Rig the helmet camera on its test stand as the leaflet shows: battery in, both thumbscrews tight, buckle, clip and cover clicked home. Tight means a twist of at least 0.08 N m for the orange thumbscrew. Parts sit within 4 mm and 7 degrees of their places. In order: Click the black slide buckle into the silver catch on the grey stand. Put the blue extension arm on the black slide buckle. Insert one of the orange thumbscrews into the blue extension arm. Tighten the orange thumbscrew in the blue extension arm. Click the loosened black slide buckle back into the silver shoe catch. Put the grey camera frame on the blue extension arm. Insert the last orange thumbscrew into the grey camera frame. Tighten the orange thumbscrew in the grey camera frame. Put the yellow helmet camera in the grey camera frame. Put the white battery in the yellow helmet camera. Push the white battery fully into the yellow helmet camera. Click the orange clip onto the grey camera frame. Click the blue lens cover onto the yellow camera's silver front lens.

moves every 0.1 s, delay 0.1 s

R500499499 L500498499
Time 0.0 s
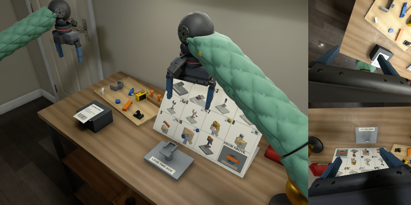C536 R526599387500600499411501545110e583598291 L400611494500600500589500455110e296609444

L501495495e504496502
L504491490e503487502
L508484482e502478502
R499498498 L513477473e503469503
Re499502505 L515476471e505467502
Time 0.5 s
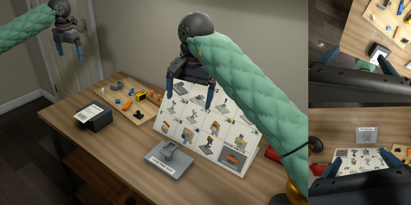C536 R526599387500600498411501545110e583598291 L402608491500600500589500455110e295603444

L516477474e505465501
L513484479e505470500
L509487482e505475500
L506490487e504482500
L503492491e504486500
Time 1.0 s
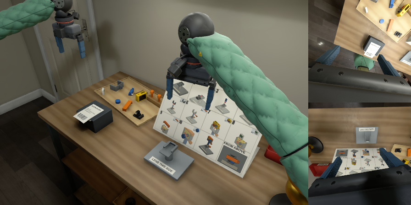C536 R526599387500600498411500545110e583599292 L409598478499600501589501455110e295585444

L501496494e505494501
hold
hold
hold
hold
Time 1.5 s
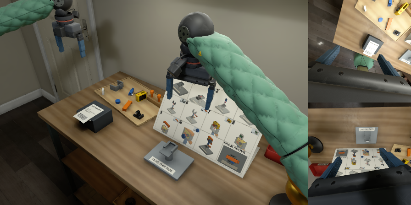C536 R526599387500600498411500545110e583598291 L410597476500600500590500455110e295581443

hold
L499498498
L499497498
L499497498
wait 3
B500504499
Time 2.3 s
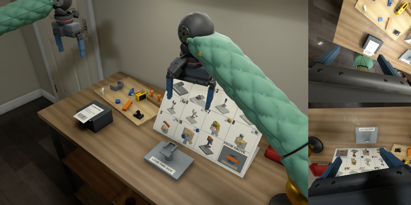C536 R526599387500600498411500545110e583598291 L410596475500600500589500455110e294581443

B500512496
B500521493
B500529491
B500537488
B500545485
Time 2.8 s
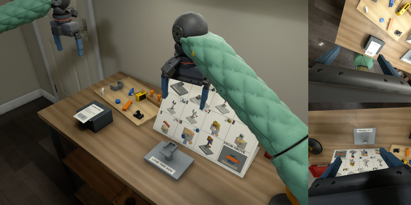C536 R521599388500600498411500546110e576598292 L407596478500600500589500454110e290581448

B500550484
B500555483
B500559481
B500560481
B501564480
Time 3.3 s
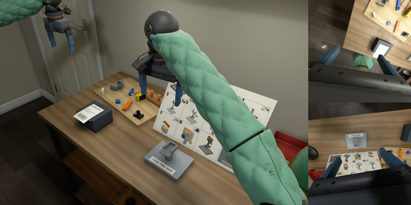C536 R502599393500600498415500552110e552598293 L394596490500600500586500448110e277581467

B501563480
B500562480
B500560481
B500556482
L500498498 B500552483
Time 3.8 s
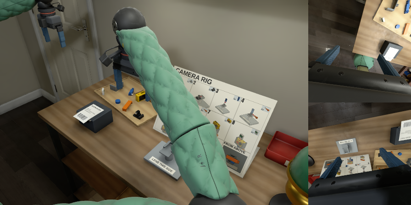C536 R481599400500600498419501558110e523598296 L381596505500600500581500442110e262581491

B500545486
B500538488
B500531490
B500522493
B500514496
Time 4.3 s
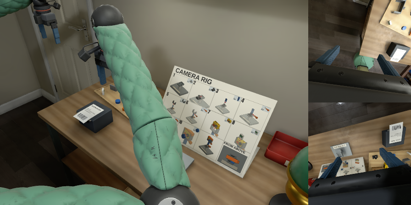C536 R467599406500600498422501562110e503598300 L372596517500600500578500438110e253581509

hold
hold
hold
hold
hold
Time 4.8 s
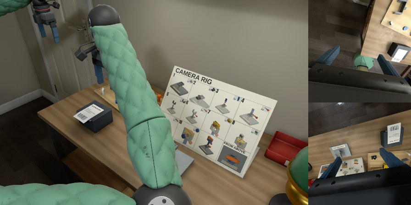C536 R465599407499600499422500563110e500598301 L371596518500600500578500437110e251581511

R509498495500503501460e500495492 Le505502501
R521497490500506501460e499486479 Le506501501
R533495482501509502460e498478466
R541494478501512503460e496481462 Le507503502
R546493477502514505460e496493467
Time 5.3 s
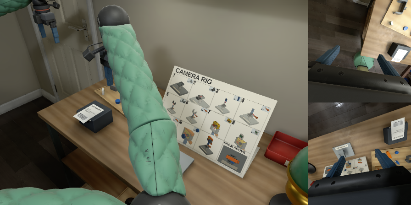C536 R473599403497600499428499569076e500592291 L371596518500600500578500437110e251580511

R547494479504514507500e496505471
R545493482511514512500
R540494485519514517500
R534494488524514520500
R529492493526515521500
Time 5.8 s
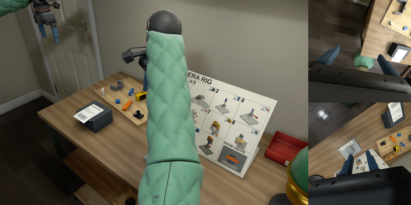C536 R498596392479596518451474583036e496593268 L371596518500600500578500437110e251581511

R528492497526516521500
R529494499526517521500e486509464
R530497503525519521500
R529501508524520521500
R518508519522518521500
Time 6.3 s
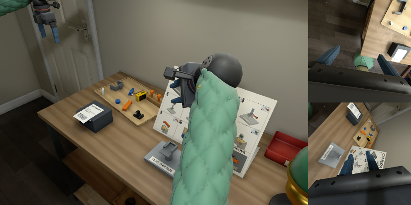C536 R514595391460562568497425566036e488599245 L371596518500600500578500437110e251581511

R507512528520517521500
R495514531519516522500
R488512529517516522500
R485512528514517522500
R483512528512517522500
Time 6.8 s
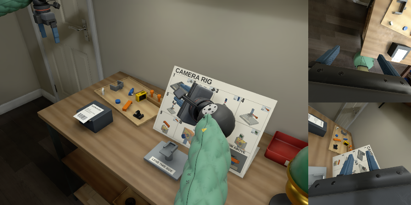C536 R518601403469521593542415533036e484604238 L371596518500600500578500437110e251581511

R482513529509518523500
R483514529507518524500
R484515529505519524500
R485516528502518524500
R484515527499518523500e512511530
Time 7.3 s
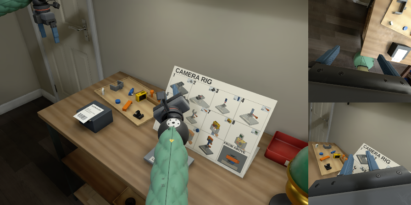C536 R510608419499496600580439499036e485612242 L371596518500600500578500437110e251581511

R484516526496517522500e513509534
R483519526493517523500e515508539
R484520526491516522500e515507544
R482520526488515520500
R480520525485514520500
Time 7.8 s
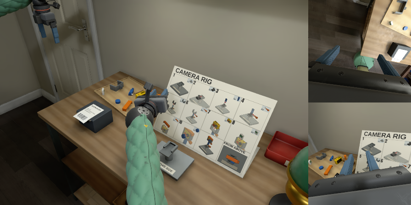C536 R502619436534513593593481469036e492617258 L371596518500600500578500437110e251581511

R480521522483513520500
R480520522480512519500
R480522521477511519500
R481522520475509519500
R481523519472508520500
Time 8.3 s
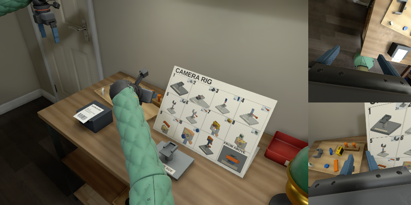C536 R494630448542551575588499452036e498616287 L371596518500600500578500437110e251581511

R481523518471507520500
R480523517470506520500
R479523516471504519500
R480524515475502517500
R484527513480502514500
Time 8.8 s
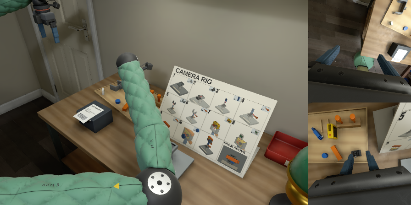C536 R483645461518595525579501439036e498613323 L371596518500600500578500437110e251581511

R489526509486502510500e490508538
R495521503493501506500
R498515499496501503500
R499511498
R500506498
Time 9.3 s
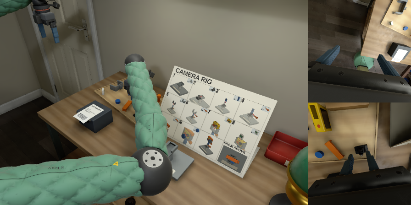C536 R478658466501600502578500437036e494616338 L371596518500600500578500437110e251581511

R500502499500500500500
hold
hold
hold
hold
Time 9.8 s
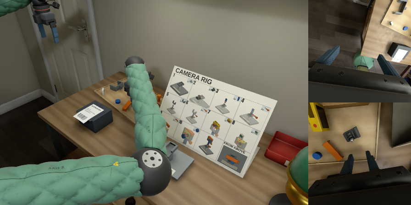C536 R478660466501600501578500437036e494617338 L371596518500600500578500437110e251581511

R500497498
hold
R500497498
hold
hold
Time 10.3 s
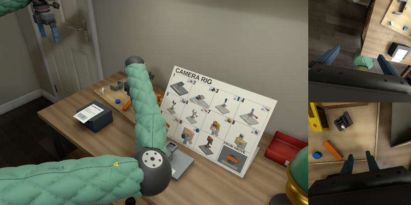C536 R478660465501600501578500437036e494617338 L371596518500600500578500437110e251581511

hold
R501492499500500501492
R502484500500499501500
R504477508500496500500
R507475518500492500500
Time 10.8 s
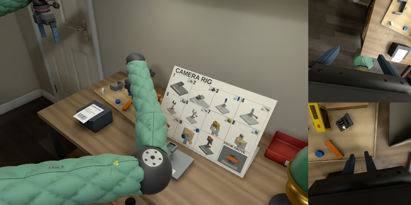C536 R478656466500600501578500438028e494616338 L371596518500600500578500437110e251581511

R511478529500490500500
R514486535500489500500
R514498533500490500500
R512507527501492500500e487499532
R509514519501493499500
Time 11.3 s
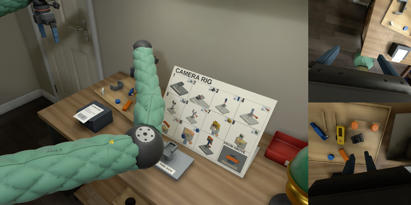C536 R485649482499600500588501453028e489611353 L371596518500600500578500437110e251581511

R505517510501495499500
R501518503
R501517499
R500512498500500500500
R500507498
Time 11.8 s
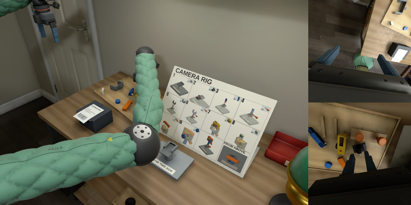C536 R487659486500600501591500459028e487614358 L371596518500600500578500437110e251581511

R500503498
hold
hold
hold
R500503499
R499508499500499500500
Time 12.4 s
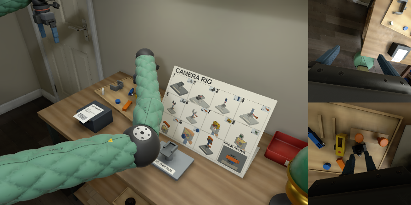C536 R486661486500600501591500459028e487615358 L371596518500600500578500437110e251581511

R499510499
R500509499501499500500
R500507499
R499505499
R499502499
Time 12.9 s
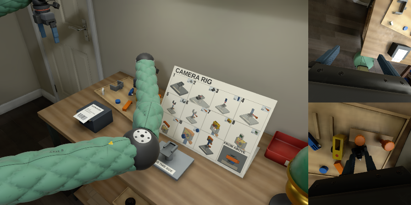C536 R486666487500600501592501460028e487618358 L371596518500600500578500437110e251581511

R499501499
R499500499500500500472
hold
hold
hold
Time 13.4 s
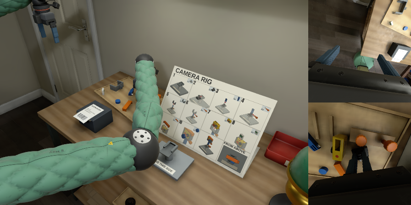C536 R486667487500600501592500460014e486618358 L371596518500600500578500437110e251581511

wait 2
R500489499
R500478497
R497469486500504500500e503489497
R494467473500509500500e508489485
R493471463500517500500e511493475
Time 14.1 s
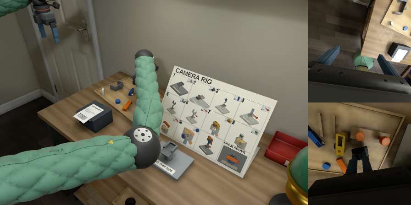C536 R485660485500600501591500458015e488615356 L371596518500600500578500437110e251581511

R494477455500524500500
R493483450500527501500
R492485446499528501500
R493489445499528501500
R497491446499528501500
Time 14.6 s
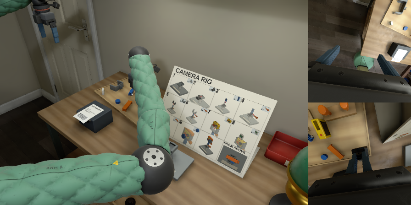C536 R482648461501600502565500424015e496613334 L371596518500600500578500437110e251581511

R501491445499529501500
R504490446500529500500e505498455
R509491449500528500500e504496455
R514490449500528501500
R518491451499528501500
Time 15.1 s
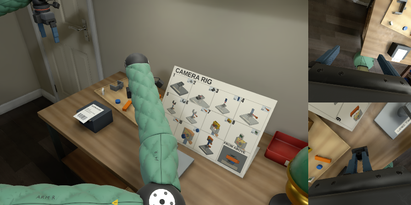C536 R485643432502600501517501401015e500611306 L371596518500600500578500437110e251581511

R521490454499528500500
R524493455499528500500
R526495455500527500500e495496460
R527497456500526500500e494494461
R526501457500525500500
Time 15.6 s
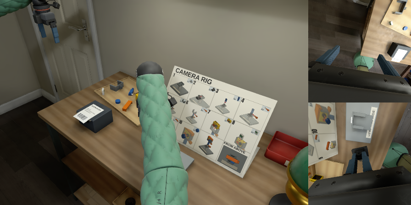C536 R498640406501600500465500406015e498609280 L371596518500600500578500437110e251581511

R520507466500518500500
R516510474499512500500
R509513486499505500500
R505514494500502500500
R501512498
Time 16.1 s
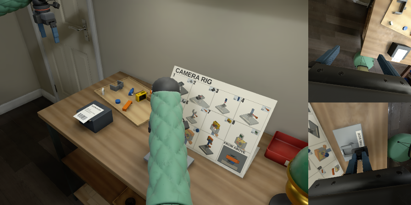C536 R509645389501600499438500421015e494608264 L371596518500600500578500437110e251581511

R499508499
hold
R498500500
hold
hold
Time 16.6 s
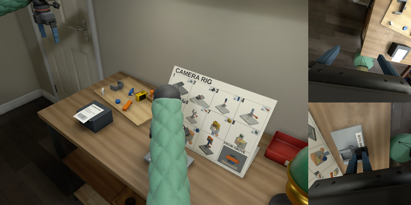C536 R510649389501600499438500422015e494609262 L371596518500600500578500437110e251581511

hold
hold
R498497500
R497497501
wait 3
R498502501
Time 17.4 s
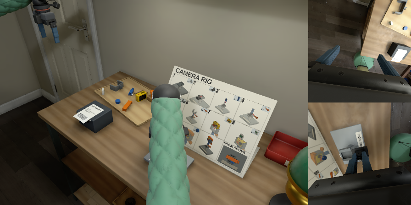C536 R509649389501600499438500422015e494609263 L371596518500600500578500437110e251581511

R498505502
R498505502
R498503502
R501500504
R505499508
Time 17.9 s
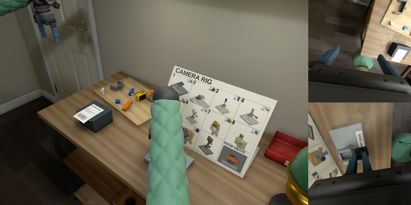C536 R509652390501600499438500422015e494610263 L371596518500600500578500437110e251581511

R507499510
R506499511
R506499510
R505499509
R504499507
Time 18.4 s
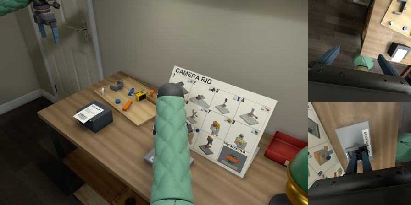C536 R513652395501600499438499422015e496611269 L371596518500600500578500437110e251581511

R502499505
R501499504e502500508
R500499503
hold
hold
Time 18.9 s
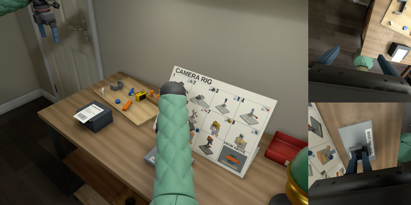C536 R515652397501600499438499422015e496611271 L371596518500600500578500437110e251581511

R496499501
R494499500
R494499500501500500500
hold
R494499500
hold
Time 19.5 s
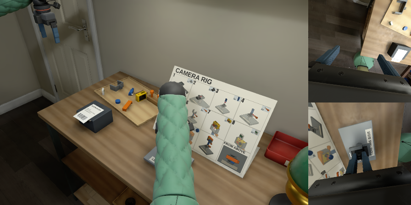C536 R515652397501600499438500422015e496611271 L371596518500600500578500437110e251581511

R495499500501500501521
hold
hold
hold
R499496499500500500500
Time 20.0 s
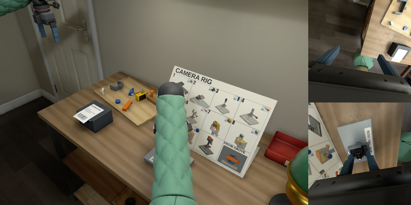C536 R513652397501600500438500422036e496611270 L371596518500600500578500437110e251581511

R499488499
R498479501
R495474510500501500500
R490474522501503500500
R484481536502507500500
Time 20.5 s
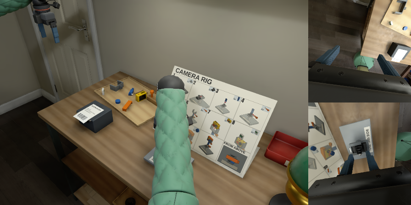C536 R513645398501600500437500422036e497609273 L371596518500600500578500437110e251581511

R481490544502510499500e507502546
R479497548503512499500
R479500550503514500500
R480502549503514500500
R479503549504514500500
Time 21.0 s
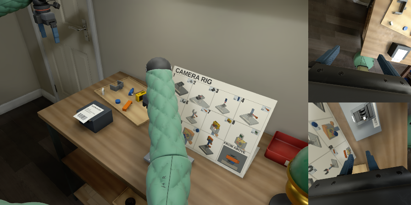C536 R504640422502600504423504436036e499611294 L371596518500600500578500437110e251581511

R478503549504514500500
R477503549504514500500e496507550
R477505550504514500500e494506550
R479506549504514501500e492508549
R480504548504514501500
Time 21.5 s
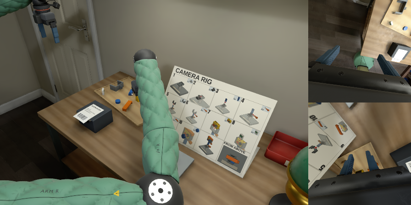C536 R492643449503599510409507459036e498614319 L371596518500600500578500437110e251581511

R482502546504514501500
R481502547505514501500
R480505548505514501500
R481506549504513501500
R483505549504513502500e480505549
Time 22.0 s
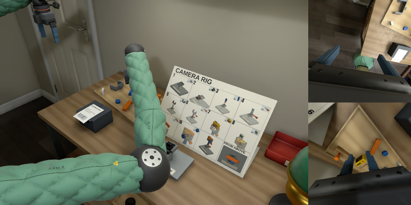C536 R482646473504599515402506483036e492618343 L371596518500600500578500437110e251581511

R482504549505514502500e479504547
R482504548505514502500e477505546
R482507546504512502500e475507545
R483508543504511501500e474507543
R485514532503508501500e477510534
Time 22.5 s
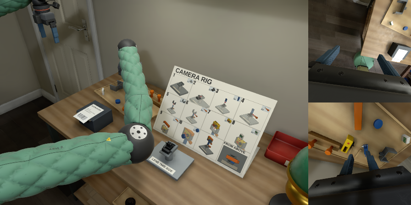C536 R472650500504598521400502509036e482619367 L371596518500600500578500437110e251581511

R489517521502504501500e482511524
R496518510e488511515
R500518503e492511509
R501514500
R500510499
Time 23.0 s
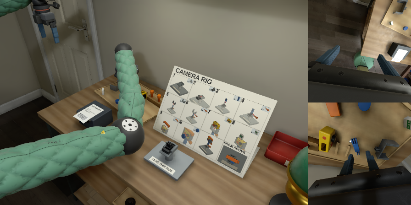C536 R466659513505597523402500519036e475623376 L371596518500600500578500437110e251581511

hold
R500500499
hold
hold
R500498498
hold
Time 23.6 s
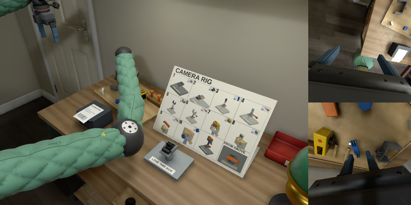C536 R466663514505597524402500519036e475625376 L371596518500600500578500437110e251581511

R500493498
R501483497
R503474489501498498464
R506469476501494496500
R510470465502488494500
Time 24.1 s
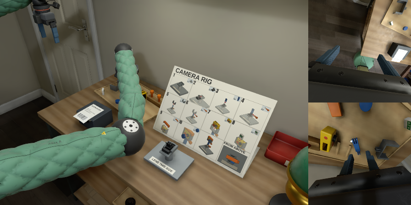C536 R467657512506597524402502518036e477623374 L371596518500600500578500437110e251581511

R514477459503482491500e522492464
R516484457503478488500e522492460
R516486456502476487500
R514487457501476486500
R515488458501477485500
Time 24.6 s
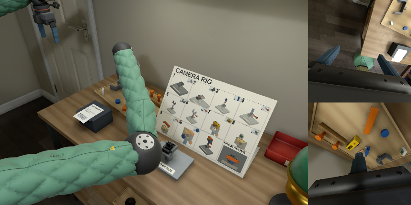C536 R474645491514594532403520484000e489617351 L371596518500600500578500437110e251581511

R516486457501477485500
R516485458500477485500
R516485458499478484500e510489458
R516485459499479484500e509488456
R515485458499478483500e507489455
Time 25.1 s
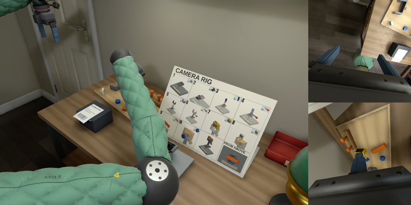C536 R483638469525587542429546447000e498612325 L371596518500600500578500437110e251581511

R512486459498479483500
R512486459498480482500
R513490457497480482500
R513491456496481482500
R511491456496481481500
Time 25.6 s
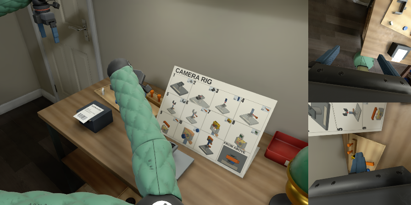C536 R489631449534579550470560426000e500606296 L371596518500600500578500437110e251581511

R511492456496481480500
R512496457495482480500e492494451
R512502458495483480500e489495453
R512506457495483479500
R509512456494483479500
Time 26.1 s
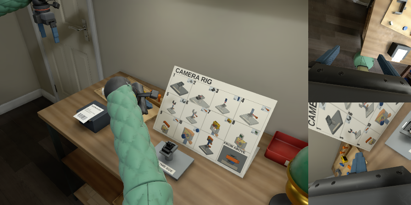C536 R495628426543569558520555419000e496602267 L371596518500600500578500437110e251580511

R505517459493484479500
R504520462493485478500
R503522463493486478500
R503524463493487479500e482503463
R504526462493488480500
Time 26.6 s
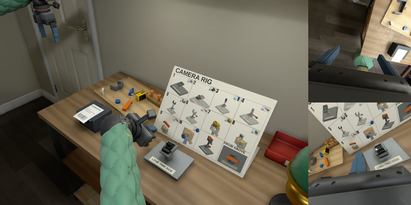C536 R498639401551557565565524428000e485601239 L371596518500600500578500437110e251580511

R507525467494491484500
R509522478497495490500
R511517489498497495500
R509508502
R508502508500500499500
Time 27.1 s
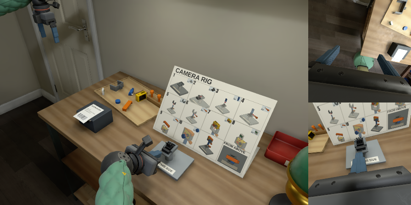C536 R502652387554549568578501437000e477601225 L371596518500600500578500437110e251581511

R506499509
R503498506
hold
hold
hold
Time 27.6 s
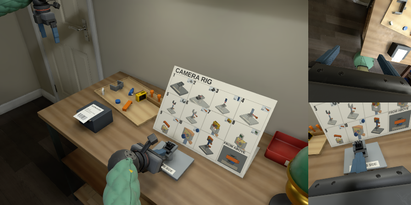C536 R506654390555549568578500438000e479602228 L371596518500600500578500437110e251581511

hold
R501498502
R503499504
R503498505
R503498504
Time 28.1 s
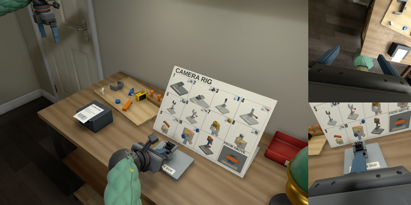C536 R506654391555549568578500438000e479602229 L371596518500600500578500437110e251581511

R503498505
R503498504500500500500
R502499502
R500499500
R498498498
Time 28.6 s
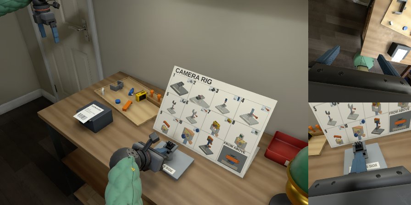C536 R507653391554550568578500438000e479602229 L371596518500600500578500437110e252581511

R497497497
hold
hold
hold
hold
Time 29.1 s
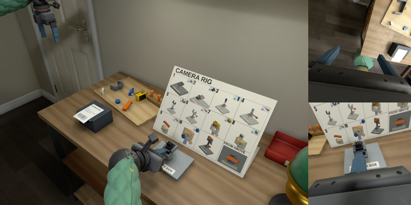C536 R506653390554549568578500438000e479602228 L371596518500600500578500437110e251581511

hold
hold
R493493493
R487487488500500500536
R480484497501501502500
R474483511503503506500
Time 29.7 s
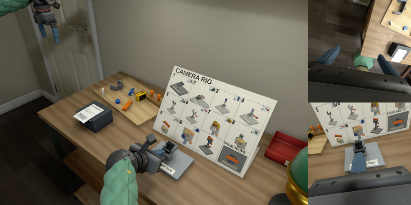C536 R504651388554549568578500438000e477601225 L371596518500600500578500437110e251581511

R471486527505507513500
R472488537506511519500
R474491540507513521500e528509554
R475494539507514522500e526506555
R476496538507515522500
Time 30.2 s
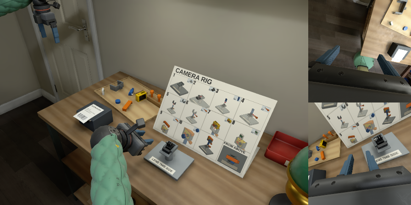C536 R490644402551557565564526428036e486604242 L371596518500600500578500437110e251581511

R478496539507516522500
R479496539506517522500
R479496538506517521500
R480496538505517520500e512508557
R481497538505518520500e510508557
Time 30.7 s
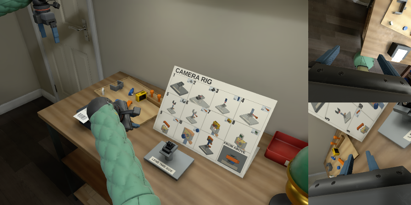C536 R480643424543569558523555419036e496608271 L371596518500600500578500437110e251581511

R482496541505519520500e507509560
R485498542504519520500
R487498542504519519500
R488501541503520519500
R490501540503520518500
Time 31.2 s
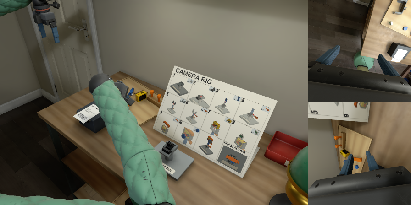C536 R473643446534579550471560425036e499613301 L371596518500600500578500437110e251581511

R492502541502521517500
R495502540501521517500e492510552
R496501541501522517500
R497501542501522516500
R496503543501522515500
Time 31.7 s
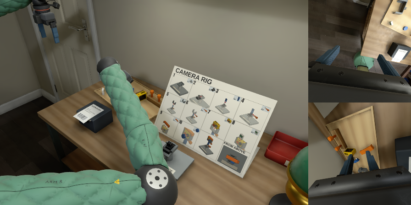C536 R470645469524588541426544449036e496618328 L371596518500600500578500437110e251581511

R496505542500523515500
R498505543499523515500
R499505542499523514500
R499505541499523513500e477505550
R499508542498523512500
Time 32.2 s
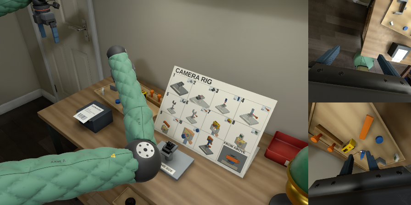C536 R469649492513594531403518486036e487624354 L371596518500600500578500437110e251581511

R500510542497521511500
R499513535498515508500
R499516526500509504500
R500517513501504501500
R501517503
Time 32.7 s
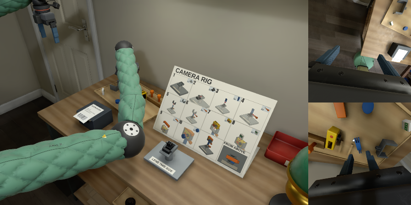C536 R468656512505597523402501518036e475626375 L371596518500600500578500437110e251581511

R501514498
R500510498
hold
R500500499500500500500
hold
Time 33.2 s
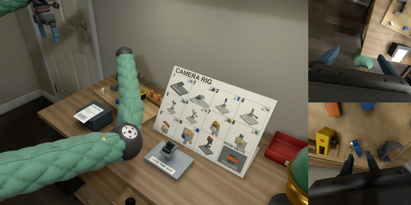C536 R468663513505597524402500519036e474629376 L371596518500600500578500437110e251581511

hold
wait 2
R500498498
R501499497
hold
hold
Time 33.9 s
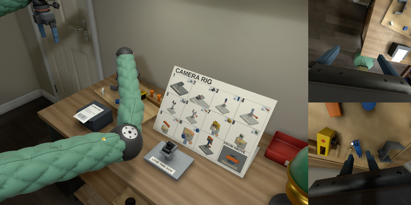C536 R468664513505597524402501519036e474629375 L371596518500600500578500437110e251581511

hold
R501503498
R501509497
R500511496
R499509497e496504504
R499506498
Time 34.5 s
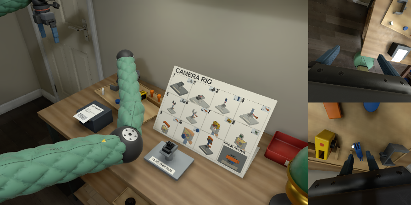C536 R468667512505597524402500519036e474631374 L371596518500600500578500437110e251581511

R500503498
hold
hold
R500499498500500500464
hold
hold
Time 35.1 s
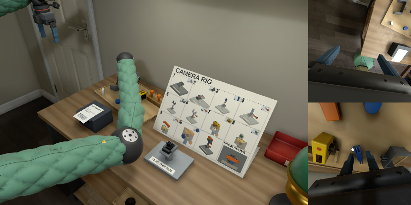C536 R468669512505597524402501519036e474632374 L371596518500600500578500437110e251581511

hold
hold
hold
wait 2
R500489500
R500476499500499500500
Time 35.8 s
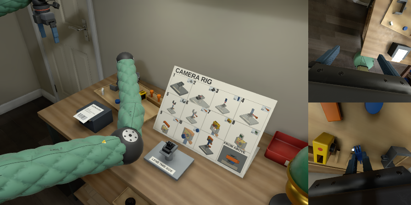C536 R468669512505597524402501519015e474632374 L371596518500600500578500437110e251581511

R503462492501495497500
R506455483502491494500
R510454475504485491500e517481480
R512460471505479488500e519482474
R514465470504477485500
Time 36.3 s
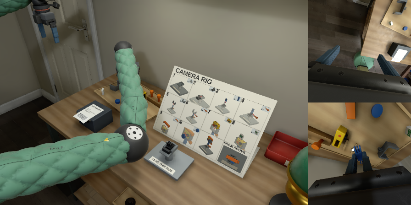C536 R470651507510595528401509506015e480623368 L371596518500600500578500437110e251581511

R513469471503477485500
R513472470503478484500
R515472467503478483500
R514475463502478482500
R514478462501479482500
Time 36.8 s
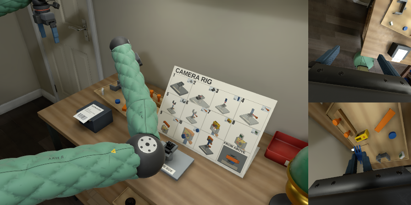C536 R478634491523588542414539466015e491615347 L371596518500600500578500437110e251581511

R514482462500480482500e513489459
R514487462500481481500e511490458
R514492461499481480500
R515494460499481480500
R516497460498482480500
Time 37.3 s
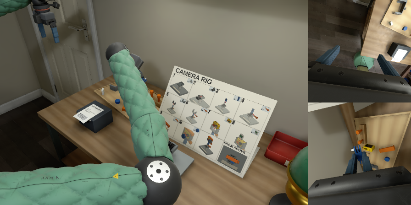C536 R485625471535577553453564439015e498608321 L371596518500600500578500437110e251581511

R517498459498483478500
R515499460498484478500
R514499459497484478500
R514499460496485477500
R514498461496486477500e495494455
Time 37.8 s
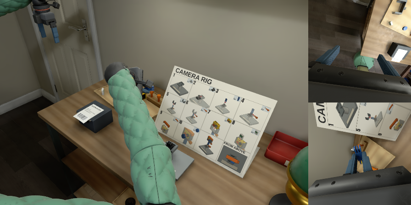C536 R493624449545563563503570429015e500606292 L371596518500600500578500437110e251581511

R514498461495487476500
R514498461495487476500
R515500460494488475500
R516500459494489475500
R515500460494490475500
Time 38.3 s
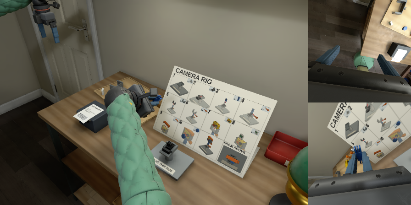C536 R499624430553548570546553429015e495603264 L371596518500600500578500437110e251581511

R514501460493491475500
R513504459493492475500
R513506459493493476500
R512510462495495482500
R510514468497497489500
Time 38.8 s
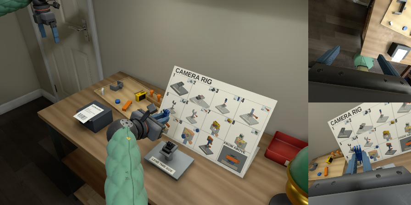C536 R508627405559529575576510436015e484602238 L371596518500600500578500437110e251581511

R506515480498499494500
R502515491499500497500
R500512498
R500509499
hold
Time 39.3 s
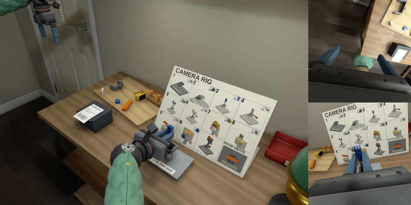C536 R511636396560525576578499438015e479602229 L371596518500600500578500437110e251581511

hold
R498498500
hold
hold
hold
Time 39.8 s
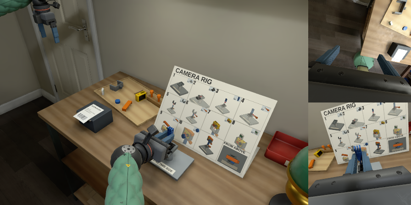C536 R511638396560525576578499438015e479602229 L371596518500600500578500437110e251581511

hold
R498498501
hold
R498498501
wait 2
R498500498
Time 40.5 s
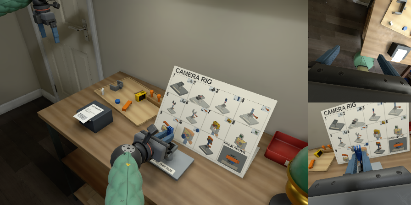C536 R511638396560525576578499438015e479602229 L371596518500600500578500437110e251581511

R497501496500500501500
R498502497
R499502499
R499502500
R499501500
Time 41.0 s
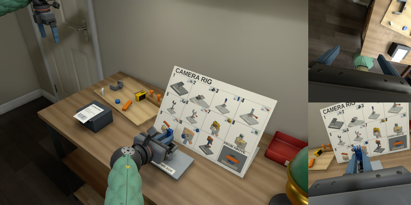C536 R510639395560525576578500438015e479602229 L371596518500600500578500437110e251581511

hold
hold
hold
R499501499
R498505499
R499506500
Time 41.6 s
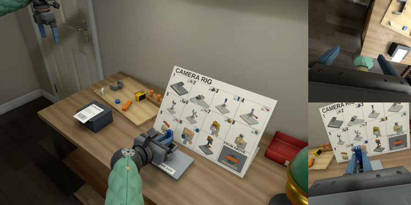C536 R510640395560526576578500438015e479602229 L371596518500600500578500437110e251581511

R499505500
R499503500
R498501500
hold
hold
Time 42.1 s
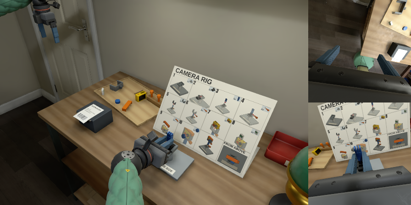C536 R511643395560525576578500438015e479603229 L371596518500600500578500437110e251581511

R499500501
R500500501
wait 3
R499500501
hold
hold
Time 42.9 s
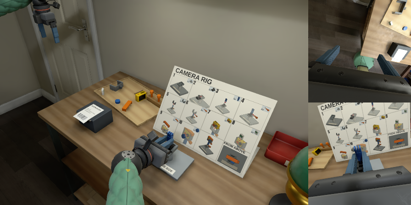C536 R511643395560525576578500438015e479603230 L371596518500600500578500437110e251581511

hold
R499500501500500500514
hold
hold
hold
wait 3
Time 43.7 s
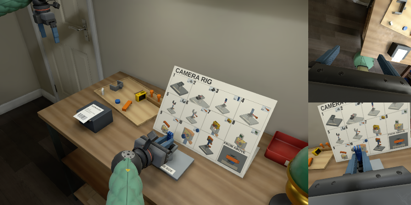C536 R511643396561525576578500438015e480603230 L371596518500600500578500437110e251581511

hold
R495495495
R488492488
R483485485501501504506
R481475489503503510500
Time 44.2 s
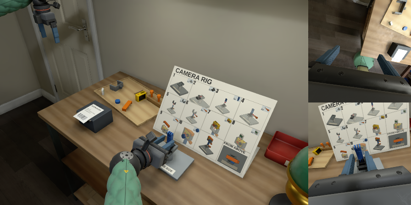C536 R510643394560525576578500438029e478602227 L371596518500600500578500437110e251581511

R481469497506505516500
R484469504508508521500
R487473508509509523500
R488475509509510524500
R489475509509511524500
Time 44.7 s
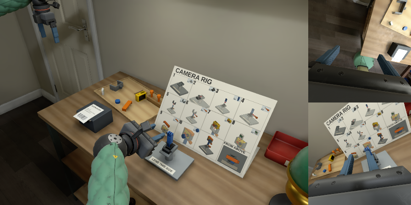C536 R501629392559534573568527432035e477600226 L371596518500600500578500437110e251581511

R490475510508511524500
R490476512508512524500e515496526 Le504503501
R490478515508513523500
R492480518508514522500
R493484520507514522500
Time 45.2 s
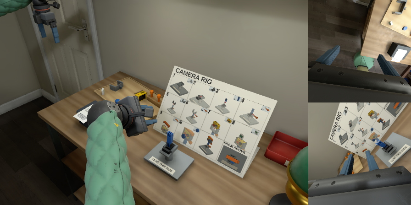C536 R497616398555549567531563429035e484598237 L371596518500600500578500437110e251581511

R495487522506515522500
R496489524507516522500
R497493526507517521500e516498543 Le505503501
R498496525506517520500
R498498526505518520500
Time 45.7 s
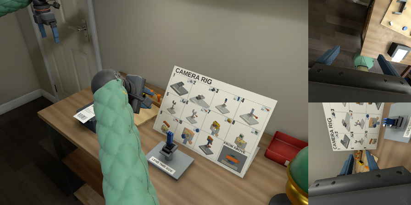C536 R496610411549564559476575438035e492597256 L371596518500600500578500437110e251582511

R499501526505518520500
R500504526505519519500
R501506525505520518500
R501507524505520518500
R502508523504520518500e506504538 Le505503501
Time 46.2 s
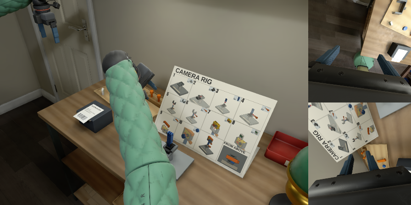C536 R497612425542576549431562462035e498598277 L371596518500600500578500437110e251582511

R502509523503521517500e505504538 Le504498500
R501508523503522516500e504506538
R502509522502522516500
R503510522502522516500
R503510523502523515500
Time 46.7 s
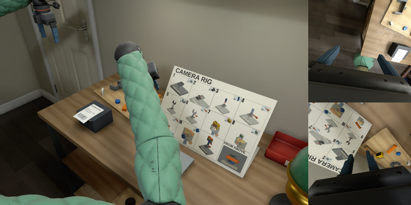C536 R499619437533586539407536499035e500601295 L371596518500600500578500437110e251582511

R503509523501524514500
R503507524501524513500
R502507524500524513500
R501508523500524512500
R501509523500525512500e494505539
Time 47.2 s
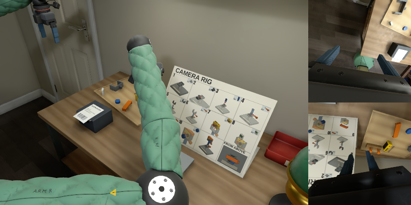C536 R501625450523593527410510543035e500604314 L371596518500600500578500437110e251581511

R501510522499525511500e493504539
R501509522498525510500e492505540 Le507503501
R501511523497525510500
R502509523497525509500
R502508523497526508500
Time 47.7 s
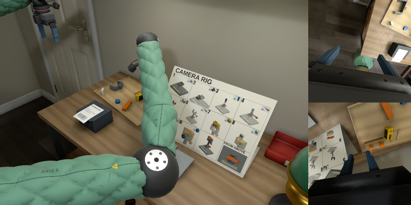C536 R501631463513598515440496580035e496607332 L371597518500600500578500437110e251581511

R502510523497527508500
R502511523496526507500
R502514524495525506500e483503544
R502517524496522505500
R503520521497517503500
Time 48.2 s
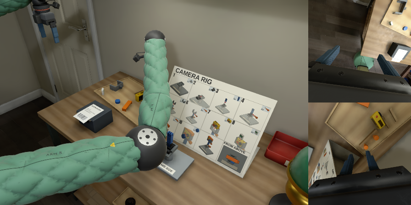C536 R501638477502600503487497599035e490608352 L371596518500600500578500437110e251581511

R503522514498510502500
R501521506500504501500
R500518500
R500513498500500499500
R500508499 L500498498
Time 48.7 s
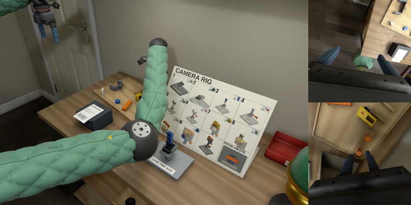C536 R502650484498600500505501600035e486613361 L371596518500600500578500437110e251581511

R499503500500500500500
R500500499
hold
hold
hold
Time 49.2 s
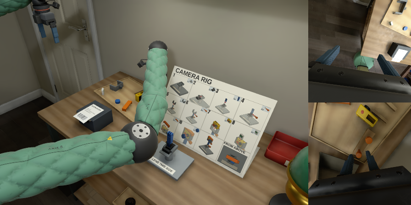C536 R502652484499600499505501600035e485615361 L371596518500600500578500437110e251581511

R500498498
R501498497
hold
hold
hold
R501503497
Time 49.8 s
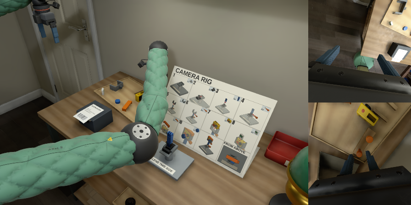C536 R502652484499600499505501600035e486615361 L371596518500600500578500437110e251581511

R503507496
R503509496
R502509497e496504506
R500508498
R500506498
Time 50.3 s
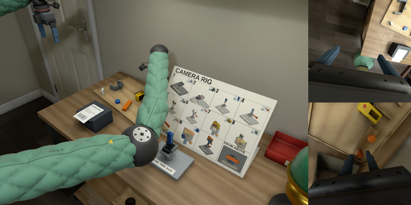C536 R503657483499600499505501600035e486616359 L371596518500600500578500437110e251580511

R500504498
R500501498
R500500499
hold
hold
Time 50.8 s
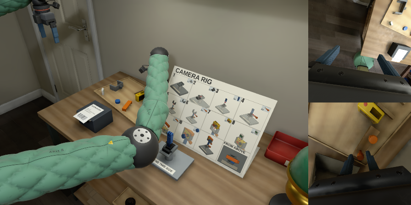C536 R503659482499600499505501600035e486617359 L371596518500600500578500437110e251580511

R500498498500500500464
hold
hold
hold
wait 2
R500489500
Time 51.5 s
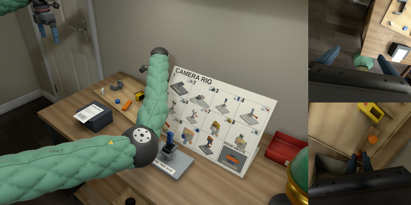C536 R503659482499600499505501600018e486617359 L371596518500600500578500437110e251580511

R501476500501500500500
R502462497501499501500
R502453492502497503500e500482503
R499451484506491507500e506486490
R497454476510486510500e510495478
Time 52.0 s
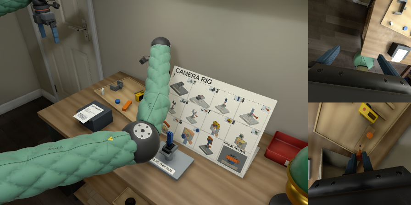C536 R504647482498600500504500600018e487611358 L371596518500600500578500437110e250580511

R498459470513483512500
R499466466514481512500
R504480460515481512500
R509490455517481512500
R512499453518482511500
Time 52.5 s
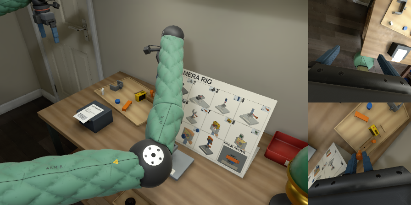C536 R504625465474595520474474593017e495612337 L371596518500600500578500437110e250580511

R514504453519482510500
R514509456520483509500e502526456
R515513458521484508500
R515514457523484507500
R513514456523485506500
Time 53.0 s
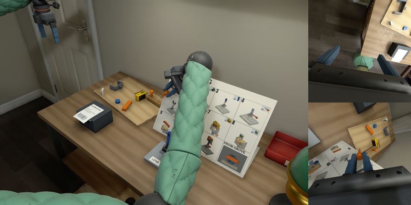C536 R513629441450577539455438564017e497626308 L371596518500600500578500437110e251581511

R512514455524487506500
R512514456524488506500
R512513456525489505500
R511512457525490504500e488522472
R513511456526491503500
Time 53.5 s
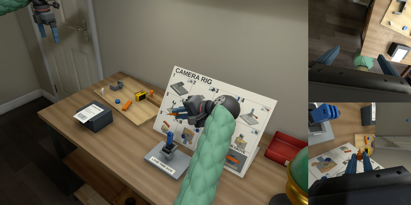C536 R520638418432549554452414518017e492640284 L371596518500600500578500437110e251581511

R514509458526493503500
R514511459526494503500
R514514458526495503500
R514517456524497502500
R513517458520498502500e488520491
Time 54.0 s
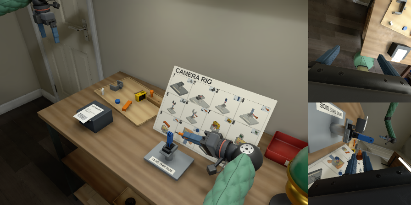C536 R528645397423520561456414473017e484652269 L371596518500600500578500437110e251580511

R505514468513499501500e492513493
R495509482506499500500e494509495
R488503496502499500500e497506500
R486501506
R486500509
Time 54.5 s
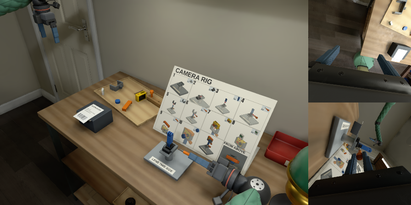C536 R530653382422501562459424450017e479658261 L371596518500600500578500437110e251581511

R489499507
R494498503
hold
hold
hold
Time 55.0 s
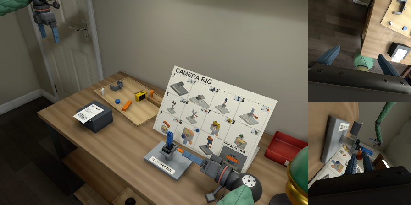C536 R526653385422501562459424450017e479659261 L371596518500600500578500437110e251581511

hold
hold
R497498501
R497498502
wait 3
R498497500500501500500
R497497501
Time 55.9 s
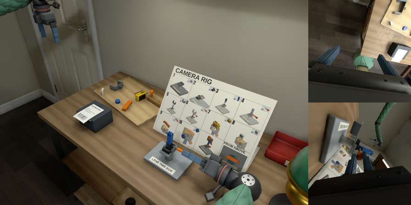C536 R526653385422501562459424450017e479659261 L371596518500600500578500437110e251581511

R496497503
R495498503
R495498502
R496498501
hold
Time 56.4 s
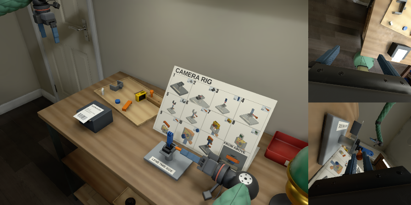C536 R525653387422501563459423450017e478660261 L371596518500600500578500437110e251581511

hold
hold
R496498502
R493498504e498510510
R493498504e496514512
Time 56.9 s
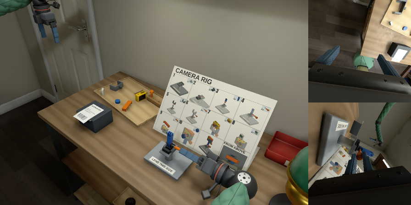C536 R524653388422501563459423450017e478660261 L371596518500600500578500437110e251581511

R494498504e496514513
R495498503e498510511
R496498502
R497498501
hold
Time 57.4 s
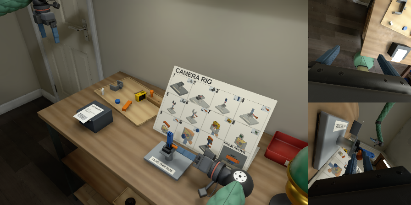C536 R522653389422501563459423451017e476664263 L371596518500600500578500437110e251581511

hold
R498498501484500513508
R498498501468500527500e509481497
R498498500462500531500e511476496
R498497500460500532500e511477497
R498497501461500531500e510480500
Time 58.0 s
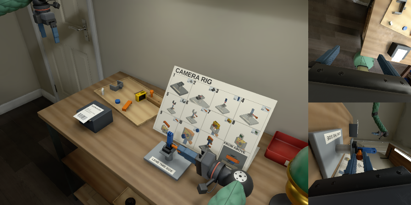C536 R521653388422500562488402485018e479657259 L371596518500600500578500437110e251580511

R498498501461500532500e509482501
R498498500461500532500e508482502
R498497500461500532500e508485503
R498497500461500531500e507486503
R499497500462500531500e507488504
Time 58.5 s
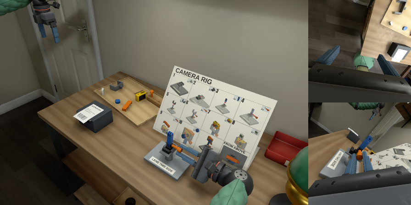C536 R520652387422499562543428554018e483645256 L371596518500600500578500437110e251580511

R498497500462500531500e506488505
R498497500462500531500e505490505
R498497501462500531500e504494506
R499498501462500532500e502501508
R499498501461500532500e501505508
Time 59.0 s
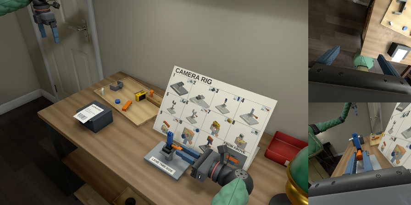C536 R520650387422499563563505578018e486637254 L371596518500600500578500437110e251581511

R499498501462501531500e501506507
R499498501462501531500e501506507
R499497501464500529500e501505508
R499497501478500518500e501505508
R499497501493501506500e501506507
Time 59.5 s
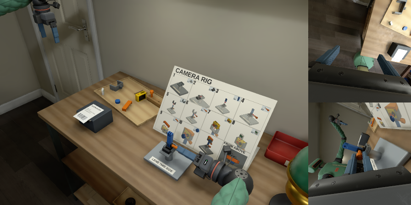C536 R521649389423499564530588537018e486636255 L371596518500600500578500437110e251581511

R499497501499501501500
hold
R499498501503500498515
R499498501517500486506
R499498501533501474500
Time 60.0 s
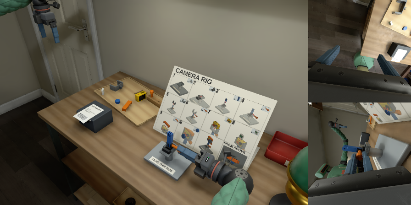C536 R521649389423499564525592531018e486637255 L371596518500600500578500437110e251581511

R498498500539501469500
R498499499541500467500e496520509
R499498499541500467500
R499498499539500468500
R499497499539500467500
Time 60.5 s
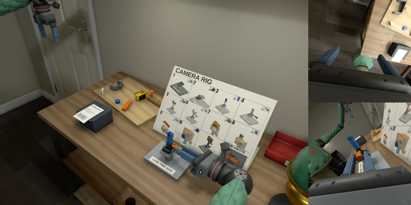C536 R520649388423498563561526575024e483645256 L371596518500600500578500437110e251581511

R498497500540500467500
R498498500540500468500e493525515
R498499500540500468500e493526517
R499498500539499468500e493527519
R499499500539499467500e492529520
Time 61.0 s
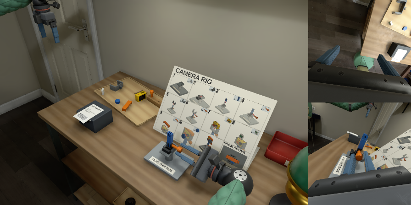C536 R520651387422499563548434558024e479657259 L371596518500600500578500437110e251580511

R499497500539500468500e491528521
R498498500540500468500e489528523
R498498499539500468500e490527524
R498498500540500467500e490526526
R499498500540499467500e490525528
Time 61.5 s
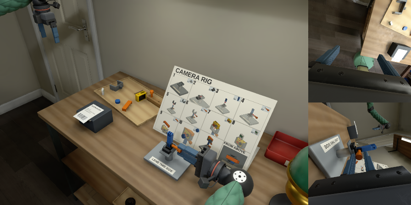C536 R521653388422501563492401492024e473671267 L371596518500600500578500437110e251580511

R499498500537499470497e491522528
R498498500523500482508
R497500501506500495500
R497501501485499513497
R498501501469499527500
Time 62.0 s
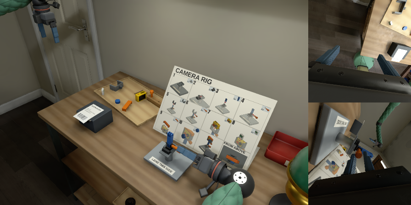C536 R522652389423502563455428447022e469680275 L371596517500600500578500437110e251580511

R499499500462500531500e513477484
R499498499460500532497e514473483
R498498498459500533500e513473486
R498497499460500532500e512474489
R498497499460500532500
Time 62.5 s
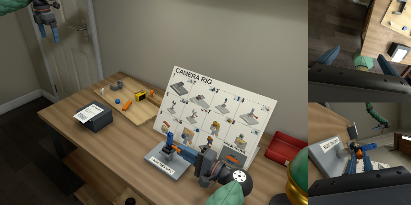C536 R521653389421500562502400502019e475668266 L371596518500600500578500437110e251580511

R498496499459500532500
R499495499461500532500
R499495500460501533500
R499495500460501532500e510477499
R499495500461500532500e510478500
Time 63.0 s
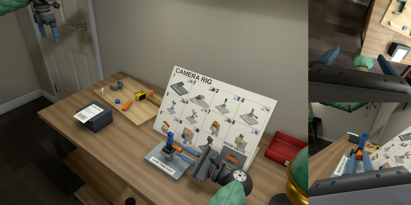C536 R520652387422499562553447566019e480654258 L371596518500600500578500437110e251581511

R499496500461500532500e509482502
R500497501461501533500e508485503
R500496501461501532500
R499497500460500532500
R499497500460501532500
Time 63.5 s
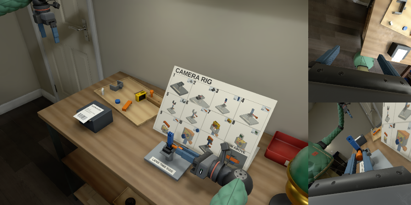C536 R520649388423499563555549568019e484642255 L371596518500600500578500437110e251581511

R499498500463501531500
R499498500477500519500
hold
hold
hold
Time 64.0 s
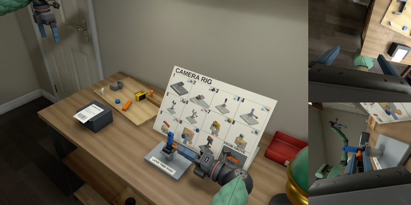C536 R521649389423499564525592531018e486637255 L371596518500600500578500437110e251581511

R499498500517501486506
R499498500534501473500
R499498500539500468500e497519510
R499498500540500467500e497519510
R499497500540500467500e496522511
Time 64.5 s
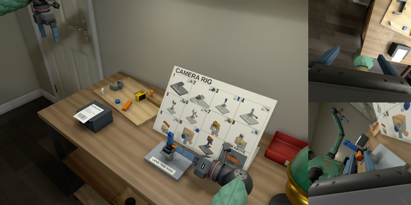C536 R520649388423499564550561562024e484641255 L371596518500600500578500437110e251581511

R498498500540500468500e495525512
R499497499539500468500e494524513
R498498499540500467500e493526515
R498499499539500468500e493526516
R498499500539499468500e493528517
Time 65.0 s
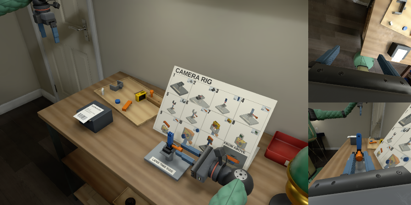C536 R520650387422499563560468573024e481652257 L371596518500600500578500437110e251580511

R499498500539499468500e493528519
R499498500540500468500e491528520
R498498500540500468500e490528521
R498498500540500467500e490528523
R498498500540500467500e490528525
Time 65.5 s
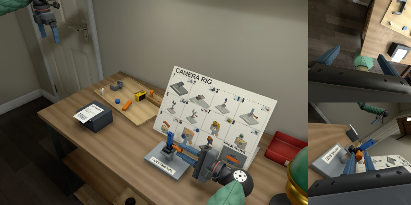C536 R520652388422500562523407528024e476665264 L371596518500600500578500437110e251580511

R498498499539500468500e490526526
R498499499539499468500e490525527
R498498500536500470497e491522527
R498498501523500481508e495514520
R498500502506500495500
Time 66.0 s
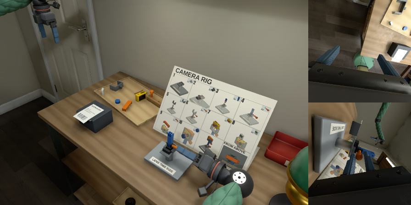C536 R522652389422501563459423452025e469679274 L371596518500600500578500437110e251580511

R498501501485499513497
R498501501469499527500
R499499500461500532500e513477485
R498498500460500532497e514473484
R498498499459500533500e514473486
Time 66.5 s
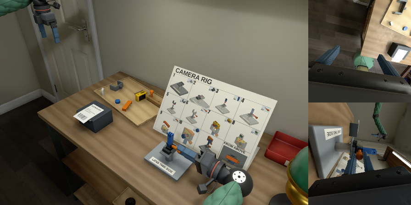C536 R521653389422501562482404479020e472674270 L371596518500600500578500437110e251581511

R498497499460500532500e512475489
R498496499460500532500e512475491
R498496499460500532500e511475493
R499495499461501531500e510477495
R500495499460501532500e510477497
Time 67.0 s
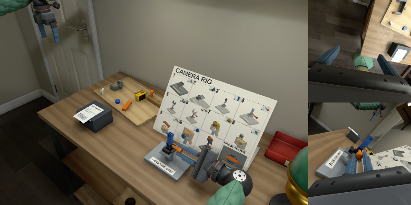C536 R520652388422500562536418545018e478660261 L371596518500600500578500437110e251581511

R500495499460500533500e510479500
R500495499461500533500e509481501
R500495500461501532500e508483502
R500496500460501533500e508484503
R500496500461501532500
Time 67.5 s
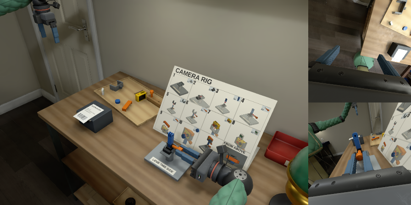C536 R520650387422499563563502578019e483646256 L371596518500600500578500437110e251580511

R500497500461501532500
R500497501461500532500
R500497501464500530500
R500497501477501519500
R500497500492501507500
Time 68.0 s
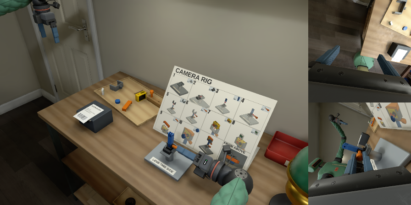C536 R521649389423499564530588537018e486638255 L371596518500600500578500437110e251581511

hold
hold
R500497500517500485506
R500497501534500472500e498515509
R499497501541500467500
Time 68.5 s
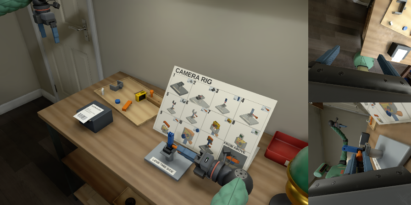C536 R521649389423499564526591533018e485638255 L371596518500600500578500437110e251581511

R499498500542500467500
R498499499541500467500
R498498500539500468500
R499498500540500468500e495523512
R498499500540500468500e494523513
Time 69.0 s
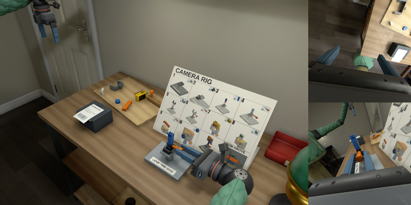C536 R520649388422499563563506577024e483648256 L371596518500600500578500437110e251581511

R498499499539500468500
R498498499539500468500
R498498499540500467500
R498498500539500468500e492527519
R499498500539499468500e492526521
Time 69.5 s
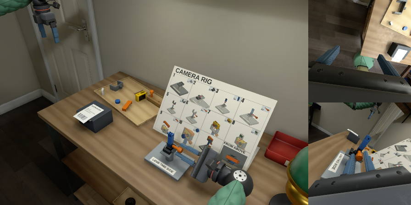C536 R520651387422499563543427553024e478660261 L371596518500600500578500437110e251580511

R499498499539499468500e491527523
R498498500540500467500e490528525
R498498500540500467500e489527526
R498498500540500468500e490525528
R498498500538500470497
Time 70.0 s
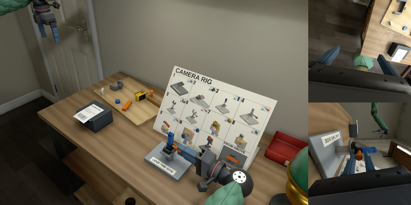C536 R521653388422501563486402484024e472674269 L371596518500600500578500437110e251580511

R498498500524500480508
R498501501506499494500
R498501501485499513508
R499500502469500527500
R500499501461500533508e514476483
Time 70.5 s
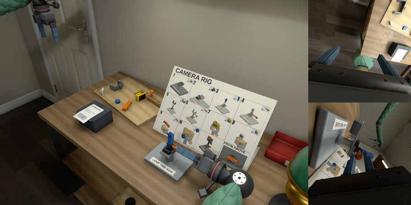C536 R521653389422502563460421453022e469679274 L371596517500600500578500437110e251580511

R499498499459500533500
R498498498459500532497
R498497499460500532500
R499497500460500532500e512474492
R499496500460500532500e513472492
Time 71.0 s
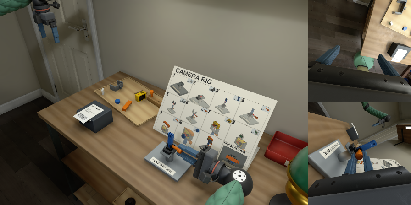C536 R520653388422500562513402517019e476666264 L371596518500600500578500437110e251581511

R499495499460501532500
R499495500460501532497
R499494500461501532508
R499494501461501533500
R499494500461501533500e508481502
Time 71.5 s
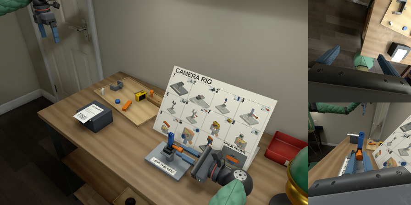C536 R520651387422500563560473575018e481652257 L371596518500600500578500437110e251581511

R498495500462500532500e508482503
R498496500460501533500
R498497500461501532500
R498497499460500533500
R498497499463500530500
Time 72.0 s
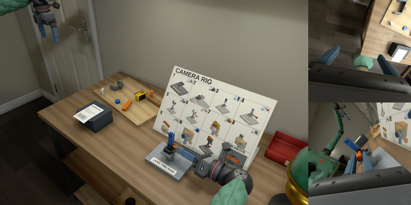C536 R521649388423499564548565559018e485640255 L371596518500600500578500437110e251581511

R498497499477500519500
hold
hold
hold
R498497499517500486514
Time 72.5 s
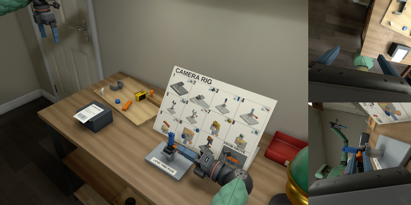C536 R521649389424499565525592531018e486637254 L371596518500600500578500437110e251580511

R498496498534500472506
R498498499540499467500e497520510
R499499500540499467500e497521512
R499498500540500468500e496523512
R499500500540500468500e494525512
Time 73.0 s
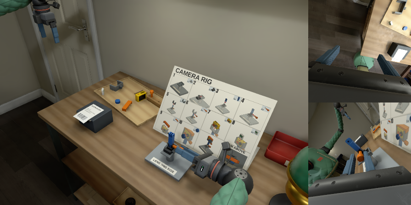C536 R520648388423499564554553566024e484643255 L371596518500600500578500437110e251581511

R499500500540500467500e494526514
R499498500539500468500e494526515
R499498500540500467500e493527516
R498498500540499467500e493528518
R498498500540499467500e492528519
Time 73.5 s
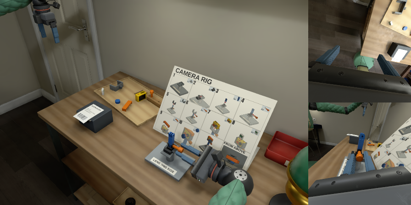C536 R520650387422499563558460571024e480654258 L371596518500600500578500437110e251581511

R499498500539500469500e491528520
R499497500540500468500e490528522
R498498500540500467500e490528523
R498498500540500467500e490528525
R498498500539499468500e490527527
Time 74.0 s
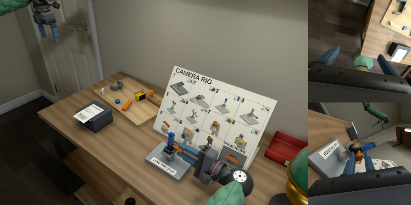C536 R521652388422500563510401513024e474669266 L371596518500600500578500437110e251580511

R498499500540499467500e490526528
R499498500537500470497e491522526
R498498500523500481508
R497501501505499496508
R498501501485499513508
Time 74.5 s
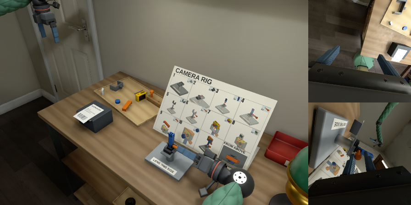C536 R522652389423502564454428447024e469680275 L371596517500600500578500437110e251580511

R497501501469500527497
R498499500462500532500e512477484
R499497499460500533500e514473484
R498497498460500532500e513474487
R498497498460500532497e512475489
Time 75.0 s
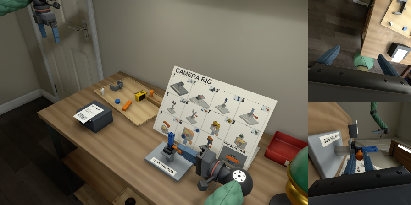C536 R521653389422500562495400494019e474671268 L371596518500600500578500437110e251580511

R499496499461500532500e512475492
R499496499460500532500
R499495499461500532500
R500495499461501532500
R500494499460500532500
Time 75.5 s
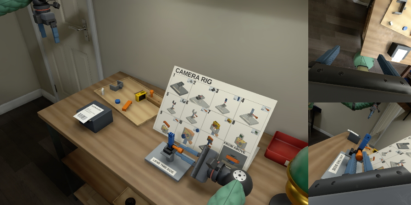C536 R520652387422499562549438561018e479657259 L371596518500600500578500437110e251581511

R500494499461500531500e510479501
R500495500462501532500e509480501
R500495500460501533500e508482503
R500496500461500532500e507486505
R500496500461501532500
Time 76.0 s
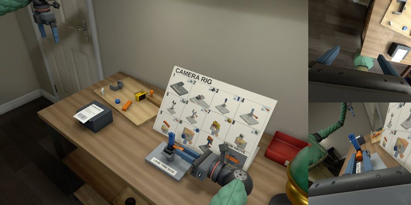C536 R520650388422499563560532574019e483644256 L371596518500600500578500437110e251580511

R500496500461501532500
R500496500464500529500
R500496501478500518500
R500497501493501506500
hold
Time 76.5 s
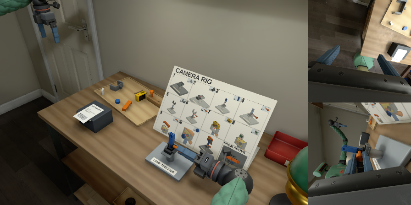C536 R521649389423500564527590533018e486637255 L371596518500600500578500437110e251580511

hold
R500497500517500486506
R499497500534500472500e498516509
R500497500540500468500e497519509
R499498500541500468500e496521510
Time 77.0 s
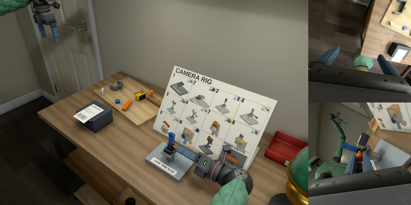C536 R521649388423499564542575551024e485639255 L371596518500600500578500437110e251580511

R498499500540500468500
R499498500540500467500
R499498500540500467500
R498499500539500468500
R498499500539500468500e493525514
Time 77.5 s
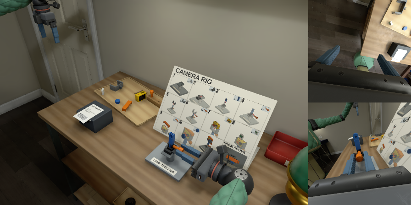C536 R520650387422499563562486577024e482650257 L371596518500600500578500437110e251581511

R498498500540500468500e493525516
R498497500540499468500e492527518
R498498499539500468500
R499498500539500468500
R498498500540500467500
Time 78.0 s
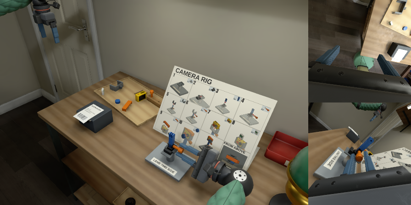C536 R520652388422500563528411535024e477663262 L371596518500600500578500437110e251581511

R498498500540499467500e491526525
R499498500539499468500e492523525
R499498500539500468500e490524527
R498498500537500470497e490523527
R498497500523500481496
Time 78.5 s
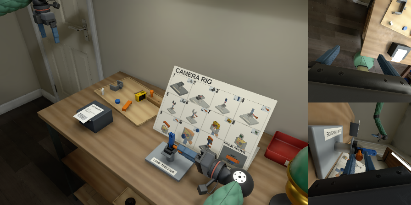C536 R522653389422501563468413463024e471677272 L371596518500600500578500437110e251581511

R498500501506500495508
R498500501486499513497
R498500501469499527500
R499499500461500532500e513476485
R499498500459500533497e514472483
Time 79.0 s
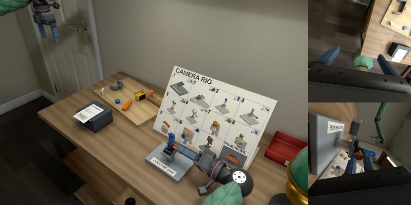C536 R521653389422501562471411464019e471677273 L371596518500600500578500437110e251581511

R498498499460500532500e513474487
R498497500461500531500e512476490
R498496500460500532500e512475491
R498495500460500533500e512475493
R498495499460501532500
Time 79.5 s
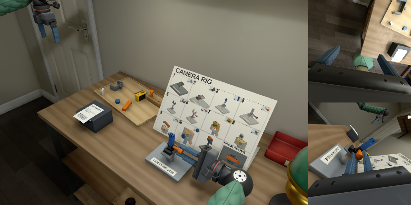C536 R520653388421500562530413538018e477662262 L371596518500600500578500437110e251581511

R498494499461500531500
R498494500460500533500
R499495500461501533500
R499496499461501532500e508482501
R499496500460500533500e508482503
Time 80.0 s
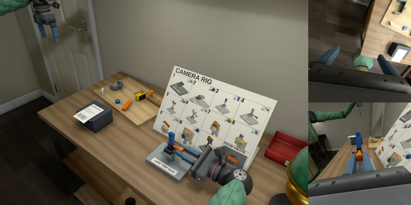C536 R520651387422499563563492578019e482649257 L371596518500600500578500437110e250581511

R498496501461501532500
R498496501461501532500
R498496501460501533500
R499496501463501530500
R499497500478500519500
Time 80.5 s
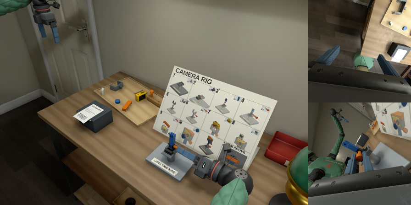C536 R521649388423499564544572554018e485639255 L371596518500600500578500437110e251581511

R499497500492500507500
hold
hold
R498497501518500486506
R498497501535500472500e498516509
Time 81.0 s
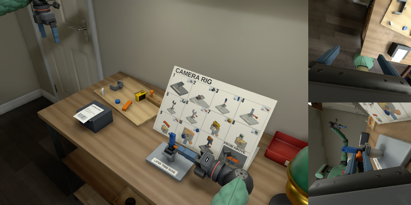C536 R521649389423500564525592530018e486637254 L371596518500600500578500437110e251581511

R498497501540500468500
R498499500539500468500
R499500499540500468500
R499499498540500468500
R499499499539500468500e495523512
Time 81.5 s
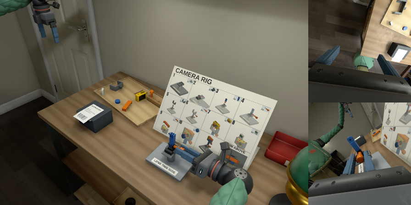C536 R520649388423499563561525575024e483645256 L371596518500600500578500437110e251581511

R498499500539500468500e495523514
R498498500539500468500e493525515
R498498500540500467500e492528517
R499498500540500467500e492529519
R499499500539499468500e492528520
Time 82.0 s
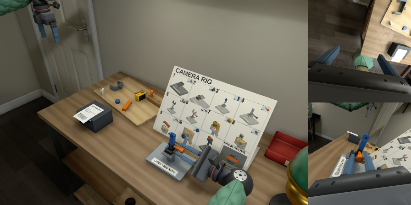C536 R520651387422500563547434558024e479657259 L371596518500600500578500437110e251580511

R499498500540499468500e491528522
R499498500539500469500
R498497499539500468500
R498497499539500467500
R498497500539500468500e490523526
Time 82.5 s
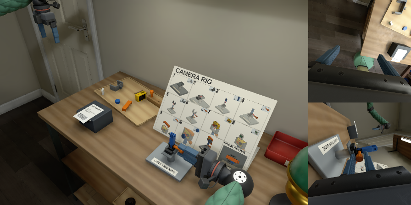C536 R521653388422501563492401491024e473672268 L371596518500600500578500437110e251581511

R498498501537499470497e491520526
R498498500523499481496
R498499501506500495500
R498500502486500513497
R498500501469500527500
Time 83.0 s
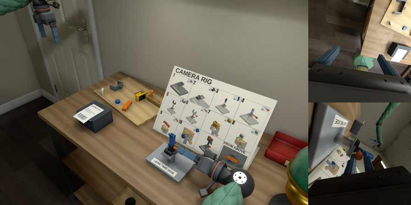C536 R522652389423502563455428447021e469680275 L371596517500600500578500437110e251580511

R498499500461500532497e513476485
R498499501460500532500e515473485
R498498500459500533500e514473487
R498497500460500533500e513475490
R498496501460500532500
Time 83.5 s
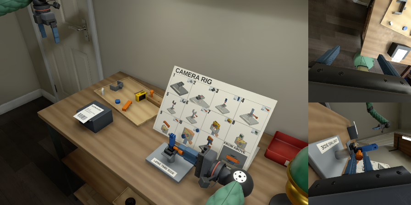C536 R521653388422500562507401509018e475668266 L371596518500600500578500437110e251581511

R498495501460500532500
R498495500461500532500
R498495499460501532500
R498494500460501532500e510477497
R498494499461500532500e510479500
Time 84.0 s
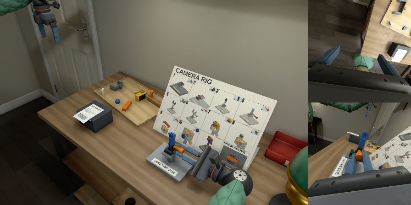C536 R520652387422500562556455570018e480654259 L371596518500600500578500437110e250581511

R499495499460500533500e509481502
R499496500461501533500e507485503
R498496501461501533500e506486503
R498496500460501533500
R498496500460500532500
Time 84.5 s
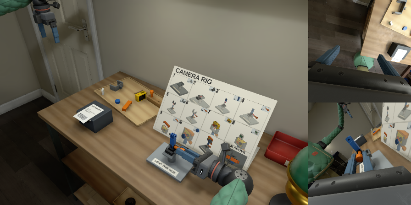C536 R520649388423499563555549568018e484642255 L371596518500600500578500437110e250580511

R498497500463500530500
R498497500478500519500
R499497500493500506500
hold
hold
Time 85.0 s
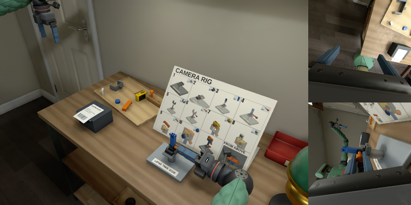C536 R521649389423499564524592531018e486637254 L371596518500600500578500437110e251580511

R498497500518500485506
R498497500536500471500
R498497500542500466500e496521510
R499499500542500466500e496521510
R499499500542500466500e496524512
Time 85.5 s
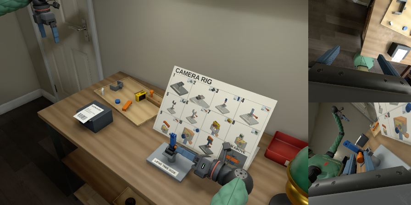C536 R520648388423499564547566559024e484641255 L371596518500600500578500437110e251580511

R499500500541500467500e494526513
R499498500541500467500e494526514
R498499500542500465500e493528516
R498499500542500465500e492529517
R498498500542500466500e492529519
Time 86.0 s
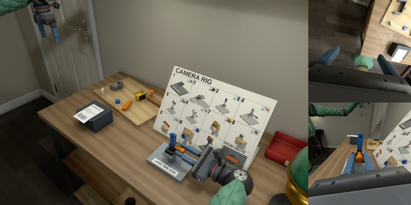C536 R520650387422499563560470574024e481653258 L371596518500600500578500437110e251581511

R498498500541499466500e492530520
R499498500543499465500e491530522
R499498499542500466500
R499498500542500466500
R498497500542500466500
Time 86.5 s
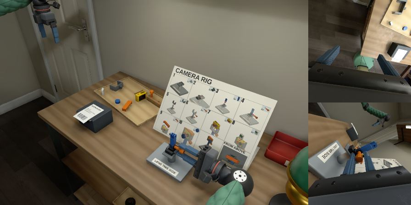C536 R521653388422500563508401510024e475668265 L371596518500600500578500437110e251581511

R498498500538500468495e490523526
R498498500525500479500e495513518
R498497500506499495500
R499498499486499512495
R499497499470500525500
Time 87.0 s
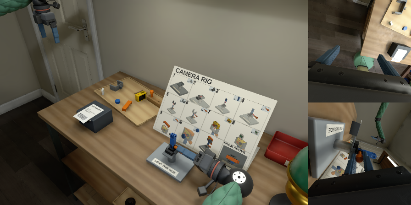C536 R521653389422501563466415460019e470678273 L371596518500600500578500437110e251581511

R499497499462500530500e513476486
R499497499460500532500e514473487
R499497499460500532495e513474490
R499497500461500532500e512475492
R498496500461500532500
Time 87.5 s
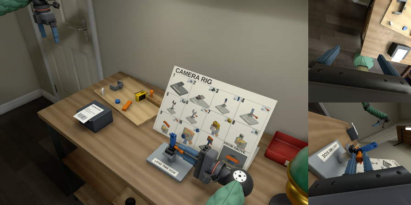C536 R521653388422500562512402516018e476665264 L371596518500600500578500437110e251580511

R498496500462500532500
R498496500462501531500
R499495500461501532500
R499495500462501532500e509480500
R499495500463501531500e509481501
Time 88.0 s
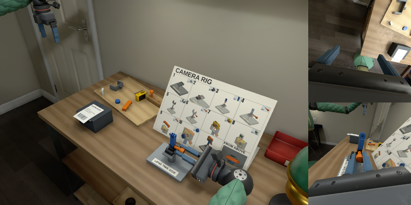C536 R520651387422500562560470574018e481652258 L371596518500600500578500437110e251581511

R499495500462501531500e508484503
R499495500462501532500e507486504
R499495500463501531500e506487504
R499496499465501529500
R499496499479500518500
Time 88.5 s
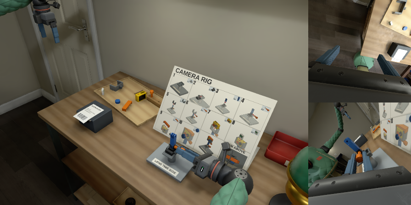C536 R520649388423499564551560562018e485641255 L371596518500600500578500437110e251580511

hold
R499496500499500501500
hold
hold
R499496499495501505500e500508507
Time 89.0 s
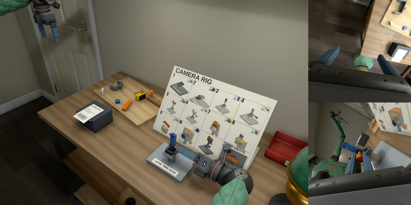C536 R521649389423499564540578549018e485639255 L371596518500600500578500437110e251580511

R499496499489501510500e499511508
R499496500486500512500e501508509
R499497500487500511500
R499497500493500507500
R499497500498500502500
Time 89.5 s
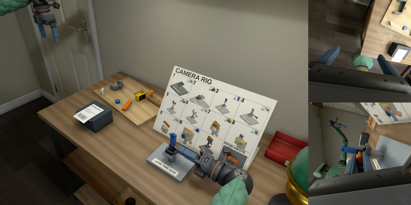C536 R521649389423500564526591531018e485639255 L371596518500600500578500437110e251581511

hold
hold
R499497500518501486515
R499497499535500472506
R498497499542500466500
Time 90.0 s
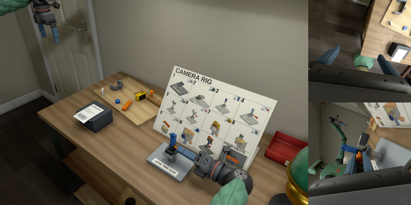C536 R521649389423499564538580546020e485641255 L371596518500600500578500437110e251581511

R498499500542500466500
R499500499541500467500e494524512
R499499499542500466500e494524514
R499498500541500466500e493526515
R498498500542500466500e492529518
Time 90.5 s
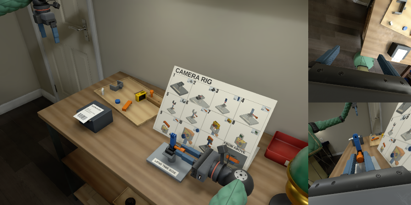C536 R520650387422499563563501578024e481651257 L371596518500600500578500437110e251580511

R498497500542499466500e491530519
R498498500538500469495e492528520
R498499500525500480500e495519516
R498499500507500494500
R499498500487500511495
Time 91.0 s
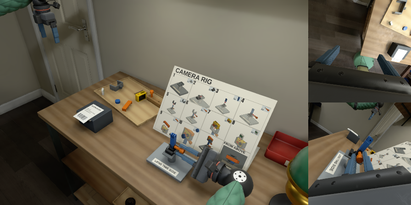C536 R520652387422499563540423549019e476664263 L371596518500600500578500437110e251580511

R499498500471500524500
R499498500464500529495
R499498500464500529500
R499498500465500529500
R499498499465500529500
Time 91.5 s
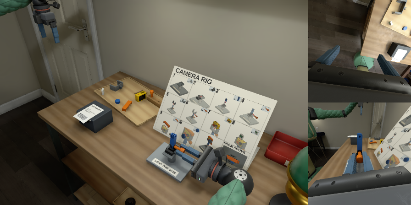C536 R520650387422499563562485577018e480656259 L371596518500600500578500437110e251580511

R498498500464500529500e505493503
R498498500464501529500e501503506
R498498500464501530500e501503506
R498498500466500528500
R498498499479500517500
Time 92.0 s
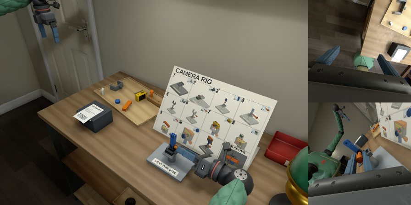C536 R521649388423499564547567558018e482651257 L371596518500600500578500437110e251580511

hold
hold
hold
R498498499494500505505
R498498499488500510500
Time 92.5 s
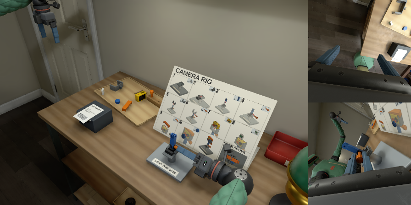C536 R521649389423499564539578549018e482648257 L371596518500600500578500437110e251581511

R498498499485500511500
R498498499486500511500
R498497499491500507500
hold
hold
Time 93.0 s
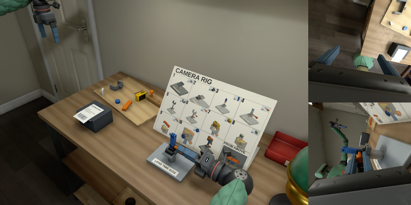C536 R521649389423499564525592531018e483645256 L371596518500600500578500437110e251581511

R498497499518500486514
R497497499535500471506
R498498500541500466500
R499499500542500466500
R500499500542500466500e492528517
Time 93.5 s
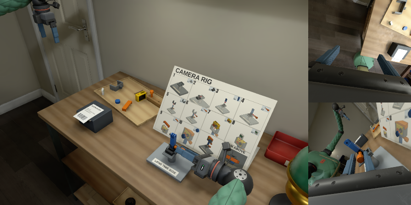C536 R520649388423499564555550567024e481652257 L371596518500600500578500437110e251580511

R499498499542500466500e492526518
R499498499542500466500e491528520
R498498500542499466500e491530523
R498498500542499466500
R498497500538500469495
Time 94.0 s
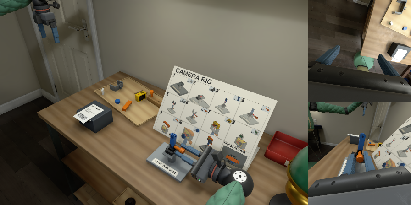C536 R520651387422499562555452568024e476666264 L371596518500600500578500437110e251581511

R498498500524500480500
R498498500507500494495
R499497500487500511500
R498497500471500524495
R498497499465500529500
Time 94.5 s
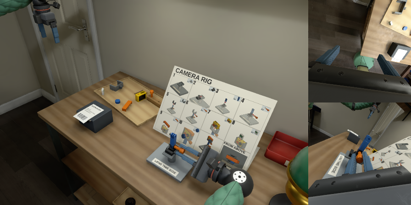C536 R520651387422499562549437560018e473672268 L371596518500600500578500437110e251581511

R499498500464500529500e512476492
R499499500463500530500e512475493
R498499500463501530500
R498499499463501529500
R498499498463500529500
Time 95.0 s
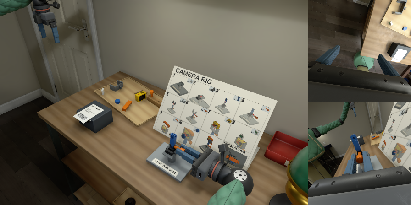C536 R520649388423499563562519576019e479659260 L371596518500600500578500437110e251580511

R498499499464500530500
R499498499466500528500
R499498499478500517500
R499498499493500505500
hold
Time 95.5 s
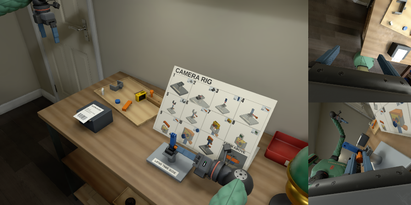C536 R521649388423499564540577550018e482649257 L371596518500600500578500437110e251580511

hold
R499498499493500505505
R499497499487500510500
R499497500486500512500
R499497500486500511500
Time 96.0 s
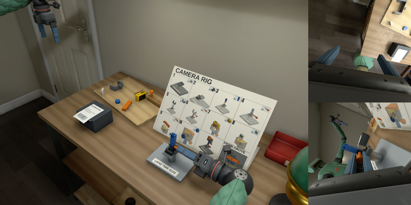C536 R521648389423499564532586540018e482647256 L371596518500600500578500437110e251580511

R499497499491500507500
hold
hold
R498498499500500500515
R498498499500500500514
hold
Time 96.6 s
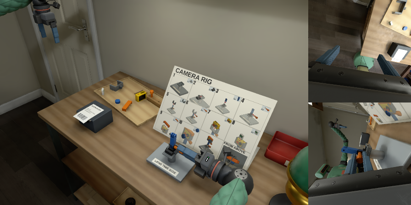C536 R521648389423499564525592531018e483646256 L371596518500600500578500437110e251580511

hold
R500498499
R508499493
R517498487500500500540
R520489487500500499540e505496510
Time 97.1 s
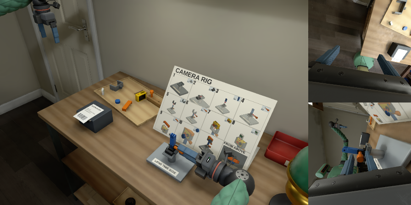C536 R523648388423499564525592531032e483646256 L371596518500600500578500437110e251581511

R517477493500500498540
R508463506500500494537
R498453518499500491500
R491450524499500487500
R487452526499499483500
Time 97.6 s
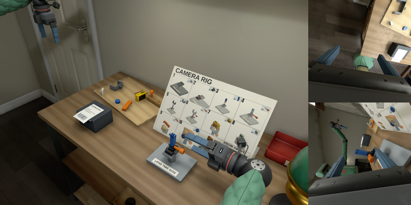C536 R530634388423505564532590530088e487640260 L371596518500600500578500437110e251580511

R487456529498499482500
R486460533498498482500
R482468537499497481500
R479476539499497481500
R475485542498497481500
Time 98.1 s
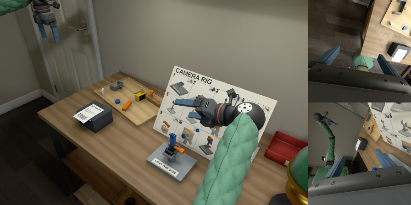C536 R522613405427533561559575530088e493632273 L371596518500600500578500437110e251580511

R472492544498496482500e508492543
R471502544497495482500
R471510544497495482500
R471514544497494482500
R472513542497493483500
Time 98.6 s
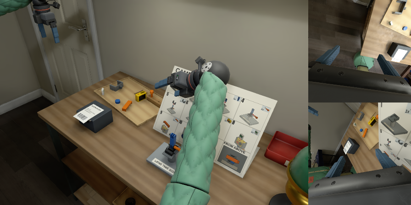C536 R507612430439559553579552533088e497628293 L371596518500600500578500437110e251580511

R471512542496493483500
R471512541496493483500
R470512540496492483500
R469512539495492484500e496491550
R470512539495492484500e494489551
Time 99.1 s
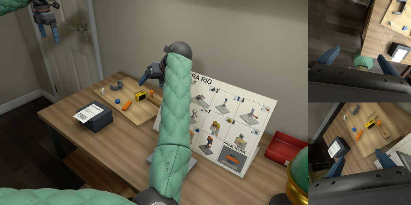C536 R491621453455580539586528542088e497625317 L371596518500600500578500437110e251580511

R470513540495491484500
R469513541494491485500
R471515540493491485500
R471515541493490485500
R472514540493490486500e478487558
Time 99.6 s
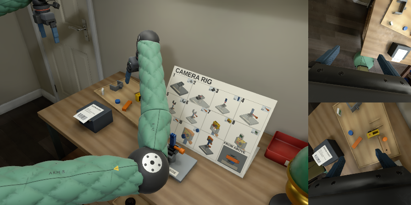C536 R474630476475594523583509555088e492619345 L371596518500600500578500437110e251580511

R470514540492490486500e474485561
R469513540492490486500e470485562
R471513539491489487500e466487561
R475511538491490488500e462486560
R475512538491490488500e457487561
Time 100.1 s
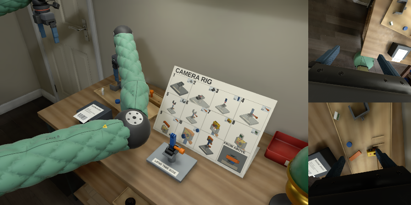C536 R459638499497600504572499570088e478610374 L370596518500600500578500437110e251580511

R473512538490490488500e452488558
R473516536491491490500e449494555
R473519537493492492500e445498554
R478523532495495494500e449503544 Le506503502
R483527524497497497500
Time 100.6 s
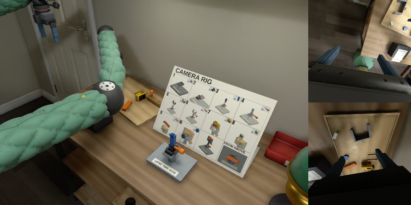C536 R444647520517598488558500581088e455604402 L371596518500600500578500437110e251580511

R492525513
R497520505
R500515500
R500511498
R500506498
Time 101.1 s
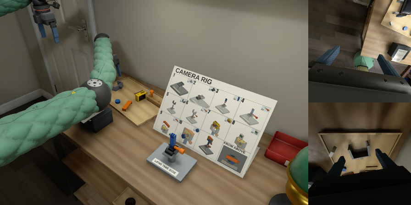C536 R440660528520597485556501583088e445609410 L371596518500600500578500437110e251580511

hold
hold
hold
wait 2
R500498498
R501498497
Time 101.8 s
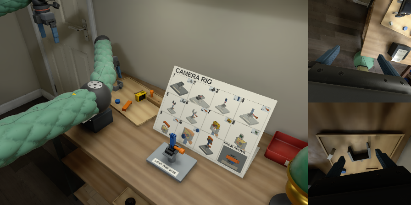C536 R440662528520597486556501583088e445610410 L371596518500600500578500437110e251580511

hold
hold
R500498498
hold
R500495498
R500485498
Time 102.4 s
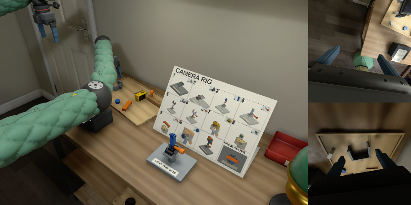C536 R440662527520597486556501583088e446610409 L371596518500600500578500437110e251580511

R502473494500498500460e497488503
R507463484500491500460e511483494
R513459474500484500460e523484483
R515464470499477500460e527487476
R514472469498473500479e526488476
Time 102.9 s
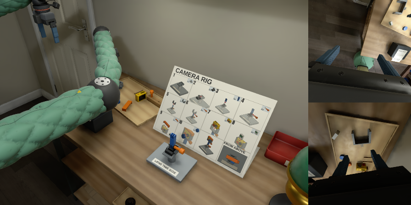C536 R443647521522597488545501589063e454602403 L371596518500600500578500437110e251581511

R513478471498472499500
R514479472498471499500
R513483471497472498500
R513485470497472497500
R512486470496472497500e520493472
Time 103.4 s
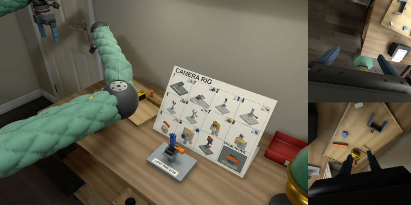C536 R452635503529596500488504599042e471596386 L371596518500600500578500437110e251581511

R513488469496472497500e519491472
R512491470496472496500
R513494470496473495500
R513494470496473494500
R513497468495473494500
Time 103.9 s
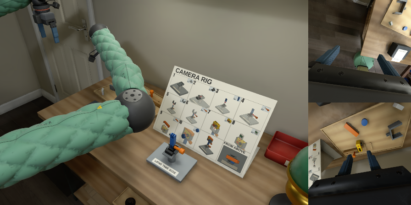C536 R461630487534593510439514578042e483591366 L371596518500600500578500437110e251581511

R513497468495473493500e515496468
R514497468495473493500e514495467
R512498469494474492500e512498469
R511501468494474491500e511500467
R511502468494474491500e511499464
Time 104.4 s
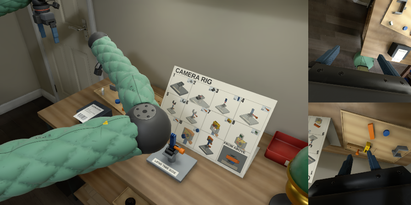C536 R468629471540589520412531536042e493588346 L371596518500600500578500437110e251581511

R511504466494474491500e510501463
R511502466494474490500e509500462
R512503466493474489500e507501464
R512502469493475488500e506500465
R512504471493476488500e504501467
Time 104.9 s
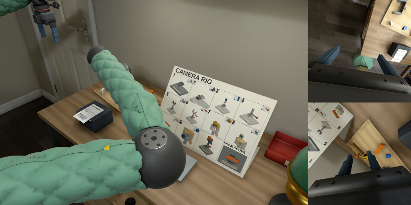C536 R474631455544584530413549491042e498586322 L371596518500600500578500437110e251581511

R512505470493476487500e503502465
R512505470493476487500e502503464
R513503469492476486500e501501463
R513504469492477485500e500502463
R512505469492477485500
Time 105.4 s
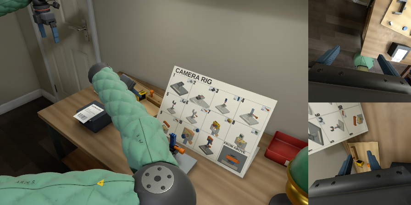C536 R482633439549577541446564445042e500585300 L371596518500600500578500437110e251581511

R512504470492478485500
R512505470492478484500
R511505470492478483500
R510504469492479483500
R510503469491480482500
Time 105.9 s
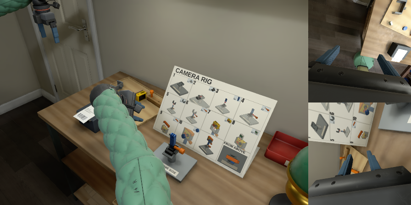C536 R488636423552568552495562422042e497588276 L371596518500600500578500437110e251581511

R510503470491480482500e491504463
R510504470491480482500
R511503469491481481500
R511504468491482480500
R512503468491482480500
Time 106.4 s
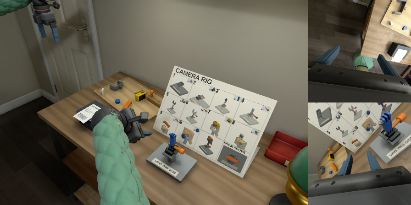C536 R493639406553560560544541420042e491591252 L371596518500600500578500437110e251580511

R512505467491482480500
R514505466491483480500
R518507465492485481500
R520510470494489486500e480513469
R521511478496494491500
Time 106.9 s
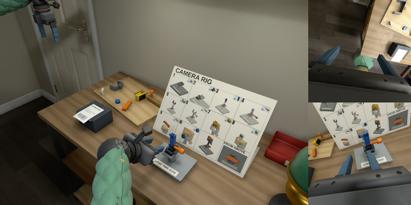C536 R501644388553551568576506435042e478597227 L371596518500600500578500437110e251580511

R516509493499497495500
R511508503
R507506507
R504503506
R501500503
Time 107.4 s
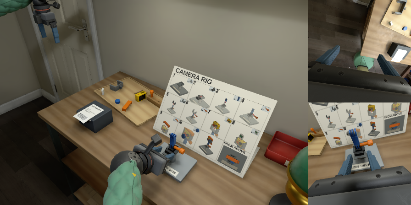C536 R508649386554549569579500439042e475600223 L371596518500600500578500437110e251581511

hold
hold
hold
hold
hold
R498498501
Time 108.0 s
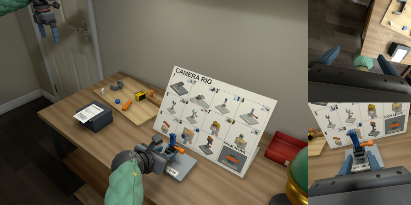C536 R509650387554549569579500439042e476600224 L371596518500600500578500437110e251581511

R498498502
hold
hold
hold
R500501502
R502504505
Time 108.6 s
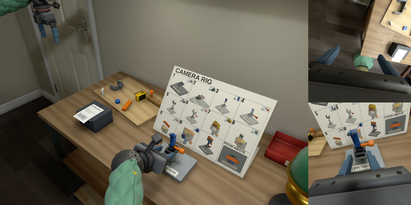C536 R508650387554549569579500439042e476600224 L371596518500600500578500437110e251581511

R503504506
R502503506
R501502504
R500501502
hold
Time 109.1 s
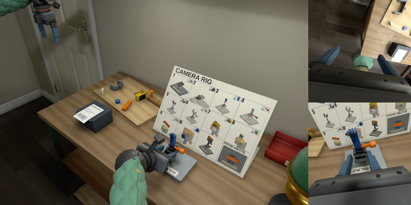C536 R510653390554549569579500439042e478599228 L371596518500600500578500437110e251581511

hold
R499498500499500500460
R499498500499500500460
R499498500500500500460
R498498500500500500469
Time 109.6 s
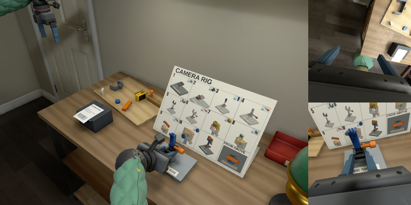C536 R510653390554549569579500439030e479599228 L371596518500600500578500437110e251581511

hold
hold
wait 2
R496499496
R494499493
R493499492
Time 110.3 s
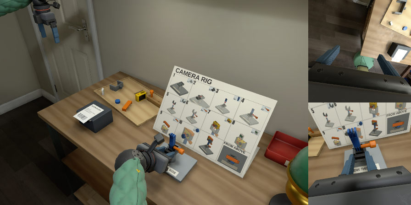C536 R510653390554549569579500439030e478599228 L371596518500600500578500437110e251581511

R495499494
R499499500
R503499505
R504499508
R504500507
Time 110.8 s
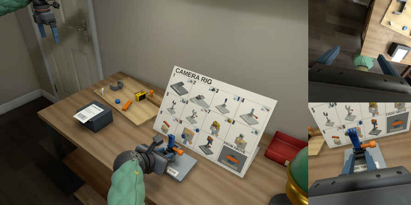C536 R509653389553549569579500439030e478600227 L371596518500600500578500437110e251581511

R504499505
R503499504
R503499503
R502498503
R502498503501501499500
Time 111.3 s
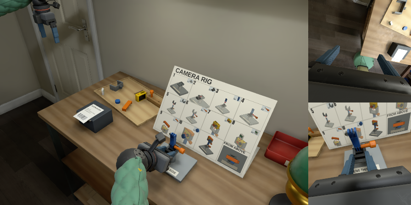C536 R511653391553550569579500439030e479599229 L371596517500600500578500437110e251581511

hold
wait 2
R501498501
R499498499
R498498499
R498498498
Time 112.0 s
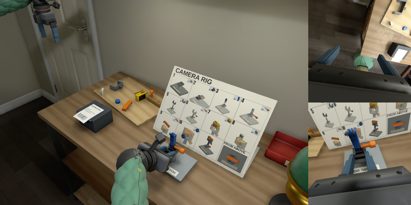C536 R511653391553549569579500439030e479599229 L371596518500600500578500437110e251581511

hold
hold
R497498498
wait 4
R498498498
R499498499500501500515
R499498499500501500514
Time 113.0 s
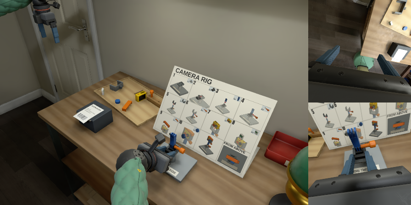C536 R511653391553548569579500439030e479599228 L371596518500600500578500437110e251581511

hold
hold
R498498499
R492493493
R485487489500500501540
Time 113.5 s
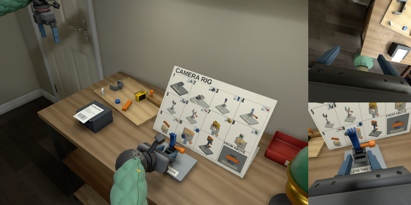C536 R511653390554549569579500438044e479599228 L371596518500600500578500437110e251581511

R476482496501502503540
R470479509503505507540
R469482521506510513525e520489531 Le505503501
R471485528508514518500e525485543
R476487528508516519500e524485545
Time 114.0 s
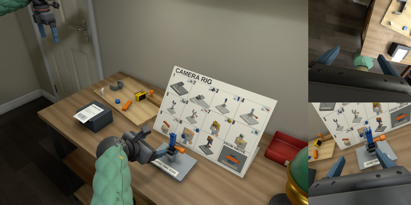C536 R497644394554552566570516431088e480598230 L371596518500600500578500437110e251581511

R478489527509517520500 Le504499500
R482488525509517519500
R482488525509518519500
R482490525508519519500
R482489526508519518500
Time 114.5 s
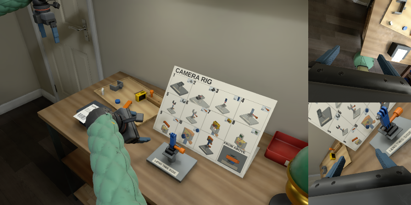C536 R489638407553561559537546419088e491590252 L371596518500600500578500437110e251581511

R482490525509519517500
R481491525509520517500
R481490526508520517500
R481490527508520517500
R481490525508521516500
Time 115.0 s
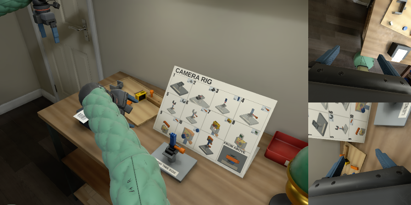C536 R479633423551571549482564426088e497586276 L371596518500600500578500437110e251581511

R482489524508522515500e505494546
R482490523508521514500e503494545
R483490524508522514500e502497545
R484492526507523514500e500500548
R484494527507523513500e499502548
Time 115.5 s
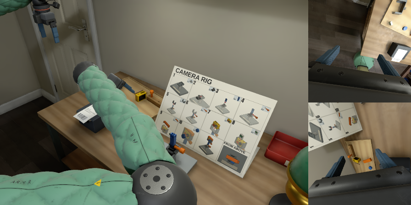C536 R471629434549578540441563449088e499583298 L371596518500600500578500437110e251580511

R484494529508523513500e498503546
R485496529507524513500e496503547
R487499527506524512500
R488500527507524511500
R488501528507525510500
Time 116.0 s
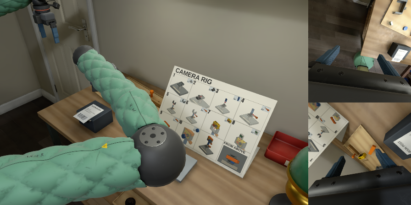C536 R463628451544585528412547495088e498583322 L371596518500600500578500437110e251581511

R488502527506525510500
R490503527506524509500e490509540
R491504528506525509500e489508539
R492504529506526508500
R492504528506526508500
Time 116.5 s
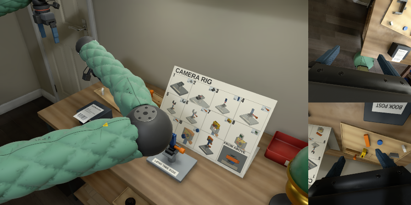C536 R457631467539590518414528544088e493587343 L371596518500600500578500437110e251581511

R493506527505525507500
R493506528505526507500
R493506529505526506500e482511539
R493505531504526505500e480510539
R492506530504527505500e478511540
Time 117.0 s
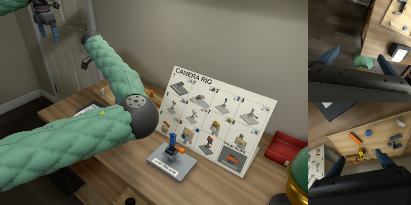C536 R453635481534594509440514579088e486593362 L371596518500600500578500437110e251580511

R492508527504526504500
R493506526504526503500
R493508527504527503500
R494508527503527503500
R494509530503528502500e470510537
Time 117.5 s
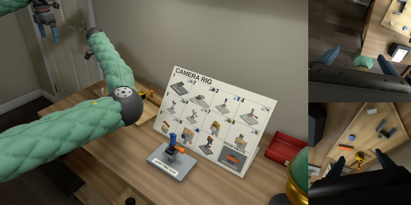C536 R447640499528596498492505600088e475598381 L371596518500600500578500437110e251581511

R494509531503527501500
R492510531502527501500
R491514533502526500500
R490516536502525499500
R492519531502518499500
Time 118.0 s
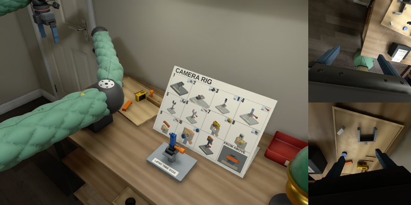C536 R443646516522597489538502592088e458602400 L371596518500600500578500437110e251580511

R495522522501511499500
R498521511501505500500e474510519
R499518503501501500500
R500513499
R499510498
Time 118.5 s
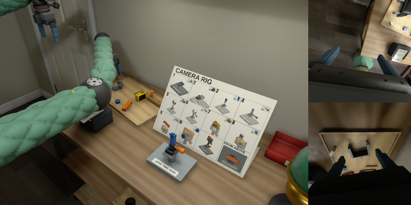C536 R440659528520597485556501583088e445607410 L371596518500600500578500437110e251580511

R499505498
hold
hold
hold
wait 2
R500498498
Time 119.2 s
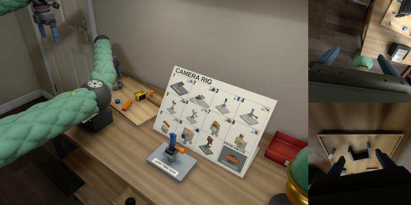C536 R440661528520597486556501583088e445609410 L371596518500600500578500437110e251580511

R501498497
hold
R500499497
hold
hold
R500492499
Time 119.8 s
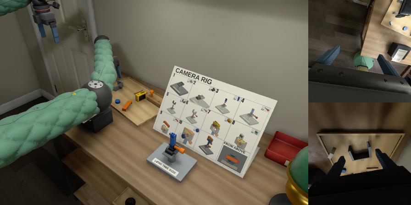C536 R440661527520597486556501583088e446609409 L371596518500600500578500437110e251580511

R500484499
R501477498
R501476498
R501492498
R500511499e489506507
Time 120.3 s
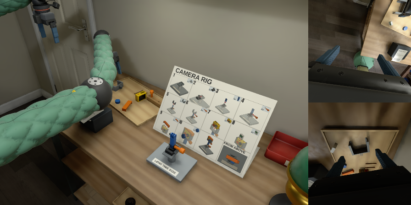C536 R440653527520597486556501583088e446605409 L371596518500600500578500437110e251580511

R501518499
R501513499
R499509498
R499505497
hold
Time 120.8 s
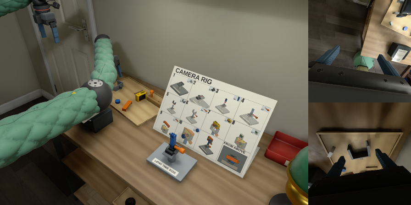C536 R440661527520597486556501583088e446608409 L371596518500600500578500437110e251581511

hold
hold
R499504499
R499509498
R500511498
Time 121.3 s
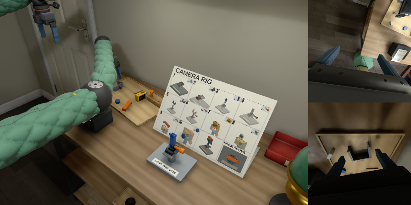C536 R440662527520597486556501583088e446609409 L371596518500600500578500437110e251581511

R501510498
R500508498
R500506499
R500504499
R499502498
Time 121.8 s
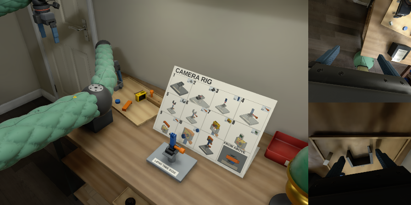C536 R440668527520597486556501583088e446613409 L371596518500600500578500437110e251581511

hold
hold
R500498498500501500460
R500498498500501500460
R500498499500500500460
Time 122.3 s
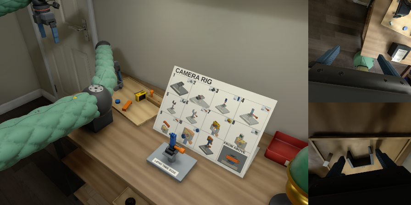C536 R440669527520597485556501583082e446613409 L371596518500600500578500437110e251581511

R500499499500500500460
R499499498501500500490
R499499498501500500490
R500499498500500500490
hold
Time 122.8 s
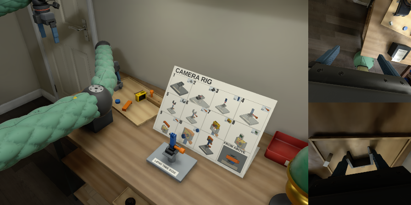C536 R440669527520597486556500583066e446613409 L371596518500600500578500437110e251581511

hold
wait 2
R501487498
R502475495500499500500e496489503
R507466486500494500500e509484494
R512463476500488500500
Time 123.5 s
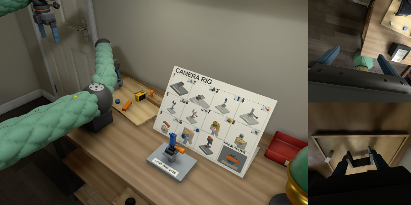C536 R441664526520597486556500583066e447610409 L371596518500600500578500437110e251580511

R516465470500480500500
R516470469499474499500
R515479473499473498500e524490477
R514484475498472497500e522490476
R515484474498471496500e522491475
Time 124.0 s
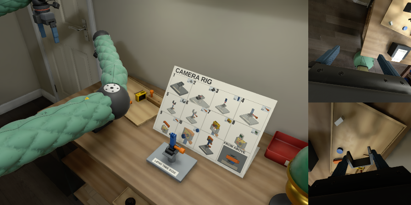C536 R449648512526596495520500598066e465602393 L371596518500600500578500437110e251580511

R515485472498472496500e522493473
R516484471497472495500e521491472
R516484472496473495500e519491472
R516484472496473494500e518491472 Le506504501
R516487472496473493500e517492471
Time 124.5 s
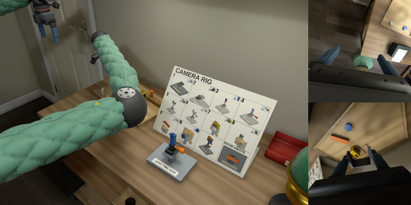C536 R457641499534594506472504596066e479595375 L371596518500600500578500437110e251579511

R515486472495473492500e516492470
R514482472495473491500e515488469
R513485471495474491500e513491471
R514484471494474490500e513491468
R515484473494474490500e511489470
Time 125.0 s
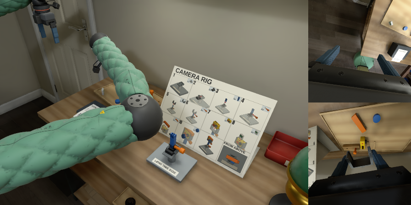C536 R466634484542589518430520568066e489588355 L371596518500600500578500437110e251581511

R515486473494475489500e510491469
R515484473494475488500e509491469
R514485473493475488500e508492468
R515483473493476487500e507491468
R515485472493477486500e506493467
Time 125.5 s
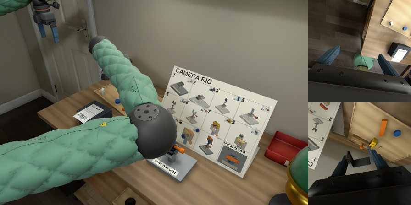C536 R476624469549581531413545520066e495580334 L371596518500600500578500437110e251580511

R515484473493477485500e505492466
R516485472492477485500
R516483472491478484500
R515484472491479484500
R514487472492479483500
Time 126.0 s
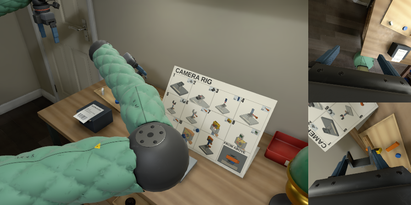C536 R485616455555572543430568476066e498575312 L371596518500600500578500437110e251581511

R513488471492479482500e501497462
R513490472491480482500
R513488474491481482500
R514489474491482481500
R514488474491482480500
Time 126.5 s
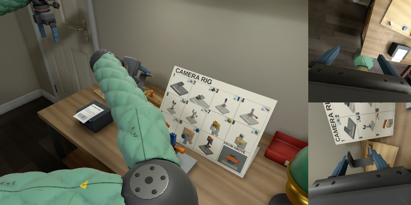C536 R491610442558562553467577446066e498574289 L371596518500600500578500437110e251580511

R514490472490482479500
R514492471491484479500
R515493471491485479500e492506464
R516494471490485479500
R516496470490485478500
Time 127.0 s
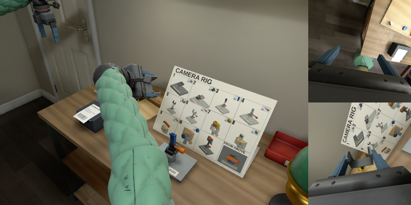C536 R499605426561548564522567429066e494577267 L371596518500600500578500437110e251581511

R515499470490486477500
R514503471490487476500
R514505471490487476500
R515509470490488477500
R516512469491490477500
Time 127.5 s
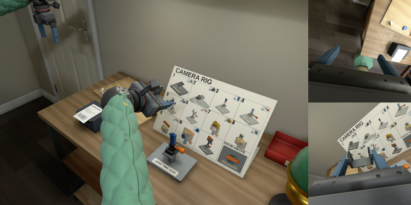C536 R507607410561534572564532430066e487587244 L371596518500600500578500437110e251581511

R514517470493492480500
R511522474494494485500
R507521484496497492500
R504520491498499497500
R501515497
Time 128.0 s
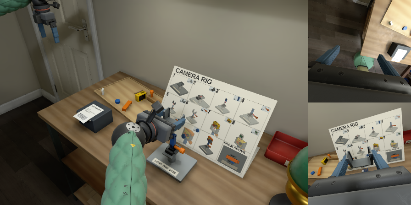C536 R514617396560525576578501438066e478597227 L371596518500600500578500437110e251581511

R499510499
R498504500
hold
R498498499500499499500
hold
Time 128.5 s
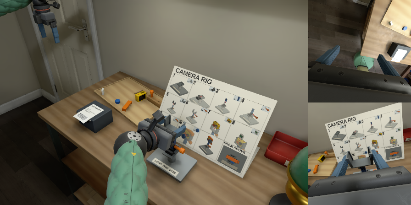C536 R514624395560525576578500438066e478598226 L371596518500600500578500437110e251581511

R499498500
hold
hold
R498498500
R497498501
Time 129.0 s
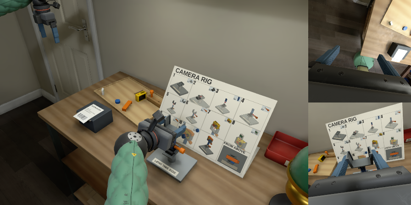C536 R514624395560525576579499439066e477598226 L371596518500600500578500437110e251581511

hold
hold
R499497500500501500500
R498496500
R498498500
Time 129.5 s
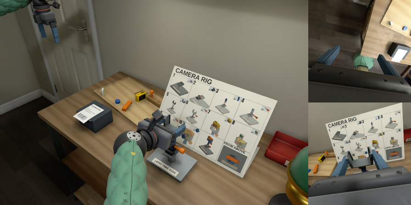C536 R514623395560525576578499438066e478598227 L371596518500600500578500437110e251581511

R499501499
R499502499
hold
R498499500
hold
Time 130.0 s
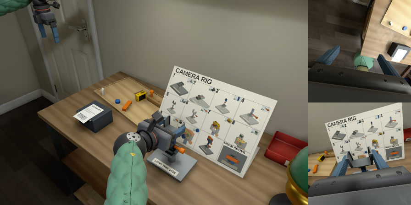C536 R514624395560525576578499438066e478598227 L371596518500600500578500437110e251581511

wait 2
R499501499
R500504499
R500505499e504495507
R499505500
R498503500
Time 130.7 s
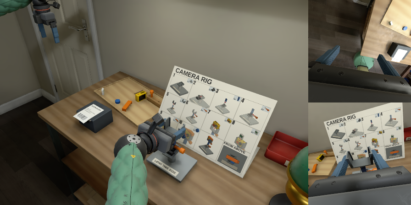C536 R514627395560525576578499438066e478598227 L371596518500600500578500437110e251581511

R498502500
hold
hold
hold
R499501500500500501518
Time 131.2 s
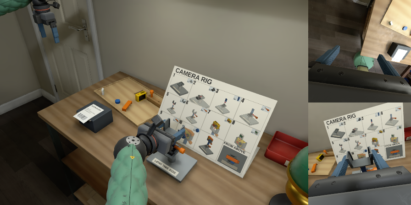C536 R514628395560524576578499438066e478597227 L371596518500600500578500437110e251580511

hold
hold
hold
R495495495
R488493487
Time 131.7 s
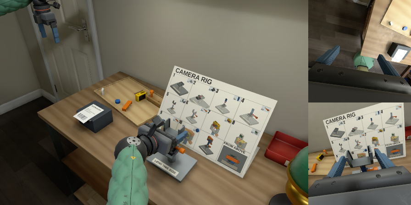C536 R514629395560525576578500438084e478597227 L371596518500600500578500437110e251580511

R482488484500500501460
R481482487500501502460
R483477502500502507460
R488473522501504515469
R493473537501506521500
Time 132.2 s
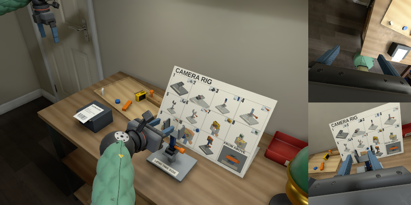C536 R506620392560529575577507436044e475598223 L371596517500600500578500437110e251580511

R497475542501508524500e530465555
R499479542501510525500
R498481543501512525500
R497489543500513525500
R496495544500514524500e517469565
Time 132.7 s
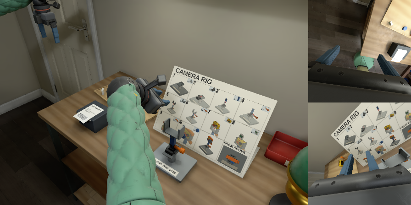C536 R506609415553554565553539425036e489582249 L371596518500600500578500437110e251580511

R495501546499515523500e515471567
R494505544498515522500e511478566
R492508544498517522500e509482567
R492514542498518521500e506489567
R492516543498518520500e504492568
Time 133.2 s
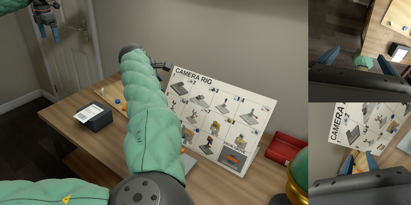C536 R505612440541577549507551414036e496568282 L371596518500600500578500437110e251581511

R492519541497519519500e501497567
R491518540496520518500e498499568
R491517541495521518500e495502570
R491515542494521516500e492504570
R490517541493521515500e489507571
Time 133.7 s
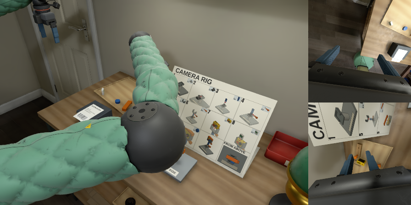C536 R502623464526592529457538418036e495565316 L371596518500600500578500437110e251581511

R490518539493522514500e487511569
R491520540492523514500e483515571
R492522538492522512500e479518570
R491523538491521511500e475521569
R493523533492517508500
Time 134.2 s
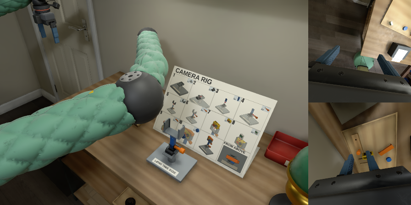C536 R498636486508599507420510441036e488569351 L371596518500600500578500437110e251580511

R495524526495512505500
R497524516498507502500
R498521506
R500517500500500500500
R501512499500500500500e494513513
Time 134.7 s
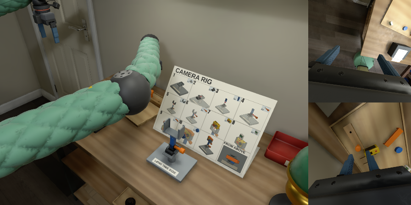C536 R496649496501600499411500454036e480578369 L371596518500600500578500437110e251580511

R500507499e494508512
hold
hold
hold
hold
hold
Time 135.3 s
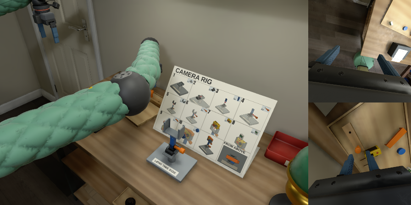C536 R496652497501600499411500454036e480580370 L371596518500600500578500437110e250580511

hold
R501499497
R502499496
hold
hold
R501502498
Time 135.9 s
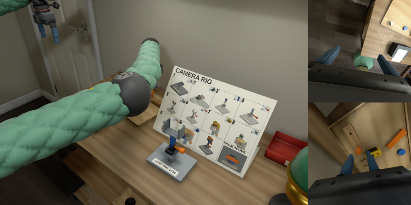C536 R496652496501600499411500454036e481580370 L371596518500600500578500437110e250580511

R503507496
R503509496
R502508497
R501507498
R500505498
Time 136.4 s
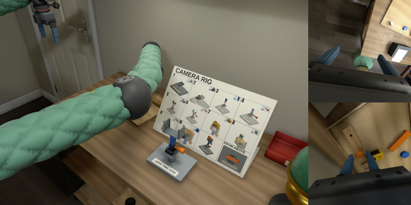C536 R497656495501600499411500454036e481582369 L371596518500600500578500437110e250580511

R500504498
R501502498
R501501498
hold
R500499498500500500464
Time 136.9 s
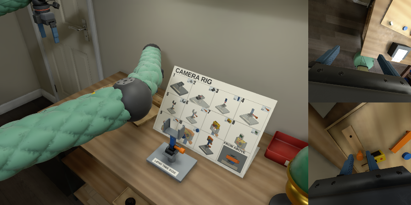C536 R498659495501600499411500454036e481584369 L371596518500600500578500437110e250580511

hold
hold
hold
hold
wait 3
R499487499
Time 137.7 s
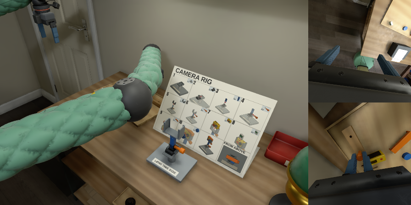C536 R498659495501600499411500454017e481584369 L371596518500600500578500437110e250580511

R499475499e493494509
R501461495501499501500e496488503
R502452490502499503500e500487496
R506449483505498506500e507489484
R508455477507496509500e511497476
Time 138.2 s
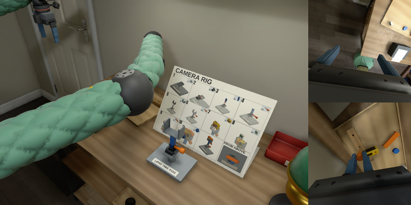C536 R498641493498600501412499453017e482576365 L371596518500600500578500437110e251580511

R511455473510495512500e515501469
R510457471511494513500e515506466
R509459467512494513500e515509463
R509464464512495513500e515512461
R510470458513495514500e515515456
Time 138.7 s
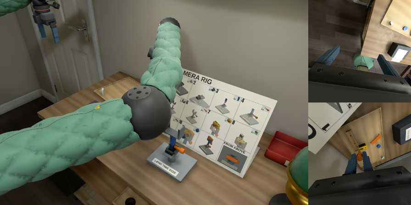C536 R503619477476595519418491444017e491574343 L371596518500600500578500437110e251581511

R511479453513494513500
R513491449513495513500
R514499448513495513500
R516507449514495513500e507531452
R516509452514495512500e504529458
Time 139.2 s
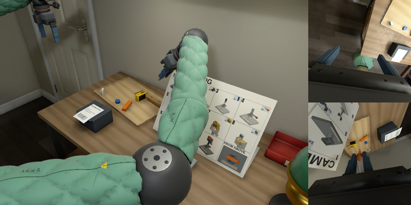C536 R510613451453580538426488433017e499584311 L371596518500600500578500437110e251581511

R517512453514496512500e501530459
R516514455514496511500e500529465
R517516455515496511500e498530468
R516514458515497511500e496525471
R517516458514497511500e496525475 Le507506502
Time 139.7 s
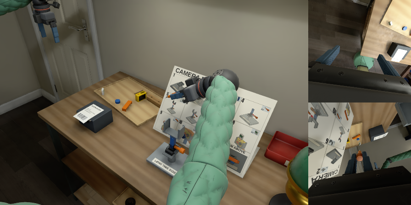C536 R519620429436557551434492426017e499599284 L371596518500600500578500437110e251580511

R518515457515497511500e495523478
R517513457515498511500e495521480
R515510458515498510500e494518481
R511510464512498508500
R508507476508499506500e497518497
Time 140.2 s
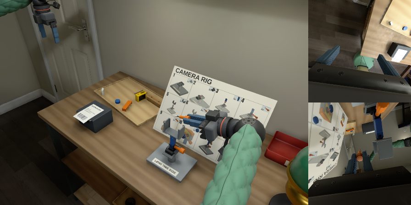C536 R530630404425525561438502422017e495609267 L371596518500600500578500437110e251581511

R507506480507499505500e497526501
R506507482507499505500e496531502
R508508479506500505500e495534501
R509509474506500505500e493534500
R510509471507499504500e493533501
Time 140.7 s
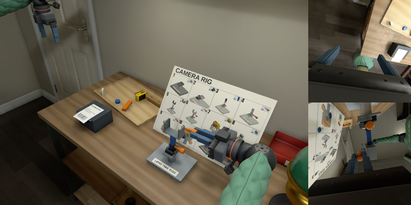C536 R534634393423511562438506422017e492621262 L371596518500600500578500437110e251581511

R506510474506499503500e493528500
R498511479504500502500e493523496
R490506489e494517497
R485501500500500501500e496517502
R485498507e498517507
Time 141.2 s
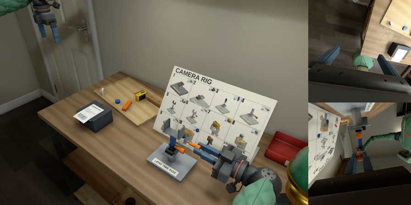C536 R535640382422502563438509422017e487633255 L371596518500600500578500437110e251581511

R488498506e498515508
R492498504e499511508
hold
hold
hold
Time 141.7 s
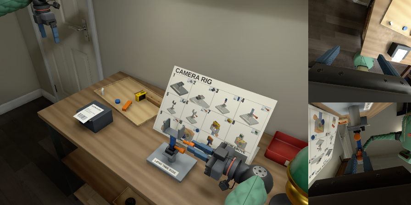C536 R531640384422501563438509422017e486637255 L371596518500600500578500437110e251581511

hold
hold
R498498500
R497498501
R497497501
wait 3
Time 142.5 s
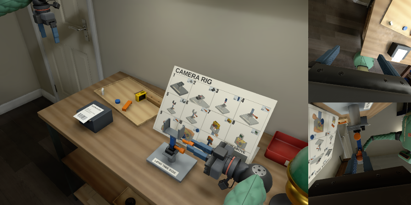C536 R530639385422501563438509422017e486637255 L371596518500600500578500437110e251581511

R497499501501500500500
R495500502e499513509
R495500501501500501500e498516509
R496500500e498515508
R495499501e498513509
R494498502e498513509
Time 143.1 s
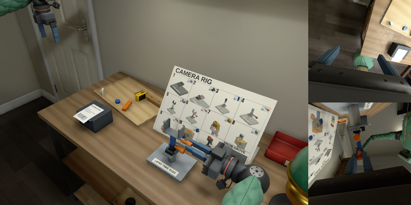C536 R529640385422500563438509422017e485641255 L371596518500600500578500437110e251581511

R495497502e499513510
R496498501e499513510
Re500509509
R498498500
hold
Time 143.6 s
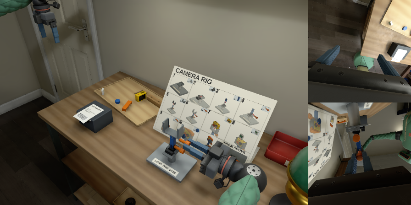C536 R527640386422500563438509422017e484645256 L371596518500600500578500437110e251581511

hold
hold
R495498502
R492498505e498513510
R492498505e497516512
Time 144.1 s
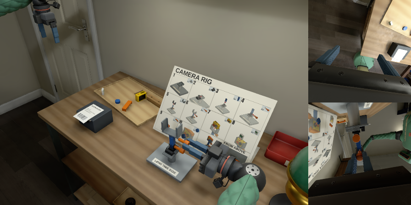C536 R527640387422500563437509423017e484645256 L371596518500600500578500437110e251581511

R492499505e497516512
R494498503e498513511
R496498502e498513511
R497498501e500509510
hold
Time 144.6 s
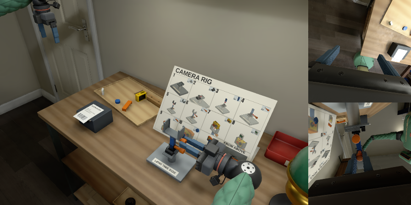C536 R525640388422500563437509423017e482650258 L371596518500600500578500437110e251581511

hold
hold
hold
R497498501483500514506
R497498501465500528500e507484500
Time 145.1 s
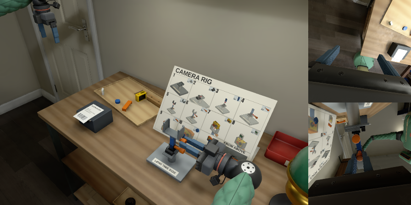C536 R525640388422500563438509422017e482651259 L371596518500600500578500437110e251581511

R496498501459499533500e508480499
R497498500459499533500e507482501
R497498501458499534506e507484502
R497498501457499534500e506485503
R497499500458499533500
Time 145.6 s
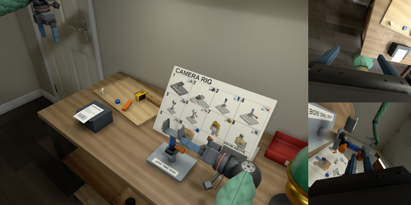C536 R524641387422500562463420453018e485639255 L371596518500600500578500437110e251581511

R497499500458499533500e503496506
R497499500459499534500e502503508
R497499501458499534500e502505509
R497499501458499534500e502506509
R496499501458499534500e502506508
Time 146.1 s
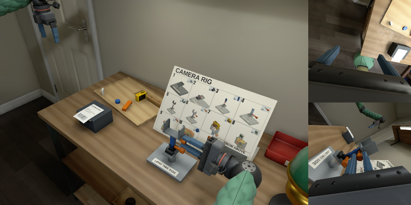C536 R523640386421499562523407528018e486635254 L371596518500600500578500437110e251581511

R496499501458499534500e501506508
R496499501458499534500e501506508
R496499500458499534500e501505507
R496499500459499533500e501506507
R496499501458499533500e502506508
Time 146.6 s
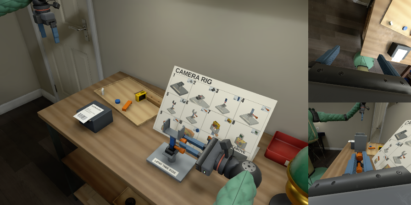C536 R522638385422497562562481577018e486635254 L371596518500600500578500437110e251581511

R496499501459499533500e502505508
R496499501458499534500e501505508
R497499500458499534500e501505508
R497499500459499533500e502506508
R497499500461499531500e502506508
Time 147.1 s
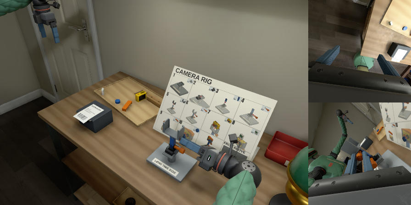C536 R523636386423497563542573554018e486635254 L371596518500600500578500437110e251581511

R497499500476499519500
R497499500492499507500
hold
hold
R497498500518500485515
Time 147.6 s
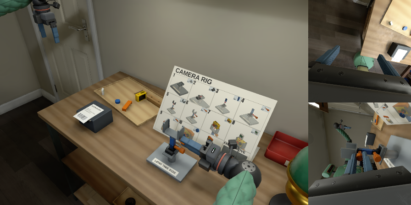C536 R523636387423497564521593530018e486635254 L371596518500600500578500437110e251581511

R497498500536500471507
R497499500542500467500
R498500501544501466500
R499499500543501466500e495525514
R499498499542501466500e495525515
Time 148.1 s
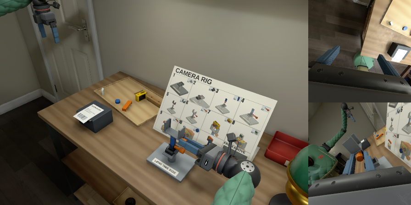C536 R522637386422497563558533574025e484644256 L371596518500600500578500437110e251581511

R498497499543501466500e494528517
R498498499543500466500e493530519
R499498500543500466500e493531521
R499499500542501466500e492531523
R498499500543501466500e490532525
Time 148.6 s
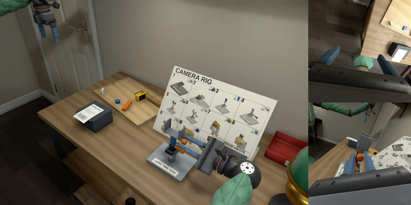C536 R522639385421498561548435559025e480657261 L371596518500600500578500437110e251581511

R498498500543500466500e490531528
R498499500542500467500e490530530
R499498500543501466500e490529531
R499498500543501466500e490526532
R498498500542501466500e490524533
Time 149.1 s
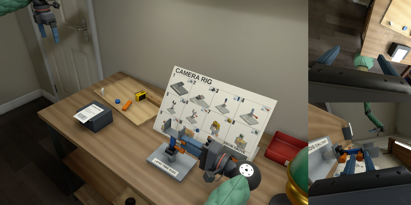C536 R523641386421499562497400494025e474673273 L371596518500600500578500437110e251581511

R498498500543501466500e490522534
R498498499542500466500
R498498499543500465500
R498497500542501466500
R498498500541501467500
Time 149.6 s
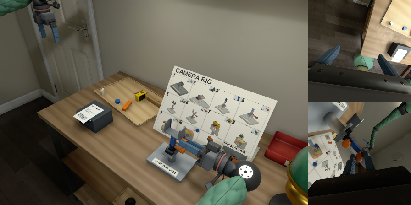C536 R524640388422500562442465427025e467686289 L371596518500600500578500437110e251581511

R498498499543501466500
R498502502542500467500e492510533
R499505506542500466500
R502501501501500499500 B500500500
R502500501
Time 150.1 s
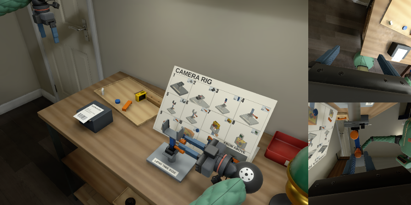C536 R524637386423500564437520425025e463690299 L371596517500600500578500437110e252581511

L501498499
hold
hold
R501500499500500500500e503496494
Re506492484
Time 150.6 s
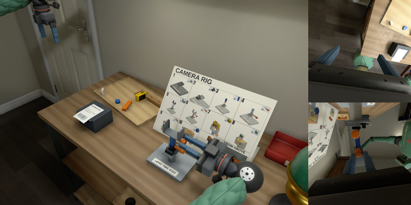C536 R525637386423500564438522425025e464690299 L371596518500600500578500437110e252581511

Re508490480
Re507491483
hold
hold
hold
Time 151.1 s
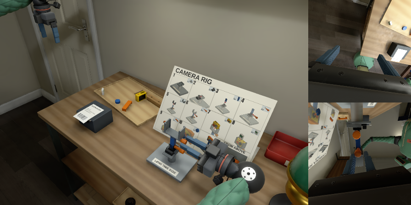C536 R525637386423500564438522425025e467687290 L372596517500600500578500437110e252581511

hold
R502497497e505495499
R504496494e508490493
R504496494e508489492
R501497497e506491495
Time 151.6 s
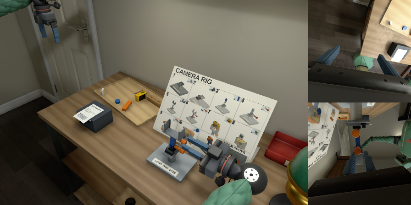C536 R527637385423500564437522425025e468685287 L372596517500600500578500437110e252581511

Re504494499
R499498500
hold
hold
hold
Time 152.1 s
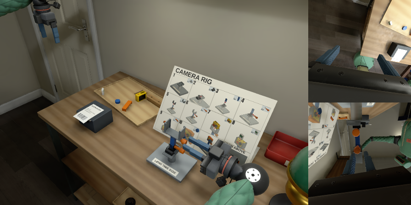C536 R527637384423500564437522425025e469683284 L372596517500600500578500437110e252581511

hold
L498497500
R498499500e500496505 L498494500e506498501
Re499494504 L498491499e506494501
R499499499e499492504 L499489499e506491501
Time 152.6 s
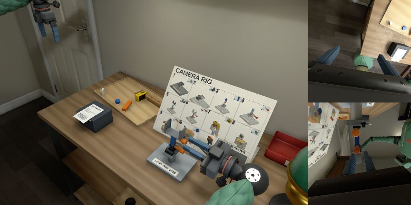C536 R527637384423500564437522425025e469682284 L372594517500600500578500437110e252580511

Re498491505 L498487500e506490501
Re498488505 L498484500e506487501
Re497487504 L498483500e506485501
Re497486504 L499481500e506484501
R498499500e497485504 L499480500e506482501
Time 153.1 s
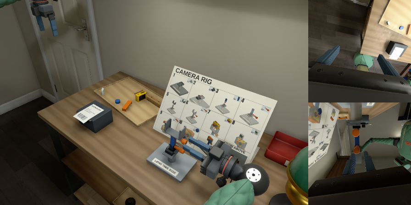C536 R528637384423500564437522425025e467677284 L372586517500600500578500437110e252573511

Re497484505 L498478499e506482501
Re497483505 L498477499e506481501
Re497483505 L498478500e506481501
Re498483506 L498478500e506481501
Re498483506 L498478500e506482501
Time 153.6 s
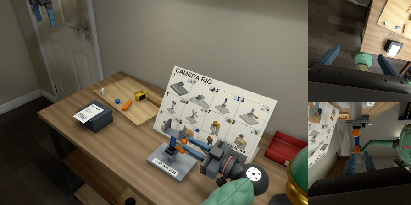C536 R527637384423500564437522425025e464669283 L372575517500600500578500437110e252561511

Re498482506 L499478500e506481501
Re498482506 L499480500e506481501
Re499483507 L498481499e506483501
Re500485507 L498483499e506486501
R499497500e500487506 L498485500e506488501
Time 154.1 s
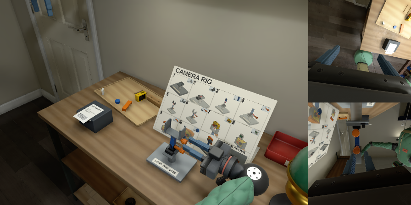C536 R527637384423500564438522425025e461660283 L372565517500600500578500437110e251550511

Re501489506 L498487500e506489501
Re501491507 L498489500e506492501
L499491500e507495501
Re502494506 L499494500e507497501
hold
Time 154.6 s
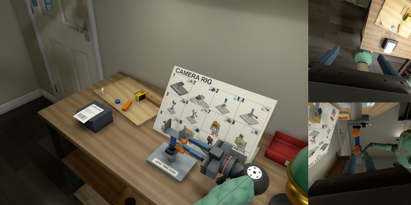C536 R528637384423500564437522425025e460656284 L372559517500600500578500437110e251544511

hold
hold
hold
R499498500507500494500e507492500
R500499501514500488500e512486494 L498498499
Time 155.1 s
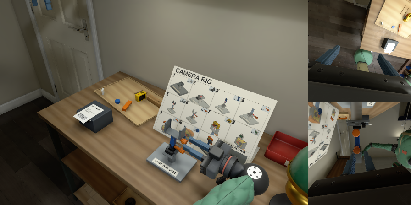C536 R528637384423500564437522425025e460655284 L372559517500600500578500437110e251544511

R501500501518500484500e511488497
R501501501521500483500e505497509
R500501501521500483500e504497509
R499501502521499482500e506495506 L498499501
R500500501521499482500e504498511
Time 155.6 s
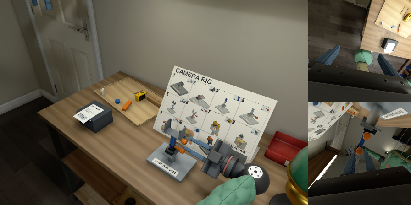C536 R529637385423500564452565442025e463651281 L372559517500600500578500437110e251543511

R500500502521500483500e500504517
R499499503521500483500
R497499503521500483500
R493499505516500487500
R490498506510500492500
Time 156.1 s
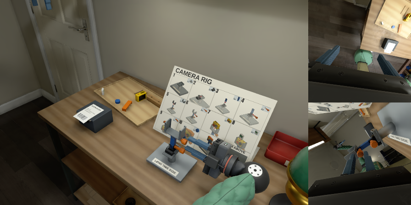C536 R528637386423500563476592470025e462654286 L372559517500600500578500437110e251544511

R491497506
R493498504501500499500
R495498502
hold
hold
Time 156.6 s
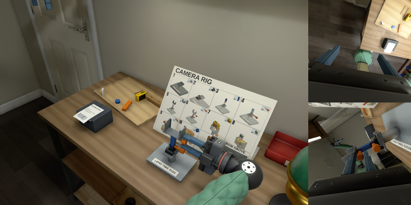C536 R525637388423500563483596479025e459656288 L372558517500600500578500437110e251543511

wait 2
R498499499501499499497
R497499500498499501500
R497499501483500514500e507492497
R498498500466500527497e511486489
R499498499458500533500e514483486
R499498499458500532497e514483487
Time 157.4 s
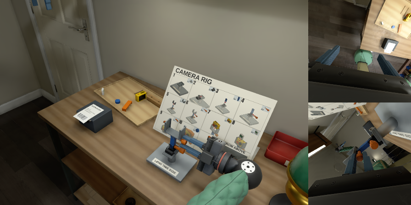C536 R525638389422500562464582455019e461653284 L372559517500600500578500437110e251543511

R499498499457500533500e514482488
R499498499456500534500e514481489
R499499499457500533500e514480491
R499498499456500533500e514479492
R499498499457500533500e514479493
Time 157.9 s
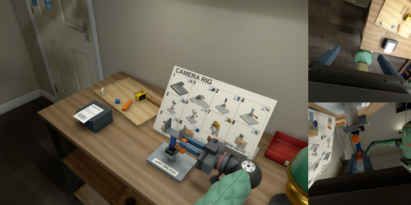C536 R525640389421501562438493422018e468644273 L372558517500600500578500437110e251543511

R499498500457500533500e514479495
R499498500456500533500e514479496
R499498500457500533500e513480497
R499498500457500533500e512480499
R499498500456500534500e512480500
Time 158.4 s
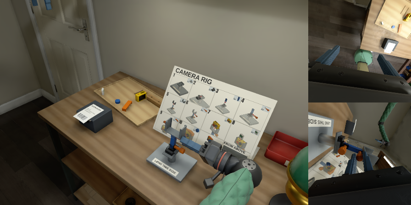C536 R524641388421501561467416458018e474632266 L372559517500600500578500437110e251544511

R498499500456500534500e511481500
R498499500456500533500e510483502
R498499499456500533500e510483503
R498499500457500533500e510484504
R498500500457500532500e509486505
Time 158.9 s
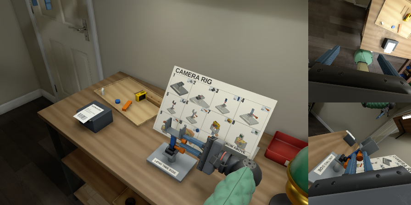C536 R522640386420499560534417544018e480620262 L372558517500600500578500437110e251543511

R498499500456500533500e509486506
R498499500457500532500e508487506
R498498499458500532500e508488507
R498498500456500533500e507489508
R498498500457500533500e507490509
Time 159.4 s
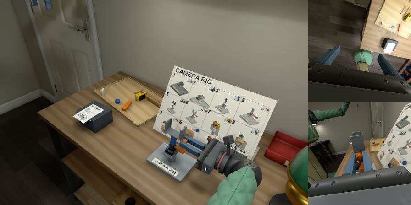C536 R522638386421498562561506579018e484610261 L372559517500600500578500437110e251544511

R498498500457500533500e506494509
R498498500458500533500e503500509
R498499500457500533500e502504509
R498499500460500530500e501505509
R498499500476500518500e501506508
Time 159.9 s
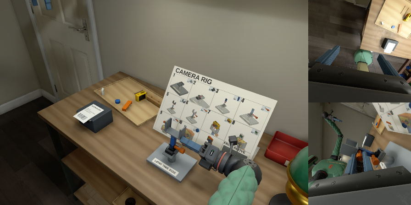C536 R523637387422498562527589536018e486605261 L372558517500600500578500437110e251543511

R498499500492500506500
hold
hold
R499499500518500485507
R499499500536501471500
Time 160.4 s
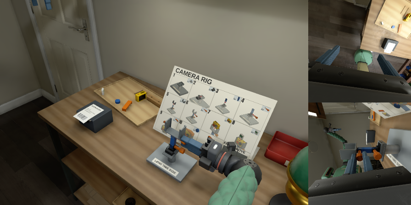C536 R524637388422498562511598516018e486606261 L372558517500600500578500437110e251544511

R499499500543501466500
R498498500543500465500e495518510
R498497500544500465500e495518510
R498497499544500466500e494520511
R498499499543500467500e493523512
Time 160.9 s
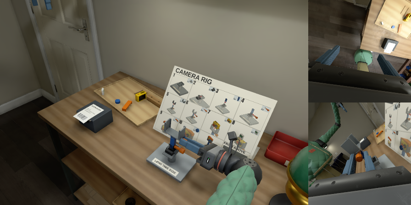C536 R523637387421499562554549569025e483613261 L372558517500600500578500437110e251543511

R499498499544500466500e493523513
R499498500543500466500e493524514
R499497499542500467500e493523515
R499498499543499467500e492524516
R499498500543500467500e492524518
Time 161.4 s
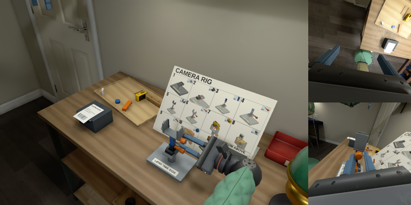C536 R522639386421499561549441564025e478624263 L372558517500600500578500437110e251543511

R498499500543500467500e490525519
R498498500542500467500e490524520
R498498500542500467500e490524520
R498497499544500466500e490523521
R498498499543500466500e490522522
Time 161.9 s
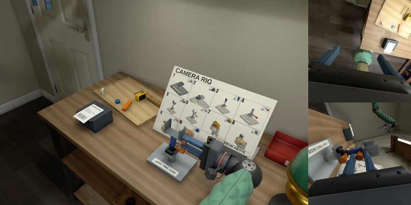C536 R523641387421500561494400493025e472636268 L372559517500600500578500437110e251543511

R498498500542500466500e490522524
R499498500542500467500e491520525
R499499499544500466500e491519526
R499498499542500467500e491517526
R499498501542500467500e492516527
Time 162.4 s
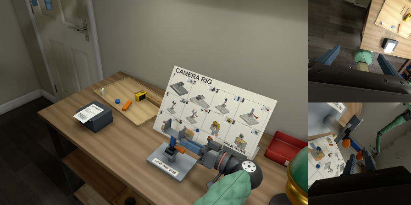C536 R525640388421501562443459429025e465647277 L372558517500600500578500437110e251543511

R498498501543499466500
R498498500543499466500
R498497499543500467500
R498498499543500467500e493510524
R499498500543500466500e495507524
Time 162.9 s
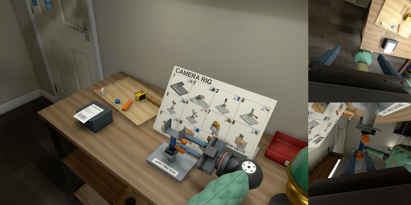C536 R525638389422501562449557435025e459657289 L372559517500600500578500437110e251543511

R500497500540500469497e496506524
R499498501526500480500e499502515
R498499500507500494500e506494498
R498498499486500510497e512487485
R498498498470500523500e513486483
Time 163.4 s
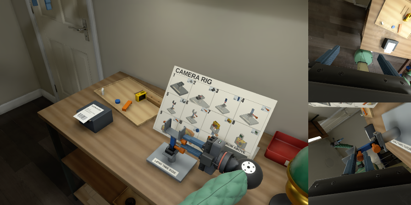C536 R525637389422500563483596478022e457659293 L372559517500600500578500437110e251543511

R499498499462500530497e512486485
R499498499459500532500e513485487
R499498499457500533497e513483486
R499498499457500533500e513482487
R499498499457500533500e514481488
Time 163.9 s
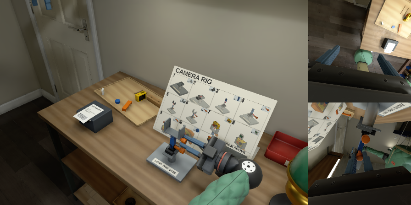C536 R525639389422501562446549431019e463652282 L372558517500600500578500437110e251544511

R499498499456500534500e514480489
R500498499458500532500e514481491
R500498499461500530500e510487497
R499498499460500530500
R499498500459500531500
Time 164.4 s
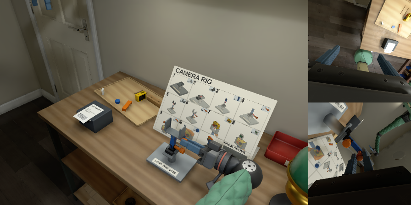C536 R524641388421501561449444435018e469643273 L372559517500600500578500437110e251544511

R499498499458500532500
R499498499457500533500e513479496
R499498499457500533500e514478496
R499499499458500532500e513480498
R499499499458500532500e512481500
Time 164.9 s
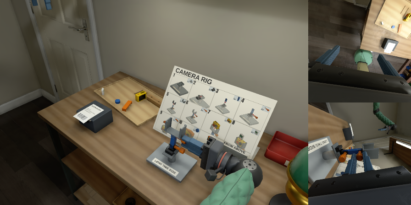C536 R523640386420500560503400504018e475631266 L372558517500600500578500437110e251544511

R499498499457500533500e511481501
R499498499456500533500e511481502
R498499499456500533500e510482503
R498499500456500533500e509484504
R498499500456500534500e509485505
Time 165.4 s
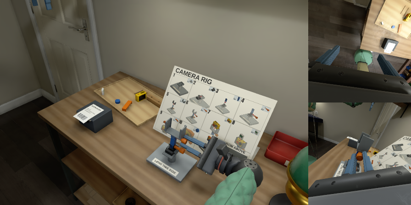C536 R523639385421498561554452569019e480620262 L372558517500600500578500437110e251543511

R498499500457500533500e509487506
R498499500456500533500e508487507
R498499500457500533500e508489507
R498499500458500532500e507490508
R498499500457500532500e507491509
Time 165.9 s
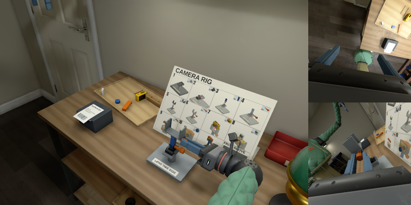C536 R523637386421498562555544571018e484610261 L372558517500600500578500437110e251543511

R498498500456500533500e506493509
R499499500465500526500e503500509
R499499500481500514500
hold
hold
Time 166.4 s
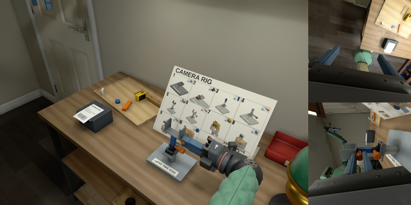C536 R524637388422499562511598516018e486606261 L372558517500600500578500437110e251543511

R499498499519500485506
R499498499537500470500
R498498500542501466500
R498498500543501466500e496518508
R498499500543500466500e496519511
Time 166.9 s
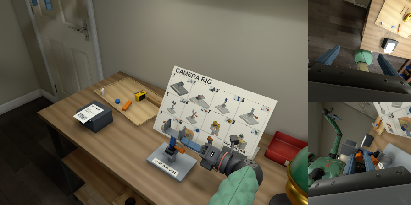C536 R524637387422499562536580547024e484610261 L372559517500600500578500437110e251543511

R499498500543500466500e495521513
R499499500544500466500e493523513
R499498500543500467500e493523513
R498498500542500467500e493523514
R498497500543500466500e492523515
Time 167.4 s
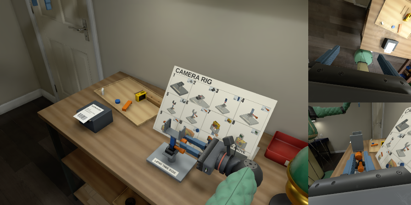C536 R523639386421499561560479577024e480619262 L372559517500600500578500437110e251544511

R498498500543499467500e492524516
R498498500543500467500e492525517
R498499500542500467500e490524518
R498498500543500466500e490524520
R498499499542500467500e490524520
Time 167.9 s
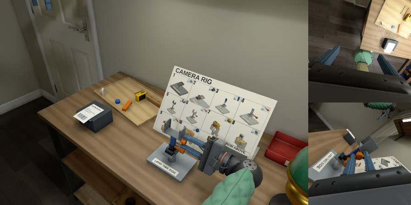C536 R523640386421500561525409532024e475631266 L372558517500600500578500437110e251543511

R498498499543500467500e490523521
R498498500543500466500e490522523
R498498500542500467500e491521524
R498498500542499467500e491520525
R499497500542500467500e491519525
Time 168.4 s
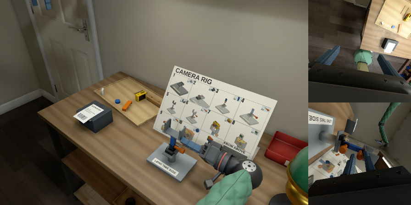C536 R524641388421501561459425448024e468643273 L372559517500600500578500437110e251543511

R498497500543500466500e490518526
R498498500543500466500e490517526
R498498500544500466500e491515527
R498498500543500467500e492513527
R499498500543500466500e493512527
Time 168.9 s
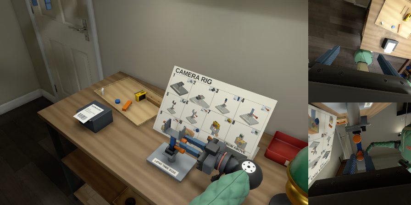C536 R525640389422501562438508422024e462653283 L372559517500600500578500437110e251543511

R499498499542500467500e494511527
R498497499542500467500e493509527
R498497500540500469497e495507524
R498498500525500480500e500501514
R498499500508500494500e506495499
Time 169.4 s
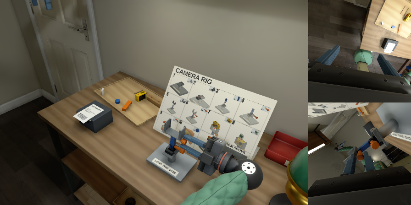C536 R525637388422500563477593472024e457660294 L372558517500600500578500437110e251543511

R499498499487500510497e513487486
R499499498470500523500e514485483
R500498499461500530497e514484486
R500498500458500532500e514484487
R499498500458500533500e514483487
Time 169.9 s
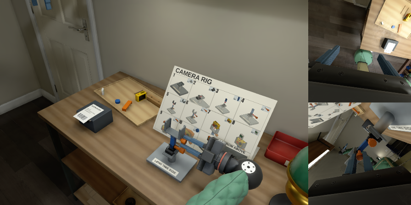C536 R525638389422500563457573446018e461655286 L372558517500600500578500437110e251543511

R499498499458500533500
R499498499456500533500
R498498500457500532500e514481490
R498498500459500531500e514481490
R499498499460500531500e510486496
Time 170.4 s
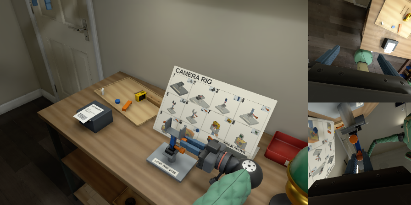C536 R525640389421501562439479423018e467646276 L372558517500600500578500437110e251543511

R499498499461500530500
R498497500459500531500
R498498500457500533500
R499498499457500533500e513480495
R498499499458500533500e514479496
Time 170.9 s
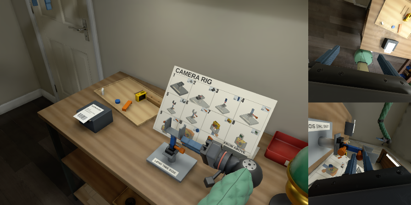C536 R524641387420501561478407472018e472637269 L372559517500600500578500437110e251543511

R499499499456500533500e513479497
R499499500456500533500e512480500
R499499500457500533500e511481501
R498499499457500533500
R498499499457500532500
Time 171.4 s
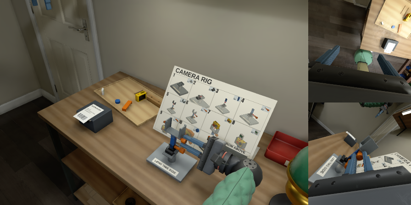C536 R523639386420499560538421549018e478624264 L372558517500600500578500437110e251544511

R498499499457500532500
R499499499457500532500e509484505
R499499500457500533500e509483506
R498498500456500534500
R498498500457500532500
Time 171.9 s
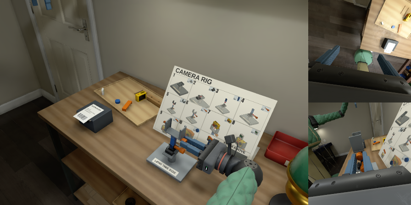C536 R523638386421498561561514578018e483614261 L372558517500600500578500437110e251543511

R498498499456500533500
R498498499457500533500
R498499499457500533500
R499499499465500526500
R499498500482500513500
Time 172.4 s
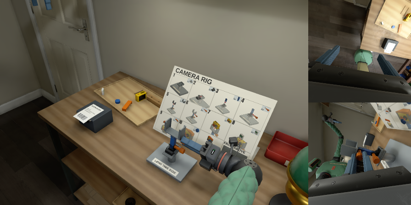C536 R524637387422498562529588538018e485606260 L372559517500600500578500437110e251543511

hold
hold
R499498500518500486507
R499498500536500472500
R498499499541501468500
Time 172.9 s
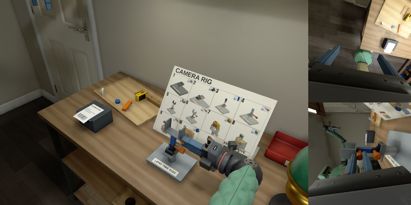C536 R524637387422499562514597520018e486606261 L372558517500600500578500437110e251543511

R498498499542501467500
R498498500542500467500
R498498500543500467500e495521512
R499498500542500467500e495520512
R499498500542500467500e494522513
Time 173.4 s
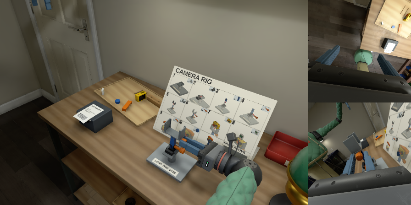C536 R523637386421498562560522577025e482615261 L372558517500600500578500437110e251543511

R498498500543500467500e493523514
R498499499542500467500
R498499499542500467500
R499498500542500467500
R499498500543500467500e492523519
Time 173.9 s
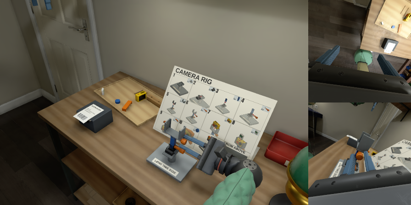C536 R523640385421499561543429555025e477626263 L372558517500600500578500437110e251543511

R499498500543500467500e492522519
R498499500542500466500e491523520
R497499500541500467500e491523521
R498498500543499467500e490522523
R498498500542499467500e491521524
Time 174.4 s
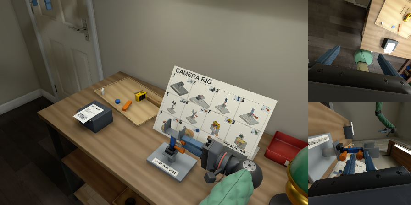C536 R524641387421501561484403481025e471638269 L372558517500600500578500437110e251543511

R499497500542500467500e490520524
R499497500542500468500e490519524
R498498500542500467500e491518525
R498498500541500468500e491516525
R498498500542500467500e491515527
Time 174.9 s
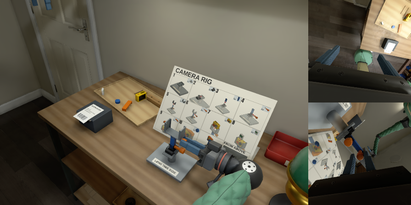C536 R525640388421501562441471425025e465649278 L372559517500600500578500437110e251544511

R498498500542500467500e491514527
R499498500543500467500e492513527
R499498500542500467500e493511526
R499498500542500467500e493509527
R499498500539500469495e495507524
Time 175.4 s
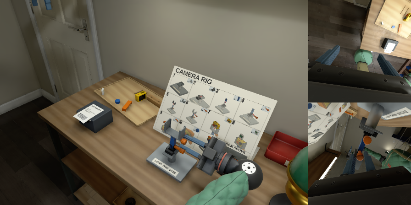C536 R525638389422501563453566441025e459657289 L372559517500600500578500437110e251544511

R498498500525500480500e499502513
R498498500507500495500e506494499
R498498499486500511495e512487486
R499499499471500523500e513485484
R499499499464500528495e513485487
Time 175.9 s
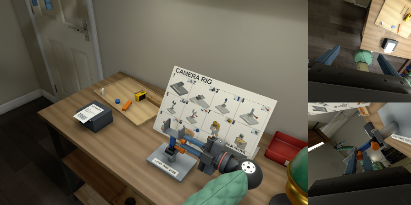C536 R525638389422500563471588463018e459657289 L372559517500600500578500437110e251543511

R499499500460500530500e513485488
R499498500459500531500e513484488
R498498499459500531500e513483489
R498498499459500532500e513482489
R498498499459500532500e514482490
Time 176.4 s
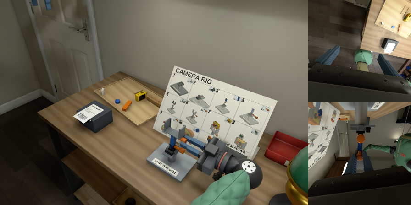C536 R525640389422501562439516422018e464649279 L372558517500600500578500437110e251543511

R499498500461500530500e513483493
R499498500463500528500e510488499
R499498500462500529500
R498498500460500531500
R498498499460500530500
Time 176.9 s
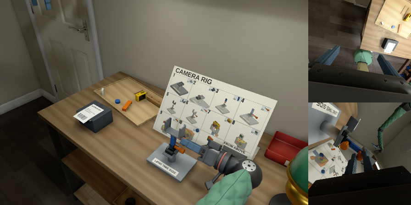C536 R524641388421501561457429445018e470641272 L372558517500600500578500437110e251544511

R498498499460500530500e513480496
R499499499459500531500e513479497
R499499499459500531500e513480499
R499499500460500530500e512482500
R499500500458500531500e511482501
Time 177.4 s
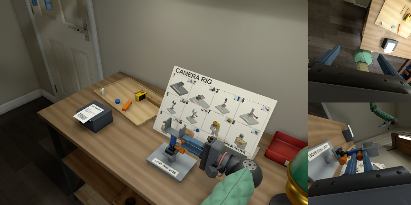C536 R523640386420499560512402514018e475630266 L372558517500600500578500437110e251543511

R498500499458500531500e511482501
R497500499459500530500e510483502
R497500500458500531500e510484503
R498499501459500531500e509485505
R498499501460500530500e509487506
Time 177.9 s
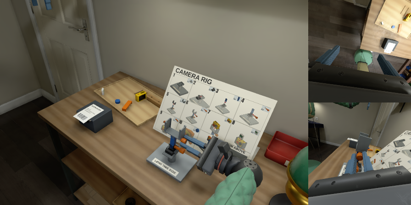C536 R522639385421498561554453569018e480619262 L372558517500600500578500437110e251543511

R497500501459500531500e508487506
R497500501459500531500e508489507
R497500501459499531500e507489508
R497500501469500523500
R497499501486500509500
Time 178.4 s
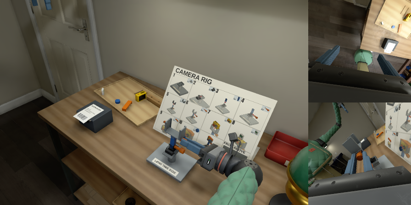C536 R523637386422497562551555567018e484610261 L372559517500600500578500437110e251544511

hold
R497499500500500499505
R497499500500500500500
R497499500496499503500
R497498501490499507500e499511510
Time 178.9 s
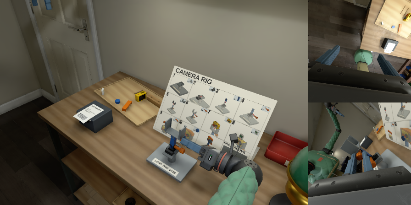C536 R523637386422498563546567559018e485609260 L372558517500600500578500437110e251543511

R497498501487500509500e497515510
R497498500486500510500e497515509
R497499500489500508500e498512510
R497499500495499504500
hold
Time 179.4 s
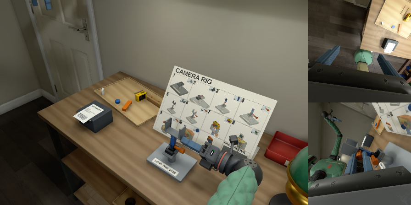C536 R524636387422499563535583544018e483612261 L372559517500600500578500437110e251544511

hold
R497499500503500498515
R497499499518500486507
R497499500534500473500
R498498500541500467500
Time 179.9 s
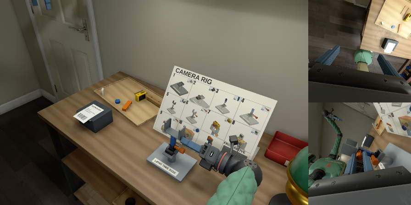C536 R523637387422498562539576551028e482614261 L372558517500600500578500437110e251543511

R499498500542500467500e494521513
R499499499543500467500e494521514
R499498499542500467500e493522515
R499498499543500466500e492524516
R499498500543500467500e492525518
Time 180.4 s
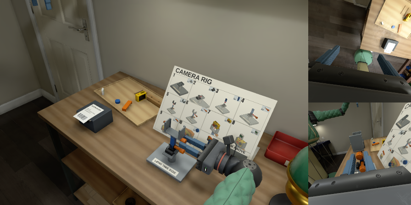C536 R522638385421499561561486578025e478624263 L372558517500600500578500437110e251543511

R499499500542500468500e491524519
R499498500540500469495
R498497500525500479500
R498497500507500494500
R498497500487500511495
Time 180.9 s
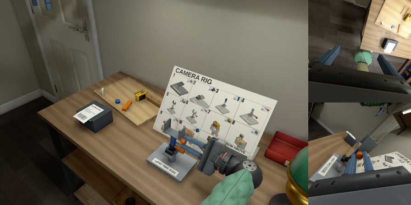C536 R523640386421500561531414541020e473634267 L372559517500600500578500437110e251543511

R498499500471500523500
R499499499464499528500
R499500499462499529500e512482501
R498500499462500528495e512481500
R498500499462500528500e510483501
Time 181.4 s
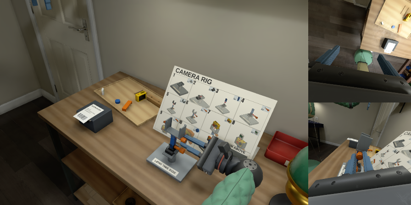C536 R523638386421498561557460572019e477627265 L372558517500600500578500437110e251543511

R497500498461499529500e510484503
R497499498462499529500e506493506
R497499498462499529500e503498507
R497499498464499527500e502501508
R497498499477499517500e502503509
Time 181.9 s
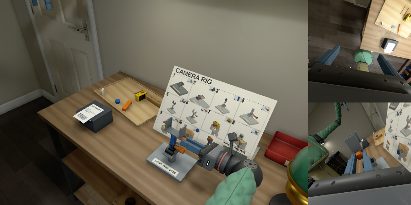C536 R523637386422498562555545570018e480620262 L372558517500600500578500437110e251543511

hold
R497498499498499502500
R498498499499500501505
hold
hold
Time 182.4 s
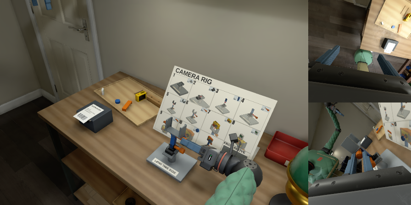C536 R523637387422499562546566559018e480620262 L372558517500600500578500437110e251544511

R498498499494499505500e499508511
R498497499488499510500e498510512
R498498499485499512500e500506511
R498498498486499511500
R498497498491500507500
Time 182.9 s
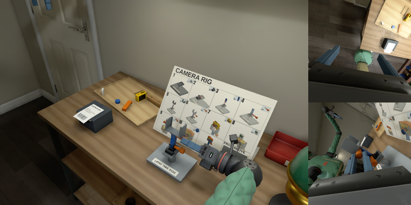C536 R524637387422499563538578549018e479621262 L372558517500600500578500437110e251544511

hold
R498498499499499501500
hold
hold
hold
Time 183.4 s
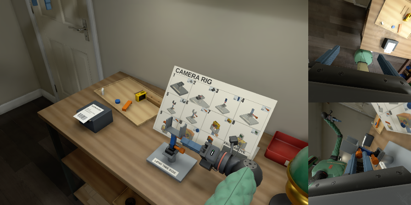C536 R524637387422499563533584542018e480620262 L372558517500600500578500437110e251544511

R498498499518500486514
R499498499536500472507
R499498499542500467500
R500497500543500467500
R499498500543500467500
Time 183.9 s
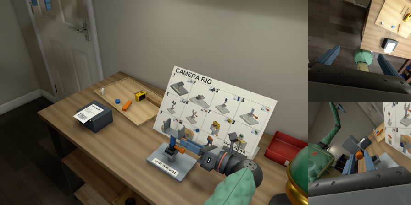C536 R523637386422499562552554566026e477626264 L372558517500600500578500437110e251544511

R498498500542500467500e491522518
R497498499542500467500e491520518
R498497500542500468500e491521521
R498498500541500468500
R499498500540500469495
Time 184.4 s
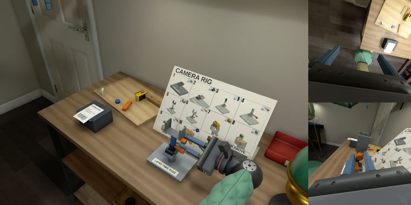C536 R522639385421499561552448567025e471638269 L372558517500600500578500437110e251543511

R499498500525499480500
R498498500507500495500
R498497500486500511500
R498498500471500523495
R499498499465500527500
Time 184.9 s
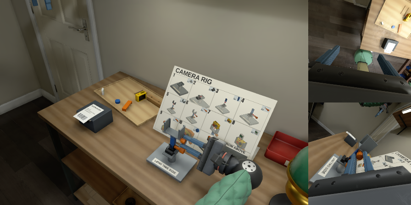C536 R523640386420499561537421548020e468643273 L372559517500600500578500437110e251543511

R499499499462500529500e514479495
R499499499462500528500e514479496
R499500499463499528495e512482498
R498501499463500529500
R498500499461500529500
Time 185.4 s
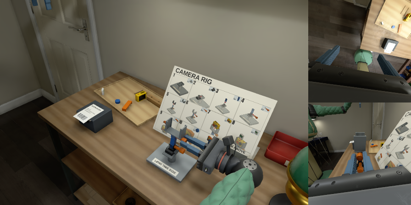C536 R523638386421498561561493579019e474633267 L372559517500600500578500437110e251544511

R497499499462499528500
R497498499464499527500
R498498499477499517500
R498498498
R498498498499500502505
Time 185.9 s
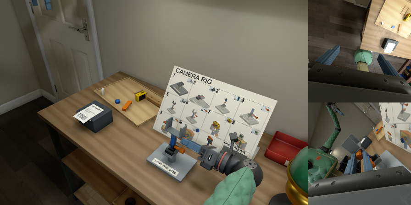C536 R524637387422499562547565560018e478624263 L372558517500600500578500437110e251544511

hold
hold
R498498499499499500500
hold
hold
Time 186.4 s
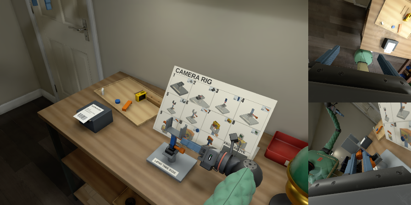C536 R524637387422498563546566559018e478624263 L372558517500600500578500437110e251544511

R498498499494500505500e500505510
R498498499488500510500e499507511
R498498498485499512500e501505511
R498498498486499511500
R498498498491500507500
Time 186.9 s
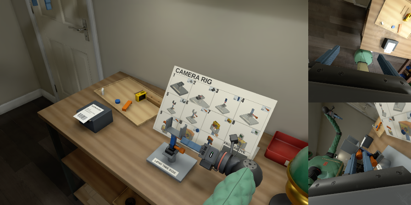C536 R524637387422499563538579549018e478625263 L372559517500600500578500437110e251543511

hold
hold
R499498499500499500505
hold
hold
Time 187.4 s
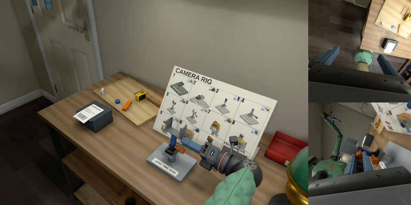C536 R524637387422499562533584542018e478624263 L372558517500600500578500437110e251544511

R497497498
R496497496500500500514
hold
R497497498
hold
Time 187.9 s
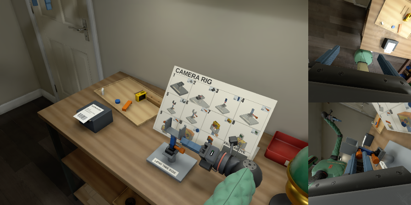C536 R523637386422499562533584543026e478624262 L372559517500600500578500437110e251544511

hold
hold
hold
hold
R507498493
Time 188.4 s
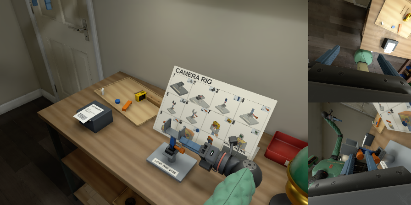C536 R523636386422499562533584543032e478624262 L372559517500600500578500437110e251544511

R515495488500500500510
R516485492501500498500
R510474502502500495500
R499465515503500489500
R489459525505499482500
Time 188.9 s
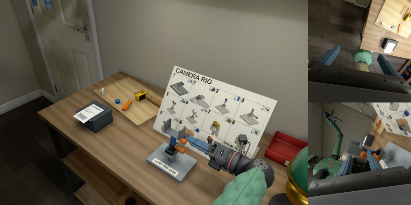C536 R529631384422500562535583544042e480621264 L372558517500600500578500437110e251544511

R486459529508498477500
R486461530509497475500
R485463530508495474500
R484463530508493473500
R483465533509492473500
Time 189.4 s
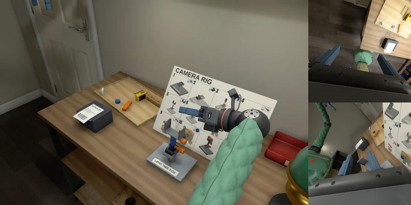C536 R523613398423522560560559555042e485614270 L371559517500600500578500437110e251544511

R483469536508491474500
R480474540507490475500e511489544
R478480543507489475500
R477491545506487475500
R478500546506486475500
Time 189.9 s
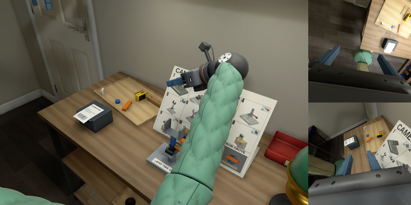C536 R512597420433552552567513574042e491608287 L372558517500600500578500437110e251543511

R479511545505485476500
R479520543504484477500
R480525542503483478500
R482527541502482478500
R482528540502481478500
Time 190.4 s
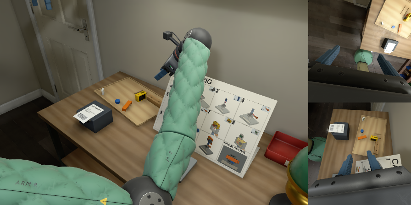C536 R502606444447576539540481590042e491607311 L372559517500600500578500437110e251543511

R482528539501480479500
R484527537500480481500
R484526539499479481500e491492551
R485525539498479482500e489489552
R484525539497478482500
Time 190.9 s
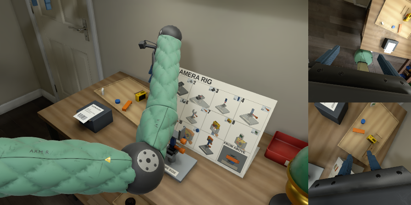C536 R494621464465590525498473596042e488605334 L371559518500600500578500437110e251543511

R484526538495477483500
R484527536494477484500
R484530534494479486500
R485532530495482489500
R487533525496486492500
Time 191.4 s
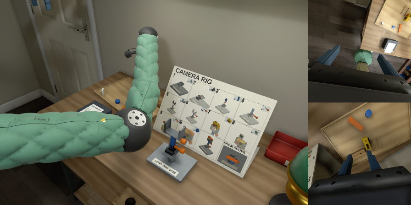C536 R486638487491599504448491585042e480600360 L371559518500600500578500437110e251543511

R491530519497491495500
R495526512e484505524
R497523506500499499500e487506517
R501517501
R500512501
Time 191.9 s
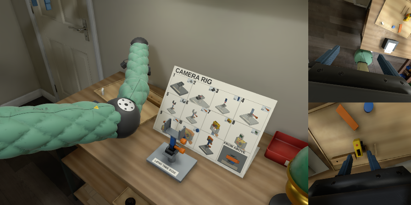C536 R482654497499600498435501576042e472602372 L371559518500600500578500437110e251544511

hold
R499500499
hold
hold
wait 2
R501499498
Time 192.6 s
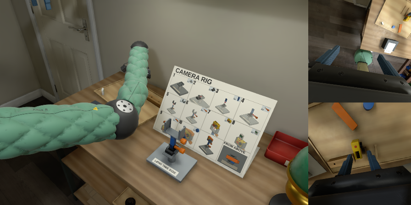C536 R482658498499600498435501576042e471604373 L371559518500600500578500437110e251543511

R501499497
hold
hold
R503501498
R505505497500501500500
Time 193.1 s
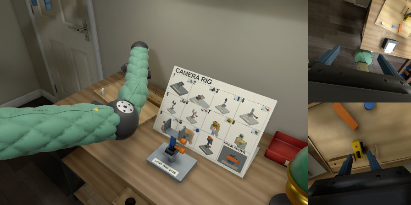C536 R482658498499600499435501576042e472604372 L371559518500600500578500437110e251543511

R505508496
R503509497500501500500
R501508498
R499507499
R499504499
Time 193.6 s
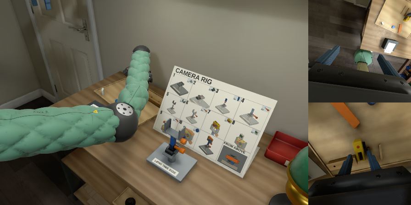C536 R484663497499600498436501577042e471606372 L371559518500600500578500437110e251543511

R499502499
hold
R500499498501500500460
R501498498501500500460
R500498499500500500464
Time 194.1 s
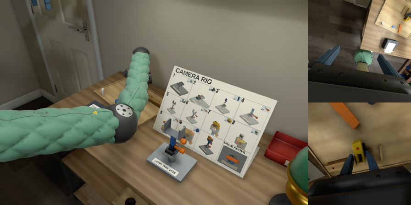C536 R484665497499600499436500577025e471607372 L371559518500600500578500437110e251543511

hold
hold
hold
hold
R500487498
R500475497
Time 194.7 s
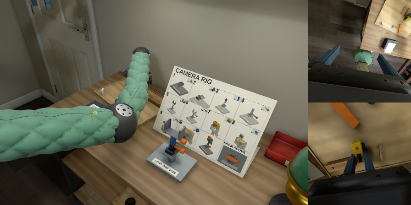C536 R483664497499600499436501577023e471607372 L371559518500600500578500437110e251543511

R502462490500496500500e506484500
R503455480500491500500e512482491
R508452471500485500500e516483483
R509458467500479501500e517485480
R511462462500476501500e518486475
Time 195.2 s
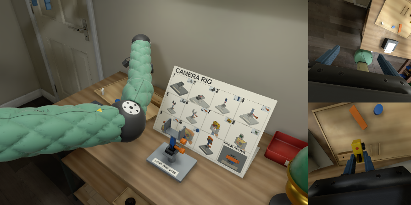C536 R485645490500600499427501568023e478599364 L371559518500600500578500437110e251543511

R512463458500475501500e518486471
R512467456500476501500e517488468
R514471452500475501500e516489465
R516475451500475501500e515490464
R518477451500475501500e513490463
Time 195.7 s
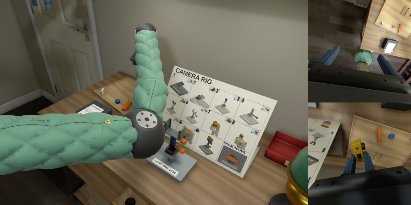C536 R493627468500600500404500528023e490591343 L371559518500600500578500437110e251543511

R518481450500475501500e511492462
R517481450500476500500
R517483448500476500500
R517484448500475501500
R516485450500476501500
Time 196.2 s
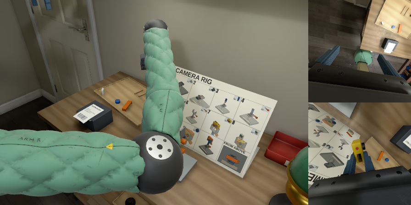C536 R503617442500600500402500482023e497585317 L371559518500600500578500437110e251543511

R516485450500476500500
R516484449501475500500
R515484449501476500500e500489460
R514487450500478500500e499489461
R512491451500479500500e497492463
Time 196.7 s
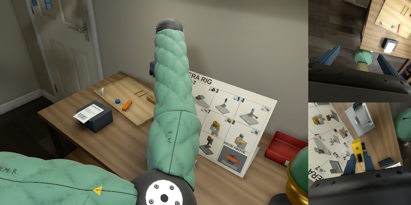C536 R512609416499600501420500439023e498579290 L372558517500600500578500437110e251543511

R509498458500484500500e496497468
R507504467500491500500e496498477
R503510480500496500500
R501511490
R498511496
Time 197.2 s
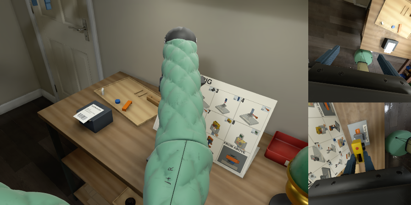C536 R517610396499600502438501422023e496576270 L372558517500600500578500437110e251544511

R498508498
R498503499
hold
R499498500
R499498500
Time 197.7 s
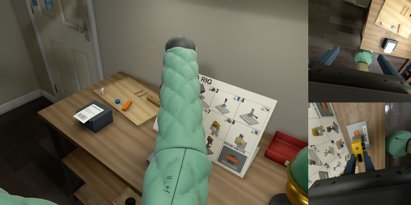C536 R517614395499600502438500422023e495577268 L372558517500600500578500437110e251544511

hold
hold
R498498501
R497498502
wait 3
R499499499500500501500
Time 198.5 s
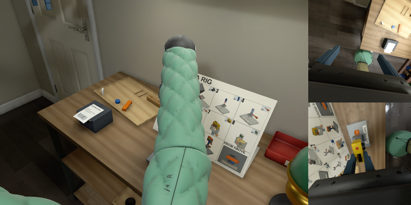C536 R516615396499600502438500422023e495577269 L372559517500600500578500437110e251544511

R500501499500501501500
R500503499
R499503499
R499502500
R499501501
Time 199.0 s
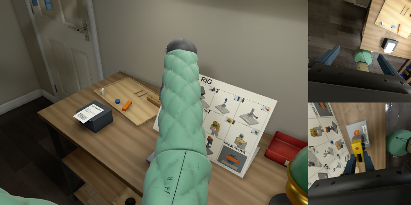C536 R517617395498600502437500422023e495578269 L372558517500600500578500437110e251544511

hold
hold
R498498499
hold
hold
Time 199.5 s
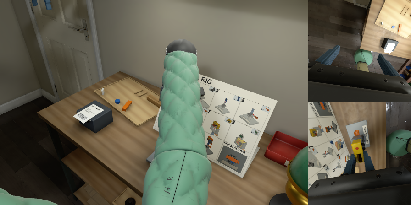C536 R517617395498600502437500422023e495578269 L372558517500600500578500437110e251544511

R499498500
R499502500
R498508500
R497512500500499499500
R497513500
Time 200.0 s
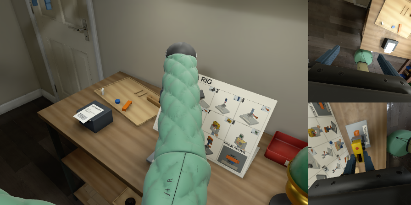C536 R517620395498600502437500422023e495579269 L372558517500600500578500437110e251544511

R497513500500499499500
R497510501500499499500
R498507500
R498504500
hold
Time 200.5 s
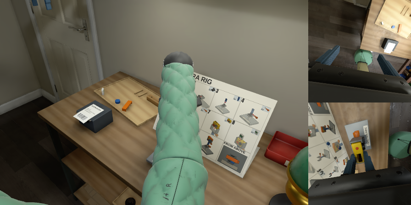C536 R516627396499600501438501421023e495581269 L372558517500600500578500437110e251544511

R498499500
hold
hold
hold
R499498499500500500521
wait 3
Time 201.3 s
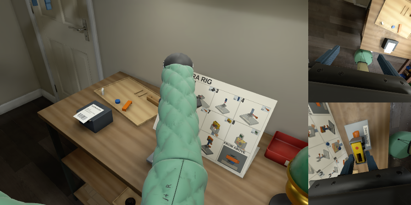C536 R516627396499600501438501421033e495581268 L372558517500600500578500437110e251544511

R498492500
R498482500
R495476504500500500484
R489474511
R482482522500502500500e506500530
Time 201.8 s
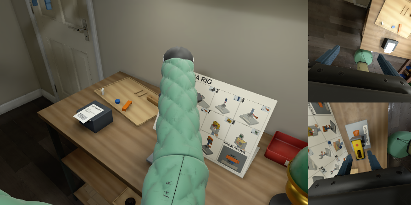C536 R515621396499600501438500421042e495580269 L372558517500600500578500437110e251544511

R476497533499504500500
R472509540499506499500
R470516542500508499500
R469518541500509500500
R469519538500509500500
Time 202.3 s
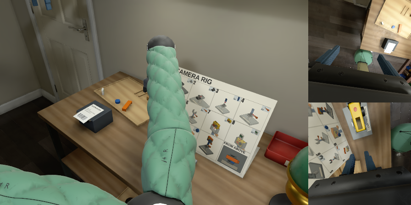C536 R503622414500600501432500427028e497584287 L372559518500600500578500437110e251543511

R469519536500509500500e498515544
R468519537500509500500e497515546
R467518539500509500500e495517548
R467518540500509500500e492518549
R468516540500509499500
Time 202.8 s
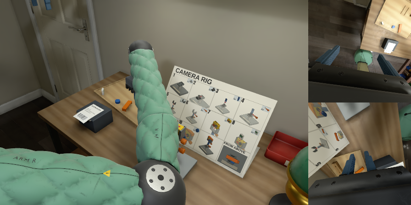C536 R486633435499600500420499440028e496592309 L371559517500600500578500437110e251544511

R467516541500509499500
R467514541500509500500
R469511540501509500500
R467510541501509500500
R467508540500509499500e482508550
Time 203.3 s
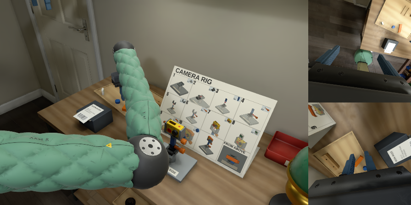C536 R469642458500600499411500455028e490600333 L371559518500600500578500437110e251543511

R469505540500509499500
R470501541500508500500
R469500542500508500500
R468501541501509500500
R468501540501509500500
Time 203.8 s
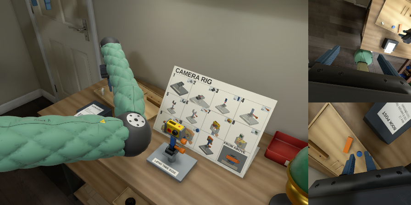C536 R451645481500600498404500470028e480603359 L371559518500600500578500437110e251543511

R468501538500509499500e470500547
R467503538500509499500e468499546
R469506537501508500500e467502543
R472511533501505500500
R478516527501503500500
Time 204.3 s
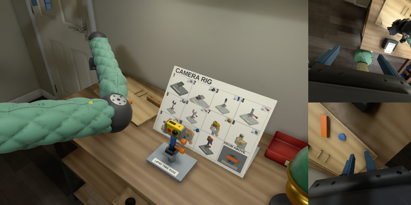C536 R435647501500600498401500486028e465604382 L371559518500600500578500437110e251543511

R486519517
R495518506
R499516500
R501513498
R500507499
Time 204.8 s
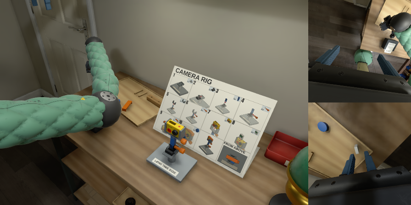C536 R427658512500600498401500490028e456608389 L371559518500600500578500437110e252543511

hold
R500499499
hold
R500498498500501500500
hold
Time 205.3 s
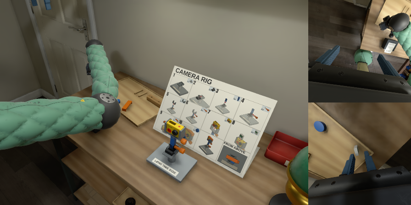C536 R427660512500600499401500490028e456609389 L371559518500600500578500437110e251543511

hold
R503501497
R506504496
R506507496
R503507498
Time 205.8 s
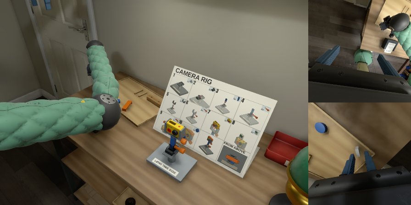C536 R428661511500600498400500491028e456609388 L371559518500600500578500437110e252543511

R500506499
R499505499
R500504498
R500502498
hold
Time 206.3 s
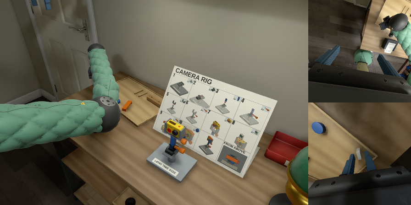C536 R429665511500600498400500491028e456611388 L371559518500600500578500437110e252543511

R500499499500500500472
hold
hold
hold
R500498498
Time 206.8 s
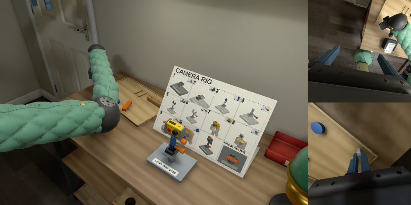C536 R429666511500600498400500491009e456611388 L371559518500600500578500437110e252543511

hold
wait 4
R501498497
hold
hold
hold
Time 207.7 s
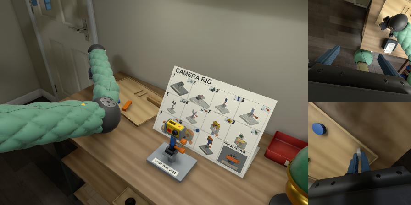C536 R429666510500600498400500491009e456611387 L371559518500600500578500437110e252543511

R500489498
R501478496e500489505
R508471489e508487499
R516468480500498500500e515489490
R525473468500496500500e522493478
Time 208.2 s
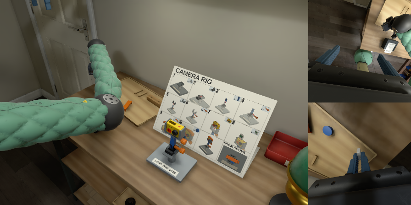C536 R432657508501600499400501490009e459608386 L371559518500600500577500437110e252543511

R530479460500493500500e526495469
R533486456500492501500e526497465
R533490457500491501500e524498464
R533493456500491501500e523498463
R530495456500491501500
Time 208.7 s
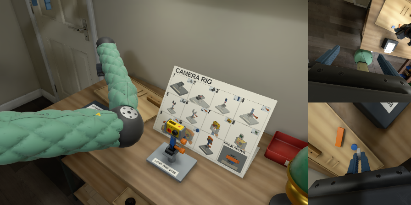C536 R447649489501600500402500478009e475604366 L371558517500600500578500437110e251543511

R531493455500491500500
R530490456500491500500
R532487457500491501500
R533486459500492501500
R533485458500491500500e514488464
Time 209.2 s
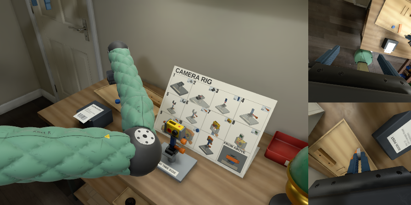C536 R466644463500600500408500460009e487602341 L371559518500600500578500437110e251543511

R530485459500491500500e512487464
R530482459500491501500
R530480458500491501500
R528479459500492500500
R528478460500492500500
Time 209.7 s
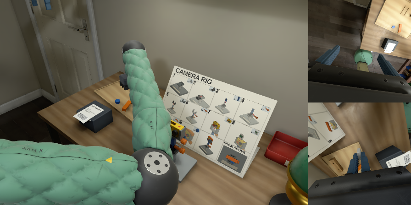C536 R482635441499600501416499445009e495595317 L371559517500600500578500437110e251543511

R529476460500491500500
R528475461500491501500
R527473461500491501500
R525472463500491500500e503483472
R525473463500491500500
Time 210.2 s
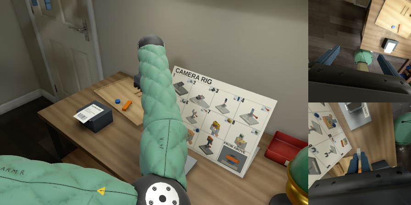C536 R496623423498600501426499433009e497587295 L371559517500600500578500437110e251543511

R525474464500491500500
R526477463500492500500
R526481463500494500500
R523489468500496500500
R517498476500498500500
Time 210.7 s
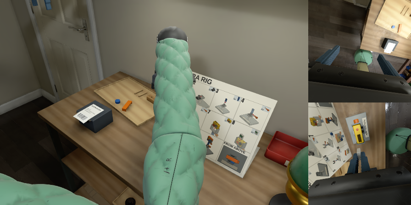C536 R512610401498600501438500422009e497578276 L372558517500600500578500437110e251544511

R510506486500499500500
R504510493
R500511499
R499509500
R499505500
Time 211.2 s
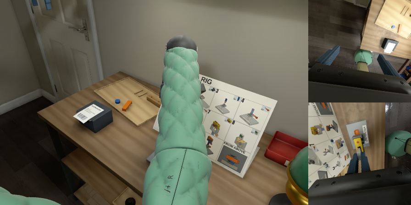C536 R516615396497600501439499421009e495578270 L372559517500600500578500437110e251544511

Re501500507
hold
hold
hold
hold
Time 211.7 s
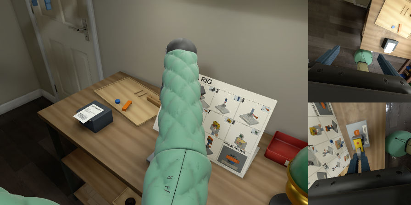C536 R517617395497600501439500421009e495578269 L372559517500600500578500437110e251543511

R498498501
R498498502
R498497501
hold
hold
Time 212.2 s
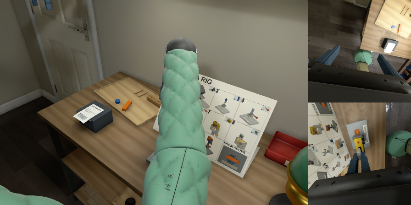C536 R516616396497600501439500421009e495578270 L372559517500600500578500437110e251543511

hold
R498500499
R498502498
R498501498
R498500499500500499500
R498501499
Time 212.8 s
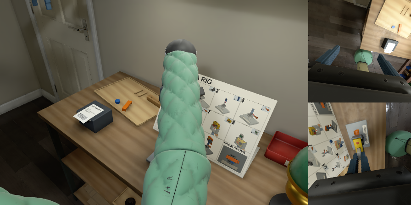C536 R516617396497600501439500421009e495578269 L372558517500600500578500437110e251543511

R498503499
R499502500
R499501500
hold
hold
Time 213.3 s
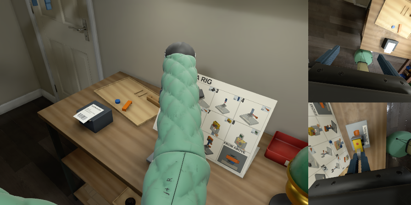C536 R516619395498600501439500421009e495579269 L372558517500600500578500437110e251543511

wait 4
R498498499
hold
hold
hold
R498501500
R498504500500500501500
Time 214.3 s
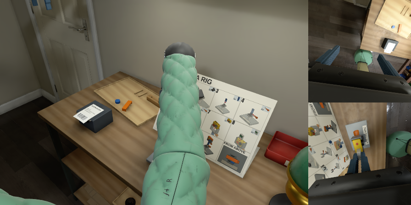C536 R516619395498600501439500421009e495579269 L372558517500600500578500437110e251543511

R498506500
R498506500500501501500
R498504500
R499503500500500500515
R499501500500500500511
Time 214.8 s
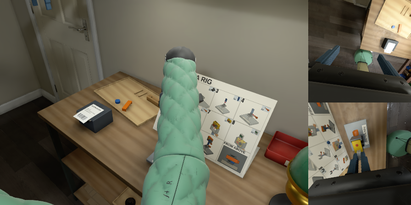C536 R516623395497600501438499422009e495580269 L372558517500600500578500437110e251543511

hold
hold
hold
hold
R499497500
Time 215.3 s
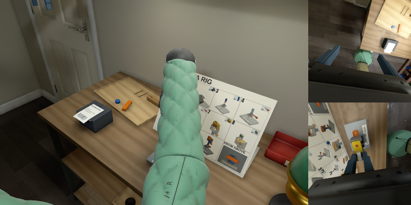C536 R516623395496600501438499422020e495580269 L372559517500600500578500437110e251543511

R499494500
R499490500
R499489500
R499491500
hold
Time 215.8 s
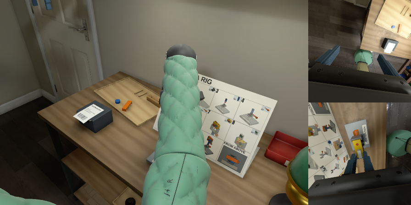C536 R516620396496600501438499422020e495579269 L372558517500600500578500437110e251543511

hold
R499498499500500500480
hold
hold
R498498500
hold
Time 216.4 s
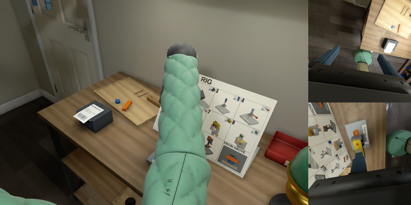C536 R516620395496600501438499422000e495579269 L372558517500600500578500437110e251543511

R498501500
R499504500
R499507499
R498507499
R498507499
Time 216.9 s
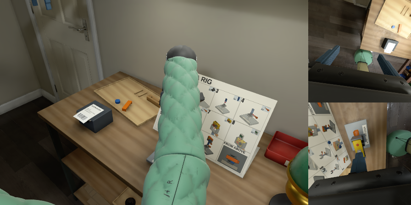C536 R516622395496600502438499422000e495580269 L372558517500600500578500437110e251543511

R499507499
R499506500
R498504500
hold
R498501499
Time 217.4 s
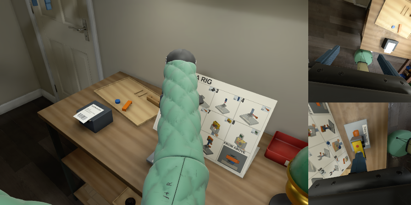C536 R516624396496600502438499422000e495581269 L372559517500600500578500437110e251543511

hold
R498501499500500500500
R498499499500500500540
R498491500500500500540
R497481503500499500540
R490481513500495500519
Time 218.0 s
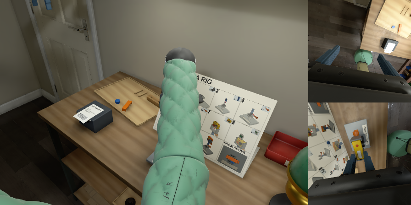C536 R516623396497600502438499422023e495580269 L372559517500600500578500437110e251543511

R482489524500490499500e506503530
R476502533501482499500e506507538
R474513538501476499500e505513541
R475519539501473499500e504516545
R477519541501471499500e502516547
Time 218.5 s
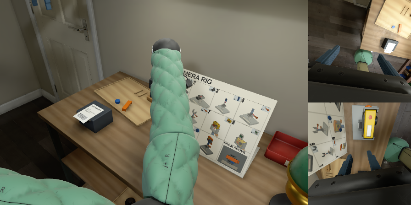C536 R505623412497600502465501406042e497582282 L371559517500600500578500437110e251543511

R477517542501471498500e500514549
R475517542501472498500e499513549
R472516543501471499500e497513551
R472513542501472499500e495511550
R472514543501472499500
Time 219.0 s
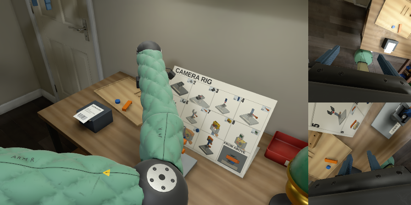C536 R491633437498600502520502402042e497589305 L372558517500600500578500437110e251543511

R473515541501472499500
R473515541501472498500
R472514541501472498500
R471516541500471499500
R472517540500472499500
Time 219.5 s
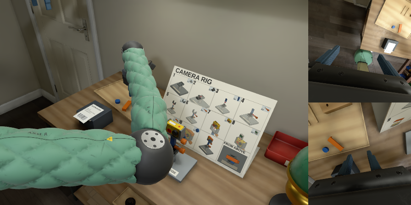C536 R476641458500600502564501423042e493593330 L371559518500600500578500437110e251543511

R473519539501473499500e484506548
R476521537501474499500
R483522530500481499500
R487523522500488500500
R492522512501494500500
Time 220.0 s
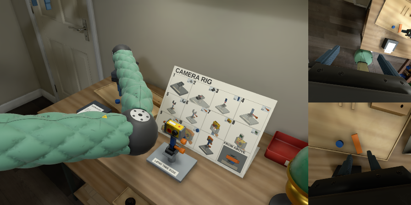C536 R462653479500600501592500461042e485596352 L371559518500600500578500437110e251543511

R497519504501498500500
R500515500
R501511499
hold
R500500499
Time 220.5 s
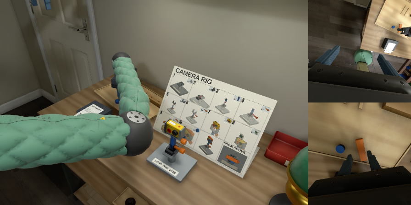C536 R460664482500600501594500467042e482601355 L371559518500600500578500437110e251543511

hold
hold
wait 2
R500499498
R501499498
R501499498
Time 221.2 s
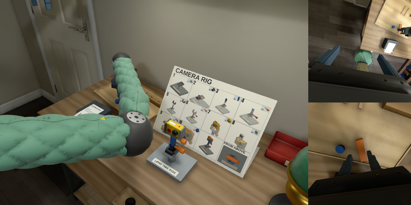C536 R460664482500600501594500467042e482601355 L371559518500600500578500437110e251543511

hold
hold
R503503498
R506507498
R504509498
R501508499
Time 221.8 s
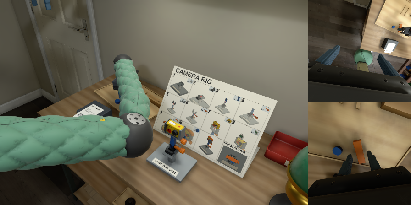C536 R462666482500600501594500467042e482602355 L371559518500600500578500437110e251543511

R500506499
R500503499
R500501499
hold
R501499499500500500460
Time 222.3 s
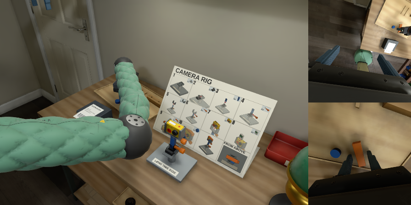C536 R462669482500600501594500467042e481603355 L371559518500600500578500437110e251543511

R501499499500500500460
R500498499501500500461
hold
hold
R500499498
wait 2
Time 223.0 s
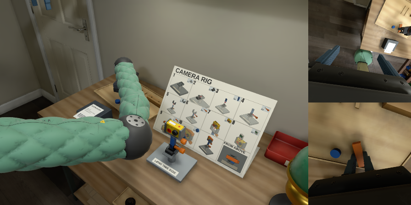C536 R462669482500600502594500467021e482604355 L371559518500600500578500437110e251543511

hold
R500488498
R501476496
R506465489500504500500
R511459480499510500500e510483490
R518458470499519500500
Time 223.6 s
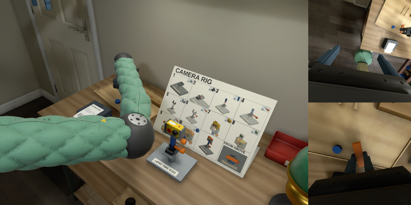C536 R463663481500600502594500466021e484600352 L371559518500600500578500437110e251543511

R522462463500525500500
R525467458500528500500
R525471458499528500500
R524473459499528499500
R524472460499529499500
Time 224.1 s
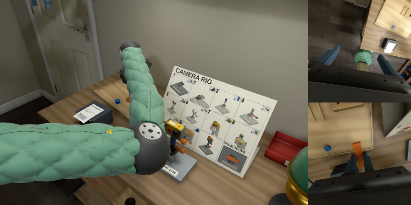C536 R476642461502600501569500428021e492593334 L371558517500600500578500437110e251543511

R525472459499529500500e508489469
R526472458500528500500
R526473456500528499500
R525476454500528499500
R524477455499528499500
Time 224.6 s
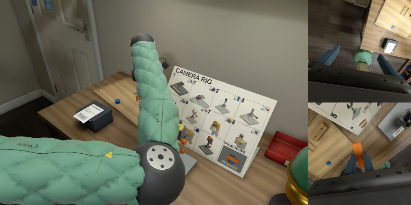C536 R491627439503600500521499402021e497586311 L371559518500600500578500437110e251543511

R524478455500528499500
R523479455500528499500e501489466
R525479453500529499500
R525482454500527499500
R525487455500525499500
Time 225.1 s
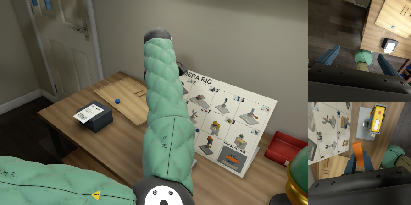C536 R504616416505600498472499404021e498580287 L372559517500600500578500437110e251543511

R522494462500519499500
R518501469500512500500
R511507481500506500500
R505512491
R500512498
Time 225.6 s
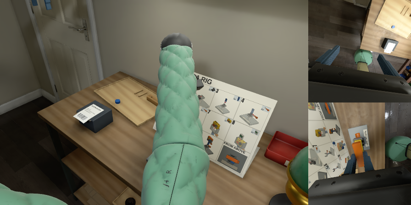C536 R518614394504600497440500420021e495578270 L372558517500600500578500437110e251543511

R499509500
R499504500
hold
hold
hold
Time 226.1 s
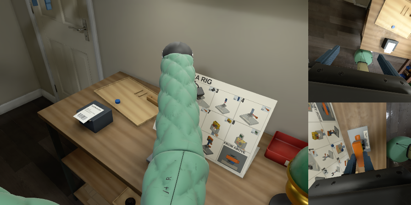C536 R518619394505600497439500420021e495579269 L372559517500600500578500437110e251543511

hold
hold
R498498501
R497498502
hold
hold
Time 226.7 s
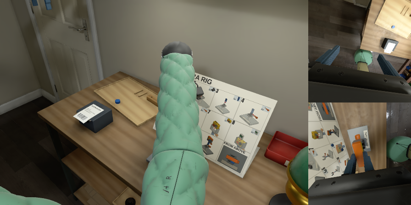C536 R518619394505600497440500420021e495579270 L372558517500600500578500437110e251543511

R498498500
R498500500500501500500
R499503500
R500504500500501500500
R500503499500501500500
R500501499501501500500
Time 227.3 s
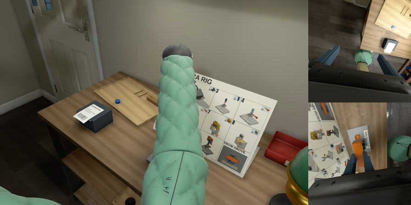C536 R518621394504600496438500421021e495580270 L372558517500600500578500437110e251543511

R501499498501500501500
R501499498501500501500
R501499498501500501500
R500499499503500503500e501500503
R500500500504500505500
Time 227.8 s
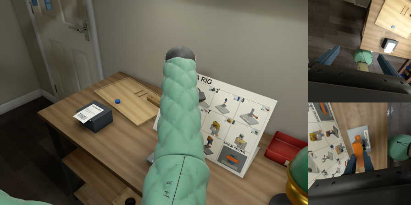C536 R519622393502600498438500421021e495580269 L372558517500600500578500437110e251543511

R499500500503500504500
R498500499502500503500
R498499499
hold
hold
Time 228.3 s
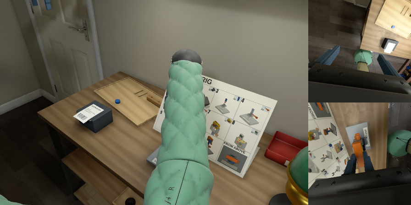C536 R519623393496600503438500421021e494579266 L372558517500600500578500437110e251544511

R497500501
R497503502500501500500
R497503501499501500500
R498502500
R498502500
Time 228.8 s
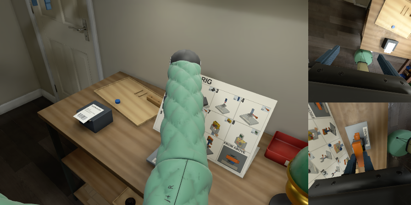C536 R519624394496600502437499422021e494580267 L372558517500600500578500437110e251544511

hold
R499500499
R499499499
R499498499
R499497499
hold
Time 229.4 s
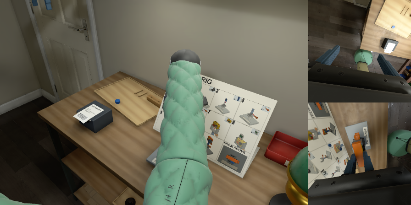C536 R519624394496600502437499422021e494580267 L372559517500600500578500437110e252544511

hold
hold
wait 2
R499497499
hold
hold
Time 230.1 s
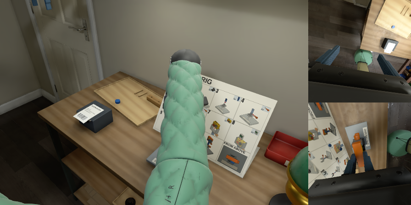C536 R519623394496600502437499422021e494580267 L372558517500600500578500437110e251544511

hold
R496499500499499497500
R494500501499499495521
R495500501
R497499500499500499500
hold
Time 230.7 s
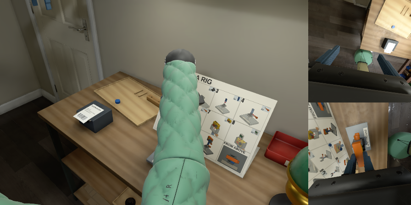C536 R518624394500600501438501421022e494580267 L372558517500600500578500437110e251544511

hold
hold
R499497499
R498488500
R496480503
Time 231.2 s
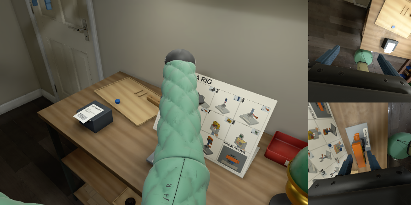C536 R518623394500600500438500421042e495580268 L372558517500600500578500437110e251544511

R488481514500497499500
R479487526500494499500
R473497537500489500500
R471505543500484500500e506510548
R469511545500481500500e504511549
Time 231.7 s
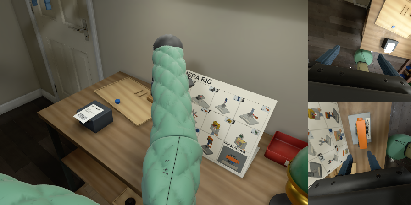C536 R508618407501600500449501414042e497581278 L372559517500600500578500437110e251544511

R468514544500481500500e502513550
R469516543500481499500
R471516542501481499500
R470516543501480500500
R469516542500480500500
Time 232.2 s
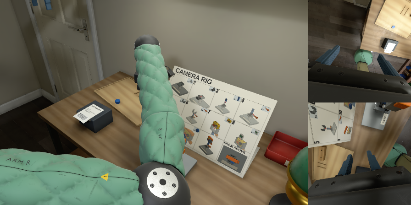C536 R494626429501600501479501402042e498587301 L372559517500600500577500437110e251543511

R469515541500481499500
R469515542501481499500e492509550
R471514542501481500500
R471514543500480500500
R471515543500481500500
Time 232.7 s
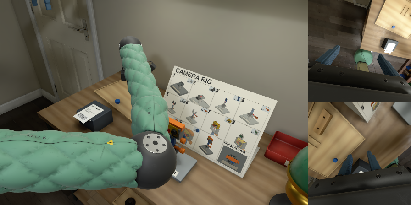C536 R475636456501600501520501402042e494592326 L371559518500600500578500437110e251544511

R471516543501482500500
R470517543501481500500
R470517542501481499500e479506551
R472519540501482499500e477505548
R473522538500483500500
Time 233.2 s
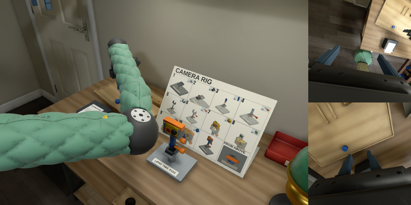C536 R458646481501600501554500416042e485596352 L371559518500600500578500437110e251544511

R477525530500488500500
R482526522501493500500
R491523511501497500500
R496520503501499500500
R499515499
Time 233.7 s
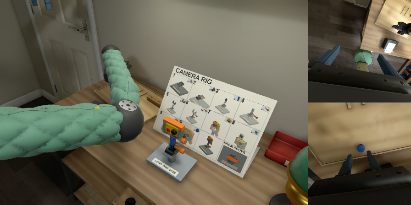C536 R448660494501600501567500426042e476601367 L371559518500600500577500437110e251543511

R500511498
R501505499
hold
hold
hold
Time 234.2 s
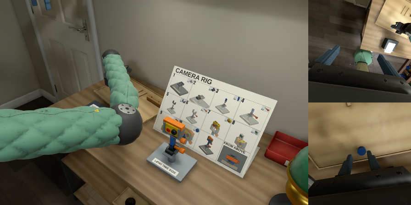C536 R448665494501600501567500426042e475603367 L371559518500600500578500437110e251543511

hold
hold
R500499498
R501499497
hold
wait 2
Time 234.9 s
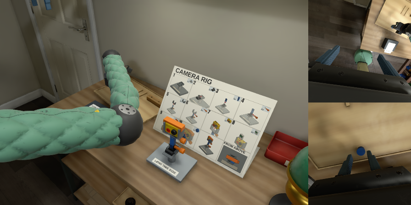C536 R448665493501600501567500426042e475604367 L371559518500600500578500437110e251543511

R502503497
R504508496
R504509497
R501508498
R499506499
R499504500
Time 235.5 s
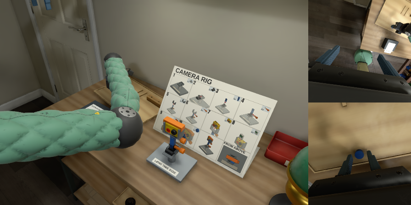C536 R450669493501600501567500426042e475605366 L371559518500600500578500437110e251543511

hold
hold
R500498498500500500460
R500498498500500500460
R500499499500500500460
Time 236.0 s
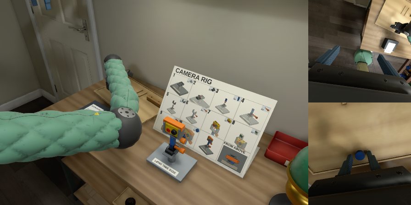C536 R449670493501600501567500426040e474606366 L371559518500600500578500437110e251543511

R500499499
hold
hold
hold
R500488498 L508503491500500500460e510498501
R501477496e502491504 L517508483499498499460e515493501
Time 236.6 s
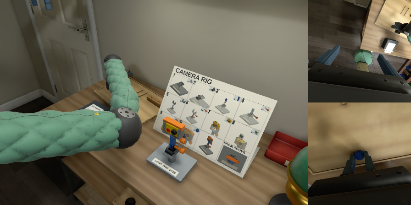C536 R449670493501600501567500426026e474606366 L372559517500600500578500437110e251543511

R506472488502499499500e509488494 L527511474498495497460e522497502
R510471477505499497500 L536514466496492495460e528506504
R515474466509499493500 L540517463494489493478e529514505
R518479460512498490500 L541519462491486491500e527517504
R521483455514498489500 L540521462489484490500e525524504
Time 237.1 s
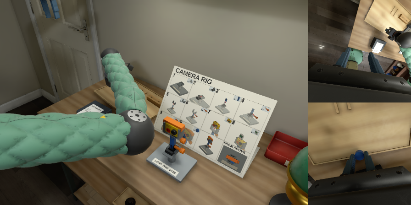C536 R455656482509599511568502427026e483599355 L389568502509599493585489449052e261542512

R523486455515498488500 L539522463489484491500e526531504
R525488453515498487500 L539522463488484491500
R523492453515498487500 L538521463488484492500
R524489453515498487500 L540520463487484492500
R524488454515498487500 L542520462486485493500e529525500
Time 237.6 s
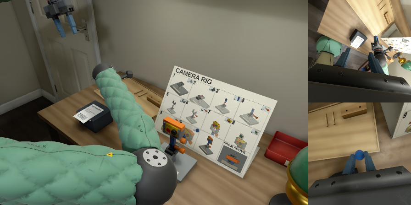C536 R467649456531587539572506431026e494596319 L411580482528593478593467482052e272555514

R524486455515498487500 L541520463486485493500
R523487457515498487500 L538519466486486493500
R523487457515498486500 L537520465484486494500
R521489457514498486500 L537520465484487495500e528530495
R521488455515499486500 L538519465484487495500e530530493
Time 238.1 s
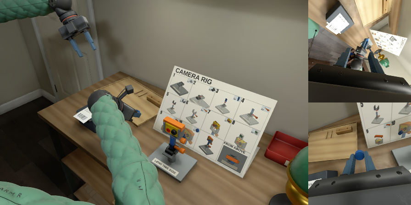C536 R480643431548562562576506436026e495594281 L433592462546581464589458518052e286568513

R521486453515499486500 L539517465483487495500e530532492
R521486451515499486500 L539519464482488495500e531536490
R522486452515499486500 L539520466482488495500e532537487
R523485452515499486500 L540519466482489496500e534537485
R522486451515500485500 L542519465481490497500e537539482
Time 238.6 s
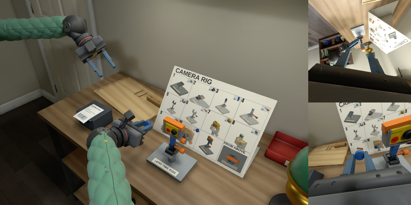C536 R491636408558532575579503438026e486585247 L453602445560565453579462547052e301584508

R521487455513500487500 L540517466481491497500e535539479
R523485457512500488500 L539516466480491497500e534539477
R523488468509500491500 L537516467480491497500
R522493480505500495500 L538518466480492498500
R518495495502500498500 L537516469482494498500
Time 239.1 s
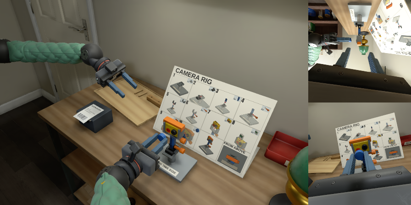C536 R504630383561500579579499439026e477573227 L477613424572541444567483573052e319603498

R513497504 L537518470483495498500e534540465
R508497509 L533515473488496498500e532530468
R504497508 L528511477493498499500e529520472
R501497505 L523509479496499499500
L518507482
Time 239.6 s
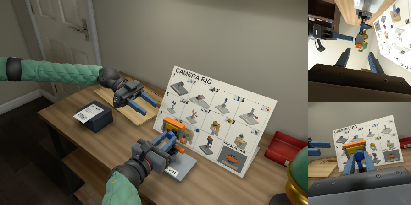C536 R510629385561499579579499439026e478573228 L496622409576526440562500578052e334619483

L512504488
L509502492
L504501497
hold
hold
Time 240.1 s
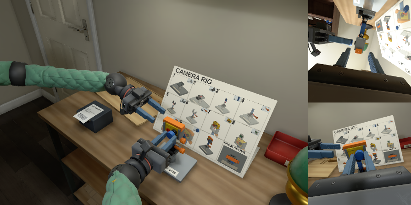C536 R510629385561499579579499439026e478573228 L502625404576525440562500579052e341622476

hold
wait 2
R498499501 L498497500
L498497501
R498498500
hold
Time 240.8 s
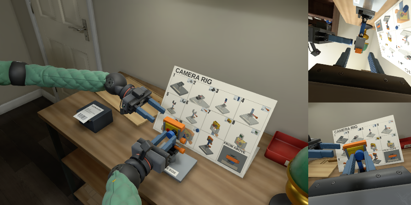C536 R510629386561499579579499439026e478574228 L502624404576526440562500579052e341622477

hold
L503500496
L507502492
L510503490500500501500
L510503490
L508502490
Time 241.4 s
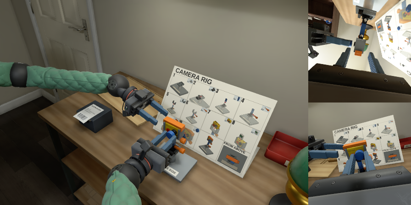C536 R510629386561499579579499439026e478574228 L505626402576526440562500579052e345622474

L506501493
L503500495
L501499496
hold
hold
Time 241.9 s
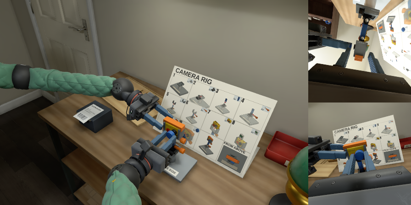C536 R510629386561499579579499439026e478574228 L509627398576526440562501579052e348623471

L498498500500500500494
hold
hold
L498498500500500500494
hold
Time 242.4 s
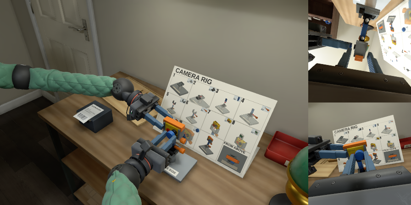C536 R510629386561499579579499439026e478574228 L509627398576526440562501579040e348623471

L498498500500500500494
hold
L499498499500500500494
hold
L498498500500500500494
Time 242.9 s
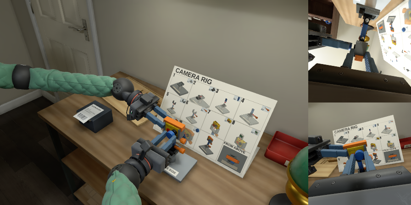C536 R510629386561499579579499439026e478574228 L509627398576526440562501579031e348623470

L498498500
hold
hold
hold
R500499502
R501499503
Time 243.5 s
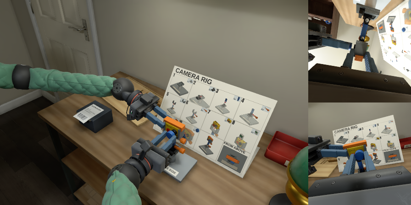C536 R510629386561499579579499439026e478574228 L509627398576526440562501579030e348623470

R501499503
R500498502500501500500
R500498502
R501498503
R501498503
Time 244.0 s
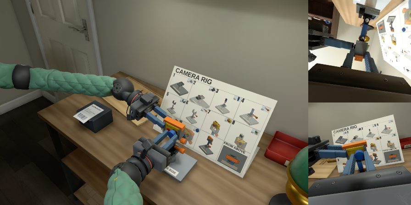C536 R511629387562499579579499438026e479575229 L509627398576526440562501579030e348623470

R500499502
R500499501
hold
hold
hold
R500498502
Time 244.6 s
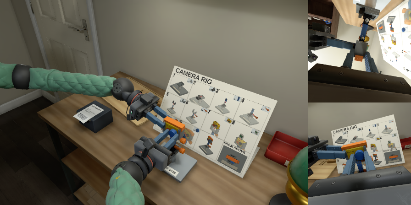C536 R512629388562498579579499438026e479576230 L509627398576526440562501579030e348622471

R501498503
R501498503
R501498502
hold
hold
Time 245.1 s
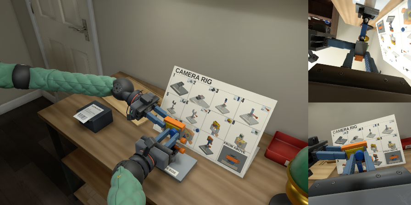C536 R513629389561499579579499439026e479576231 L509627398576526441561501579030e348622471

R499499500
R498499498
R498498498
R498498498
R498499498
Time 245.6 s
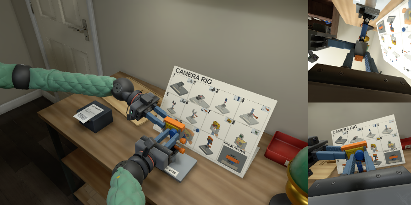C536 R513629388561499579579499439026e479576230 L509627398576526440562501579030e348623471

hold
hold
R499499500 L498498500500500500490
R499499501499500500518 L498498500500500500526
hold
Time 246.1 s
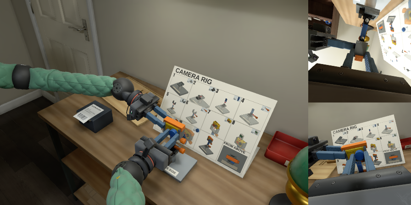C536 R513629388561498579579499439026e479576230 L509627398576526440562501579030e348623471

R499499500
hold
hold
hold
R498497499 L497498500
R494498494 L493497503e499501500
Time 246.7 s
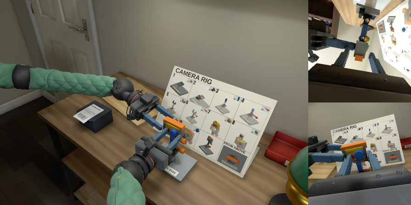C536 R513630388562499579579499438044e479576230 L509627398575526440562501578056e348623471

R489498488 L486494508e494500505
R483496477 L478488514e486498512
R480494468 L474482518e482496515
R481494465 L476477516e486494514
R486494469 L482476512e492493510
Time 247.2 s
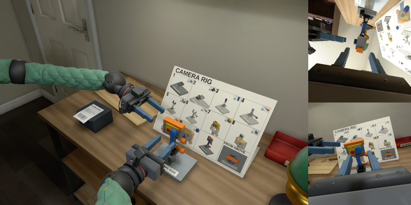C536 R506628377562499579579499438044e475569224 L500622405576526440562501579056e341620478

R492495478 L490482507e497495505
R495496487 L494488505e500497501
R497498494 L497494502
L498496501
hold
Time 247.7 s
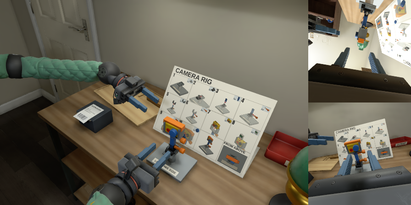C536 R503627368562499579579499438044e471560217 L496616408576527440562501579056e337616483

hold
hold
L498498499
hold
hold
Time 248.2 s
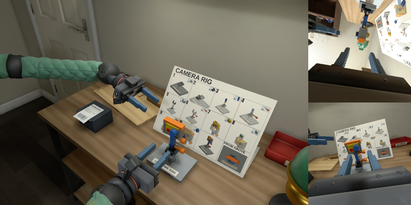C536 R502627368562499579579499438044e471560217 L496615408576527440562501578056e337616483

hold
hold
hold
hold
hold
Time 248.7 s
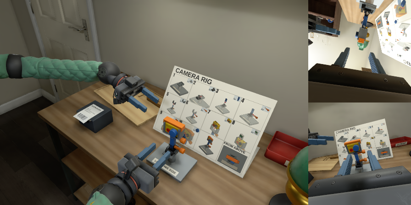C536 R503627368562499579579499438044e471560217 L496616408576527440562501578056e337616483

done
